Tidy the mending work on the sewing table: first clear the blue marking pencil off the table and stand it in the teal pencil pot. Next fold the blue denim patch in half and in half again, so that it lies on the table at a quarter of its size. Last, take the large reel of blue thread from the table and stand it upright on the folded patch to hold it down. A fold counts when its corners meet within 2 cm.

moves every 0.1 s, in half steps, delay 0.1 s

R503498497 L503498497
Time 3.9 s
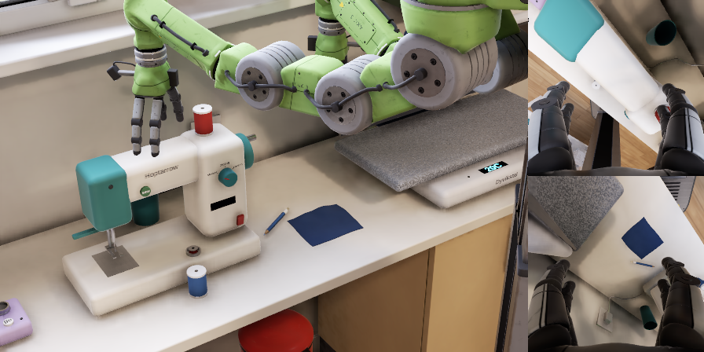C530 R532698680500600500476500403126t518426647i518574647m482574647r482426647e576663623 L442688620500600500524500597126t518574647i518426647m482426647r482574647e500638569

hold
R500498498
R500498498
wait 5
L503498495
R499504496500496500500t500506500i500494500m500494500r500506500 L505494485
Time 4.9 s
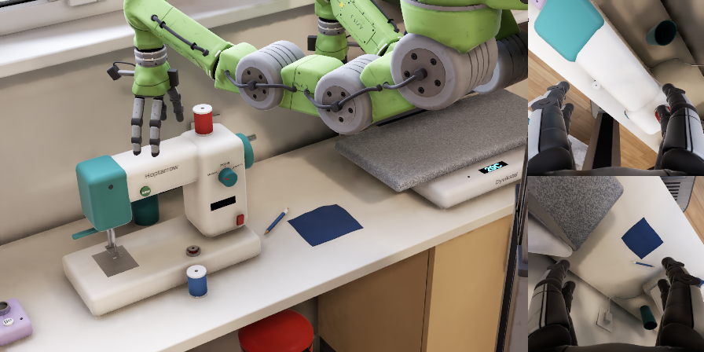C530 R532698680500600500476500403126t518426647i518574647m482574647r482426647e576663623 L442688620500600500524500597126t518574647i518426647m482426647r482574647e500638569

R495510495500490500500t500512500i500489500m500489500r500511500 L510490472
R492514492500484500500t500511500i500489500m500489500r500511500 L515486458
R490518492502482500500t500509499i500490499m500490499r500510499 L516484446
R490522492502480500500t500506500i500489500m500489500r500511500 L514488438
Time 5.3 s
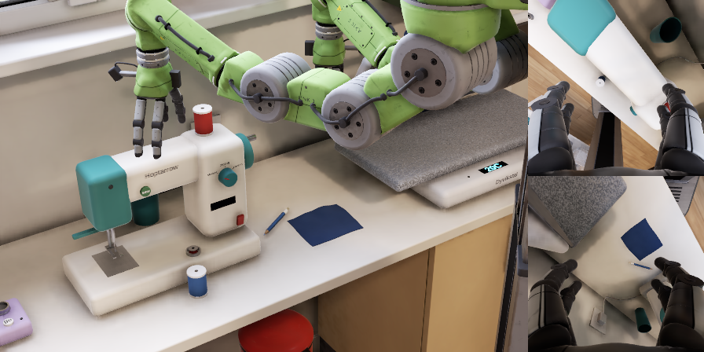C530 R530701680501600500485500401108t518438647i518562647m482562647r482438647e575664623 L444685613499600500524500597126t518574647i518426647m482426647r482574647e502642566

R488522491500478500500t500505500i500489500m500489500r500511500 L511494435
R488524491500478502500t500505500i500488500m500488500r500512500e498508500 L507498434
R487524493500478502500t500507500i500489498m500489498r500511498 L505500433
R485524493502478500500t500508500i500489493m500489493r500511493 L505502433
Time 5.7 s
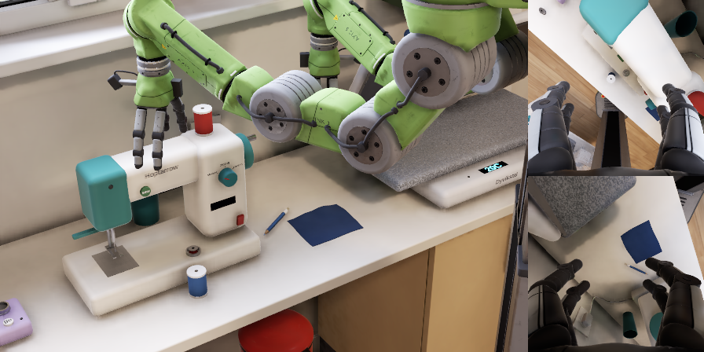C530 R527707678500600500501500400086t518446647i518548647m482548647r482452647e575667623 L446684599499600501524500597126t518574647i518426647m482426647r482574647e505646557

R488524491502478500500t500508500i500488487m500488487r500512487 L505504433
R488522491500478500500t500509497i500488486m500488486r500512486 L503502433
R488522491500478500500t500509493i500489491m500489491r500511491 L503502433
R488524491500478502500t500509490i500490496m500490496r500510496 L505502433
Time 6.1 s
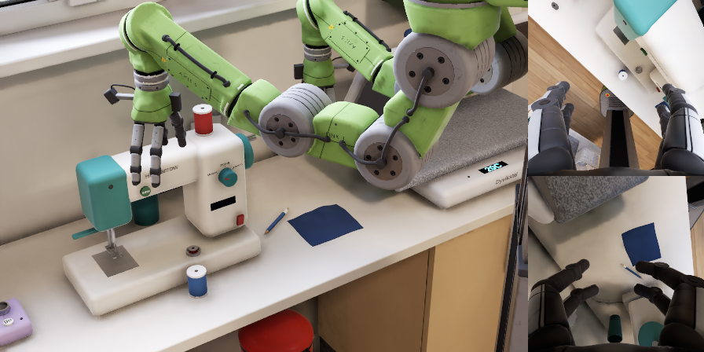C530 R524712677501600500518500402059t518457645i518532633m482532633r482468633e574670623 L446685585499600500524500597126t518574647i518426647m482426647r482574647e508648549

R488524491502478502500t500511487i500490499m500490499r500510499 L505502433
R488522491502478500500t500511491i500495500m500495500r500505500 L505502433
R488522491500478500500t500508495i500495500m500495500r500505500 L502502435
R487524493500478502500t500506499 L502504435
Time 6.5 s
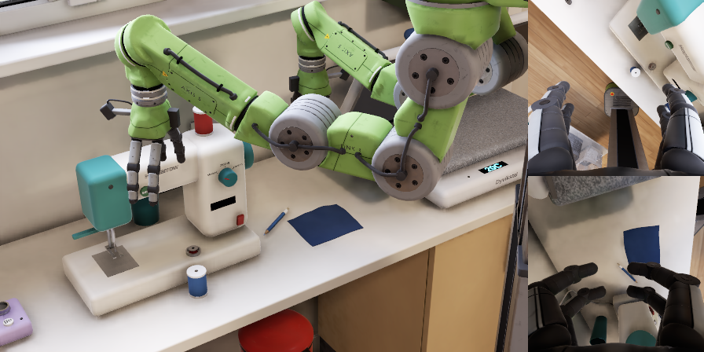C530 R521718676501600500535500406035t518471631i518522631m482522631r482478631e574673622 L447686571500600500524500597126t518574647i518426647m482426647r482574647e512649541

R487524493500478502500t500505500r500503500 L504504435
R487522493502478500500t500506500 L505502433
R487522493502478500500t500503499i500498499m500498499r500502499 L505500433
R488524491500478502500t500506497i500491496m500491496r500509496 L504502435
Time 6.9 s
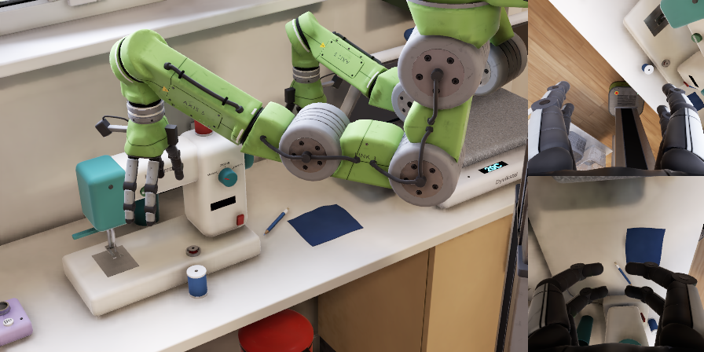C530 R517723674500600500550500414026t518478631i518520631m482520631r482481631e573674623 L447686557500600500524500597126t518574647i518426647m482426647r482574647e515650534

R488524491500478502500t500501500i500499500m500499500r500501500 L504502437
R487524493502478500500t500504499i500495498m500495498r500505498 L504502435
R487522493502478500500t500500501i500504502m500504502r500495502 L504502435
R488524491500478500500 L503502441
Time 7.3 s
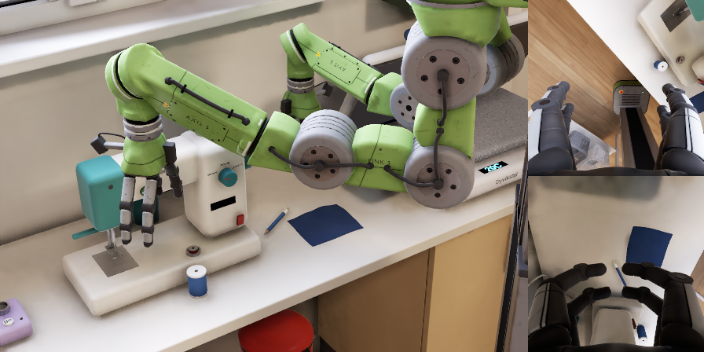C530 R514729673500600500564500424017t518482630i518515629m482515629r482486629e572676623 L447687542500600500524500597126t518574647i518426647m482426647r482574647e518650527

R487524493500478502500 L503502449
R487524495500478502500 L504502462
R489524493500478500500 L502500474
R487524493500478500500 L503500486
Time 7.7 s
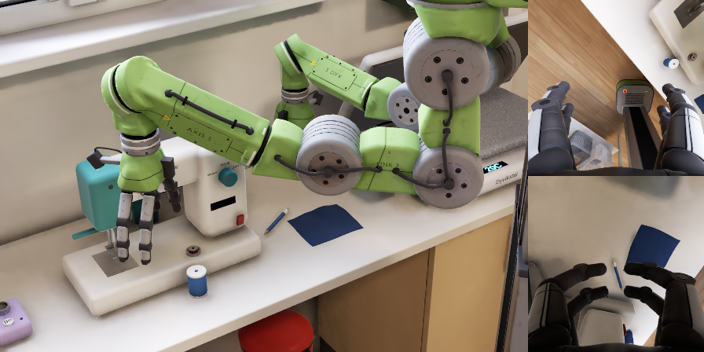C530 R511735671500600500577499436021t518481630i518518631m482518631r482481631e571678623 L448688533500600500524500597126t518574647i518426647m482426647r482574647e520650523

R487522495502478502500
R489520493502480502500 L502498500
R491518494500482502500
R495514495500486500500
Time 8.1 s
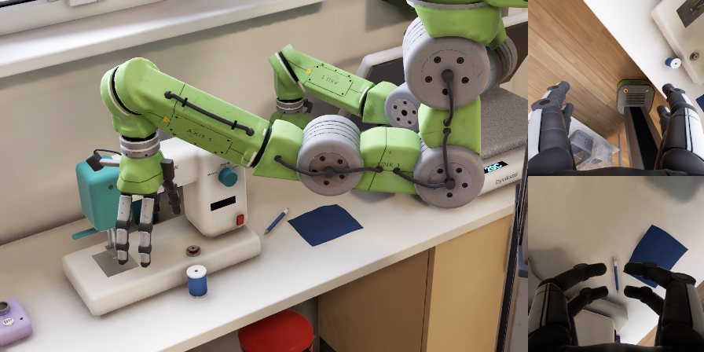C530 R508740670500600500586500449021t518481630i518518631m482518631r482481631e570679624 L447688532500600500524500597126t518574647i518426647m482426647r482574647e520650523

R497508497500492500500
R498502498
hold
hold
hold
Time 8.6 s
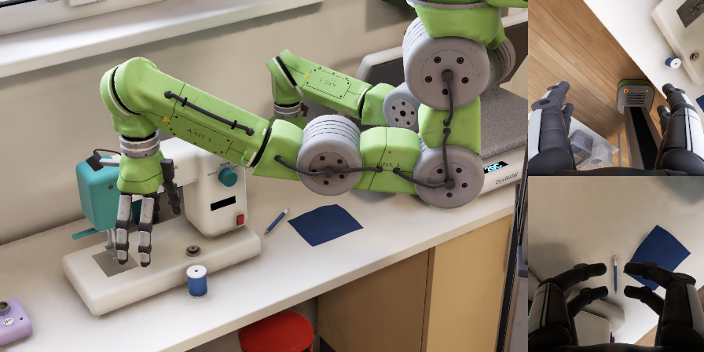C530 R507742670500600500589500454021t518481630i518518631m482518631r482481631e569679624 L448688532500600500524500597126t518574647i518426647m482426647r482574647e520650523

R502500500
L502498498
L505498497
hold
L502498498
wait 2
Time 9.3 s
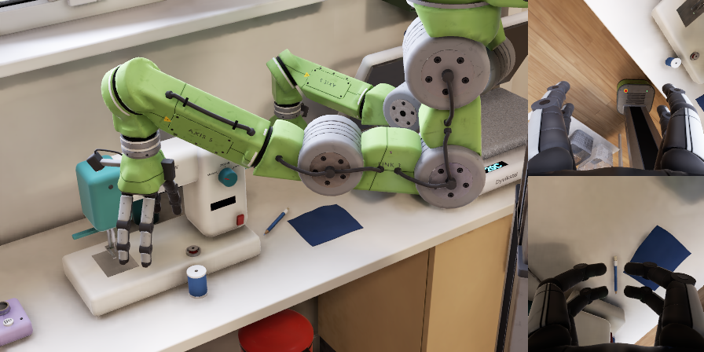C530 R507742670500600500588500453021t518481630i518518631m482518631r482481631e569679624 L448687531500600500524500597126t518574647i518426647m482426647r482574647e520650523

R500524498
R498550498
R498570498
R498580498
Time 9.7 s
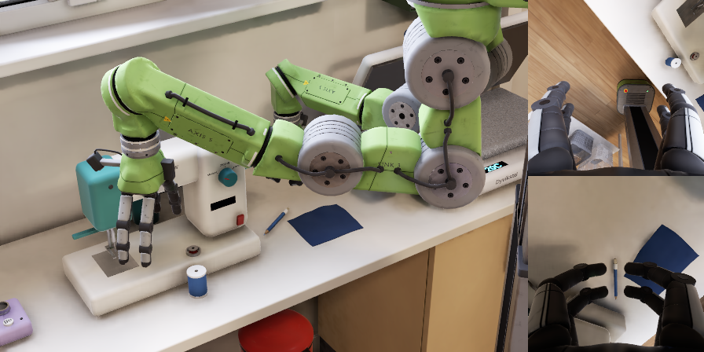C530 R506749670500600500589499453021t518481630i518519631m482519631r482481631e569681624 L448687531500600500524500597126t518574647i518426647m482426647r482574647e520650523

R500572498
R502556498
R502540498
R502528498
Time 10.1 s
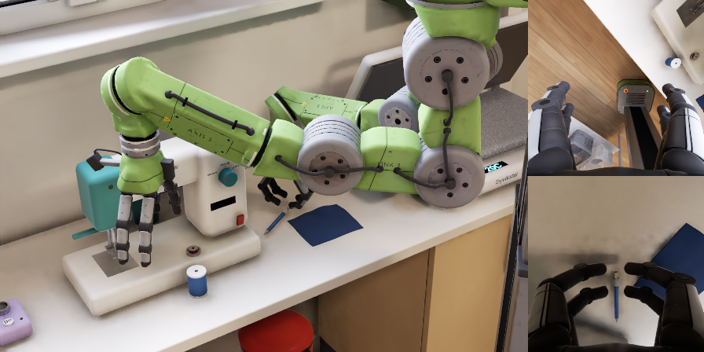C530 R506764669501600499589499453021t518481630i518519631m482519631r482481631e567684625 L448687532500600500524500597126t518574647i518426647m482426647r482574647e520650523

R502520498
R502516498
R500508500
hold
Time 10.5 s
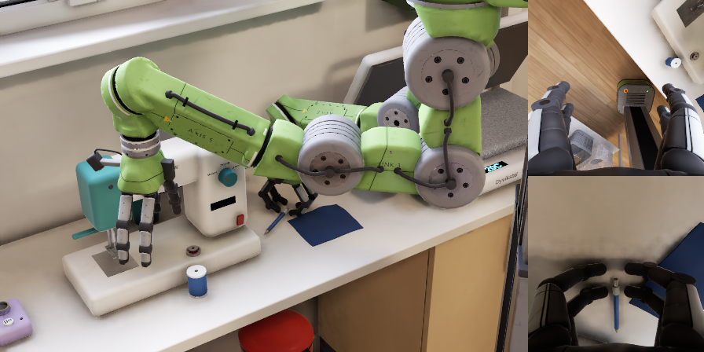C530 R506768669500600500588500453021t518481630i518519630m482519630r482481630e566685626 L448687531500600500524500597126t518574647i518426647m482426647r482574647e520650523

hold
hold
Rt500506500i500495500m500495500r500505500
hold
R502504498m500495500
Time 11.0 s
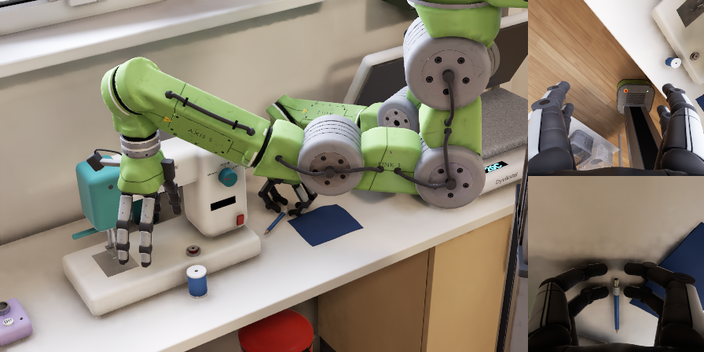C530 R506768669500600500588500453016t518484630i518517630m482517630r482483630e566685626 L448687531500600500524500597126t518574647i518426647m482426647r482574647e520650523

Rt500503500i500496500m500495500r500504500
Rt500502501i500496501r500504501
Rt500502501i500496501m500496501r500504501
Rt500503501i500496501m500496501r500504501
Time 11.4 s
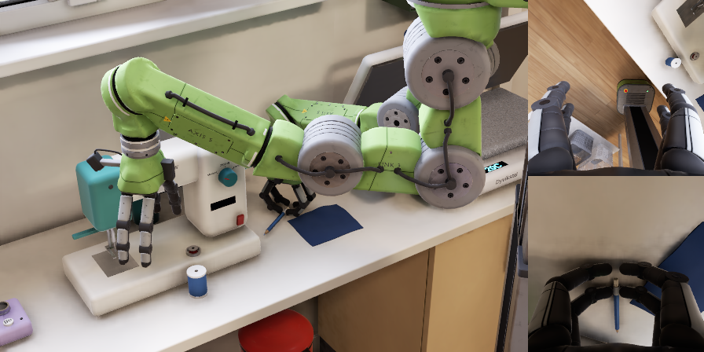C530 R506768669500600500588500453007t518488630i518512630m482511630r482488630e566685626 L448687531500600500524500597126t518574647i518426647m482426647r482574647e520650523

Rt500504500i500495500m500500501r500500501
Rt500504500i500495500m500501500
Rt500504500i500495500
Rt500499500i500499500m500499500r500501500
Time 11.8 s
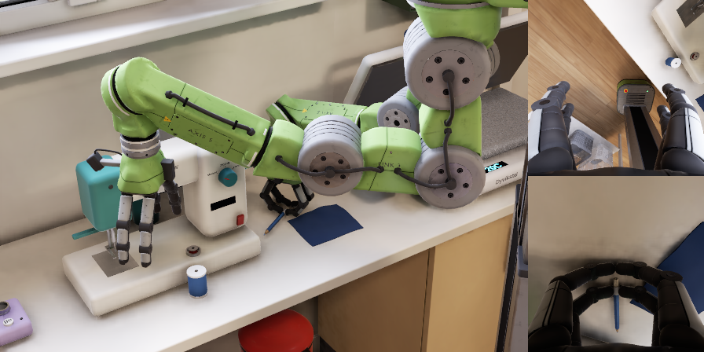C530 R506768669500600500588500453000t518493631i518506631m482511631r482489631e566685626 L448687531500600500524500597126t518574647i518426647m482426647r482574647e520650523

Rt500501499i500497498m500495498r500504498
Rt500502498i500496497m500494497r500506497
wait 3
R504492499
R504480499
R502470500
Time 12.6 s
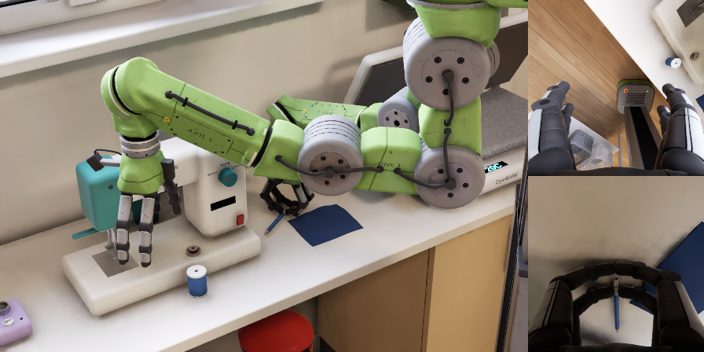C530 R506768669500600500588500453000t518493630i518505630m482509630r482490630e567685625 L448687531500600500524500597126t518574647i518426647m482426647r482574647e520650523

R500462500
R498444502502500500500
R495430505506498501500
R489444512515492505500
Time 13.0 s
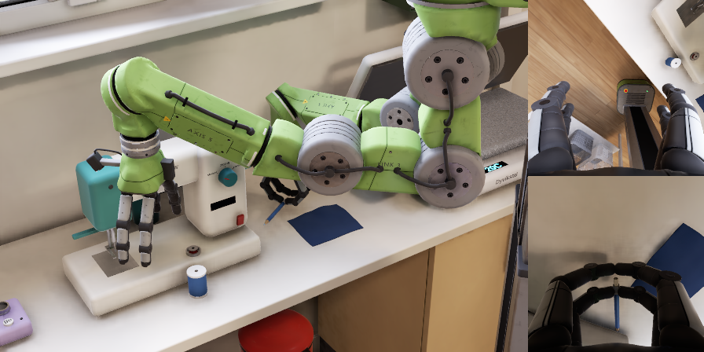C530 R506759670500600500588501453000t518493630i518505630m482510630r482490630e568684624 L448687532500600500524500597126t518574647i518426647m482426647r482574647e520650523

R486466517524486512500
R481478520528484512500t500500499i500499499m500497499r500502499
R478482524528484512500t500500499
R476484523529484515500t500501500
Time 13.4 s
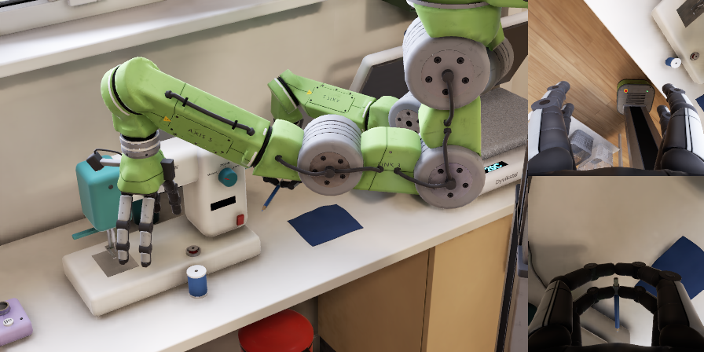C530 R502750674492598516592514462000t518493630i518506630m482510630r482490630e572684621 L448687531500600500524500597126t518574647i518426647m482426647r482574647e520650523

R474482523529486517500t500501500
R471480520529486519500
R471478520529484519500
R471476520529486519500
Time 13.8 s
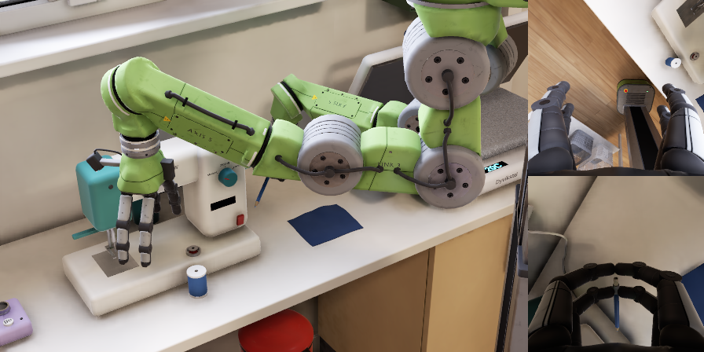C530 R496746680478591535593531478000t518492630i518506629m482509630r482490630e576685618 L448687531500600500524500597126t518574647i518426647m482426647r482574647e520650523

R471474520531486519500
R471474520531486519500
R472472523529486519500
R472472523529486517500
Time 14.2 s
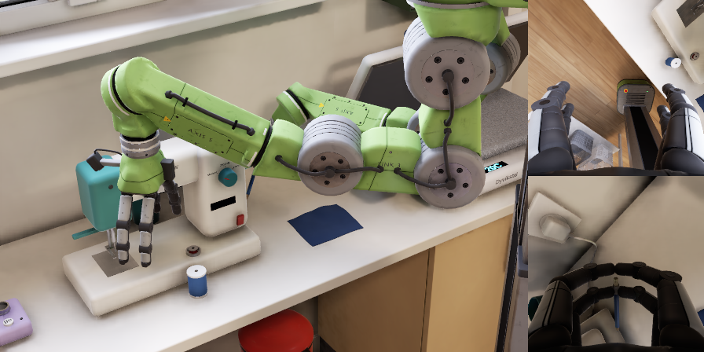C530 R488740685462577551589546497000t518492630i518506629m482509630r482490630e580687615 L448687531500600500524500597126t518574647i518426647m482426647r482574647e520650523

R472470523531486517500
R473470521529484519500
R475472519529484519500
R474472517529484517500
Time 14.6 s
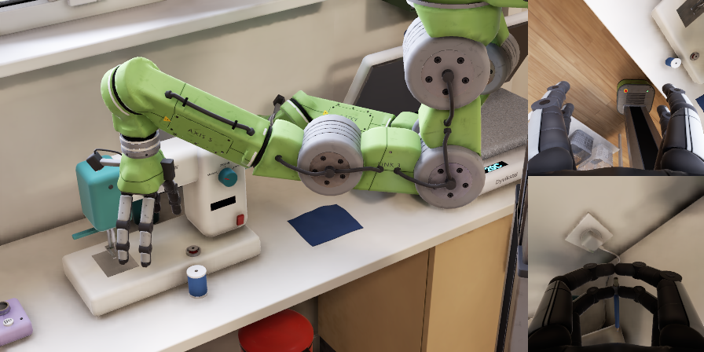C530 R481733690447559560582555518000t518492630i518506629m482509630r482490630e582688614 L448687531500600500524500597126t518574647i518426647m482426647r482574647e520650523

R473472512529482517500
R472472508527482516500
R470472506525480516500
R469470503525478518500
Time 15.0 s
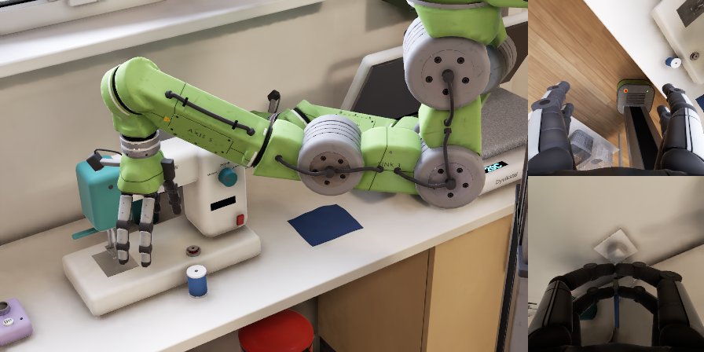C530 R474727693433539563571558540000t518492630i518506629m482509630r482490630e582690614 L448687531500600500524500597126t518574647i518426647m482426647r482574647e520650523

R467470501525478518500
R467470499525478516500
R470468497523478515500
R471466491524476513500
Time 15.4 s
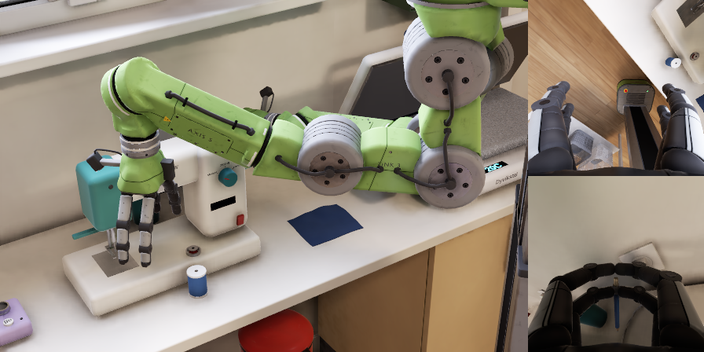C530 R466720694420518556556557561000t518492630i518506629m482509630r482490630e579689616 L448687531500600500524500597126t518574647i518426647m482426647r482574647e520650523

R469466485522472513500
R465470484522472513500e467484528
R463470482522472511500e467490529
R464472480521472509500e467494529
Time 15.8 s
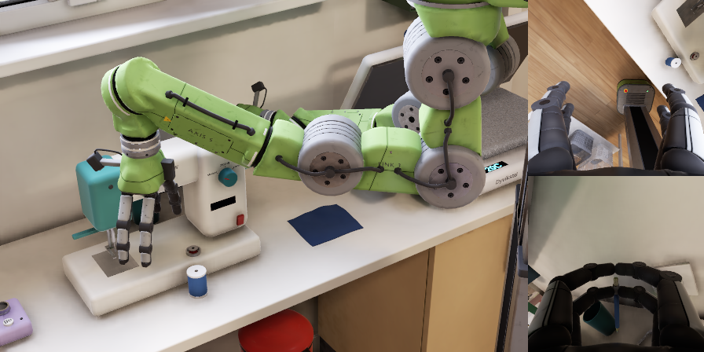C530 R458712691409501541537549579000t518492630i518506629m482509630r482490630e572681622 L448687531500600500524500597126t518574647i518426647m482426647r482574647e520650523

R464476478521470509500e466492531
R463478473520468504500
R462482469520468502500
R458484468519470498500
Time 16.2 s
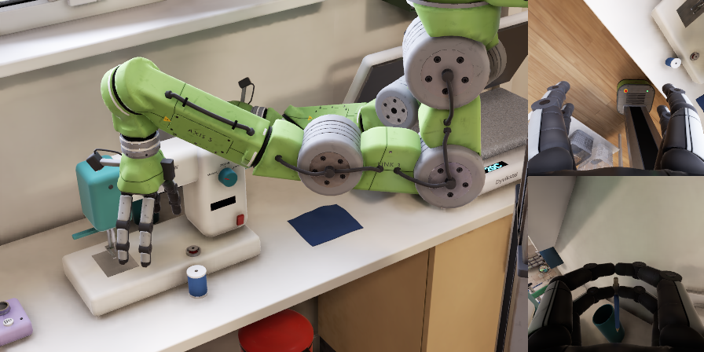C530 R449707685402491520515537592000t518492630i518506629m482509630r482490630e565679628 L448687532500600500524500597126t518574647i518426647m482426647r482574647e520650523

R454488467519470496500
R453492465518470492500
R451496462519470490500
R451496462519470488500
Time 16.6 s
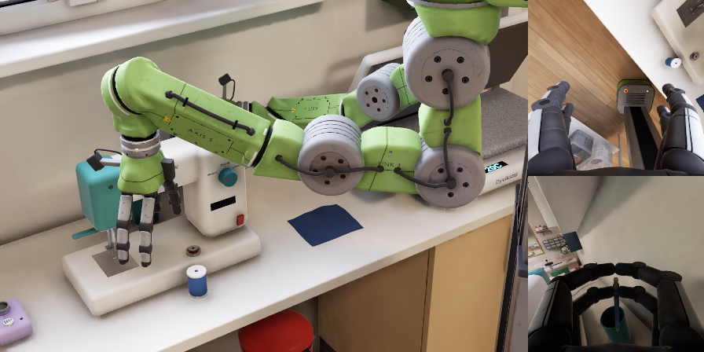C530 R439705677400493496494523597000t518492630i518506629m482509630r482490630e556676636 L448687531500600500524500597126t518574647i518426647m482426647r482574647e520650523

R451498462518472484500
R451498464518474482500
R451498464521474480500
R450498466521476480500e444460522
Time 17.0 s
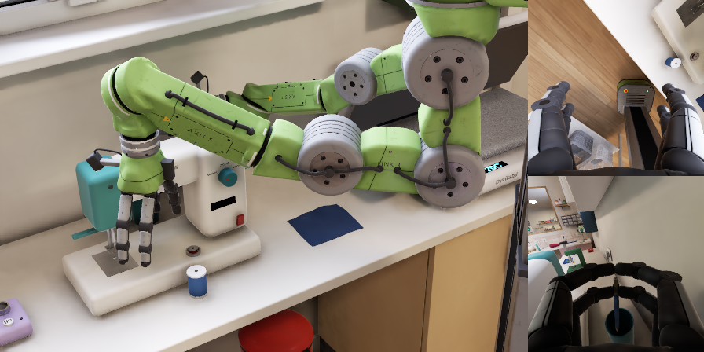C530 R428705669403505475475511596000t518492630i518506629m482509630r482490630e545670642 L448687532500600500524500597126t518574647i518426647m482426647r482574647e520650523

R454496469521480480500
R464496476517484481500
R475494482513490487500
R488496489508494492500
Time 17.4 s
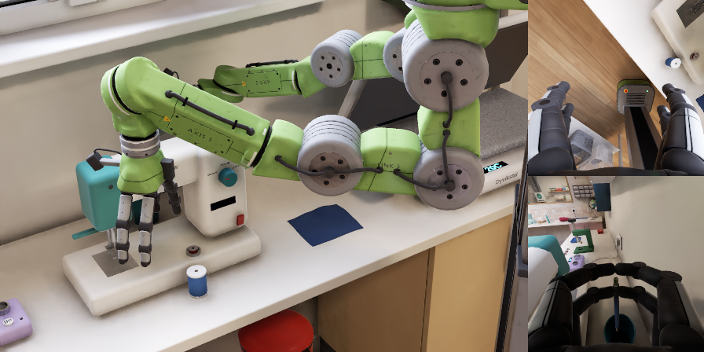C530 R417706662410523462461502592000t518492630i518506629m482509630r482490630e534661646 L448687532500600500524500597126t518574647i518426647m482426647r482574647e520650523

hold
hold
hold
hold
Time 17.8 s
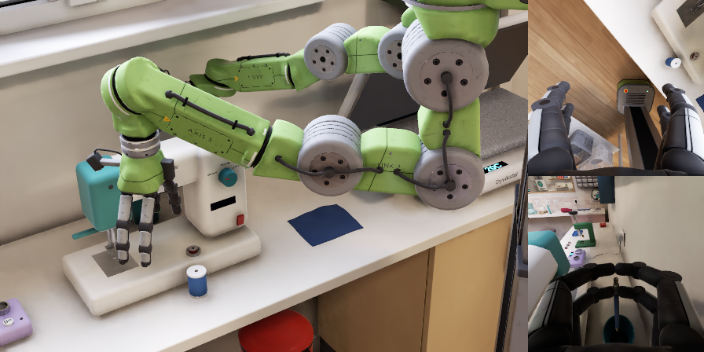C530 R416706661412528460459500591000t518492630i518506629m482509630r482490630e531659647 L448687531500600500524500597126t518574647i518426647m482426647r482574647e520650523

hold
R502496498
R505496497
hold
hold
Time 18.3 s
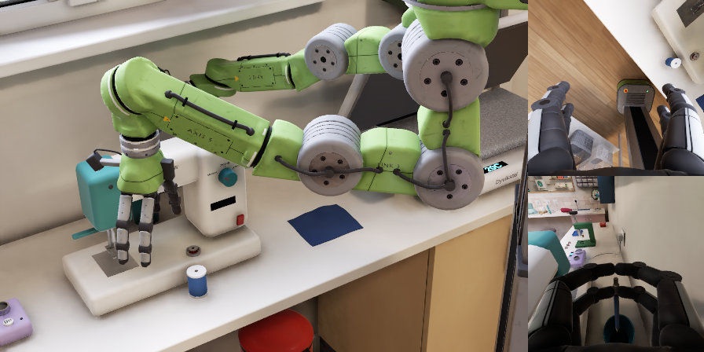C530 R416706660412528460459500591000t518492630i518506629m482509630r482490630e531659647 L448687531500600500524500597126t518574647i518426647m482426647r482574647e520650523

hold
hold
R502500498 L502502498
R502508498 L502512498
R502522498e502542498 L502526498e498526502
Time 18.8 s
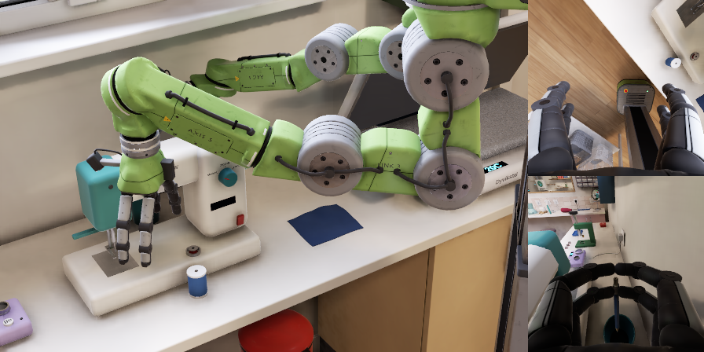C530 R416706660412528460459500591000t518492630i518506629m482509630r482490630e532659646 L448688531500600500524500597126t518574647i518426647m482426647r482574647e520650523

R502538498e505560497 L502538500e496540501
R504552499e498554500 L502550500e498550502
R502548500e495544503 L500548498e498550500
R502546498e496544501 L502546498e498548500
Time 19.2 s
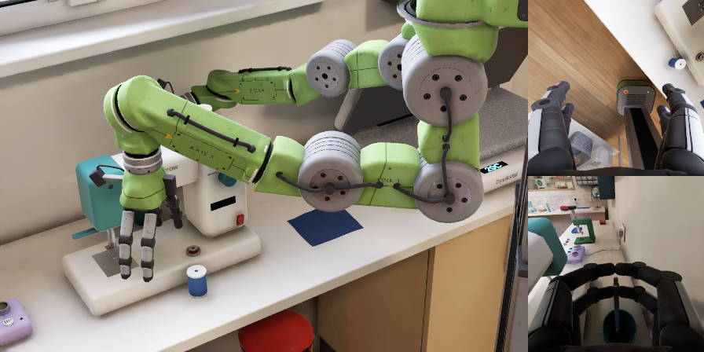C530 R416714660412528460459500591000t518492630i518506629m482509630r482490630e532669646 L448696532500600500524500597126t518574647i518426647m482426647r482574647e520658523

R502542498e498544502 L502542498e498546500
R503540497e498544502 L502542498e498544500
R502538498e498542502 L502540498e498542500
R502540498e498540502 L502540498e498542500
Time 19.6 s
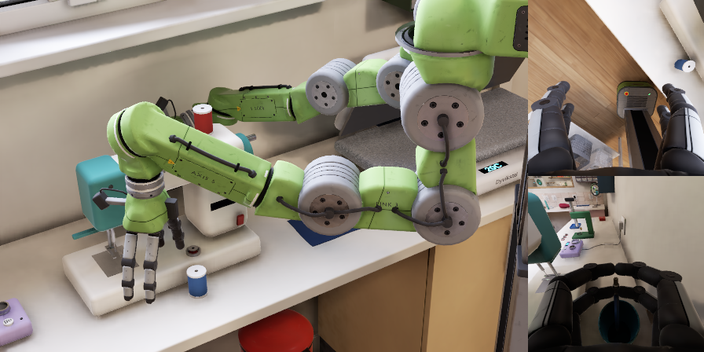C530 R416725661412528460459500591000t518492630i518506629m482509630r482490630e532679646 L448707532500600500524500597126t518574647i518426647m482426647r482574647e520669523

R502540498e498540502 L502540498e496542501
R502534498e498540500 L502536498e496540501
R502524498e500536498 L502526498e496532501
R502510498e500520500 L502512498e496516501
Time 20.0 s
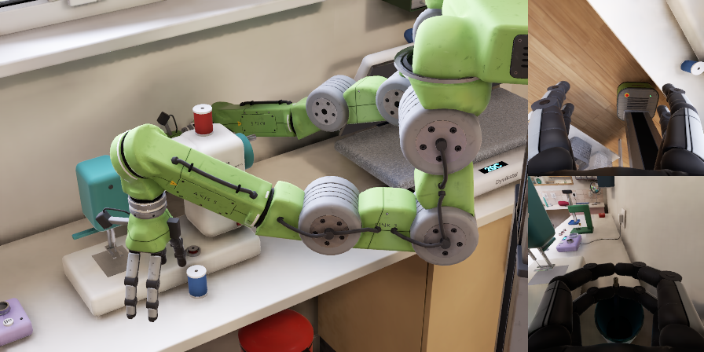C530 R416734661412528460459500591000t518492630i518506629m482509630r482490630e532689646 L448716531500600500524500597126t518574647i518426647m482426647r482574647e520678523

Re498506502
hold
hold
hold
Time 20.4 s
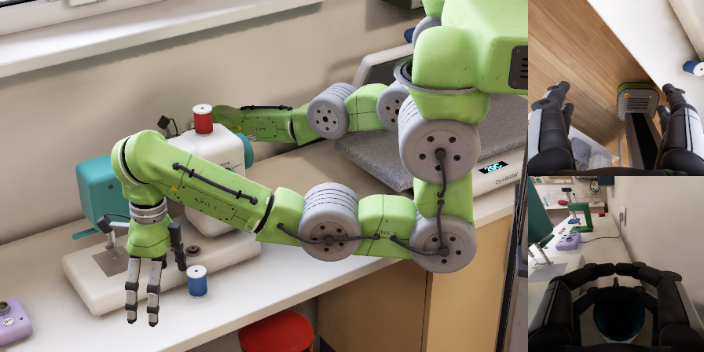C530 R416735660412528460459500591000t518492630i518506629m482509630r482490630e533692646 L448717531500600500524500597126t518574647i518426647m482426647r482574647e520680523

Rm500498499r500502499
Rt500496501i500504501m500502500r500498500
Rt500491501i500510501m500507500r500493500
Rt500489501i500512501m500509501r500491501
hold
Ri500505500m500504500
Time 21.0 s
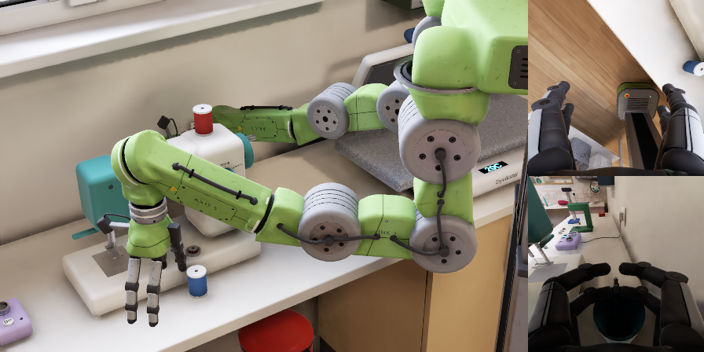C530 R416735661412528460459500591014t518484631i518514630m482515630r482485630e532692646 L448717531500600500524500597126t518574647i518426647m482426647r482574647e520680523

hold
hold
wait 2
R502496498 L502496500
R502488498e496484501 L502488500e498488502
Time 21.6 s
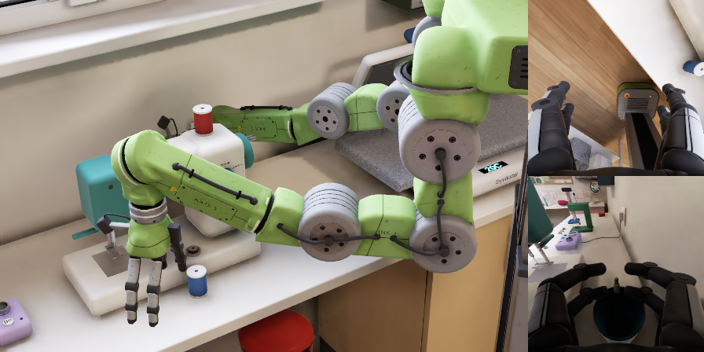C530 R416735661412528460459500591022t518480631i518519630m482519630r482481631e532692646 L448717531500600500524500597126t518574647i518426647m482426647r482574647e520680523

R502474498e496470501 L502474498e498474500
R502458498e496458501 L502460498e498462500
R504448499e498452502 L502450498e496454499
R504440499e500448500 L502440498e496446501
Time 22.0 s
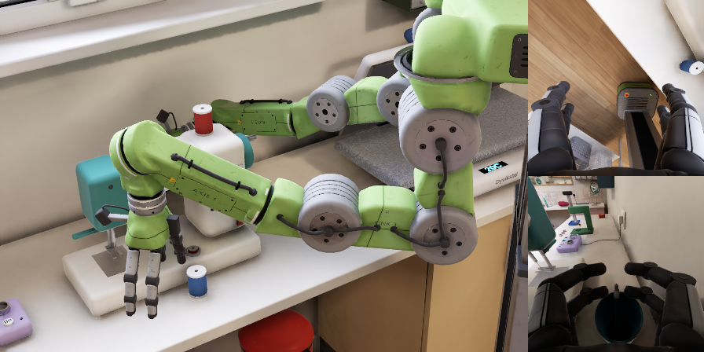C530 R416730661412528461459500591022t518480631i518519630m482519630r482481631e532686646 L448712532500600500524500597126t518574647i518426647m482426647r482574647e520674523

R502444498e500450500 L502442498e496446501
R502450498e498452502 L502450498e496452499
R502454498e498454502 L502456498e498456500
R502456498e498454502 L502458498e498458500
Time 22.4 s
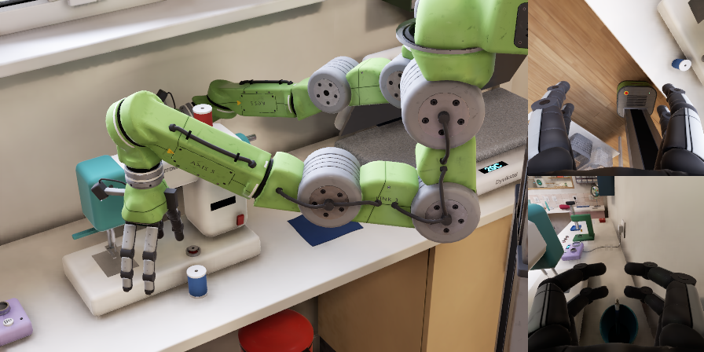C530 R416718661412528461459500591022t518481631i518519630m482519630r482481631e533676646 L448700532500600500524500597126t518574647i518426647m482426647r482574647e520663523

R502456498e496454501 L502456498e498458500
R502454498e496454501 L502456498e496458501
R503462497e495456503 L502462498e498462502
R503476497e493464503 L502476498e498474500
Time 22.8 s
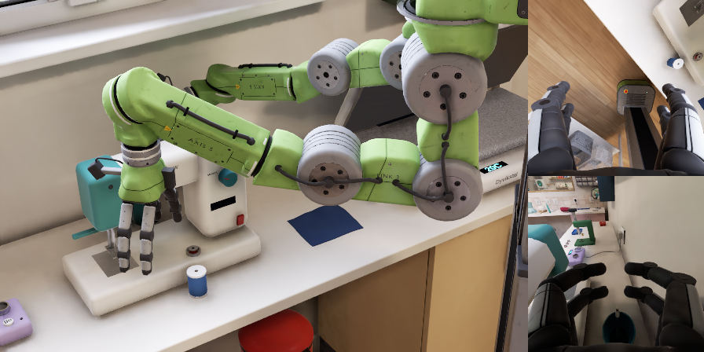C530 R416708661412528461459500591022t518481631i518519630m482519630r482481631e533666646 L448690532500600500524500597126t518574647i518426647m482426647r482574647e520653523

R502490498e495480503
hold
hold
L502496500
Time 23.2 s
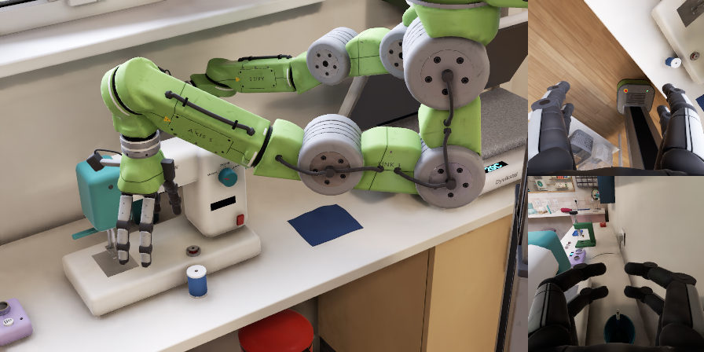C530 R416706660412528461459500591022t518480631i518519630m482519630r482481631e532661646 L448688531500600500524500597126t518574647i518426647m482426647r482574647e520650523

hold
hold
hold
hold
R519504506510498500500i500501500m500501500
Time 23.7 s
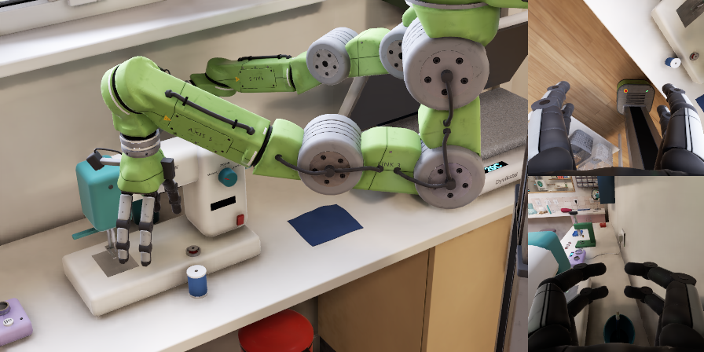C530 R416705661412528460459500591022t518480631i518519630m482519630r482481631e532661646 L448687532500600500524500597126t518574647i518426647m482426647r482574647e520650523

R536512514520496500500t500494499i500506500m500506500r500494499
R551518522527494500500t500491500i500509500m500509500r500491499
R560520526531492501500t500493500r500492500
R563524529533490499500
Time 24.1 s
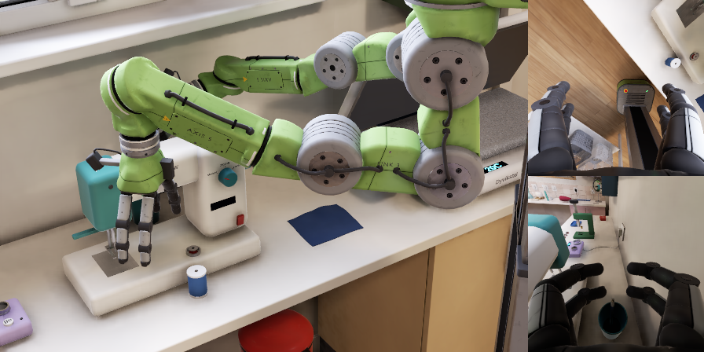C530 R422708664414533462456488589032t518475631i518523630m482523630r482477630e537664645 L448687532500600500524500597126t518574647i518426647m482426647r482574647e520650523

R561526528535490500500
R561526528535492500500
R561526528535492500500
R564522527533490497500
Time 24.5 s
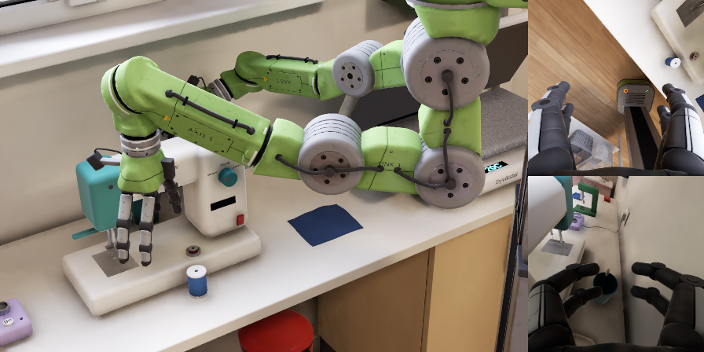C530 R436715670416543467451466580040t518472631i518528631m482528631r482472631e547668643 L448687532500600500524500597126t518574647i518426647m482426647r482574647e520650523

R566520527534490495500
R568520525534490495500
R570520526532488493500
R570518526533488491500
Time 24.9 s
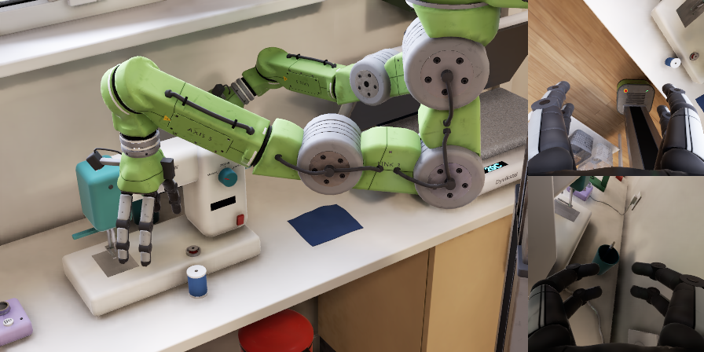C530 R451720677419553473444448565040t518472631i518528631m482528631r482472631e555672640 L448687532500600500524500597126t518574647i518426647m482426647r482574647e520650523

R572516524531488489500
R575516523529488488500
R575514523530488486500
R575514521530486484500
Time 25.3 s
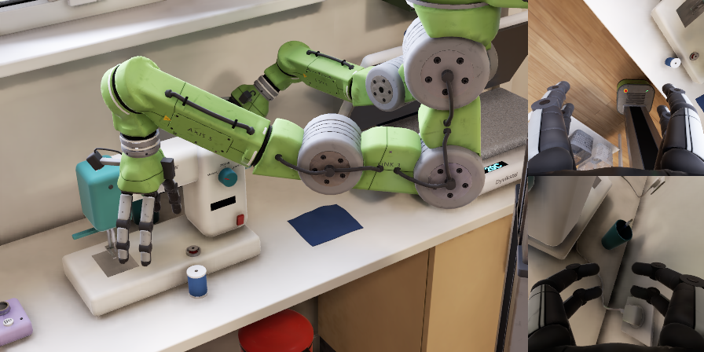C530 R467725683426564480435439546040t518472631i518528631m482528631r482472631e563674637 L448687532500600500524500597126t518574647i518426647m482426647r482574647e520650523

R576514519527486481500
R574514517523484481500
R569516513519482478500
R549522499510478474500
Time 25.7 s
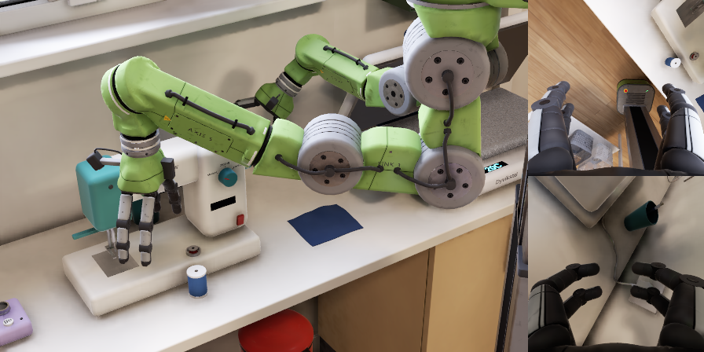C530 R484728687437577487423441525040t518472631i518528631m482528631r482472631e569674633 L448687532500600500524500597126t518574647i518426647m482426647r482574647e520650523

R533528483502476472500
R524530466504476474500
R523532452507476477500
R532528441511474478500 L503498497
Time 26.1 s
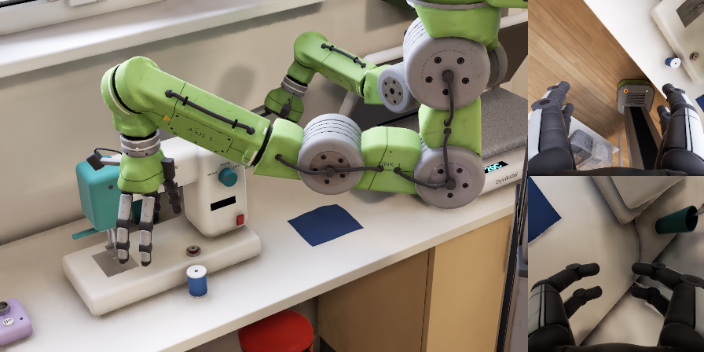C530 R493735684455588483410456508040t518472631i518528631m482528631r482472631e567673634 L448687532500600500524500597126t518574647i518426647m482426647r482574647e520650523

R538522439515474481500
R543520438517474481500
R543520436518476482500
R540522429517476481500
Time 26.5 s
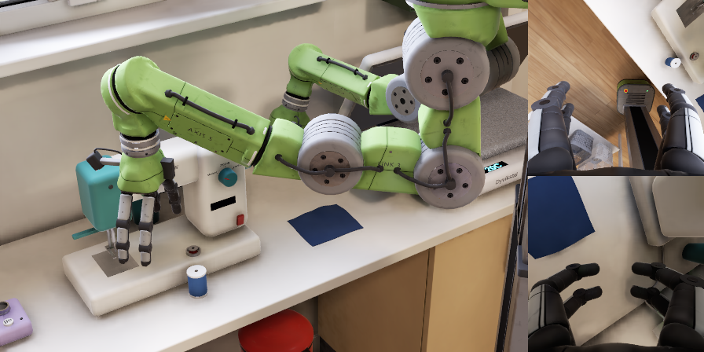C530 R501741672473595486405471486040t518472631i518528631m482528631r482472631e572675625 L448687531500600500524500597126t518574647i518426647m482426647r482574647e520650523

R538522422515474479500
R536522420513476478500
R534522422513478480500
R529518437510482484500
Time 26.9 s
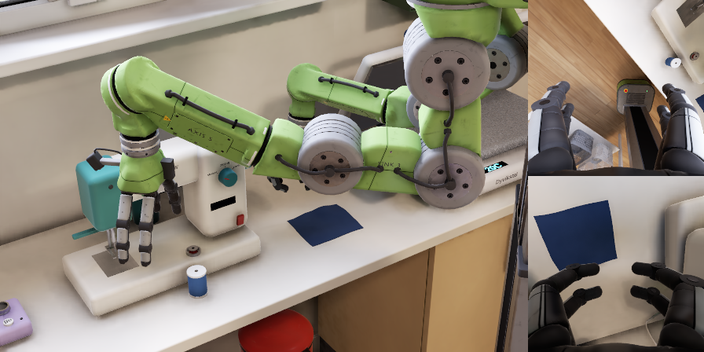C530 R510746655490599495407489465040t518472631i518528631m482528631r482472631e580675615 L448687531500600500524500597126t518574647i518426647m482426647r482574647e520650523

R522512456507488489500
R513506476503494495500
R504502499498500500500
L500500500
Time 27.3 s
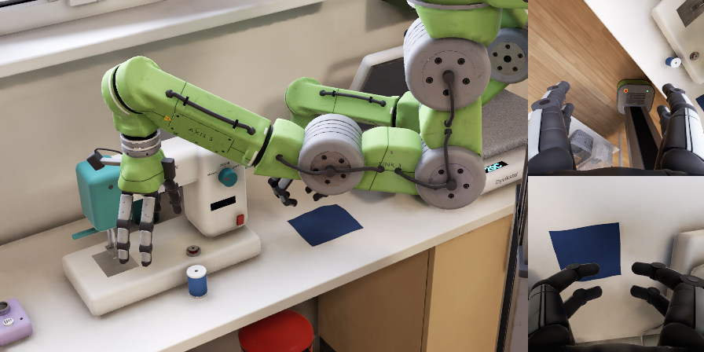C530 R513748648497600500409497458040t518472631i518528631m482528631r482472631e583675613 L448687531500600500524500597126t518574647i518426647m482426647r482574647e520650523

L500500500
hold
hold
hold
hold
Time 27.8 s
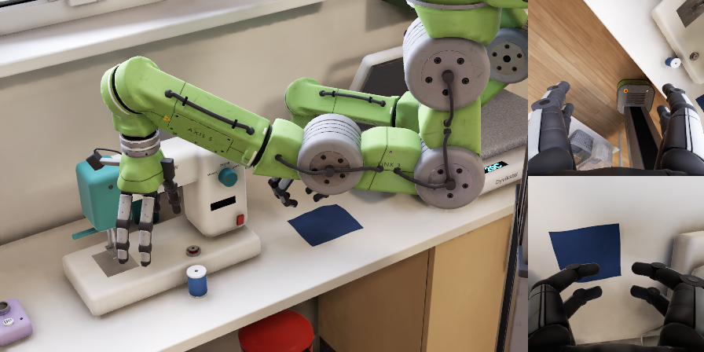C530 R513748648497600499409497458040t518472631i518528631m482528631r482472631e583675613 L448687531500600500524500597126t518574647i518426647m482426647r482574647e520650523

hold
hold
R502500498
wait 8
R503524495500496498500
R506546493501494494500
R506554493503494497500
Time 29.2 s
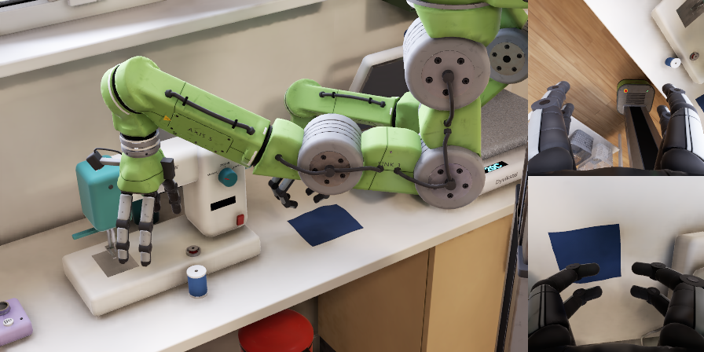C530 R514750647498600499410497457040t518472631i518528631m482528631r482472631e583676613 L448687531500600500524500597126t518574647i518426647m482426647r482574647e520650523

R504552491502494498500
R506546491
R508536494
R505520495
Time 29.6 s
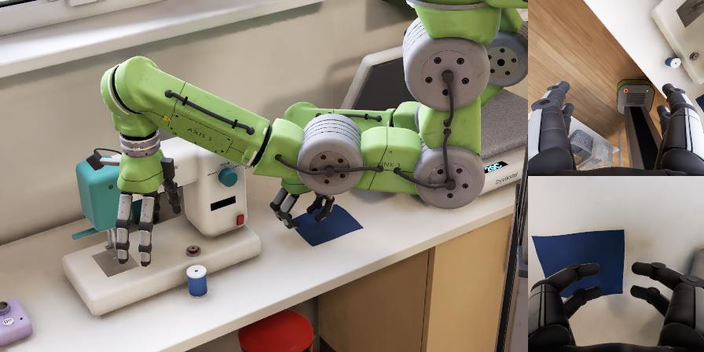C530 R515762646501600500411501454040t518472631i518528631m482528631r482472631e582679614 L448687531500600500524500597126t518574647i518426647m482426647r482574647e520650523

hold
hold
hold
Re500506500
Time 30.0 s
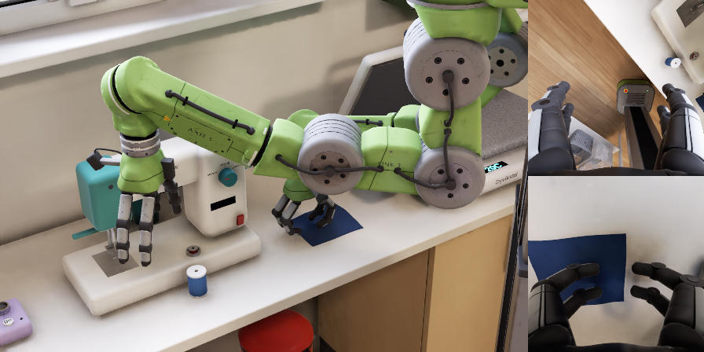C530 R515764645500600500411500454040t518472631i518528631m482528631r482472631e582680614 L448687531500600500524500597126t518574647i518426647m482426647r482574647e520650523

Re500520500
Re502530498
Re502534498
hold
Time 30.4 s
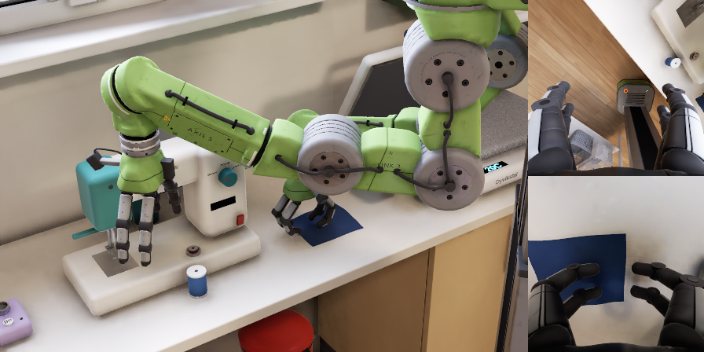C530 R515764645500600500411500454040t518472631i518528631m482528631r482472631e583681614 L448687531500600500524500597126t518574647i518426647m482426647r482574647e520650523

Re504538499
Re504540499
Re504540499
Re505544497
Re505544497
Re505544497
Re505542497
Re505544497
Re505544497
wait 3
R500500500
hold
R500502500
Re500528500
R500502498500502500500
hold
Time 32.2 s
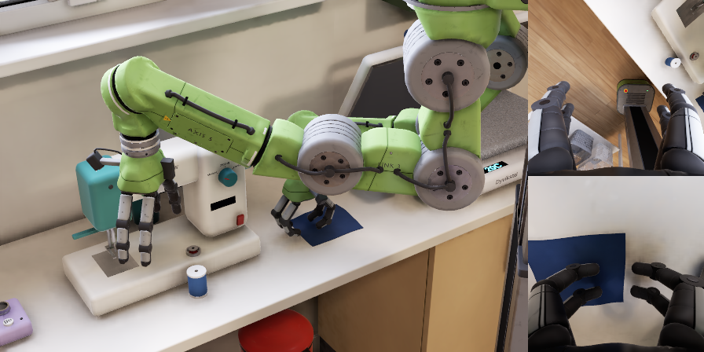C530 R514765645500600500411500454040t518472631i518528631m482528631r482472631e582682614 L448687531500600500524500597126t518574647i518426647m482426647r482574647e520650523

R502498500
R502494500
R502492498
R502490498
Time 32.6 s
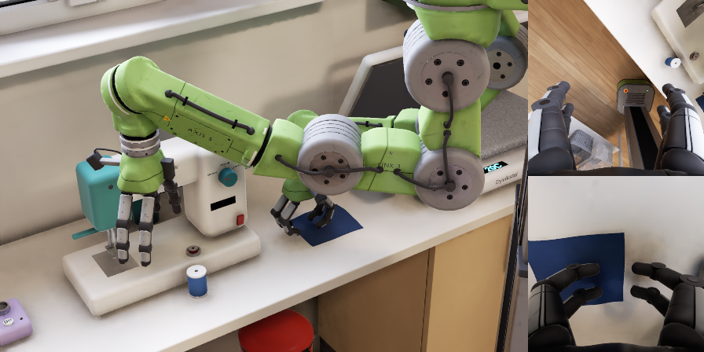C530 R514764645500600500411500455040t518472631i518528631m482528631r482472631e582682614 L448687531500600500524500597126t518574647i518426647m482426647r482574647e520650523

R504492501
R502494500
hold
hold
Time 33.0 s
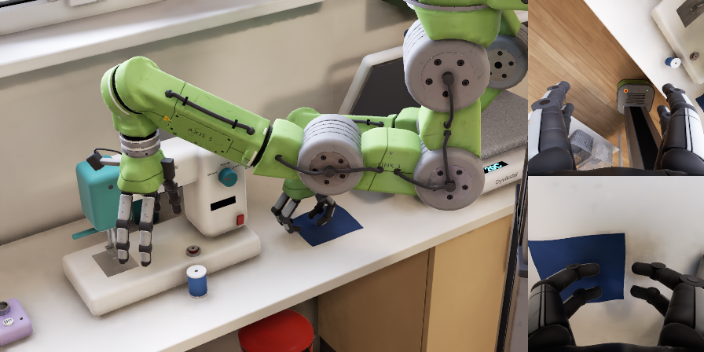C530 R515763645500600500411500455040t518472631i518528631m482528631r482472631e583682614 L448687531500600500524500597126t518574647i518426647m482426647r482574647e520650523

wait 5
R502500500 L502496500
Re496494501 L502490500e498492500
Re495486503 L502480498e498482500
R500500500e493480503 L502472498e498472500
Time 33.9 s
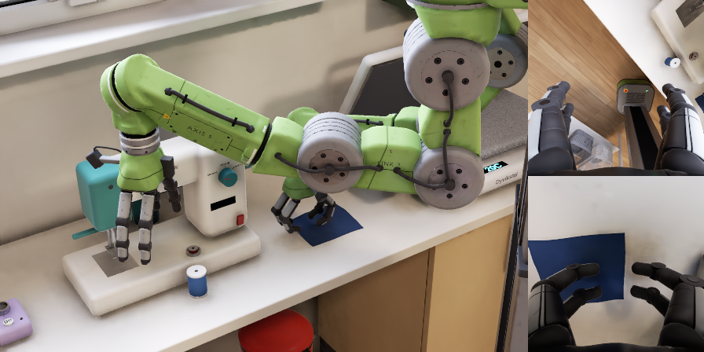C530 R515763645500600500411500455040t518472631i518528631m482528631r482472631e583681614 L448686532500600500524500597126t518574647i518426647m482426647r482574647e520649523

Re493478503 L502468498e500468500
Re493478505 L502468500e500470500
R502498500e493480503 L502474500e500474500
Re495482503 L502480500e500480500
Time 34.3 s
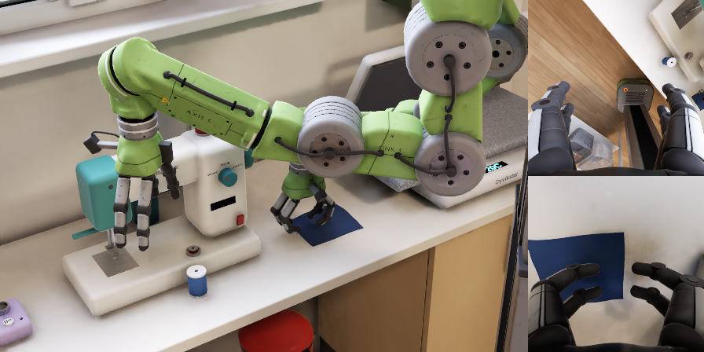C530 R514763645500600500411500455040t518472631i518528631m482528631r482472631e581677614 L448679531500600500524500597126t518574647i518426647m482426647r482574647e520642523

R502498498 L502488498e498490500
hold
Re500500500 Le500500500
hold
hold
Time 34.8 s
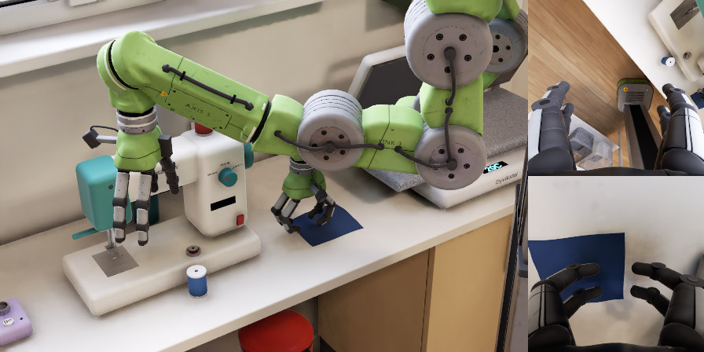C530 R515763645500600500411500455040t518472631i518528631m482528631r482472631e581674615 L448677531500600500524500597126t518574647i518426647m482426647r482574647e520640523

R502510500
R502520500500498502500
R502520500
R502516500
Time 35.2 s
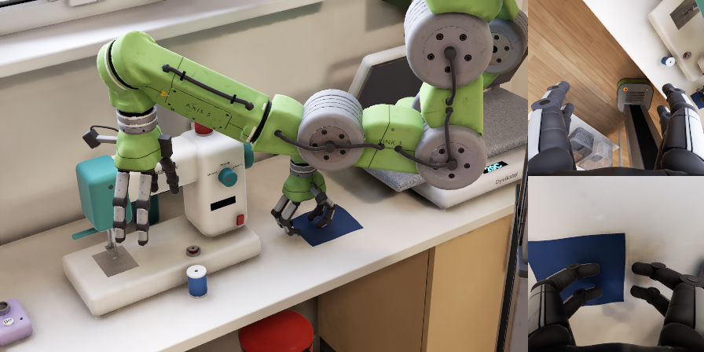C530 R515765645500600500411500454040t518472631i518528631m482528631r482472631e580675615 L448677531500600500524500597126t518574647i518426647m482426647r482574647e520640523

R500512500
R502512498
hold
R502506498
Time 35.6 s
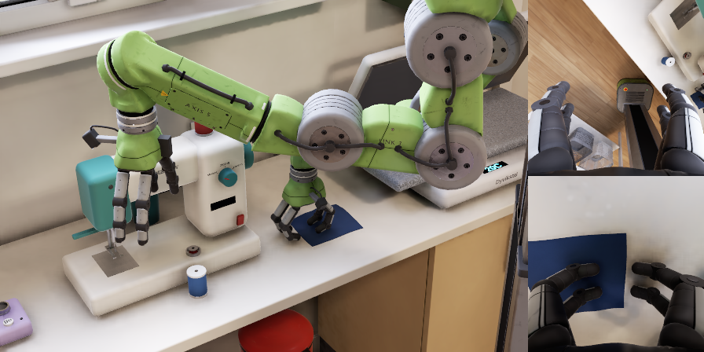C530 R514768645500600500411500454039t518472630i518528630m482528631r482472630e579676615 L448677531500600500524500597126t518574647i518426647m482426647r482574647e520640523

hold
hold
Rt500505501i500495500m500495500r500504501
hold
Rm500495500r500504501
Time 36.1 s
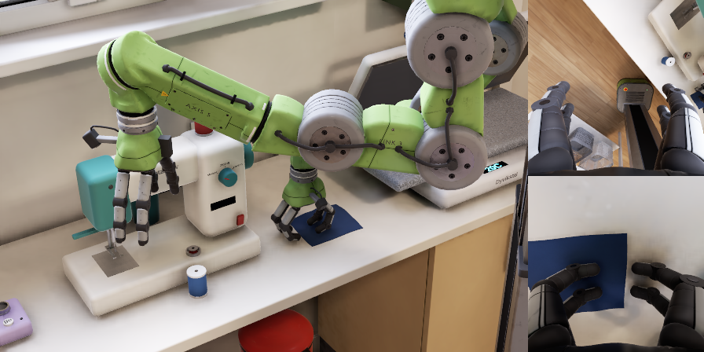C530 R514768645500600500411500454037t518474630i518527630m482527630r482473630e579676615 L448677531500600500524500597126t518574647i518426647m482426647r482574647e520640523

Ri500496500m500495500r500504501
Rt500501501i500496501m500495501r500504501
Rt500502501i500496501r500504501
Rt500502501i500495500m500495500r500504501
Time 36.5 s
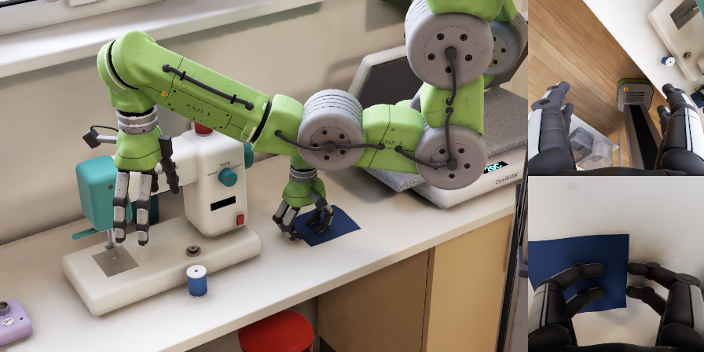C530 R514768645500600500411500454027t518478630i518521630m482520630r482479630e579676615 L448677531500600500524500597126t518574647i518426647m482426647r482574647e520640523

Rt500503501i500495500m500495500r500504501
Rt500503501i500495500m500495500r500504501
Rt500503501i500495500m500495500r500504501
Rt500503501i500495500m500495500r500504501
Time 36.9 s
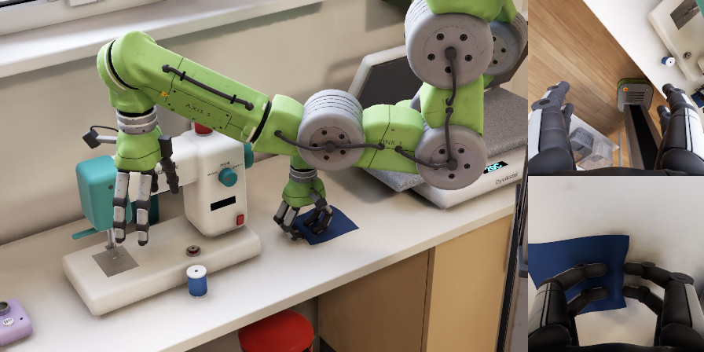C530 R514768645500600500411500454018t518482630i518516630m482515631r482483630e579676615 L448677531500600500524500597126t518574647i518426647m482426647r482574647e520640523

Rt500503501i500495500m500495500r500504501
Rt500503501i500495500m500495500r500504501
Rt500503501i500495500m500495500r500504501
Rt500503501i500495500m500495500r500504501
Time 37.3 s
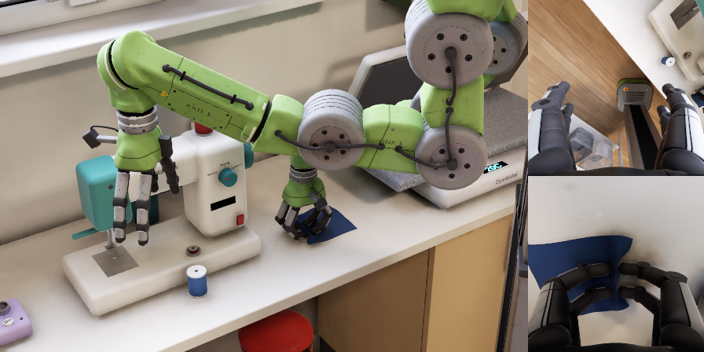C530 R514768645500600500411500454008t518486630i518510630m482510631r482488630e579676615 L448677531500600500524500597126t518574647i518426647m482426647r482574647e520640523

Rt500503501i500495500m500495500r500504501
Rt500504501i500495500m500495500r500505501
Rt500504500i500495500m500494499r500499500
Rt500499500i500497500m500499499
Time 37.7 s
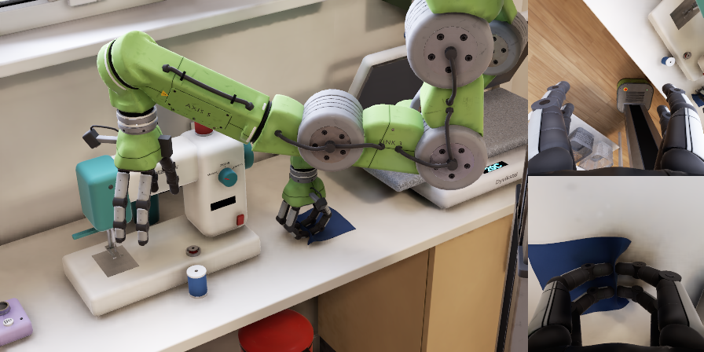C530 R514768645499600500411500454001t518490631i518506631m482507632r482490631e579676615 L448677531500600500524500597126t518574647i518426647m482426647r482574647e520640523

Rt500508495i500487491m500487491r500513492
Rt500516489i500477481m500477481r500525483
Rt500521484i500471473m500470473r500531475
Rt500520485m500471474r500530476 L504498501
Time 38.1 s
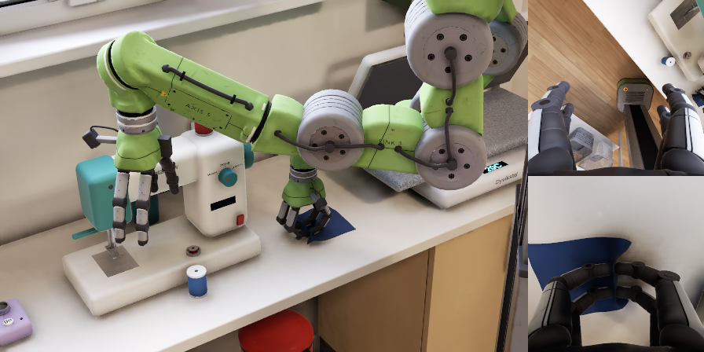C530 R514768645500600500411500454000t518490630i518505630m482505630r482490629e579676615 L448677531500600500524500597126t518574647i518426647m482426647r482574647e520640523

Ri500471475r500529477
hold
Rt500519486
hold
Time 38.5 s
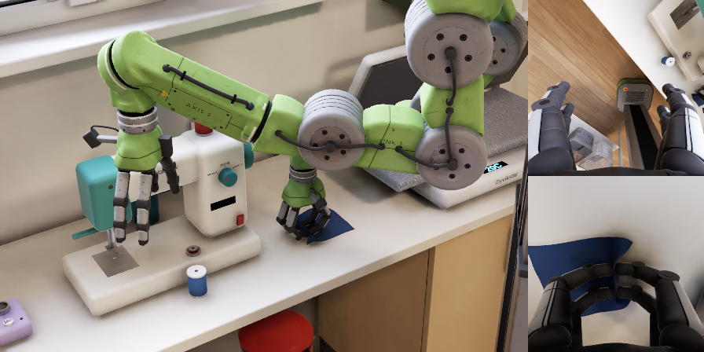C530 R514769645499600500411500454000t518491629i518505629m482505630r482492629e579676615 L448677531500600500524500597126t518574647i518426647m482426647r482574647e520640523

Rm500472476
hold
hold
hold
R504504499
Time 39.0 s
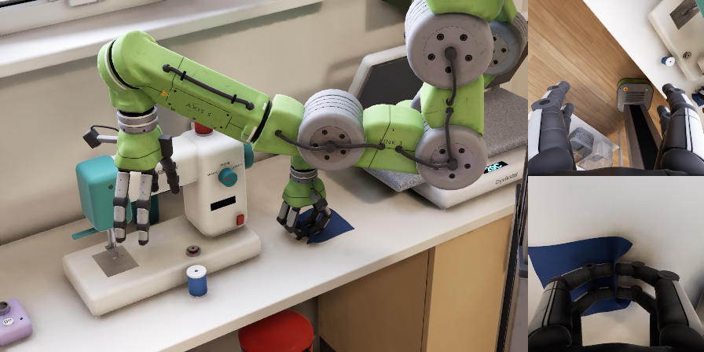C530 R514769645499600500411500454000t518491629i518505629m482505629r482491629e579676615 L448677531500600500524500597126t518574647i518426647m482426647r482574647e520640523

hold
hold
Rr500529478
hold
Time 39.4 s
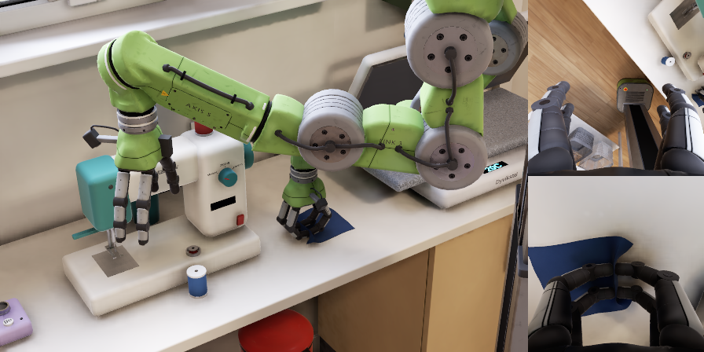C530 R514768645499600500411499454000t518491629i518504629m482506630r482492628e579676615 L448677531500600500524500597126t518574647i518426647m482426647r482574647e520640523

hold
hold
hold
hold
hold
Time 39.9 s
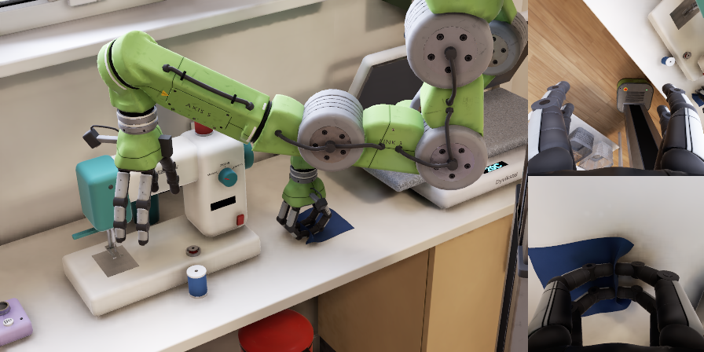C530 R514769645499600500411499454000t518491629i518505629m482506630r482492628e579676615 L448677531500600500524500597126t518574647i518426647m482426647r482574647e520640523

Rm500470474
hold
Rr500528479
hold
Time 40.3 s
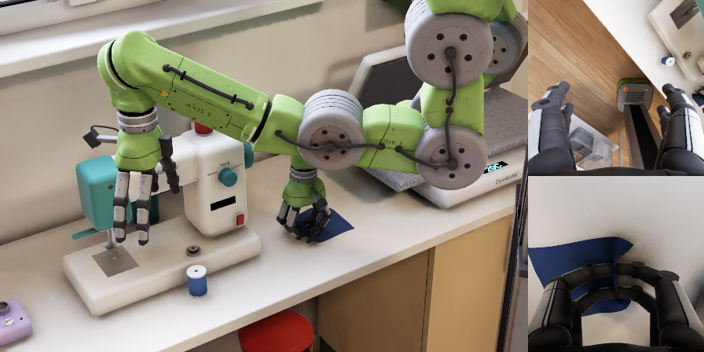C530 R514768645499600500411499454000t518491629i518505629m482506630r482492628e579676615 L448677531500600500524500597126t518574647i518426647m482426647r482574647e520640523

hold
hold
hold
hold
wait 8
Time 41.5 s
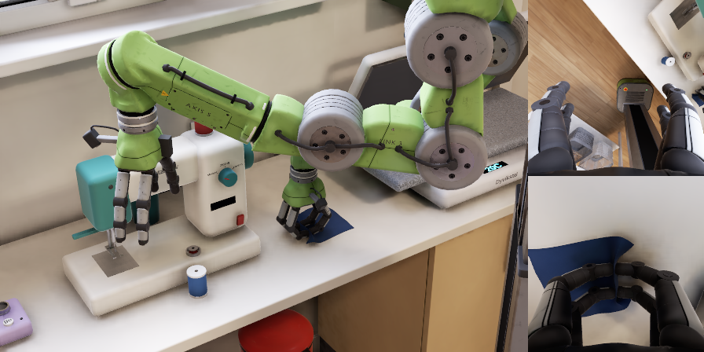C530 R514768645499600500411499454000t518491629i518505629m482506630r482492628e579676615 L448677531500600500524500597126t518574647i518426647m482426647r482574647e520640523

hold
hold
hold
Rr500528478
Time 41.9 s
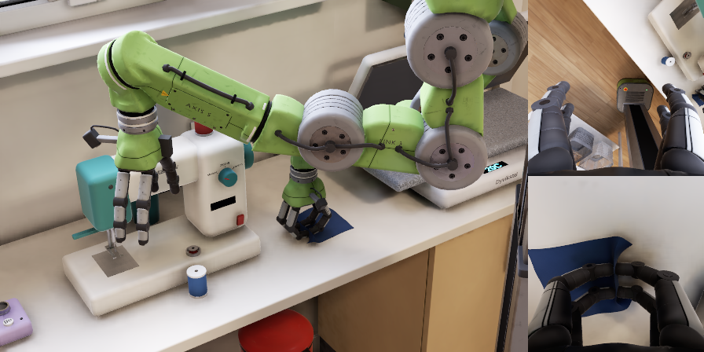C530 R514768645499600500411499454000t518491629i518505629m482506630r482492628e579676615 L448677531500600500524500597126t518574647i518426647m482426647r482574647e520640523

R504500499
R506488499
R506478501498500500500
R505476503495500503500
R507480504492500510500
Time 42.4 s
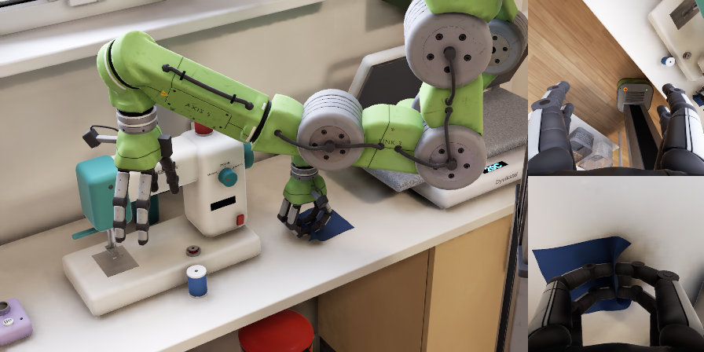C530 R515766645500600499411499454000t518491629i518505630m482506630r482492629e580675615 L448677531500600500524500597126t518574647i518426647m482426647r482574647e520640523

R511486505484502515500
R511486507481502520500
R513486507479502522500
R510486508479502522500
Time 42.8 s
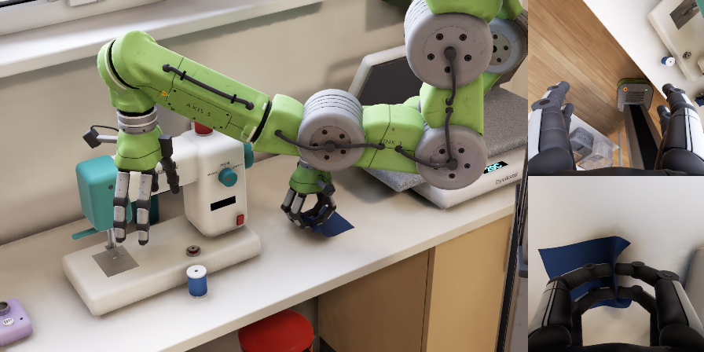C530 R516762646488599489412485455000t518491629i518505630m482506630r482492629e584674613 L448677531500600500524500597126t518574647i518426647m482426647r482574647e520639523

R510486508479502522500
R511488507479502522500
R513488507478502524500
R514484509482502525500
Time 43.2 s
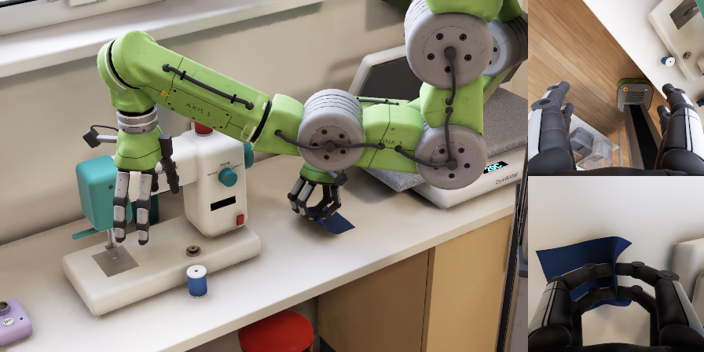C530 R518759647472592474416463461000t518491629i518505630m482506631r482492629e585674611 L448677531500600500524500597126t518574647i518426647m482426647r482574647e520639523

R520476513490498524500
R526470514496496526500
R529468515498498526500
R529474517500498527500m500469473
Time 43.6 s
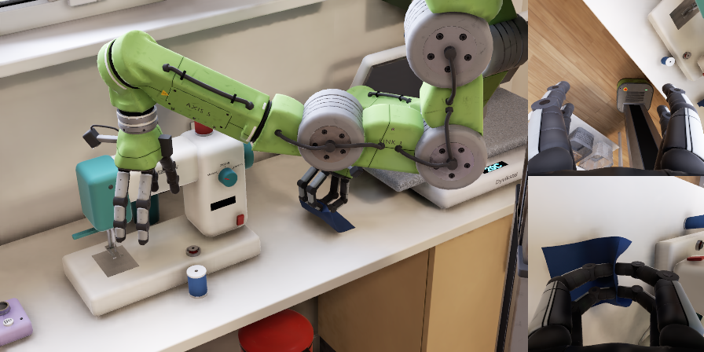C530 R521754650455582465426444464000t518491629i518505630m482507631r482493628e585674609 L448677531500600500524500597126t518574647i518426647m482426647r482574647e520639523

R525490516499496522500
R518510510497498516500
R509526506496500509500
R505534503
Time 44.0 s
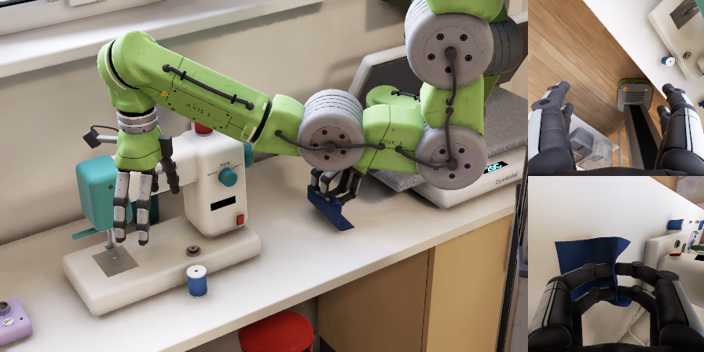C530 R526751653442573464437432464000t518491629i518505630m482506631r482493628e584675609 L448677531500600500524500597126t518574647i518426647m482426647r482574647e520640523

R504532501498500500500
R502528500497500497500
R504526501499500496500
R504520499502500492500
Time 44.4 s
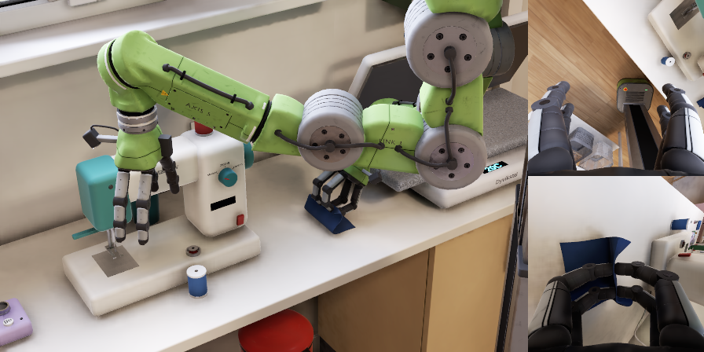C530 R527759654441571461437430465000t518491629i518505630m482506631r482493628e583677613 L448677532500600500524500597126t518574647i518426647m482426647r482574647e520640523

R502512500507500487500
R502506498513500480500
R502504498517500477500
R502502498517500477500
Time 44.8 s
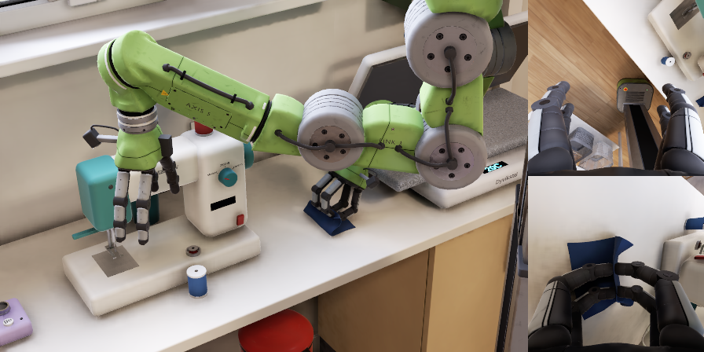C530 R527762654449579465431438462000t518491629i518505630m482506631r482493628e583677612 L448677532500600500524500597126t518574647i518426647m482426647r482574647e520640523

R502502498512500482500
R502500500508500490500
R502500500503500495500
hold
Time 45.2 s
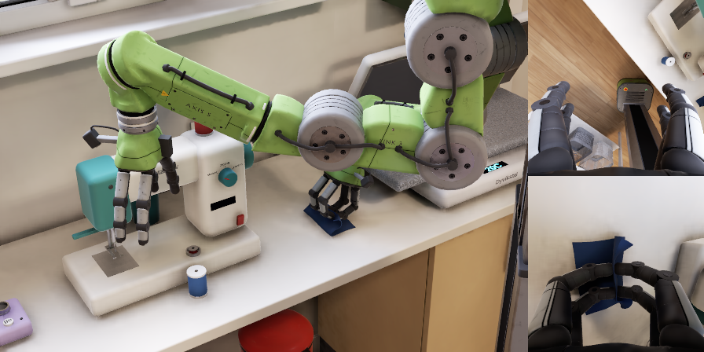C530 R528763654460588473424452457000t518491629i518505630m482506631r482493629e585676609 L448677531500600500524500597126t518574647i518426647m482426647r482574647e520640523

hold
hold
R505500505502502502500
R510500512503504505500
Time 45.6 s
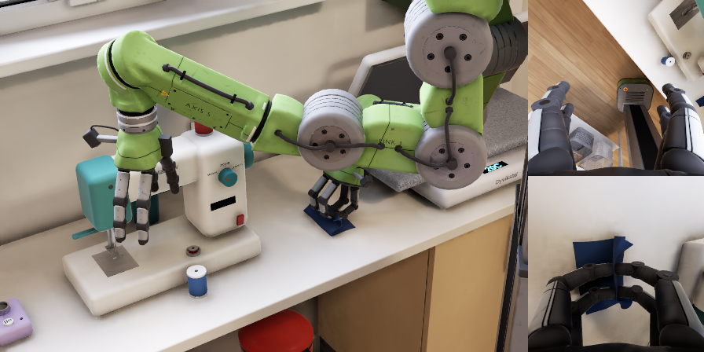C530 R528763654461588473423453457000t518491629i518505630m482506631r482493629e585676609 L448677531500600500524500597126t518574647i518426647m482426647r482574647e520640523

R511500515503504505500
R510500512503502503500
R506500508
R503498503
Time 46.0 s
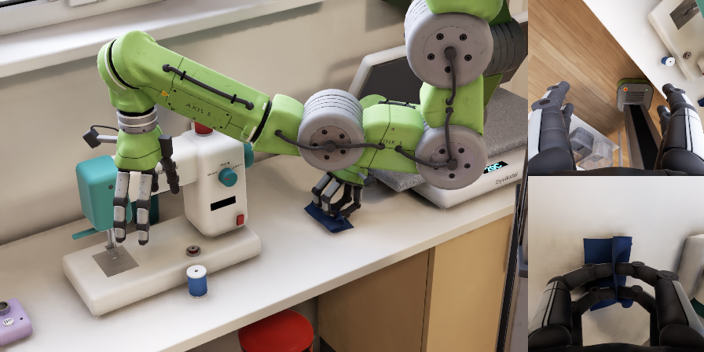C530 R529763657458587476424451458000t518491629i518505630m482506631r482493629e585676608 L448677531500600500524500597126t518574647i518426647m482426647r482574647e520640523

hold
hold
Rm500470473
Rt500513491i500480484m500478482r500520486
Rt500500498i500499495m500497494r500502497
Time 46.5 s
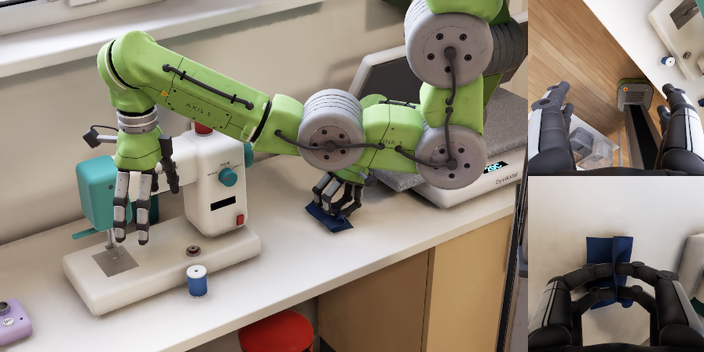C530 R530763657458587476424452457000t518491629i518505630m482506631r482493629e585676608 L448677531500600500524500597126t518574647i518426647m482426647r482574647e520640523

Rt500490501i500513500m500512499r500489501
Rt500488502i500516501m500514500r500487502
Rt500489502i500516502m500514501r500486503
Rt500496501i500507501m500506501r500494502
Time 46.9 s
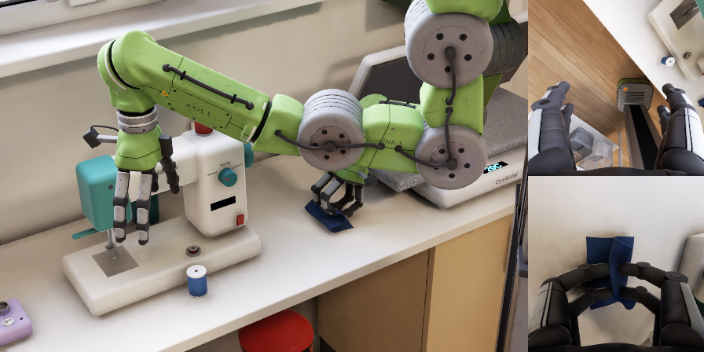C530 R530763657458587476424452457015t518483630i518514629m482515630r482485629e585676608 L448677531500600500524500597126t518574647i518426647m482426647r482574647e520640523

Rt500501500i500501500r500499501
Rt500501500m500499500r500501500
Rt500501500
hold
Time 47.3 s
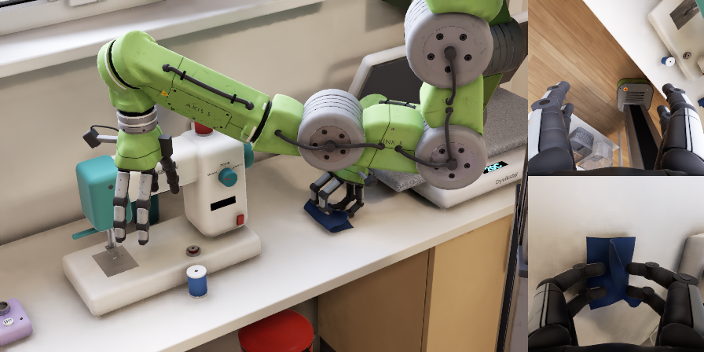C530 R530763657458588476424452457025t518480631i518521630m482521631r482480631e585676608 L448677531500600500524500597126t518574647i518426647m482426647r482574647e520640523

hold
R505496497498506498500t500498500i500502500m500502500r500498500
R506492493495510493500t500492500i500508500m500508500r500493500
R507494489496506491500t500489500i500511500m500511500r500490500
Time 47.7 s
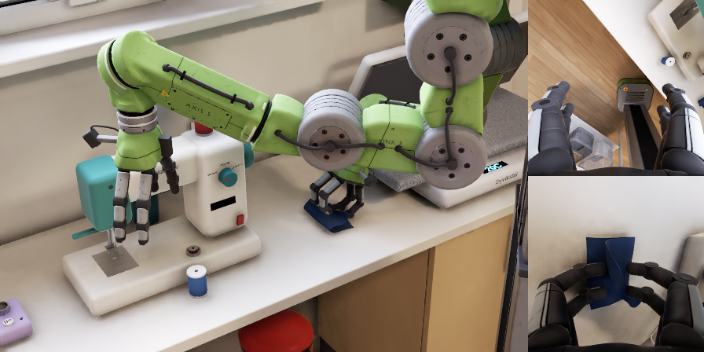C530 R530763657458588477422452459025t518480631i518520630m482520630r482479631e585676608 L448677531500600500524500597126t518574647i518426647m482426647r482574647e520640523

R505498487496502489500
R501502488499500487500r500495500
R500504490501498486500t500499500
R500506492501498488500
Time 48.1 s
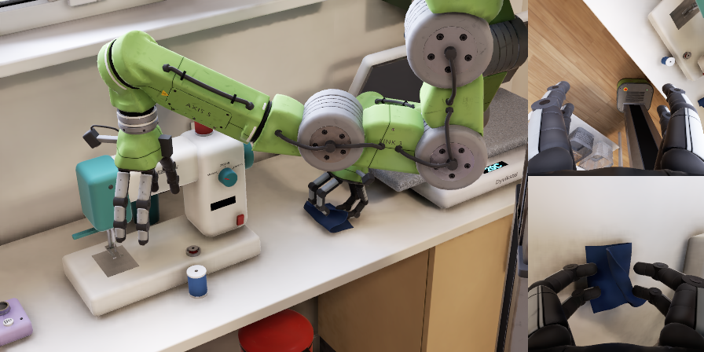C530 R531763655465591476417458462046t518469631i518531630m482531631r482470631e586675607 L448677531500600500524500597126t518574647i518426647m482426647r482574647e520640523

R501506494500500490500
R501502496501500494500
hold
R502500500
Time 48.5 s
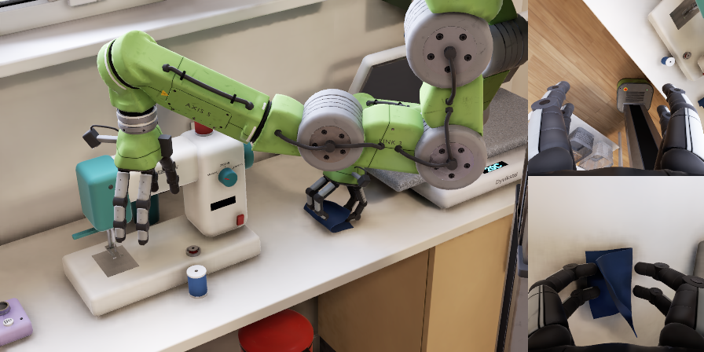C530 R531764653472593476415465462046t519469631i518531630m482531631r482469631e586675608 L448677531500600500524500597126t518574647i518426647m482426647r482574647e520640523

hold
hold
hold
hold
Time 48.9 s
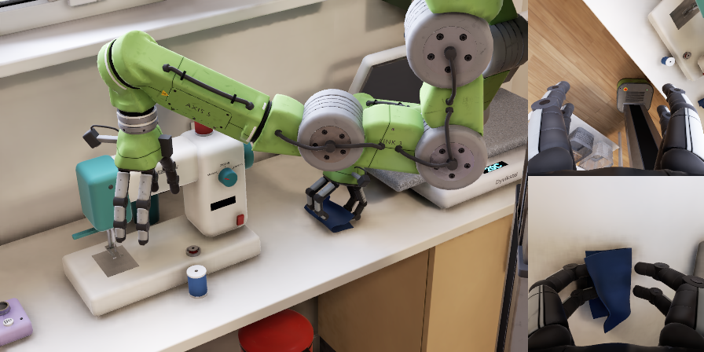C530 R531764653472593476415465461046t519469631i518531630m482531631r482469631e586675608 L448677531500600500524500597126t518574647i518426647m482426647r482574647e520640523

hold
hold
hold
hold
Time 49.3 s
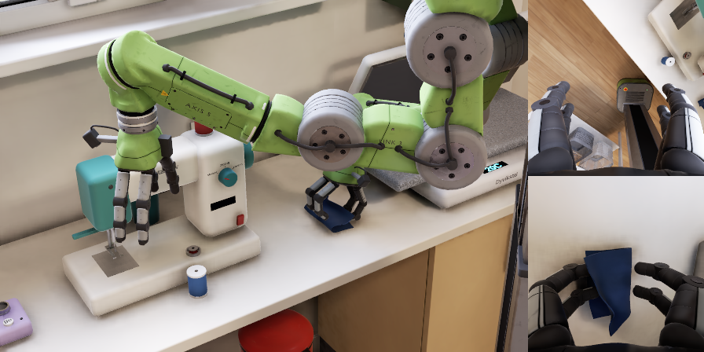C530 R531764653472593476415465461046t519469631i518531630m482531631r482469631e586675608 L448677531500600500524500597126t518574647i518426647m482426647r482574647e520640523

hold
R508498508
R515498518502500500500
R514498521503500503500
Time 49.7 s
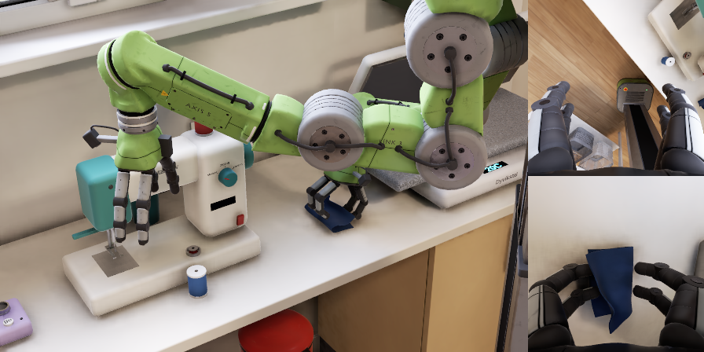C530 R532764655472593477415465461046t519469631i518531630m482531631r482469631e586675608 L448677531500600500524500597126t518574647i518426647m482426647r482574647e520640523

R514498521504500501500
R511494523508500494500
R510490527511500486500
R510490531514498483500
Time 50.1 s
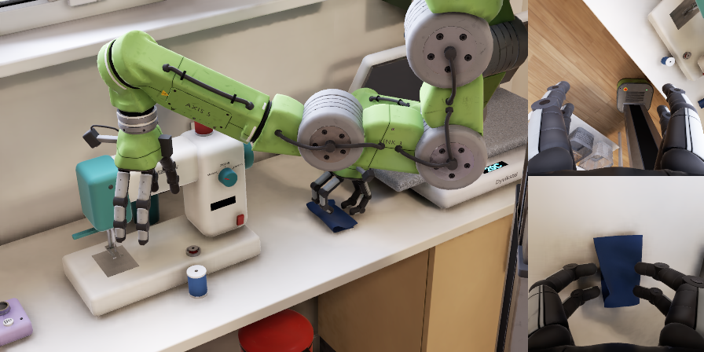C530 R534763660474595481414469460046t519469631i518531630m482531631r482469631e585675609 L448677531500600500524500597126t518574647i518426647m482426647r482574647e520640523

R510492531517498481500
R508502526517500481500
R510512521517500481500
R510514512514500485500
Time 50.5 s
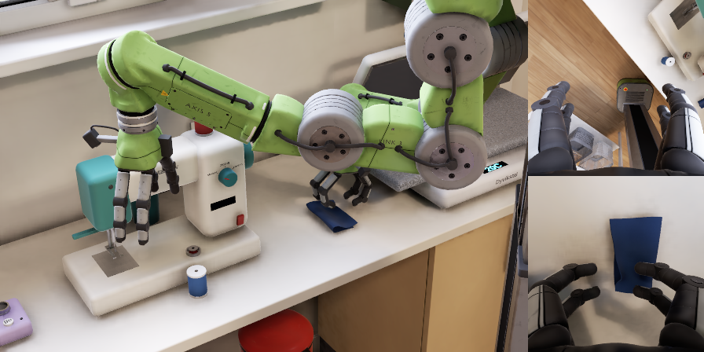C530 R536763667488599492411486456046t519469631i518531630m482531631r482469631e584675611 L448677531500600500524500597126t518574647i518426647m482426647r482574647e520640523

R507514506508500490500
R506516501506500491500
R504512501506500493500
R502488500
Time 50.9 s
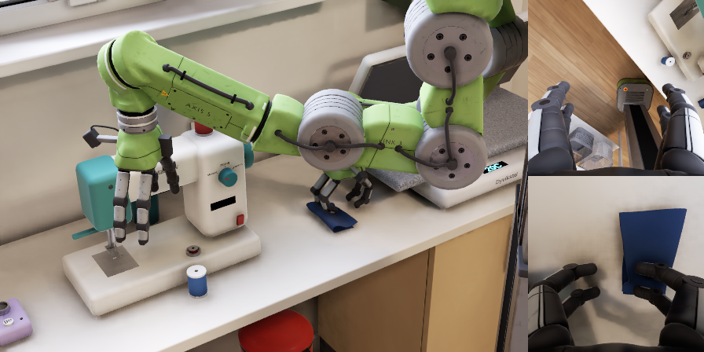C530 R538767668497600499410497456046t519469631i518531630m482531631r482469631e584676612 L448677531500600500524500597126t518574647i518426647m482426647r482574647e520640523

R502464498500498498500
R499458496500494500500
R495466493500490500500
R495478493500480500500
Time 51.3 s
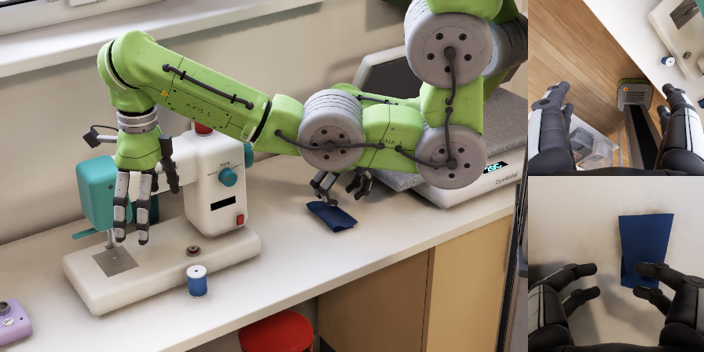C530 R538760668498600499412498453046t519469631i518531630m482531631r482469631e585674611 L448677531500600500524500597126t518574647i518426647m482426647r482574647e520640523

R497488493500468500500
R495492495500464500500
R495492495500464500500
R495494493500462500500
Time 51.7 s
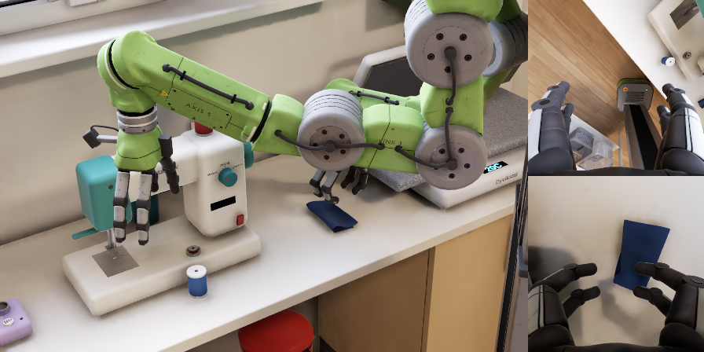C530 R536757667498600499425499434046t519469631i518531630m482531631r482469631e585674610 L448677531500600500524500597126t518574647i518426647m482426647r482574647e520640523

R496494491500462500500
R494494490500464500500
R494494490500464500500
R494494492500462500500
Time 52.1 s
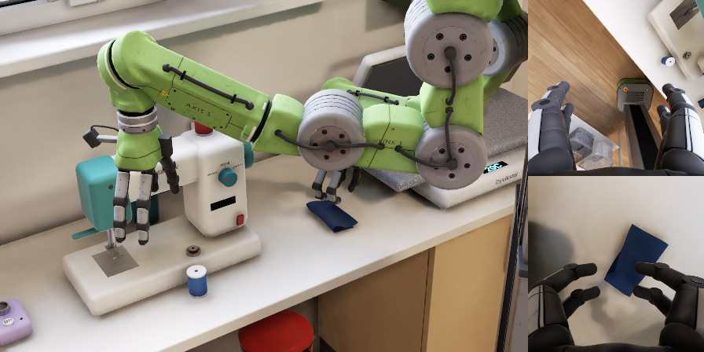C530 R535756665499600499447499415046t519469631i518531630m482531631r482469631e586674610 L448677531500600500524500597126t518574647i518426647m482426647r482574647e520640523

R495494493500462500500
R494494492500462500500
R494494490500464500500
R494494490500464500500
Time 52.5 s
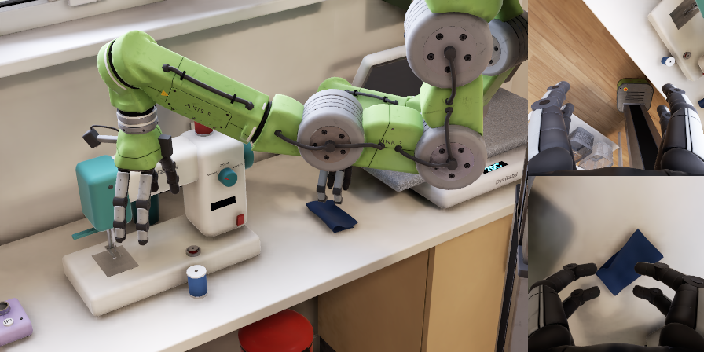C530 R533755663499600499474499403046t519469631i518531630m482531631r482469631e586674610 L448677531500600500524500597126t518574647i518426647m482426647r482574647e520640523

R496494491500462500500
R494494492502462500500
R494494492502464500500
R494494490500464500500
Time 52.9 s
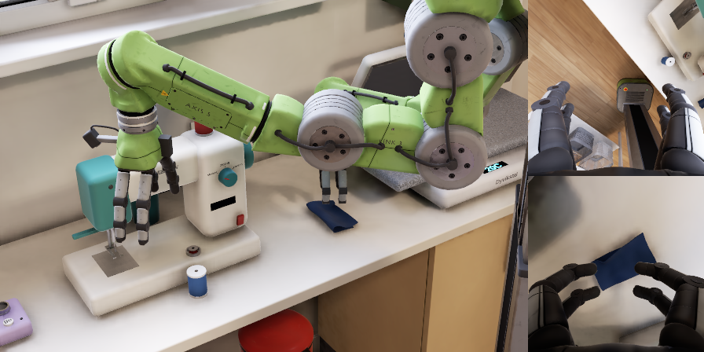C530 R531754661500600500503500400046t519469631i518531630m482531631r482469631e586674610 L448677531500600500524500597126t518574647i518426647m482426647r482574647e520640523

R494494490500462500500
R496494491500464500500
R496496491500466500500
R495496493500472502500
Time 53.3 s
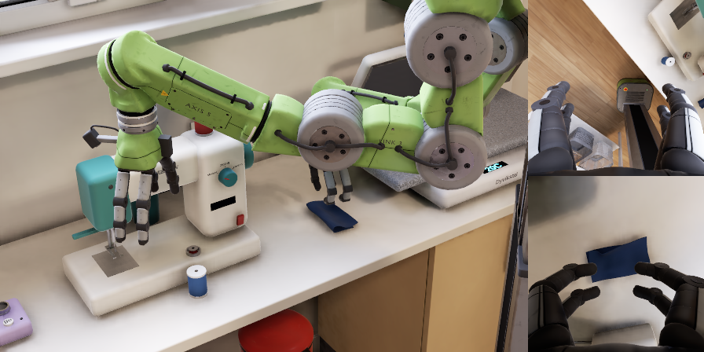C530 R530753659500600500530500405046t519469631i518531630m482531631r482469631e587674610 L448677531500600500524500597126t518574647i518426647m482426647r482574647e520640523

R497496495500480502500
R500498498500488500500
hold
hold
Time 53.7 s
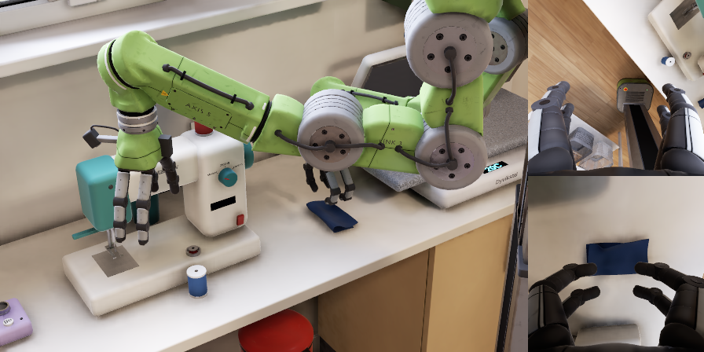C530 R529752659500600500543500410046t519469631i518531630m482531631r482469631e587675610 L448677531500600500524500597126t518574647i518426647m482426647r482574647e520640523

R502526498
R504552499
R504556501
R504548501
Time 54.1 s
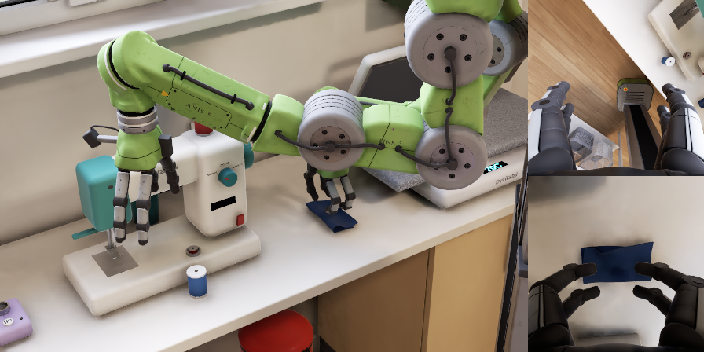C530 R529760659500600500543500410046t519469631i518531630m482531631r482469631e586676610 L448677531500600500524500597126t518574647i518426647m482426647r482574647e520640523

R504536499
R502524498
R500518498
R502516498500498500500
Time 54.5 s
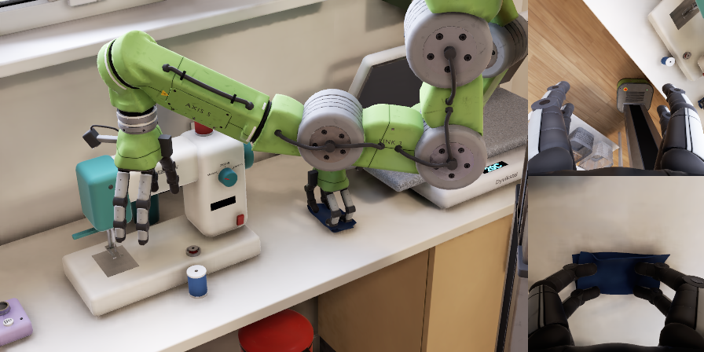C530 R530767659500600500543500410046t519469631i518531630m482531630r482469631e585678612 L448677531500600500524500597126t518574647i518426647m482426647r482574647e520640523

R502512498
hold
Rm500500501
Ri500500502
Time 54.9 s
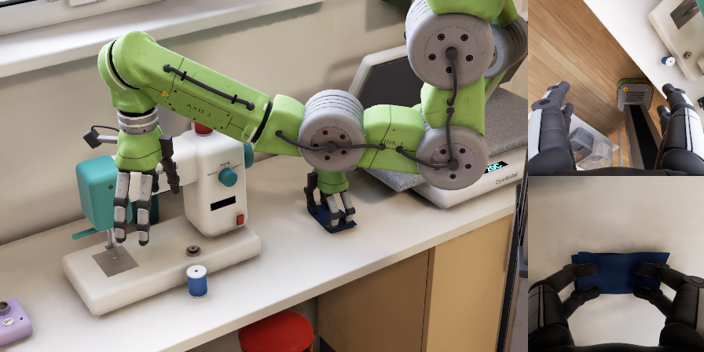C530 R529768659500600500544500410046t519469630i518531629m482531630r482469630e584678612 L448677531500600500524500597126t518574647i518426647m482426647r482574647e520640523

Rt500504501i500498502m500498501r500502501
Rt500506501i500496502m500496501r500505501
Ri500496501m500495501
Ri500496501m500495500r500505500
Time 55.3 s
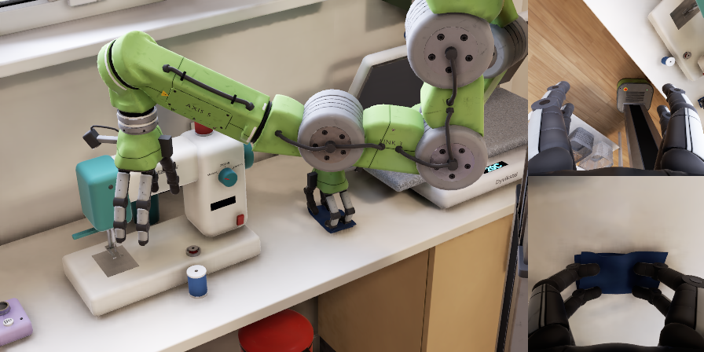C530 R529768659500600500544500410039t519474630i518529630m482529630r482472630e584678612 L448677531500600500524500597126t518574647i518426647m482426647r482574647e520640523

Ri500496501m500495500r500505500
Rt500501500i500496501m500495500r500505500
Rt500502501i500496501m500496501r500505501
Rt500502501i500496501m500496501r500505501
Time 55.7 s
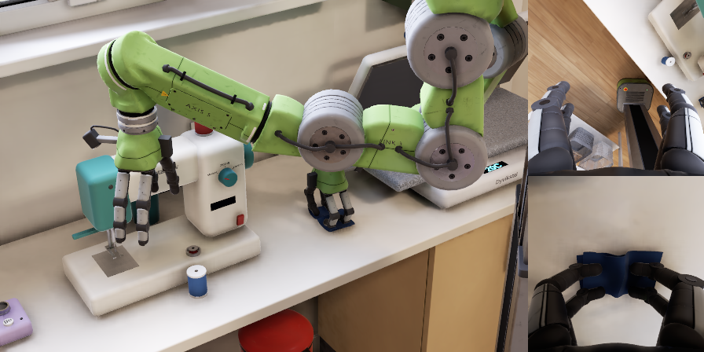C530 R529768659500600500544500410033t518476630i518525630m482524630r482477630e584678612 L448677531500600500524500597126t518574647i518426647m482426647r482574647e520640523

Rt500502501i500496501m500496501r500505501
Rt500503501i500496501m500495500r500505500
Rt500503501i500496501m500495500r500505500
Rt500503501i500496501m500495500r500505500
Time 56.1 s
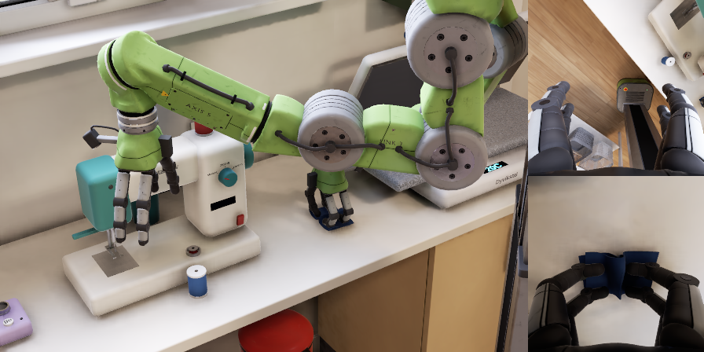C530 R529768659500600500544500410025t518479630i518520630m482519630r482483630e584678612 L448677531500600500524500597126t518574647i518426647m482426647r482574647e520640523

Rt500503501i500496501m500496501r500504501
Rt500503501i500496501m500496501r500504501
Rt500503501i500496501m500495500r500504500
Rt500503501i500496501m500498500r500500501
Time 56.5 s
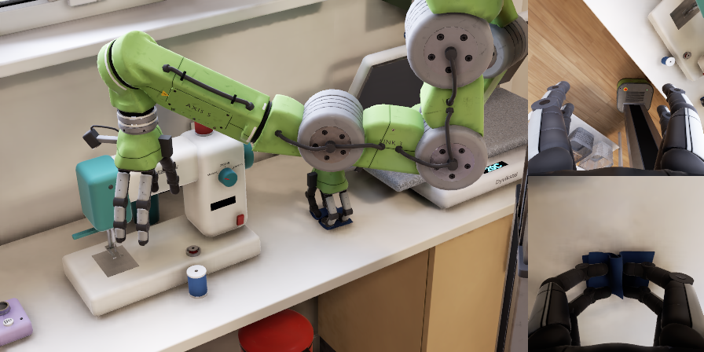C530 R529768659500600500544500410016t518484630i518515630m482516631r482486631e584678612 L448677531500600500524500597126t518574647i518426647m482426647r482574647e520640523

Rt500504501i500496501m500501500
Ri500496501m500501500
Rt500499501i500499501
Rt500506496i500489494m500487494r500512493
Rt500514491i500478485m500476485r500523484
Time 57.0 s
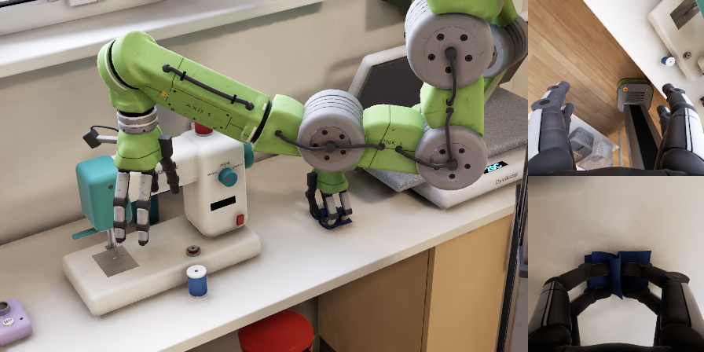C530 R529768659500600500544500410011t518486630i518513630m482515630r482486631e584678612 L448677531500600500524500597126t518574647i518426647m482426647r482574647e520640523

Rt500520486i500472478m500471478r500529477
Ri500474482m500474481r500527480
Rt500519487i500478487r500528480
hold
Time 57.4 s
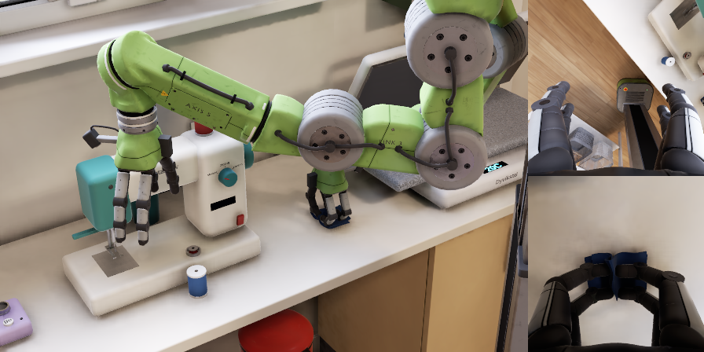C530 R529768659500600500544500410002t519489629i518507624m482509627r482489628e584678612 L448677531500600500524500597126t518574647i518426647m482426647r482574647e520640523

Ri500477487m500475482r500528480
Rt499519485i500476485m500475481r500526482
R505506497
R505496497
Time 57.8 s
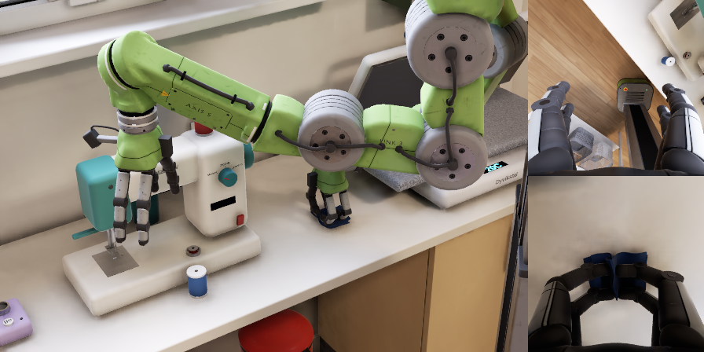C530 R529768659499600500544501410001t518489630i518506625m482508627r482492626e585678612 L448677531500600500524500597126t518574647i518426647m482426647r482574647e520640523

R505486497
R505476497m500474481
R503472497r500526481
R502476498493500496500t502520485m500474480
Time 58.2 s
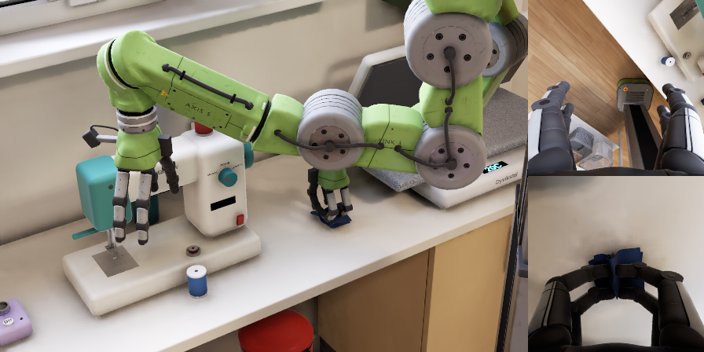C530 R530764658500600500544500410001t517489630i518506625m482508628r482492628e586678611 L448677532500600500524500597126t518574647i518426647m482426647r482574647e520640523

R505486495483500492500r500527480
R503488495476500488500i500476484m500474479r500527479
R503488495471500485500t498520484
R503486495469500485500
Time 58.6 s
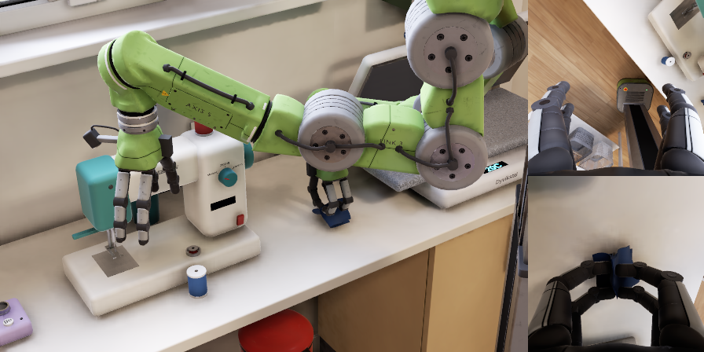C530 R531761657506599486543485411001t520489630i518506626m482508629r482492628e582676614 L448677531500600500524500597126t518574647i518426647m482426647r482574647e520640523

R504486491469500485500
R506486491469500485500t501520484
R506486491469500485500
R506488491469500485500
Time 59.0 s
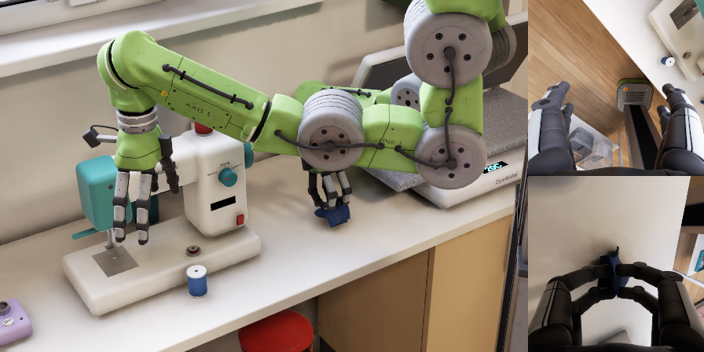C530 R532758654517592464540460418001t517489631i518506626m482508629r482492628e573674624 L448677532500600500524500597126t518574647i518426647m482426647r482574647e520640523

R506488491469500485500i500474482m500473478r500527479
R506488491469500485500t501521483i500474481
R506488491471500485500
R504490493478500489500m500472477r500527479
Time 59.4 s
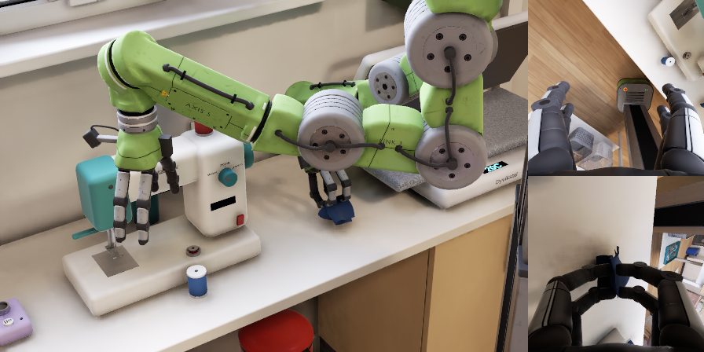C530 R533755652527578443534437430001t517490631i518507627m482509629r482493628e563671635 L448677532500600500524500597126t518574647i518426647m482426647r482574647e520640523

R503492495485500493500i500473480
hold
R503496497498500500500
hold
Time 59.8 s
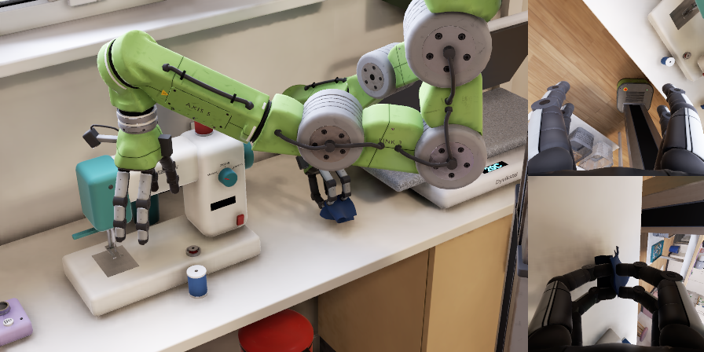C530 R533754651530571436531430436001t517490631i518507628m482509629r482493628e558668642 L448677532500600500524500597126t518574647i518426647m482426647r482574647e520640523

hold
R510504484495500497500
R518510467489500493500
R519512459487500493500
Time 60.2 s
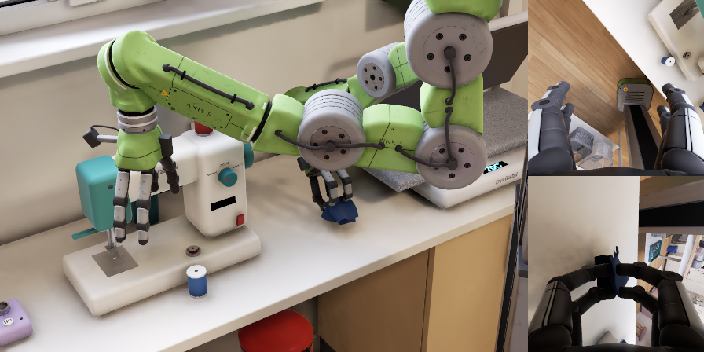C530 R535754648532569434530427438001t517490631i518507628m482509629r482493628e558668642 L448677532500600500524500597126t518574647i518426647m482426647r482574647e520639523

R519512459487500495500
R521512462487500495500
R518514467489500495500r500527479
R507518485
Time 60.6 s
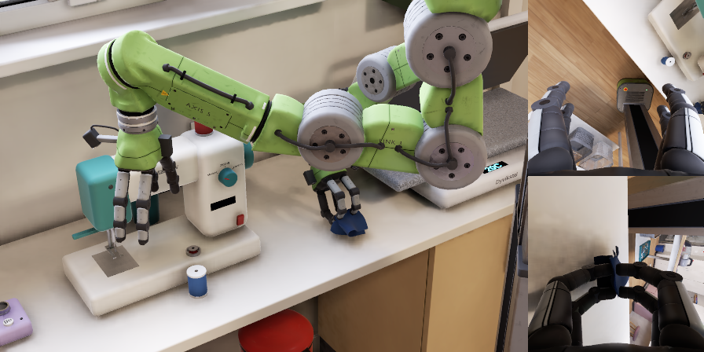C530 R539757640534560428526420446001t517490631i518507628m482509630r482493628e558670641 L448677532500600500524500597126t518574647i518426647m482426647r482574647e520640523

R499518504
R495512515502500500500
R491506521504500501500
R488504524505500503500
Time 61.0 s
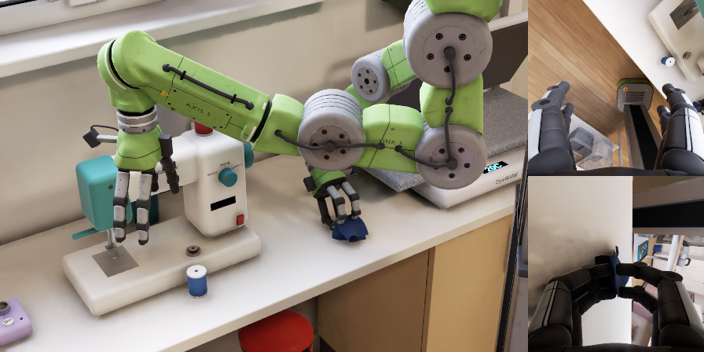C530 R538761641535559428526420447001t517490631i518507628m482509630r482493628e555671644 L448677532500600500524500597126t518574647i518426647m482426647r482574647e520640523

R491502523507500504500
R495500511
hold
hold
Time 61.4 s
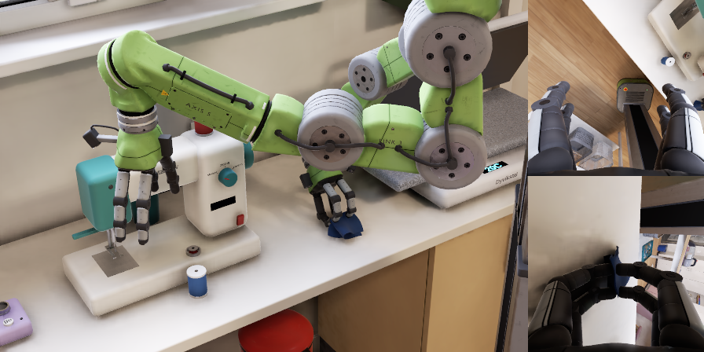C530 R536761645534563430527422444001t517490631i518507628m482509630r482493628e554671646 L448677532500600500524500597126t518574647i518426647m482426647r482574647e520640523

hold
R502498500
R502496498
R503486488502500502500
R508476475503500503500
R517480451504500501500
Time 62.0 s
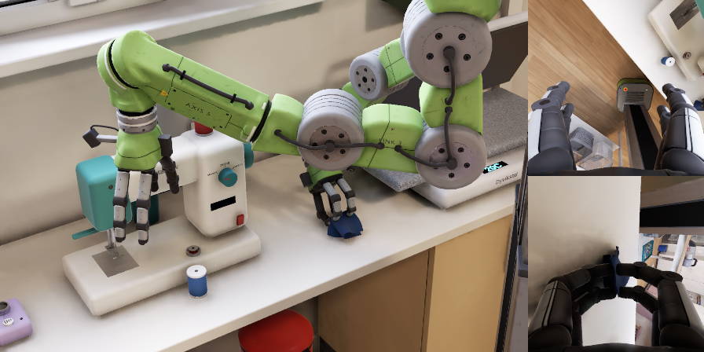C530 R536760644533563430528423443001t517490631i518507628m482509630r482493628e555671644 L448677532500600500524500597126t518574647i518426647m482426647r482574647e520639523

R522490429504500499500
R527498418502500498500
R527500414502500498500
R528500412502500498500e555506437
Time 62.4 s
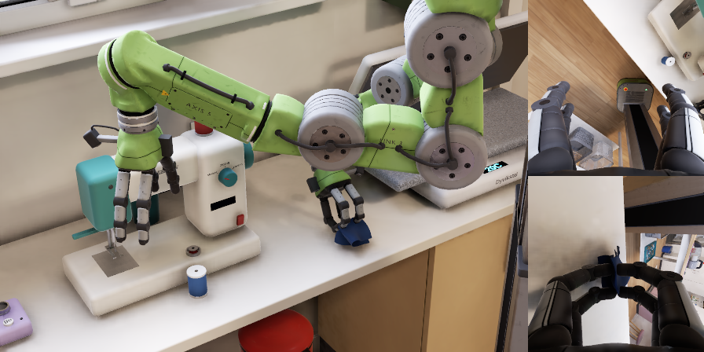C530 R540758631533566433528425440001t517490631i518507628m482509630r482493628e565671630 L448677531500600500524500597126t518574647i518426647m482426647r482574647e520639523

R527502416502502500500
R525504424504502501500
R523508435506500501500
R515518458507500504500r500528478
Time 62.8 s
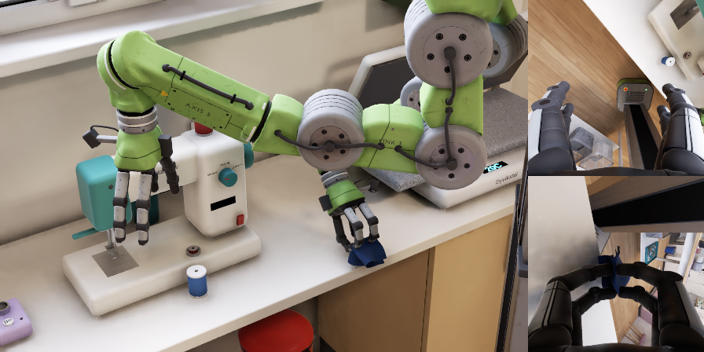C530 R546758613534569436528428437001t517490631i518507628m482509630r482493628e578672617 L448677531500600500524500597126t518574647i518426647m482426647r482574647e520639523

R508524481509502506500
R500516502509502506500m500471476
R492506517509500504500
R488502524505500503500
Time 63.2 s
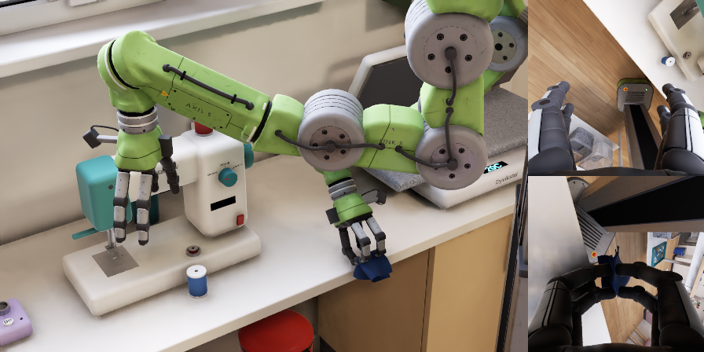C530 R547762608531574441530433432001t517490631i518507628m482509630r482493628e583672613 L448677531500600500524500597126t518574647i518426647m482426647r482574647e520639523

R486500526503500503500t501522482
R486500526503500503500
R486500526503500503500
R483500529505500503500
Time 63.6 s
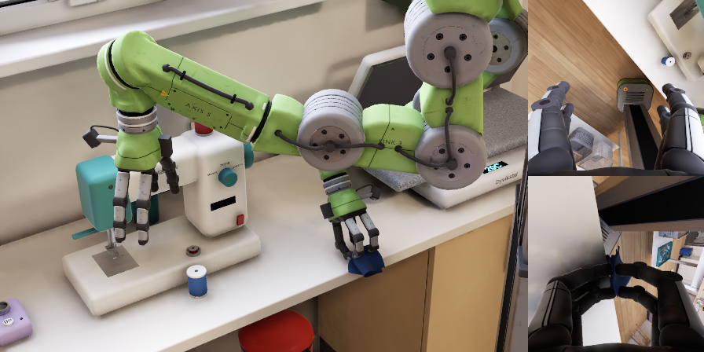C530 R544763613530577443532436430001t517490632i518507628m482509630r482493629e581673615 L448677531500600500524500597126t518574647i518426647m482426647r482574647e520640523

R483502529505500505500
R484502527505500507500
R486500526505500507500
R492498517
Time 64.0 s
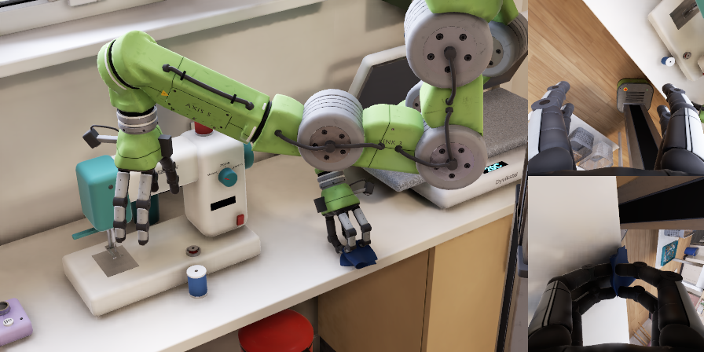C530 R540764620527579446534439428001t517490632i518507628m482509630r482493629e578673617 L448677531500600500524500597126t518574647i518426647m482426647r482574647e520640523

R499500504
hold
hold
R491498523503500503500
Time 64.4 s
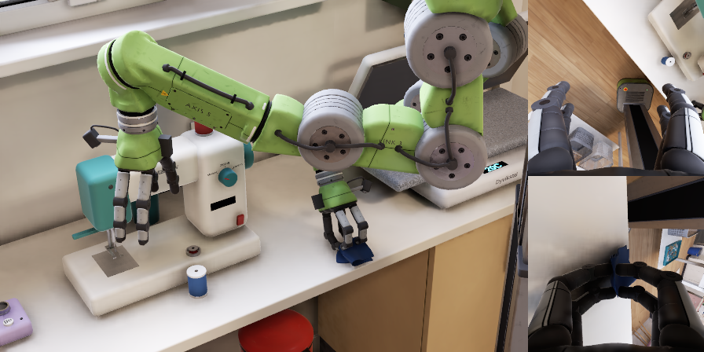C530 R539764622525581447535441427001t517490632i518507628m482509630r482493629e577674617 L448677531500600500524500597126t518574647i518426647m482426647r482574647e520640523

R477498548505500503500
R470500561507500504500
R467500566509500504500
R466498570509500504500
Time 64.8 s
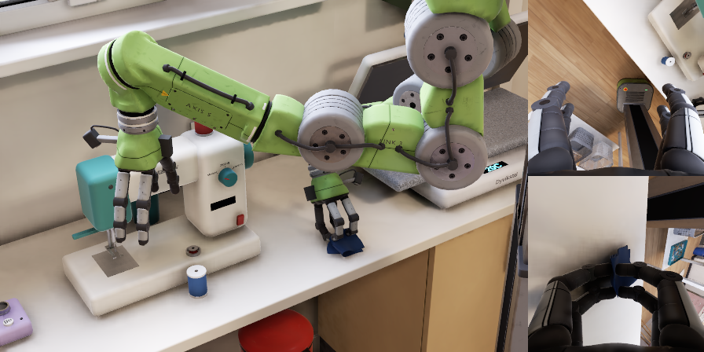C530 R534764632523583450536445425001t517490632i518507628m482509630r482493629e573674621 L448677531500600500524500597126t518574647i518426647m482426647r482574647e520640523

R464498570509500504500
R470500563510500502500
R473498555507500504500
R478498542505500503500
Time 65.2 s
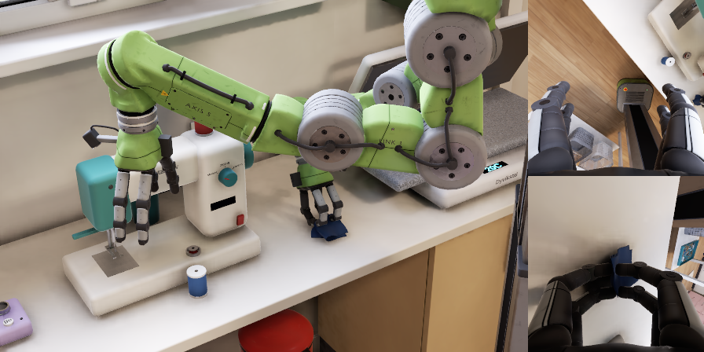C530 R526764647522586454537450422001t517490632i518507628m482509630r482493629e565673629 L448677532500600500524500597126t518574647i518426647m482426647r482574647e520640523

R485498531506500501500
R490498526
R491498523504500501500
R493500513
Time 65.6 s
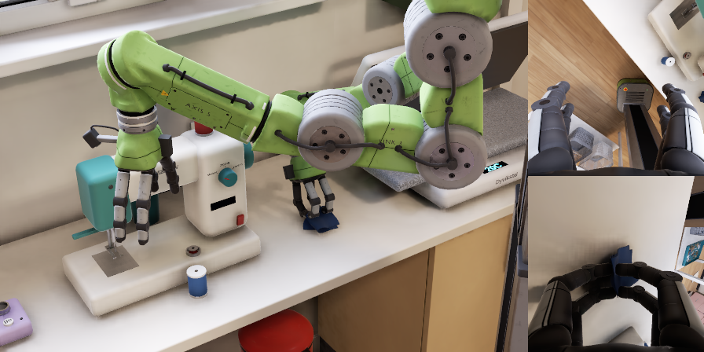C530 R522764655521588457538452421001t517490632i518507628m482509630r482493629e560672635 L448677532500600500524500597126t518574647i518426647m482426647r482574647e520640523

hold
hold
R502498498
hold
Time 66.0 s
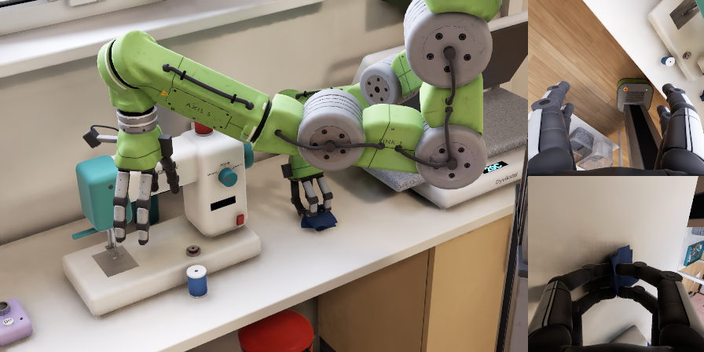C530 R522764656520588457538453421001t517490632i518507628m482509630r482493629e559672636 L448677532500600500524500597126t518574647i518426647m482426647r482574647e520640523

Rt501515487i500481487m500479484r500520485
Rt501502495i500498498m500496496r500502497
Rt501492499i500512503m500510501r500489502
Rt500491500i500515504m500512501r500486502
Rt500491500i500516504m500513501r500486502
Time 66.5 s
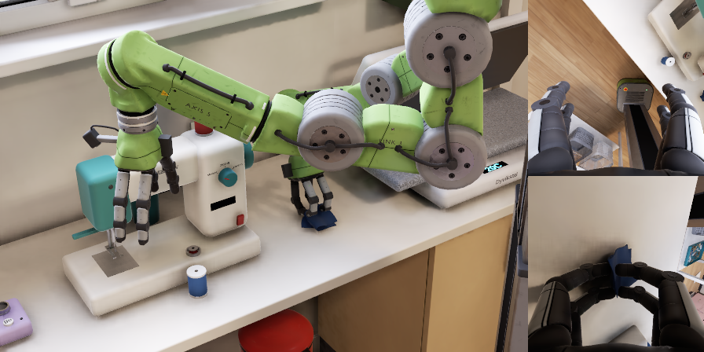C530 R522764656520588457538453420005t518487630i518508627m482510629r482491629e559672636 L448677532500600500524500597126t518574647i518426647m482426647r482574647e520640523

Rt500496500i500507502m500506501r500494501
Rt500500499i500501500m500501500r500499500
Rt500501500
hold
hold
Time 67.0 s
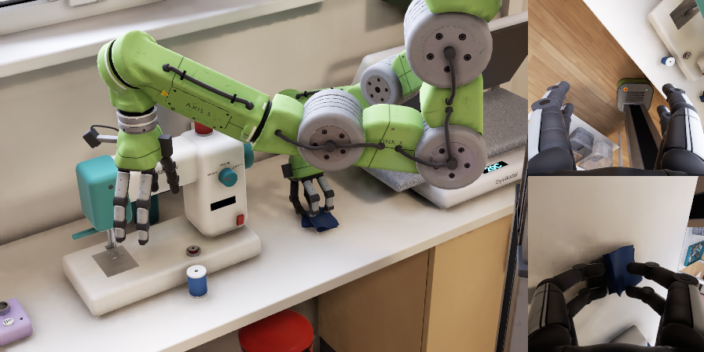C530 R522764656520588458538453420025t518480631i518521631m482521631r482479631e559672636 L448677532500600500524500597126t518574647i518426647m482426647r482574647e520640523

hold
R500488500507500504500
R500476500515500507500
R503472497518498510500
R505474495522500511500
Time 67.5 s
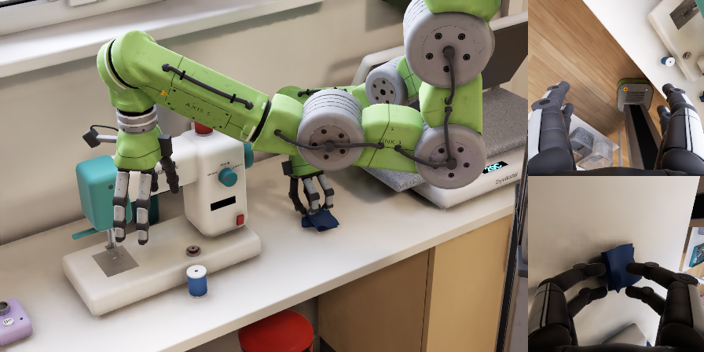C530 R521761656518591463539458418025t518480631i518521631m482520631r482480631e562672632 L448677532500600500524500597126t518574647i518426647m482426647r482574647e520639523

R506478493526500512500
R507480489526500514500
R508480490526500514500
R506482491526500512500
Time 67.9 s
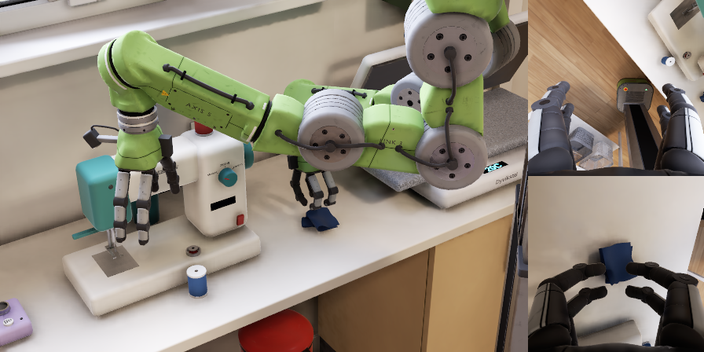C530 R522756655509598480542478412025t518480631i518521631m482520631r482480631e574673621 L448677531500600500524500597126t518574647i518426647m482426647r482574647e520639523

R506486493521500509500
R505490495513500507500
R503496497507500504500
hold
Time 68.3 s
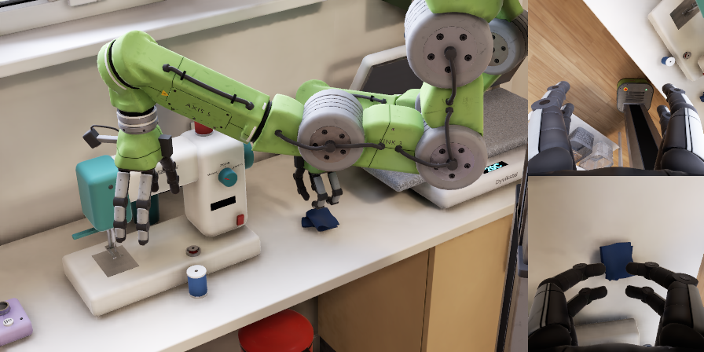C530 R523753654502600496543495410025t518480631i518521631m482520631r482480631e583673613 L448677531500600500524500597126t518574647i518426647m482426647r482574647e520639523

hold
hold
R504514509502496502500
R506530520503492503500
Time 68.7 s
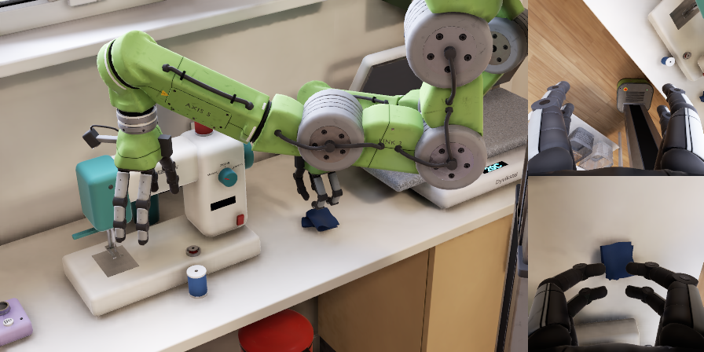C530 R523753654502600497543497410025t518480631i518521631m482520631r482480631e584673613 L448677531500600500524500597126t518574647i518426647m482426647r482574647e520640523

R504536519503492503500
R503536513503494503500
R503534507
R502530502502498500500
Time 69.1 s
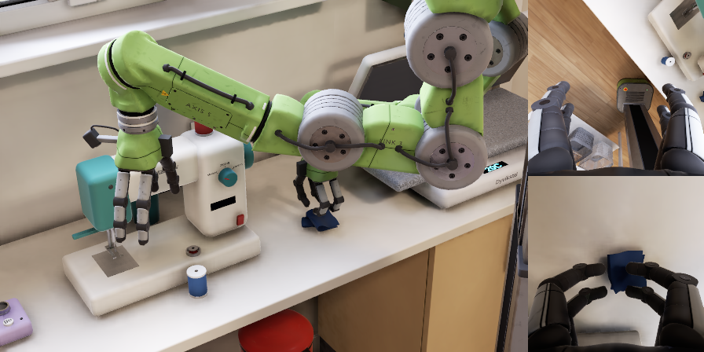C530 R523761658500600499548499412025t518480631i518520631m482520631r482480631e582676614 L448677531500600500524500597126t518574647i518426647m482426647r482574647e520640523

R502524498
R500518498
R502516498
R502516500
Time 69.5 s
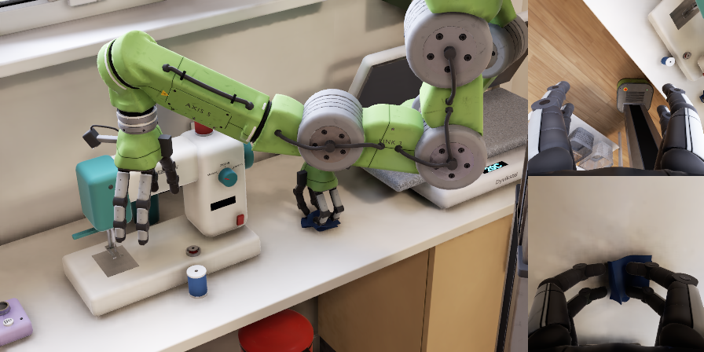C530 R523767658500600500549500413025t518480631i518520631m482520631r482480631e581677615 L448677531500600500524500597126t518574647i518426647m482426647r482574647e520640523

hold
hold
Ri500501503m500501502
R502508498
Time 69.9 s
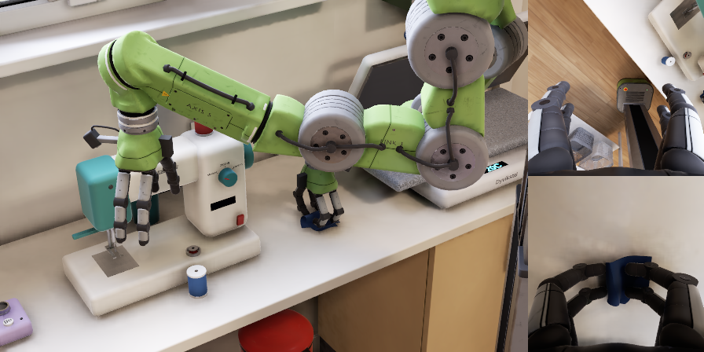C530 R523768658500600500549500413023t518480631i518519629m482519629r482480631e580677615 L448677531500600500524500597126t518574647i518426647m482426647r482574647e520640523

Rt500502500i500500503m500499502r500503500
Rt500505500i500497502m500497502r500505500
Rm500497502r500505500
Rt500504500i500497502m500497502r500505500
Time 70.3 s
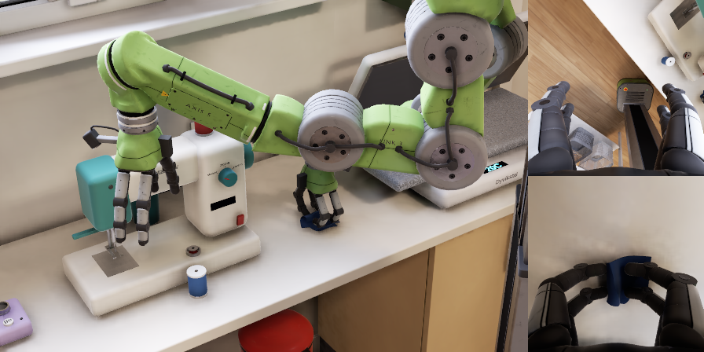C530 R523768658500600500549500413020t518482631i518518629m482518629r482482631e581677615 L448677531500600500524500597126t518574647i518426647m482426647r482574647e520640523

Rt500503500i500502502m500496501r500505500
Rt500503500r500505500
Rt500504500m500501502r500505500
Rm500502501r500506499
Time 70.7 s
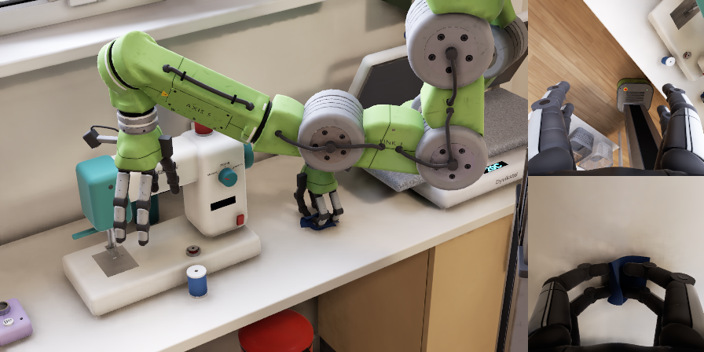C530 R523768658500600500549500413016t518485631i518517629m482515629r482486631e581677615 L448677531500600500524500597126t518574647i518426647m482426647r482574647e520640523

Rt500504499r500506499
Rt500504499r500506499
R505510497t500499499i500501501m500501501r500506499
Rt500503498i500495499m500495499r500507496
Rt500511492i500483492m500483491r500518486
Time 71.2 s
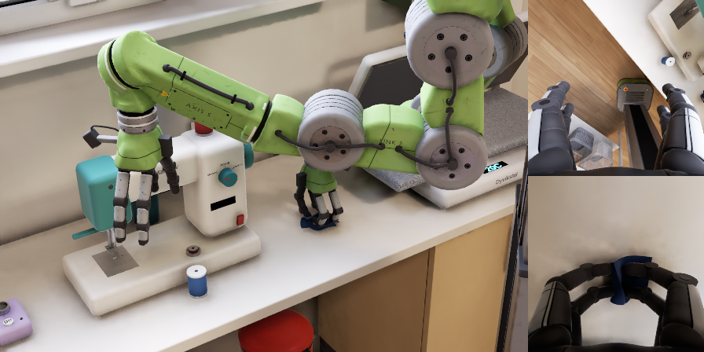C530 R523768659500600500549500413016t518487631i518519629m482518629r482490632e580677615 L448677531500600500524500597126t518574647i518426647m482426647r482574647e520640523

Rt500518487i500474484m500473483r500527477
Rt500518487i500474483m500473482r500528475
Ri500478487m500476486r500528477
hold
Rt500516489i500478487
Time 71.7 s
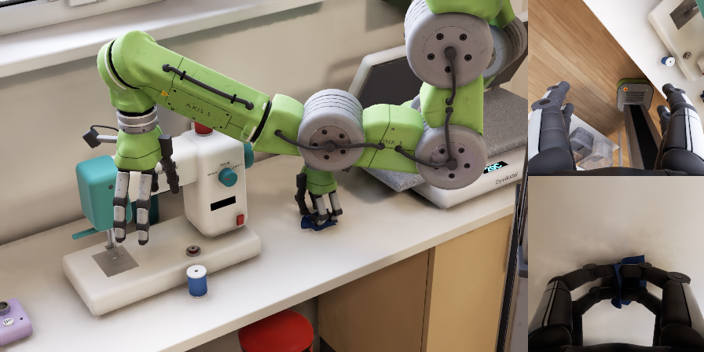C530 R523768659500600500549500413003t518492627i518512625m482511625r482494629e580677615 L448677531500600500524500597126t518574647i518426647m482426647r482574647e520640523

Rt500517489i500477487m500476486r500528477
R503504497i500477486m500475485
R505496497
R505488497t501517488i500476485r500529476
R503482497
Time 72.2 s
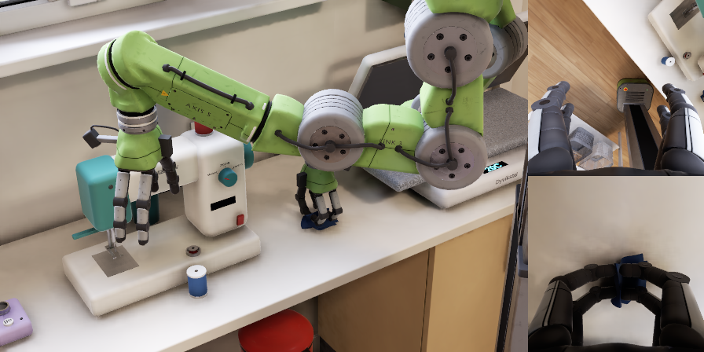C530 R523767658500600500549500413002t518494628i518512627m482511626r482494630e581677615 L448677531500600500524500597126t518574647i518426647m482426647r482574647e520640523

R500476498t500517488i500475483m500474484r500529475
R502470500r500530475
R499466504
R499462504t500517487i500474482r500530474
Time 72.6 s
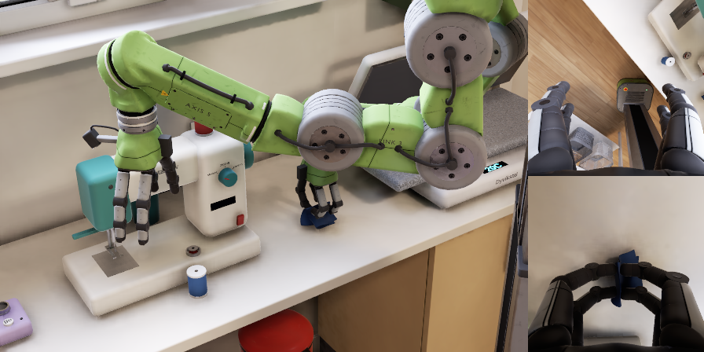C530 R523761658500600500549500413001t519495629i518512628m482511626r482494630e582676614 L448677531500600500524500597126t518574647i518426647m482426647r482574647e520639523

R499458506
R499462504m500473482r500530473
R500468502i500474481
R500480502
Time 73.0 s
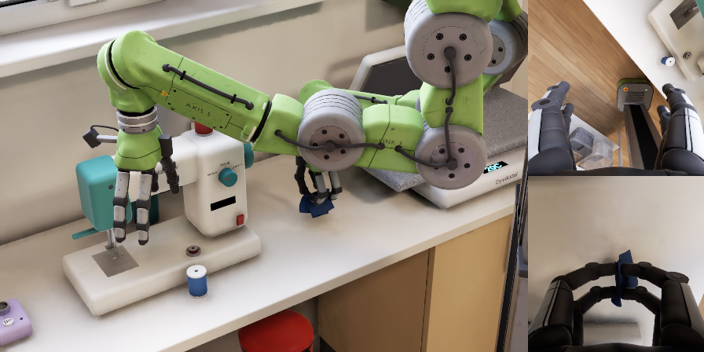C530 R523753659499600500549500413001t519495629i518512628m482511627r482494631e583674613 L448677531500600500524500597126t518574647i518426647m482426647r482574647e520639523

hold
hold
hold
R494500507507500504500
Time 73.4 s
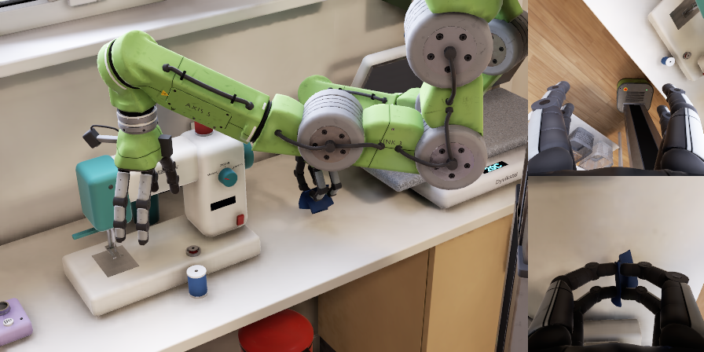C530 R522752659500600500549500413001t519495629i518512628m482511627r482494631e583674614 L448677531500600500524500597126t518574647i518426647m482426647r482574647e520639523

R489502514516500510500
R483502521524500513500t499517486
R480502526529500517500
R477502528533500518500m500473483
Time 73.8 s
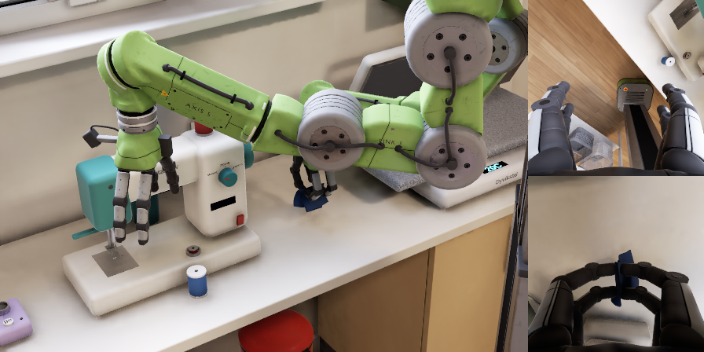C530 R519752664492599513548515414001t518494629i518512628m482511627r482494631e585674612 L448677531500600500524500597126t518574647i518426647m482426647r482574647e520639523

R477504528533500518500
R477504528531500519500
R477504528531500519500
R475504527533500520500
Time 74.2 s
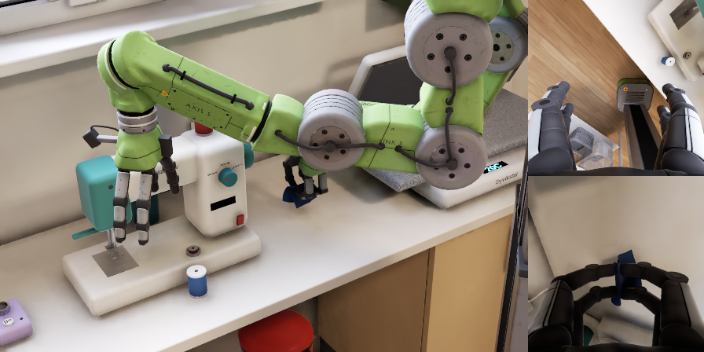C530 R513753671480592535545540420001t518494629i518512628m482511627r482494631e589676610 L448677531500600500524500597126t518574647i518426647m482426647r482574647e520639523

R475504529533500520500
R475504529533500520500r500531472
R477504528533500518500
R478504526533500518500
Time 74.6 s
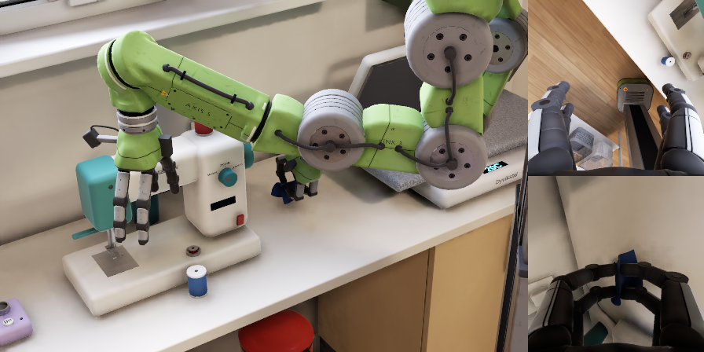C530 R507754678469577555538563432001t518494629i518511628m482511627r482494631e591679609 L448677531500600500524500597126t518574647i518426647m482426647r482574647e520639523

R480506524531500517500t501518485i500474481
R487510513522500513500
R495512503514500509500
R504516493r500532471
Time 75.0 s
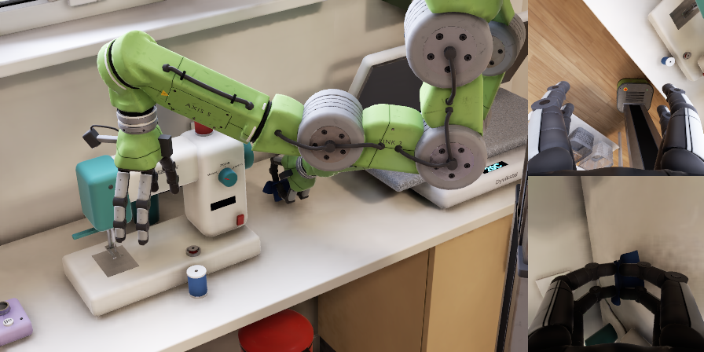C530 R503755682462562568530578445001t519494629i518511628m482510627r482493632e590682610 L448677531500600500524500597126t518574647i518426647m482426647r482574647e520640523

R509518486
R513518480496500499500
R515514481493500496500m500473482
R514510483489500493500
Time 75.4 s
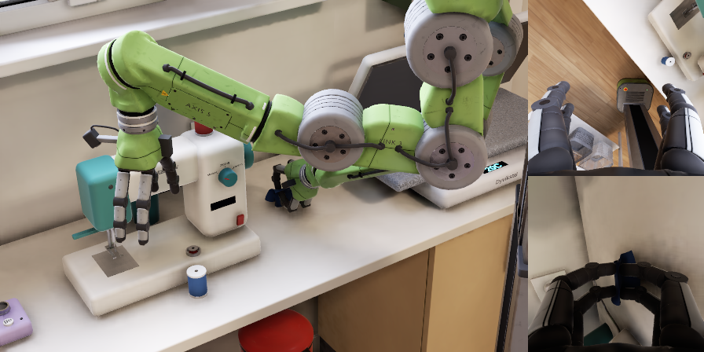C530 R505759679462562568530578445001t519495629i518511628m482510627r482493632e591683610 L448677531500600500524500597126t518574647i518426647m482426647r482574647e520640523

R512508484483500492500
R512508484478500489500
R512510482473500484500
R510506482471500483500
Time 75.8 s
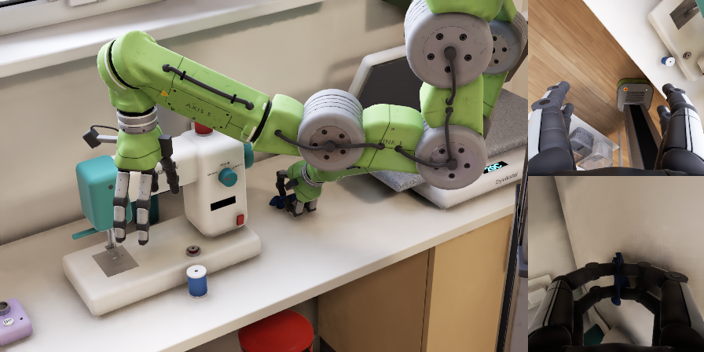C530 R507762675467574559536567435000t519495629i518511628m482510627r482493632e592681610 L448677531500600500524500597126t518574647i518426647m482426647r482574647e520640523

R510506484471500483500
R508504490476500487500
R506502493483500492500
R503500495491500496500
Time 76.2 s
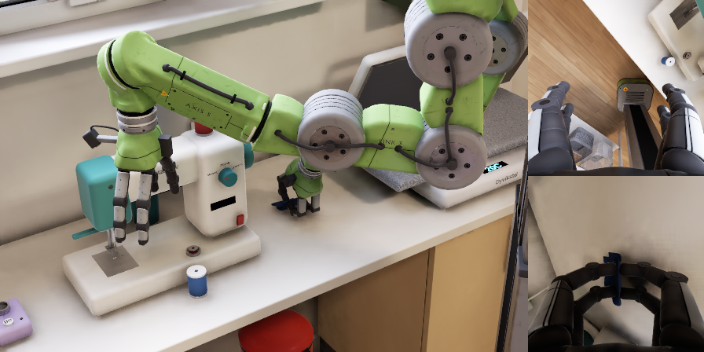C530 R509763671476587543542550424000t519495629i518511628m482511627r482494632e588680611 L448677531500600500524500597126t518574647i518426647m482426647r482574647e520640523

Ri500473480
R502498500
hold
Rt499517486i500474481r500531472
Rt499510491i500481487m500481488r500522481
Rt500495499i500497498m500498499r500502494
Rt500483503i500510502m500511503r500486499
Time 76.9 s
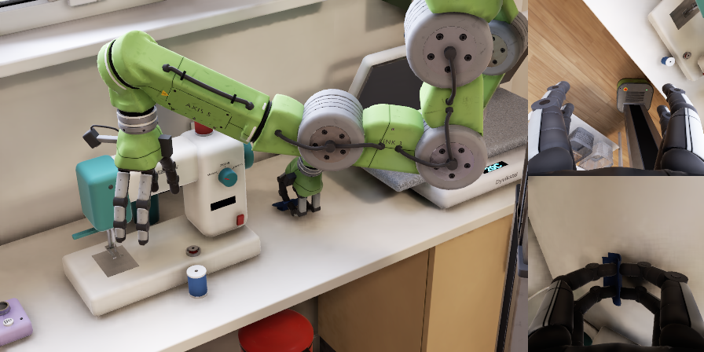C530 R510764671477588541543547423001t518495629i518511628m482511627r482493632e587679611 L448677531500600500524500597126t518574647i518426647m482426647r482574647e520640523

Rt500482503i500513502m500513503r500483499
Rt500486502i500514502m500514503r500483500
Rt500496500i500506501m500506501r500493500
Rt500500499m500501500
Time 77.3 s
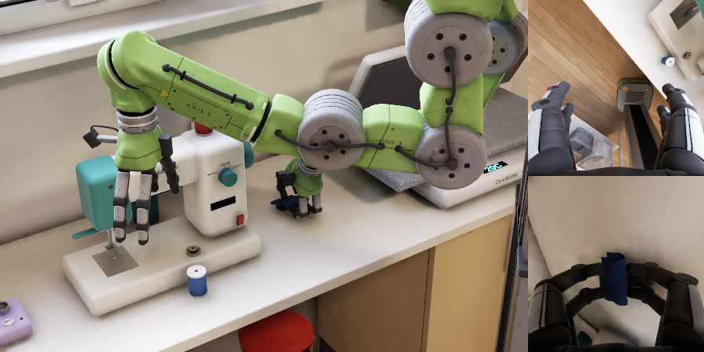C530 R510764671477588541543547423029t518476632i518522630m482522630r482478630e587679611 L448677531500600500524500597126t518574647i518426647m482426647r482574647e520640523

Ri500499500m500499500
Rr500501500
Rt500501500
R502498498
hold
R503496495498500500500
R504496491495500497500
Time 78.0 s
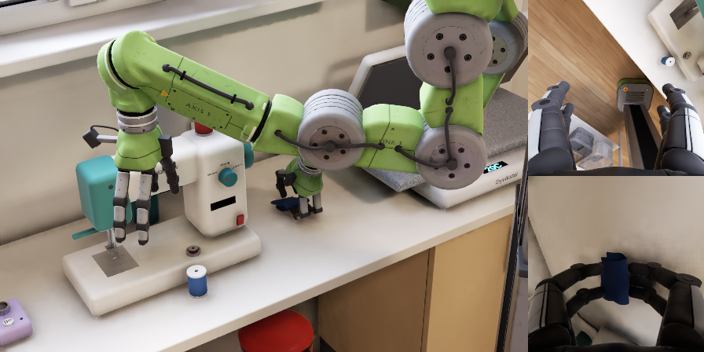C530 R510764671477588541543547423030t518477631i518523630m482523630r482477630e587679611 L448677531500600500524500597126t518574647i518426647m482426647r482574647e520640523

R505494487491500494500
R507492485487500493500
R510494484482500490500
R510498482480500489500
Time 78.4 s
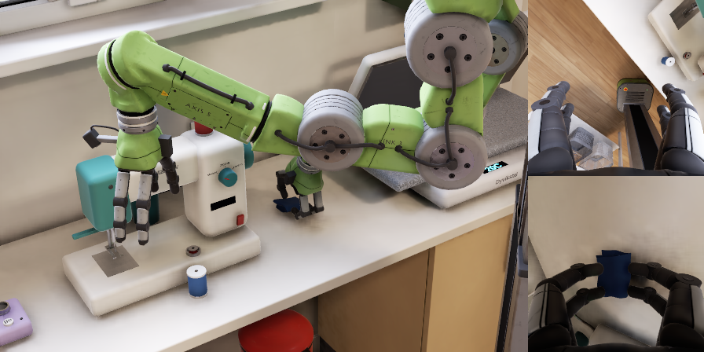C530 R511762668480591535544541420030t518477631i518523630m482523630r482477630e587679611 L448677531500600500524500597126t518574647i518426647m482426647r482574647e520640523

R508504483476500487500
R510510484473500484500
R507512487471500483500
R506512491472500486500
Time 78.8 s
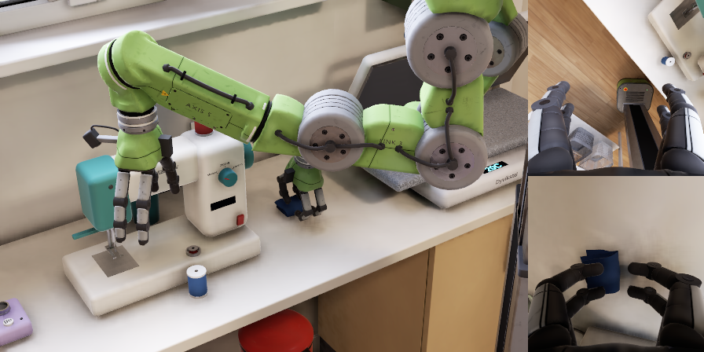C530 R513764664490598519547521415030t518477631i518523630m482523630r482477630e582678614 L448677531500600500524500597126t518574647i518426647m482426647r482574647e520640523

R506510493476500488500
R505508495482500490500
R503506497
R502506498
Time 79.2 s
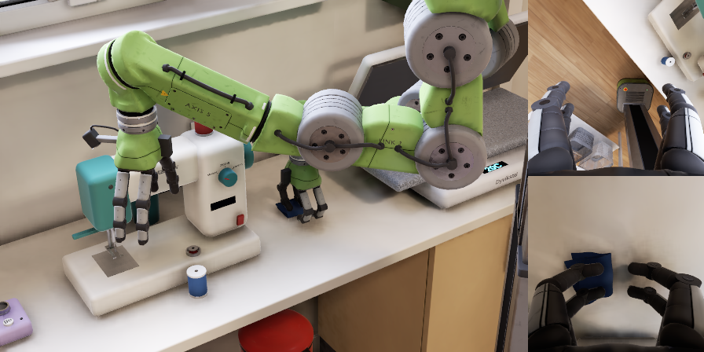C530 R514766662499600501549502413030t518477631i518523630m482523630r482477630e574677620 L448677532500600500524500597126t518574647i518426647m482426647r482574647e520640523

hold
R502498498498500500500
R502490498r500500501
R500480502
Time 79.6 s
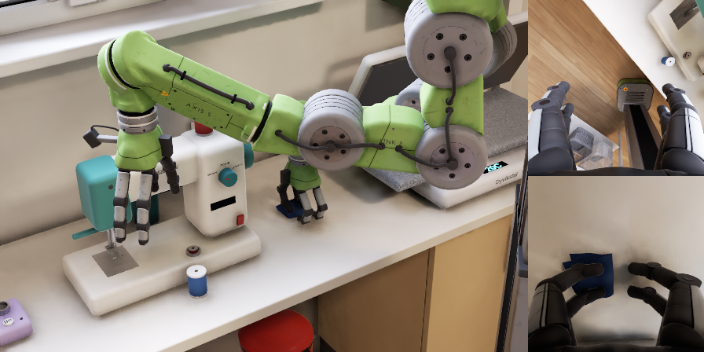C530 R514767661500600500549500413030t518477630i518523630m482523630r482477630e573677620 L448677531500600500524500597126t518574647i518426647m482426647r482574647e520640523

R498466508
R495456511
R490460518
R487468524
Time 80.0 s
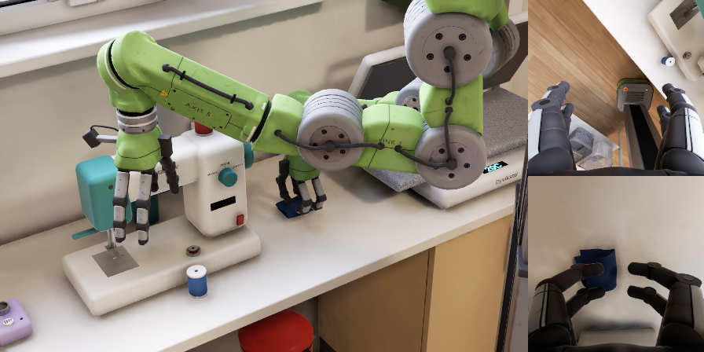C530 R513760663500600500549500413030t518477631i518523630m482523630r482477631e574675620 L448677532500600500524500597126t518574647i518426647m482426647r482574647e520639523

R490482516
hold
hold
hold
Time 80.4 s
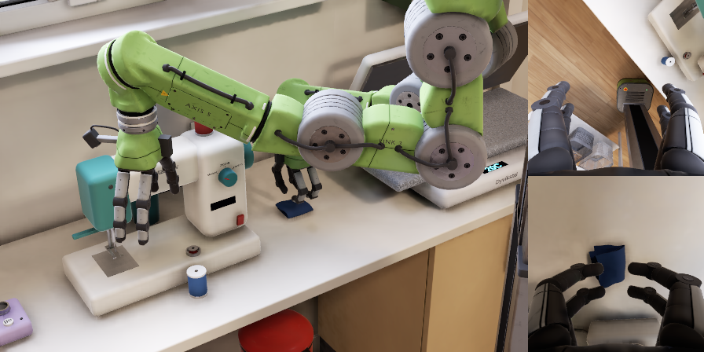C530 R511756666500600499549500413030t518477631i518523630m482523630r482477631e572674622 L448677532500600500524500597126t518574647i518426647m482426647r482574647e520640523

R502498509496500507500
R502500519493500515500
R500502527487500520500
R499502531484500525500
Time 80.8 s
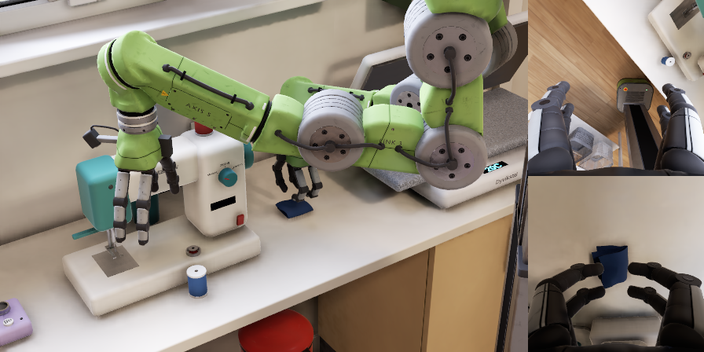C530 R511756668494600496549500413030t518477631i518523630m482523630r482477631e572675622 L448677531500600500524500597126t518574647i518426647m482426647r482574647e520640523

R501502533484500527500
R503502533486500526500
R503500525489500520500
R501498515493500515500
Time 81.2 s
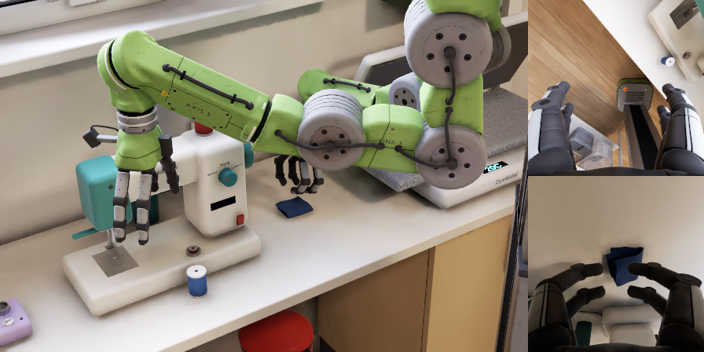C530 R510757675476596485549498413030t518477631i518523630m482523630r482477631e572675627 L448677532500600500524500597126t518574647i518426647m482426647r482574647e520640523

R500498508496500507500
hold
hold
hold
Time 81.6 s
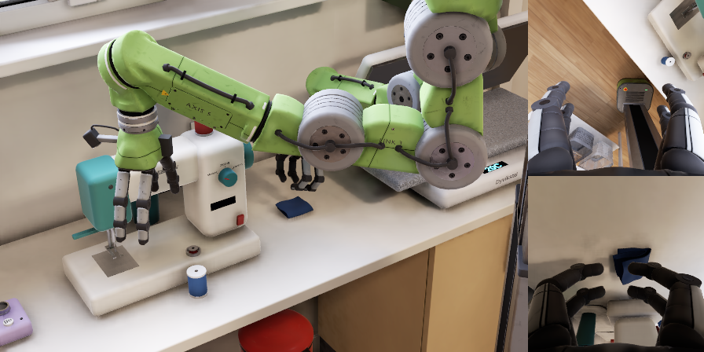C530 R510757677469593481549498413030t518477631i518523630m482523630r482477631e572675629 L448677532500600500524500597126t518574647i518426647m482426647r482574647e520640523

R500506502508500492500t500502500i500498500m500498500r500503500
R496512507515500481500t500505500i500495500m500495500r500505500
R493516511518500473500r500505500
R493516511518506473500t500503500i500495500m500495500r500505500
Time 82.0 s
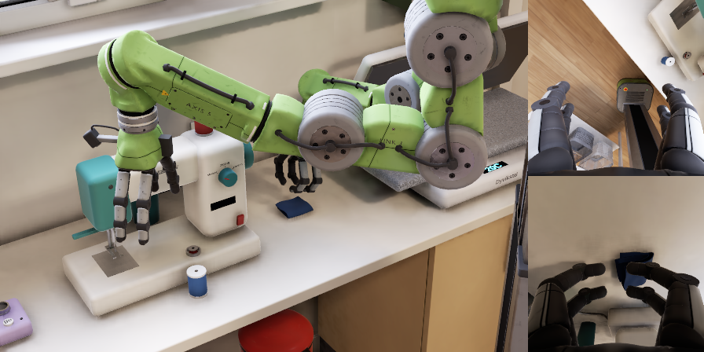C530 R509759679479597488549500413023t518481631i518520630m482520630r482480631e570675629 L448677532500600500524500597126t518574647i518426647m482426647r482574647e520640523

R497508505508528481500t500502500i500496500m500495500r500504500
R500500502498554491500t500502500
R502498500493576496500t500499500i500499500m500499500
R503500497489590495500t500503498i500493497m500494497r500508497
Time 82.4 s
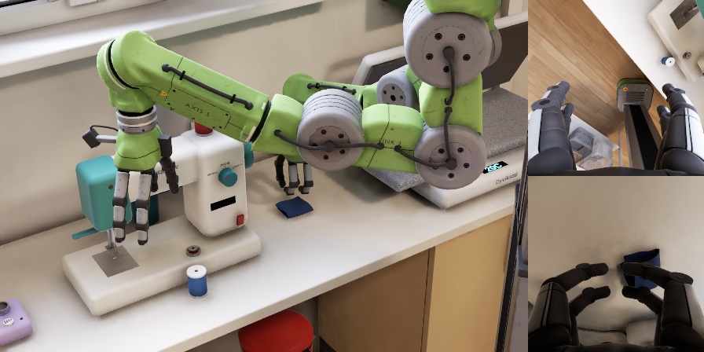C530 R509761680489599495522497402016t518483631i518516630m482515630r482484631e567675630 L448677532500600500524500597126t518574647i518426647m482426647r482574647e520640523

R502498498489596495500t500501500i500499500m500500501r500501500
R500498500489598495500t500503499i500496499m500496499r500504498
R500498500489598495500t500500501i500503502m500502502r500497501
R502498498489596493500i500502501m500502501
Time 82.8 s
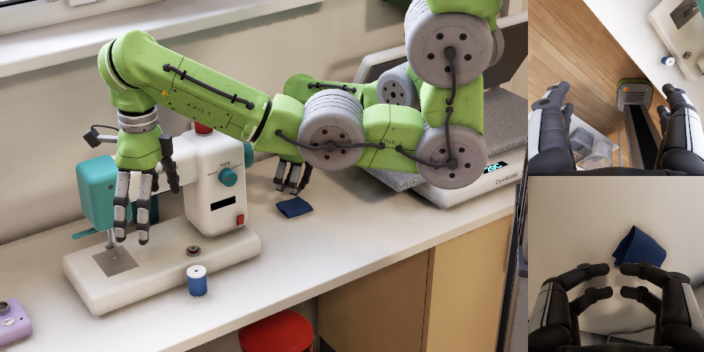C530 R509761680488599495451490414011t518485630i518512629m482513630r482488629e566673631 L448677531500600500524500597126t518574647i518426647m482426647r482574647e520640523

R502498498491584496500
R502500498493568496500
R502498500494540499500
hold
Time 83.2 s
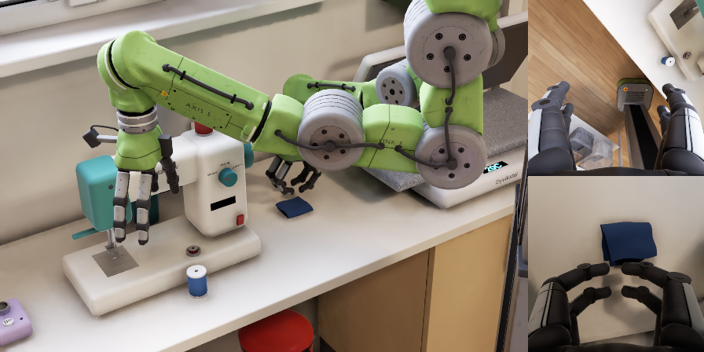C530 R509761680489599495411488456014t518485631i518515630m482515631r482485630e566672631 L448677531500600500524500597126t518574647i518426647m482426647r482574647e520639523

hold
R500510498
R500520498
R500522498
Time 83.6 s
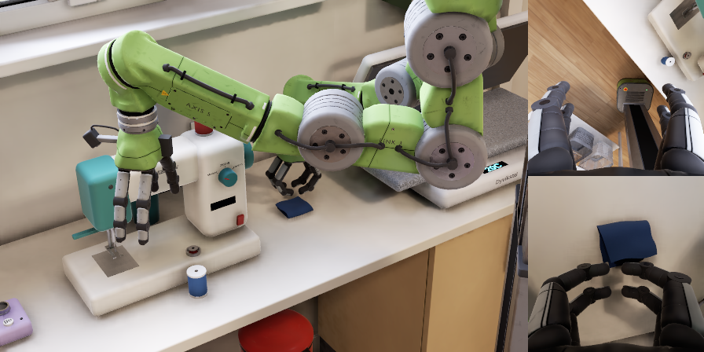C530 R509763680489599494410487458014t518485631i518515630m482515631r482485630e566672631 L448677532500600500524500597126t518574647i518426647m482426647r482574647e520640523

R500520500
R500516498
R500510500
R502508498
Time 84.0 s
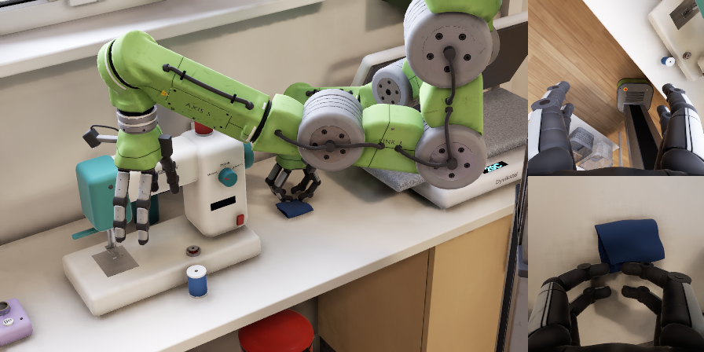C530 R509767680489599494410487458014t518485631i518515630m482515631r482485630e564672633 L448677532500600500524500597126t518574647i518426647m482426647r482574647e520640523

R502506498
hold
hold
hold
R504502501500500502500t500505501i500495500m500495500r500505500
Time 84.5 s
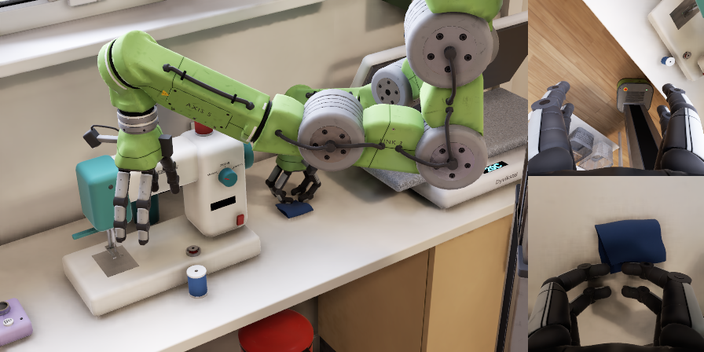C530 R509768680488599494410487457013t518485630i518515630m482515631r482485630e564673633 L448677531500600500524500597126t518574647i518426647m482426647r482574647e520640523

R508502502499500506500
R508502500t500501501i500498500m500498500r500502500
R506502499t500506497i500489494m500488493r500511494
Rt500513491i500479485m500479484r500521485
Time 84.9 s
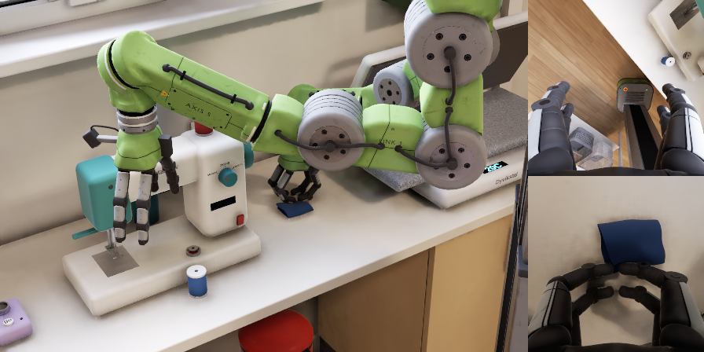C530 R509768681486599494411485457005t518490630i518511630m482511631r482489630e565673633 L448677531500600500524500597126t518574647i518426647m482426647r482574647e520640523

Rt500515490i500477484m500477483r500522484
R502498500500500502500t500510494i500485490m500483489r500517489
Rt500506498i500489495m500489495r500511495
Rt500504499i500493497m500492497r500508497
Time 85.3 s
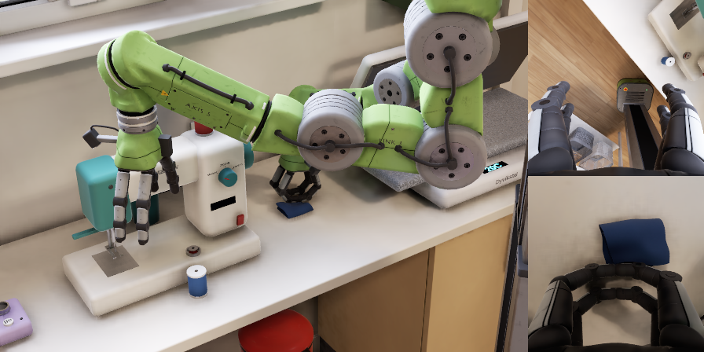C530 R510768681486599493411484458000t518495627i518505627m482505627r482495627e565673633 L448677532500600500524500597126t518574647i518426647m482426647r482574647e520640523

Rt500503500i500495498m500494498r500506498
Rt500501500i500497499m500497499r500503499
R500496498t500501500i500498500m500498500r500502499
R500494498i500499500m500499500r500502499
R502492498t500501500m500499500r500501500
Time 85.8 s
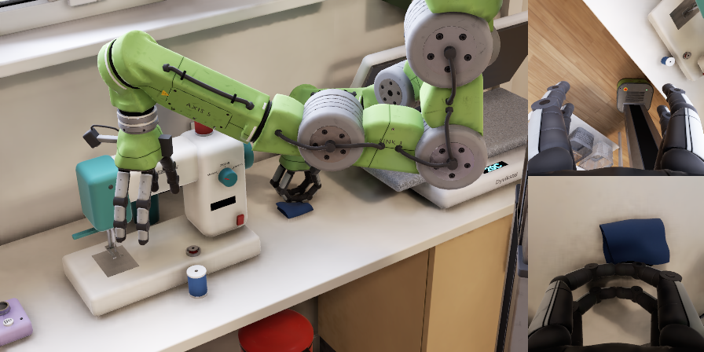C530 R510768681485599493411484458000t518493629i518506629m482506629r482494629e566673633 L448677532500600500524500597126t518574647i518426647m482426647r482574647e520640523

R502490498t500497501i500504501m500503501r500497501
R500490500m500503501
R500494500
hold
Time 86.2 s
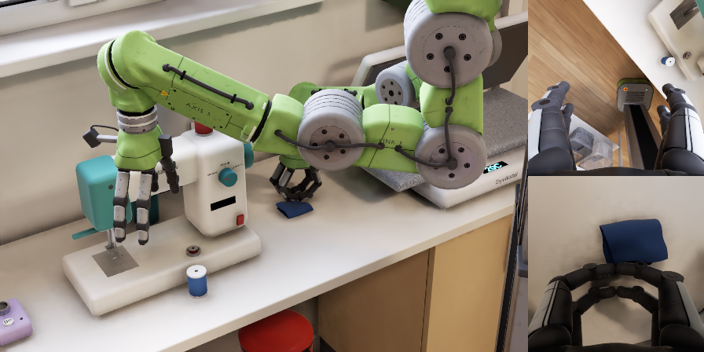C530 R510766681485599493411484458001t518491630i518509630m482508630r482492630e566673632 L448677532500600500524500597126t518574647i518426647m482426647r482574647e520639523

hold
R500488498500500498500t500497500i500502500m500503500r500497500
R498476498501500496500t500495500i500505500m500506500r500494500
R497474495501500494500t500495500r500495500
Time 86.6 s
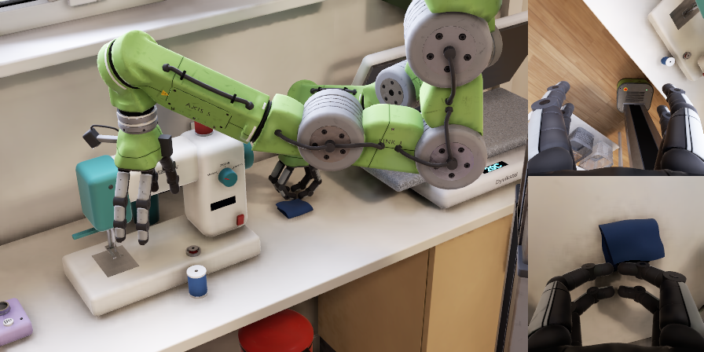C530 R509764681486599494411485458006t518489631i518511630m482510631r482489630e566673632 L448677532500600500524500597126t518574647i518426647m482426647r482574647e520640523

R497478497
R498486500
hold
R502498498
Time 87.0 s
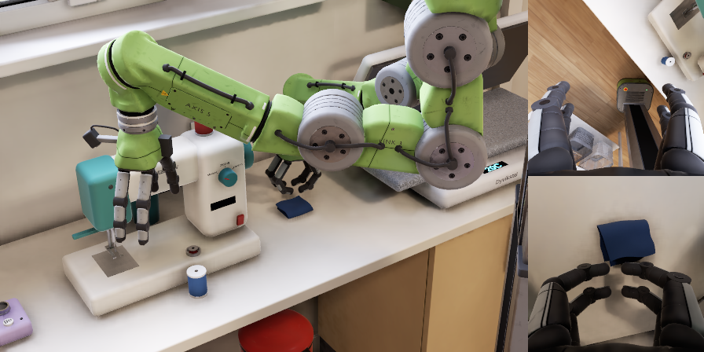C530 R509761680488599494410487458014t518485631i518515630m482515631r482485631e566671631 L448677532500600500524500597126t518574647i518426647m482426647r482574647e520639523

hold
R503496497500500498500t500498500i500503500m500502500r500497500
R504484482499498496500t500492500i500508500m500508500r500492500
R504472464498496491500t500487500i500513500m500513500r500487500
R508476438497494487500t500487500i500514500m500514500r500486500
R512486417495492485500
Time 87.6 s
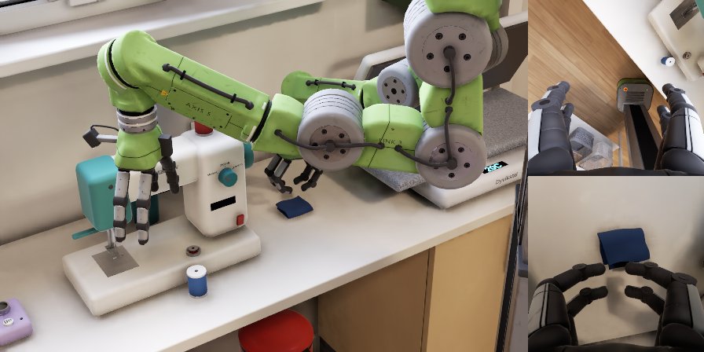C530 R509758676492599493411490456029t518477631i518522630m482522631r482478631e567670629 L448677532500600500524500597126t518574647i518426647m482426647r482574647e520639523

R513492405493490484500t500496500
R510496400491490484500
R504496400493492486500
R498496399496494491500
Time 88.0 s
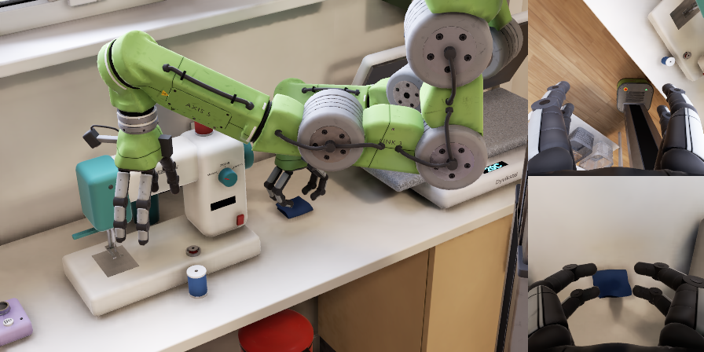C530 R512755657505599490413499451047t518469631i518531631m482531631r482469631e570669622 L448677531500600500524500597126t518574647i518426647m482426647r482574647e520639523

R492496398498496498500
R486494398502500502500
R481494400503500505500
R477494401503500507500
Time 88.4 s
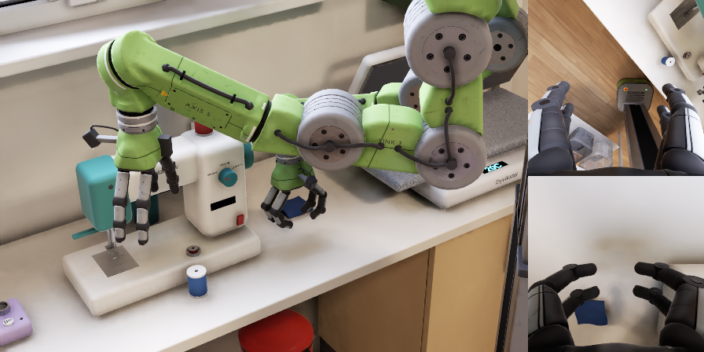C530 R510754635508599491414502448047t518468631i518531631m482531631r482468631e574668617 L448677531500600500524500597126t518574647i518426647m482426647r482574647e520639523

R468492405503500507500
R458490411503500505500
R439486423503500505500
R424482438503500505500
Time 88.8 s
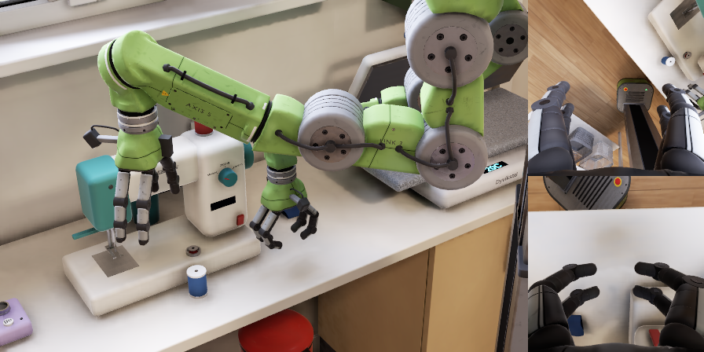C530 R503753614504600495415501448047t518468631i518531630m482531631r482468631e574667614 L448677531500600500524500597126t518574647i518426647m482426647r482574647e520639523

R414480454503500505500
R409478465503500505500
R407480467503500505500
R409484465503500505500
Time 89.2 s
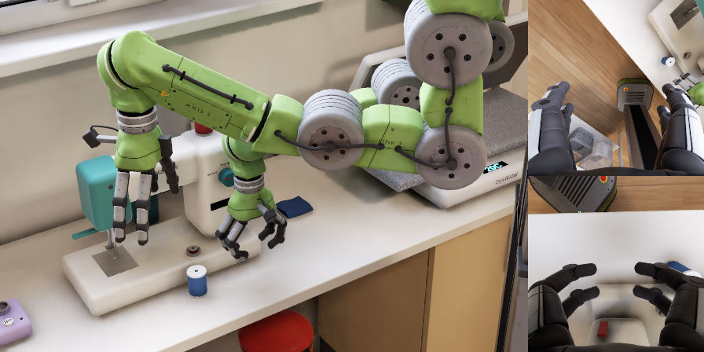C530 R484749603502600498415501448047t518468631i518531630m482531631r482468631e557665611 L448677531500600500524500597126t518574647i518426647m482426647r482574647e520640523

R410488463
R414490462
R433492469
R454494477
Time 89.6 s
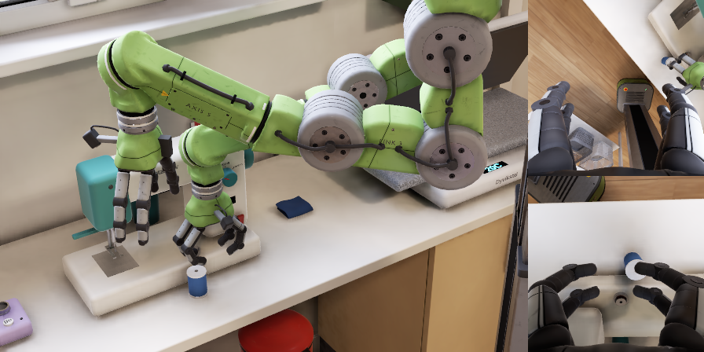C530 R464747595501600500414501448047t518468631i518531630m482531631r482468631e536659607 L448677531500600500524500597126t518574647i518426647m482426647r482574647e520640523

R480496487
R497496497
hold
hold
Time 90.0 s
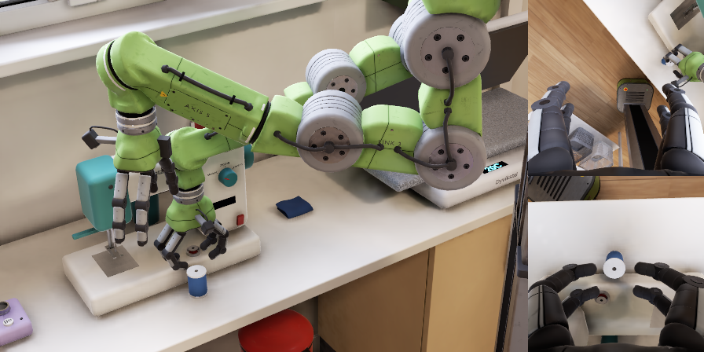C530 R457746592500600500415500448047t518468631i518531630m482531631r482468631e529656604 L448677531500600500524500597126t518574647i518426647m482426647r482574647e521640523

hold
hold
R502500500
R502500502
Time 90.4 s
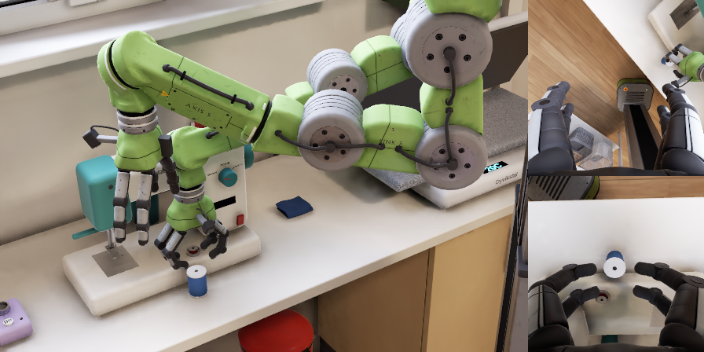C530 R457746592500600500415500448047t518468631i518531630m482531631r482468631e529656605 L448677531500600500524500597126t518574647i518426647m482426647r482574647e520639523

hold
hold
hold
R503520505
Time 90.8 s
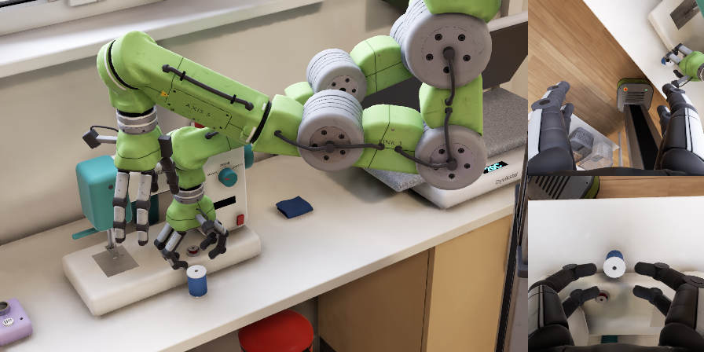C530 R457746592500600500415500448047t518468631i518531630m482531631r482468631e529656605 L448677531500600500524500597126t518574647i518426647m482426647r482574647e520639523

R503542507
R503552505
R502550502
R504542501
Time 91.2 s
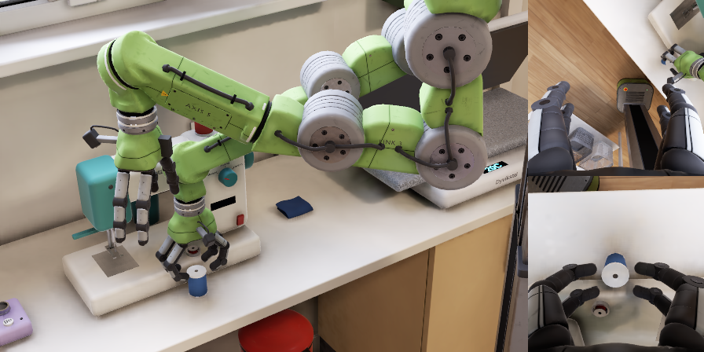C530 R457756593500600500414500448047t518468631i518531630m482531631r482468631e526657605 L448677531500600500524500597126t518574647i518426647m482426647r482574647e520640523

R504528501
R504512501 L504498501
hold
R504498501
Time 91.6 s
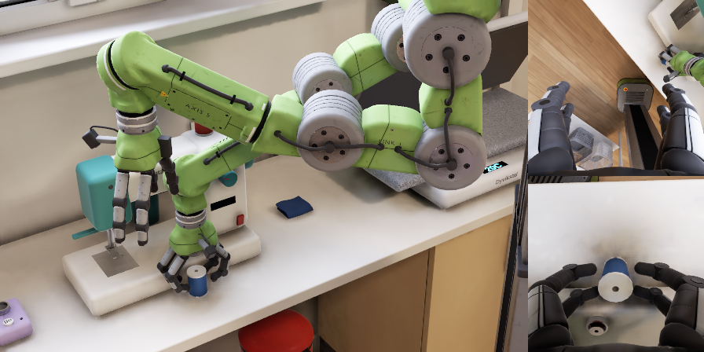C530 R457761593500600500415500448047t518468631i518531630m482531631r482468631e522658604 L448677531500600500524500597126t518574647i518426647m482426647r482574647e521640523

hold
Rt500502500i500497500m500497500r500503500
Rt500504500i500495500m500495500r500505500
Ri500495500m500495500r500505500
Rt500506500i500495500m500495500r500505500
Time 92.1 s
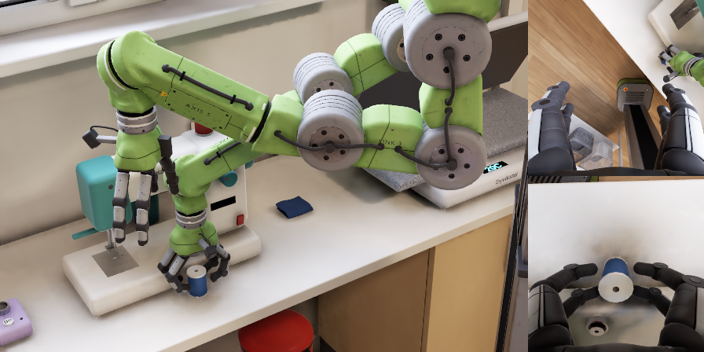C530 R457761593500600500415500448043t518470631i518529631m482529631r482471631e523658604 L448677531500600500524500597126t518574647i518426647m482426647r482574647e520640523

Ri500495500m500495500r500505500
Ri500495500m500495500r500505500
Rt500502500i500495500m500495500r500505500
Rt500502500i500495500m500495500r500505500
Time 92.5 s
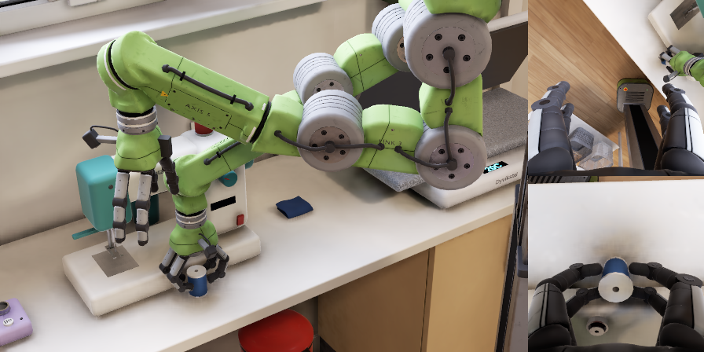C530 R457761593500600500415500448031t518476631i518523630m482523631r482477631e523658604 L448677531500600500524500597126t518574647i518426647m482426647r482574647e520640523

Rt500503500i500495500m500495500r500505500
Rt500504500i500495500m500495500r500505500
Rt500504500i500499500m500495500r500505500
Rt500499500i500501500m500495500r500505500
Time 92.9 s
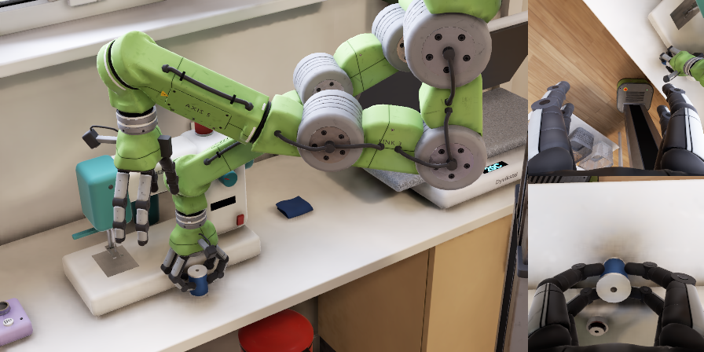C530 R457761593500600500415500448023t518479631i518518631m482517631r482482631e523658604 L448677531500600500524500597126t518574647i518426647m482426647r482574647e520640523

Rm500495500r500506500
Rm500495500r500506500
Rm500495500r500506499
Rm500500499r500507499
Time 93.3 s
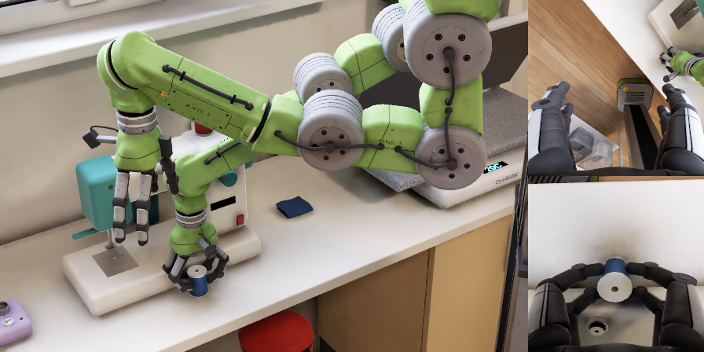C530 R457761593500600500415500448026t518478631i518520631m482512631r482486632e523658604 L448677531500600500524500597126t518574647i518426647m482426647r482574647e520640523

Rr500507499
Rr500507499
Rt500504499i500497499m500497499r500502498
Rt500507498i500493497m500493497r500505496
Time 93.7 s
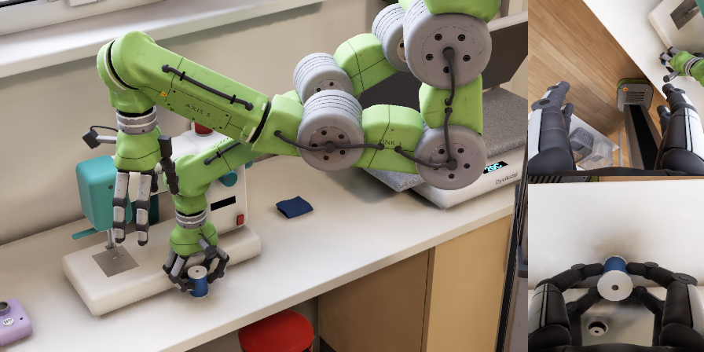C530 R457761593500600500415500448026t518478631i518520631m482512630r482492632e523658604 L448677531500600500524500597126t518574647i518426647m482426647r482574647e520640523

Rt500509497i500489495m500490495r500508494
Rt500507497i500492496m500492496r500506496
Rr500503498
Rr500502499
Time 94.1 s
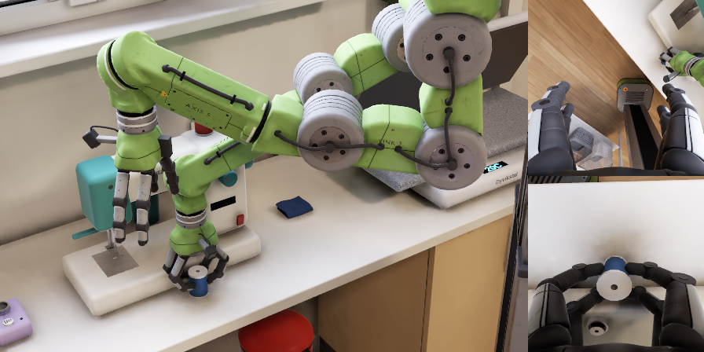C530 R457761593500600500415500448024t518479631i518519631m482510630r482495629e523658604 L448677531500600500524500597126t518574647i518426647m482426647r482574647e520640523

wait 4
R504498501
Rt500508496r500501500
hold
hold
R506478501
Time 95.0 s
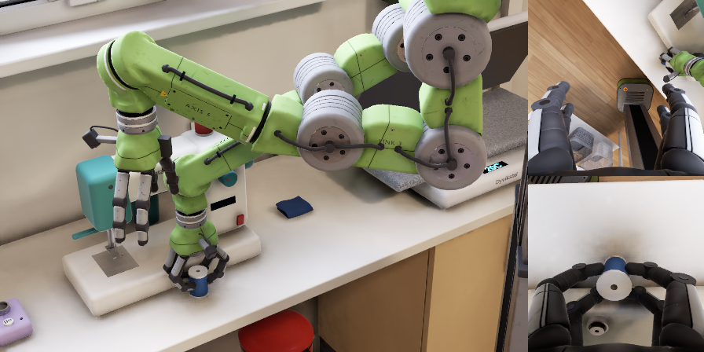C530 R457761593500600500415500448024t519479631i518519631m482510630r482495630e523658604 L448677531500600500524500597126t518574647i518426647m482426647r482574647e520640523

R516462503
R545466510
R576478517t500509495i500491495m500491495r500503499e592538519
R595488523497500497500t500510495i500490495m500490495r500504499
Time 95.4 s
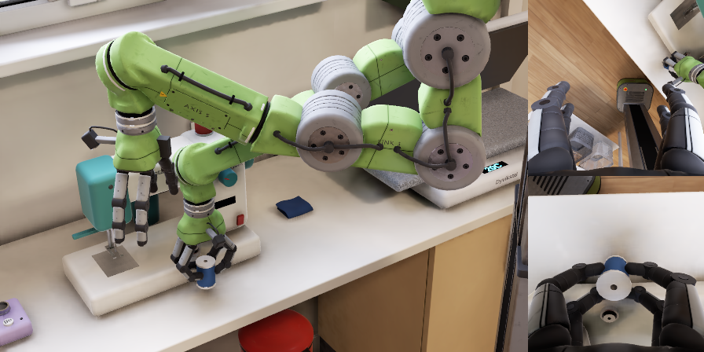C530 R463755595499600500415499448024t519479631i518519631m482510630r482495630e531660606 L447677531500600500524500597126t518574647i518426647m482426647r482574647e520639523

R603494525491500494500t500510494m500490494r500504498
R603498525490500492500i500489495
R601500527488500491500
R597500532488500491500
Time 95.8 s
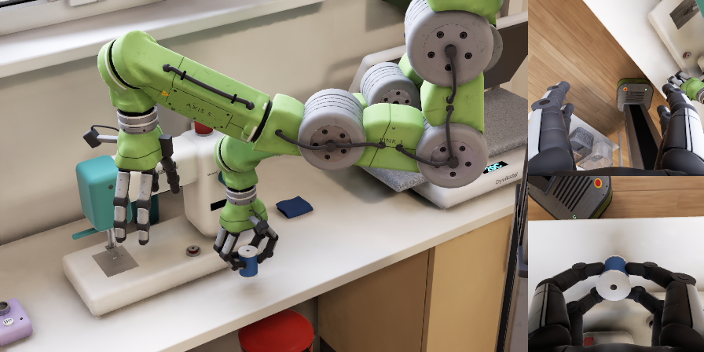C530 R485753599503600494415499448023t519479631i518519630m482509630r482495630e554667611 L448677531500600500524500597126t518574647i518426647m482426647r482574647e520639523

R596500540488500491500
R583500558492500492500
R567500576495500495500
R547500591r500503499
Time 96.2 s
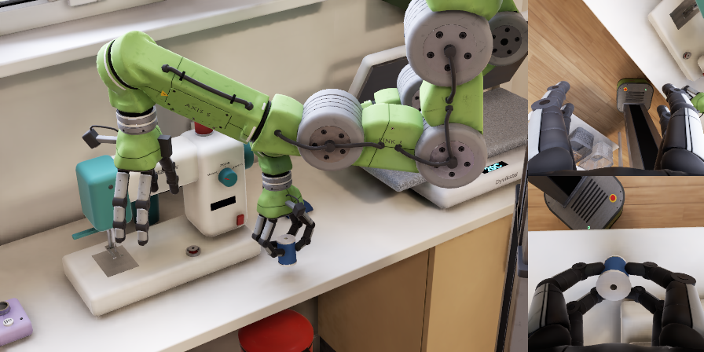C530 R504753610508599486414499448023t519479631i518519630m482509630r482495630e572667614 L448677531500600500524500597126t518574647i518426647m482426647r482574647e520639523

R531500599
R520500603
R518500602
R518500602
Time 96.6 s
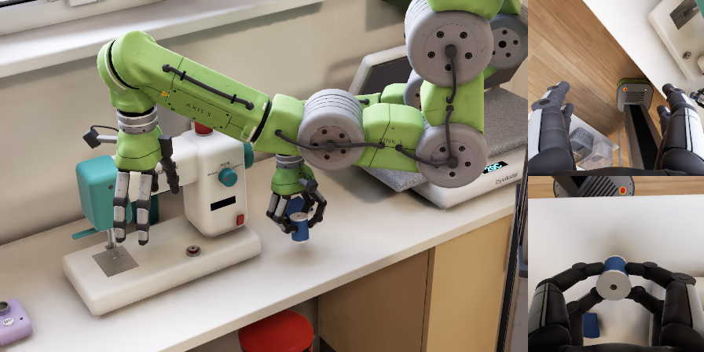C530 R511754631508598484414499448023t519479631i518519630m482509630r482495630e575668616 L448677531500600500524500597126t518574647i518426647m482426647r482574647e520639523

R520498605504500501500
R520498605
R516498602504500501500
R500494592511500505500
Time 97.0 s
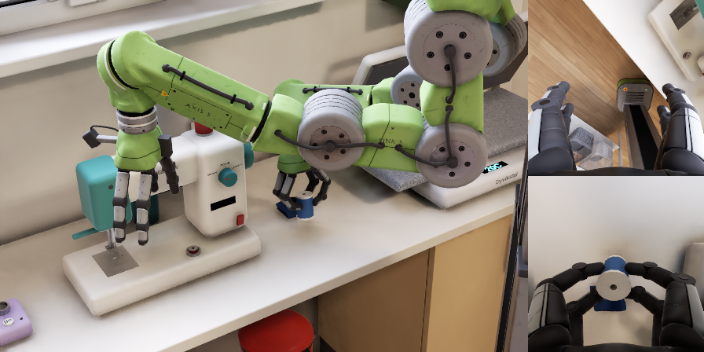C530 R515753654508599485414499448023t519479631i518519630m482509630r482495630e571668621 L448677531500600500524500597126t518574647i518426647m482426647r482574647e520639523

R484492579521500509500
R477490556522500511500
R478490534518500510500
R488494516
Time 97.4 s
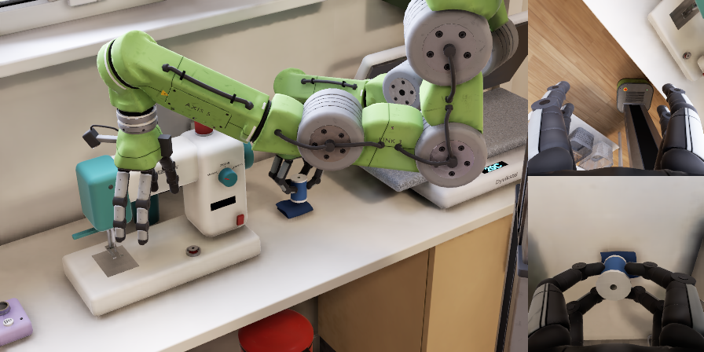C530 R511752669501600496414499448023t519479631i518519630m482509630r482495630e569669625 L448677532500600500524500597126t518574647i518426647m482426647r482574647e520639523

R497498505i501491495m501492495r500502499
R500500500502500500500t499508495i501493496m501493496r500501499
R500498500i501493496m501493496
R502500500i501493497m501493496r500501500
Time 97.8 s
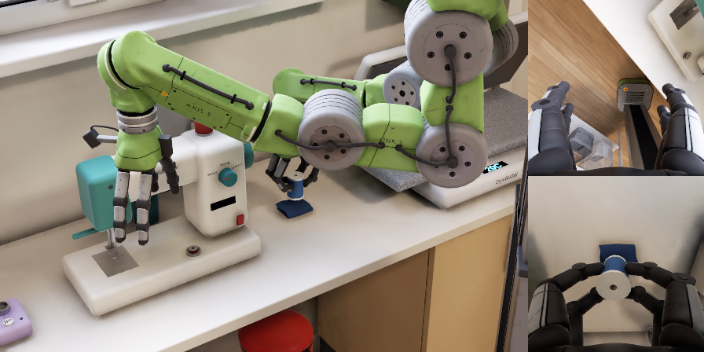C530 R510752670500600499414500448024t519479631i518518630m482510630r482495630e568669625 L448677531500600500524500597126t518574647i518426647m482426647r482574647e520639523

R500512500i501493497m501493496
R498524500
R498524502
R502520500i501493497
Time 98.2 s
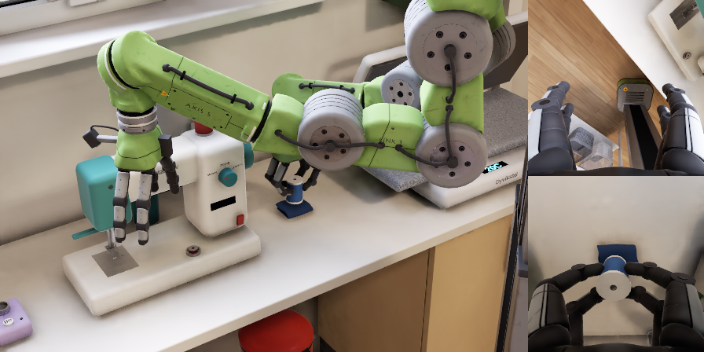C530 R509755671500600499414500448024t518478631i518518630m482510630r482495630e568670625 L448677531500600500524500597126t518574647i518426647m482426647r482574647e520639523

R502518498i501494497m501492496
R502516498i501494497m501492496
Ri501494497m501492496
Ri501494497m501492495
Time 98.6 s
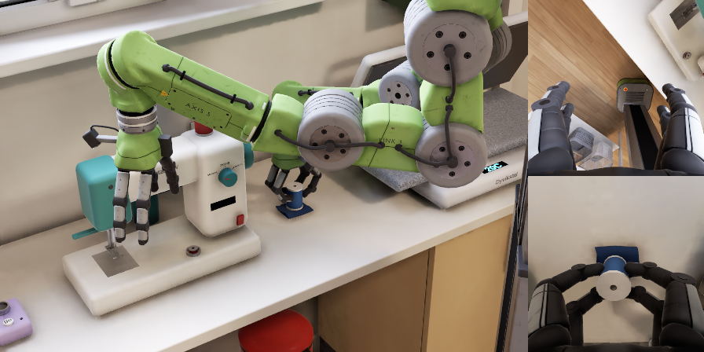C530 R509759671500600499414500448024t518478631i518518630m482510630r482495630e567671626 L448677532500600500524500597126t518574647i518426647m482426647r482574647e520639523

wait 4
R500500498
hold
hold
hold
Rt500505498i500497499m500496498
Rt500500499i500499500m500499500r500501500
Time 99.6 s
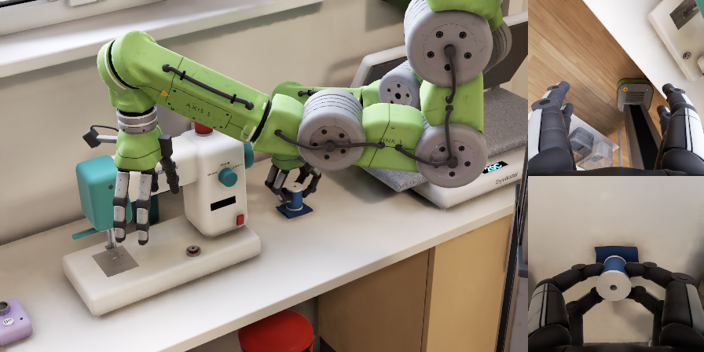C530 R509759671500600500414500448024t518478631i518518630m482510630r482495630e567671626 L448677531500600500524500597126t518574647i518426647m482426647r482574647e520639523

Rt500499500i500501500m500501500r500499500
Rt500498500i500502500m500502500r500498500
Rt500497500i500503500m500503500r500497500
Rt500497500i500503500m500504500r500496500
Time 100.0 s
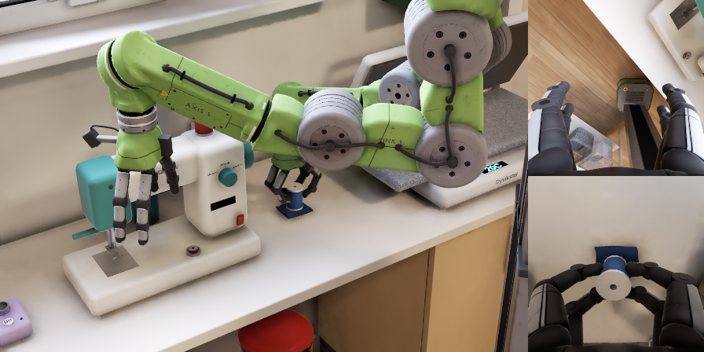C530 R509759671500600500414500448027t518477631i518520631m482511630r482494630e567671626 L448677532500600500524500597126t518574647i518426647m482426647r482574647e520639523

Rt500493500i500508500m500512501r500485501
R500498500t500491500i500513502m500517500r500477500
Rt500493501i500511503m500516500r500479501
Rt500498500i500506501
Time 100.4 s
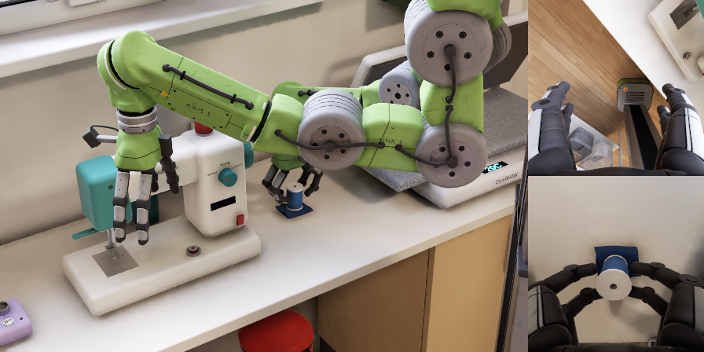C530 R509759671500600500414500448046t518468631i518530632m482525631r482477630e567671626 L448677531500600500524500597126t518574647i518426647m482426647r482574647e520639523

Ri500500498
Rt500502499
hold
hold
R502480498
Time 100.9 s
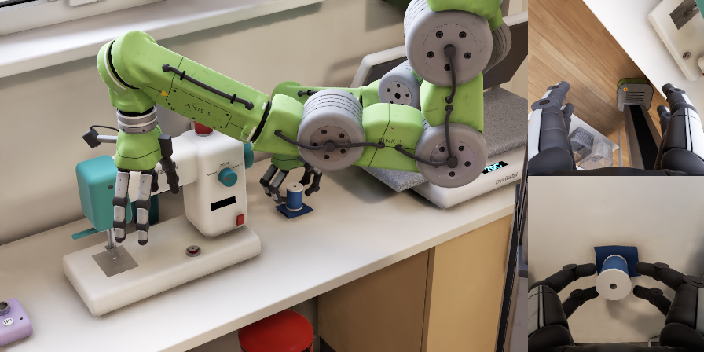C530 R509759671500600500414500448047t518468631i518532631m482532630r482469631e567671626 L448677531500600500524500597126t518574647i518426647m482426647r482574647e520639523

R504462499
R504454499
R506454499
R509450504
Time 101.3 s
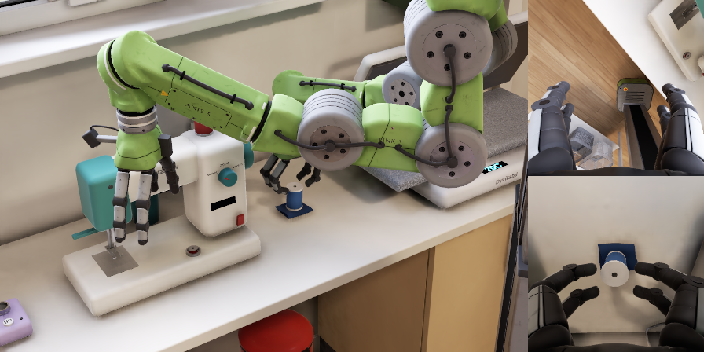C530 R509751671500600500414500448047t518468631i518532631m482532630r482468631e568669625 L448677532500600500524500597126t518574647i518426647m482426647r482574647e520639523

R516448510
R525446518
R530446523
R530454521
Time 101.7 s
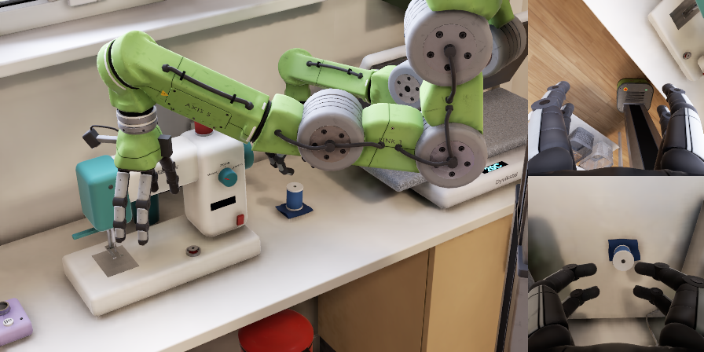C530 R513740674499600500414500448047t518468631i518532631m482532630r482468631e571666623 L448677531500600500524500597126t518574647i518426647m482426647r482574647e520639523

R521466515
R513482507
hold
hold
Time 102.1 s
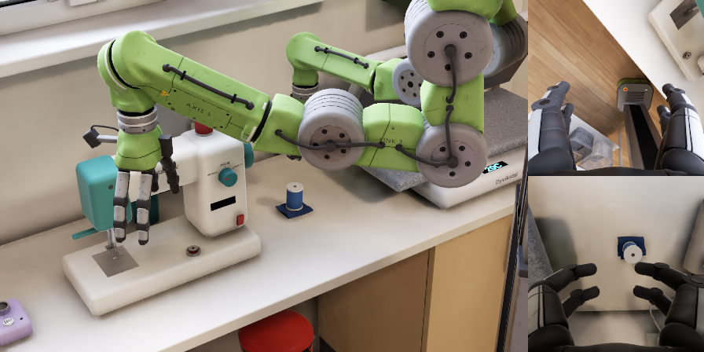C530 R517734676500600500414500448047t518468631i518532631m482532630r482468631e573664623 L448677531500600500524500597126t518574647i518426647m482426647r482574647e520639523

R500500500
hold
hold
hold
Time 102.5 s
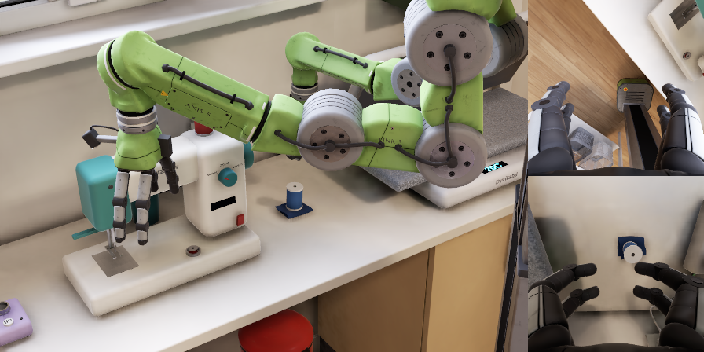C530 R517734676500600500414500448047t518468631i518532631m482532630r482468631e573664623 L448677532500600500524500597126t518574647i518426647m482426647r482574647e520639523

hold
hold
hold
hold
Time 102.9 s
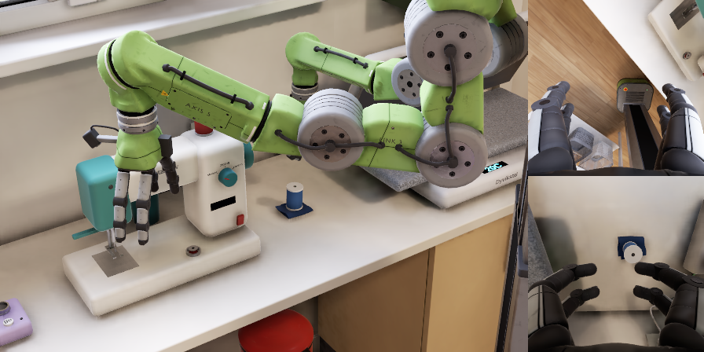C530 R517734676500600500414500448047t518468631i518532631m482532630r482468631e573664623 L448677532500600500524500597126t518574647i518426647m482426647r482574647e520639523

hold
hold
hold
hold
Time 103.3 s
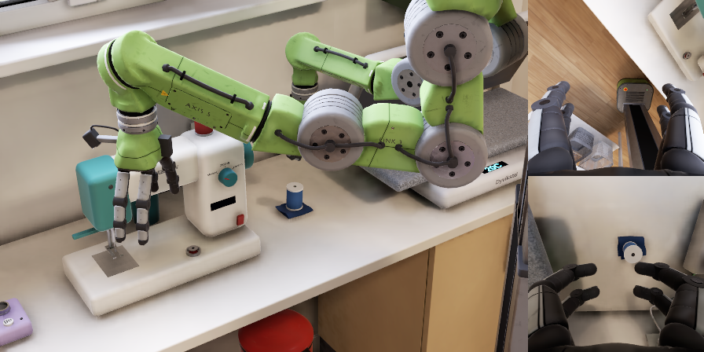C530 R517734676500600500414500448047t518468631i518532631m482532630r482468631e573664623 L448677532500600500524500597126t518574647i518426647m482426647r482574647e520639523

done
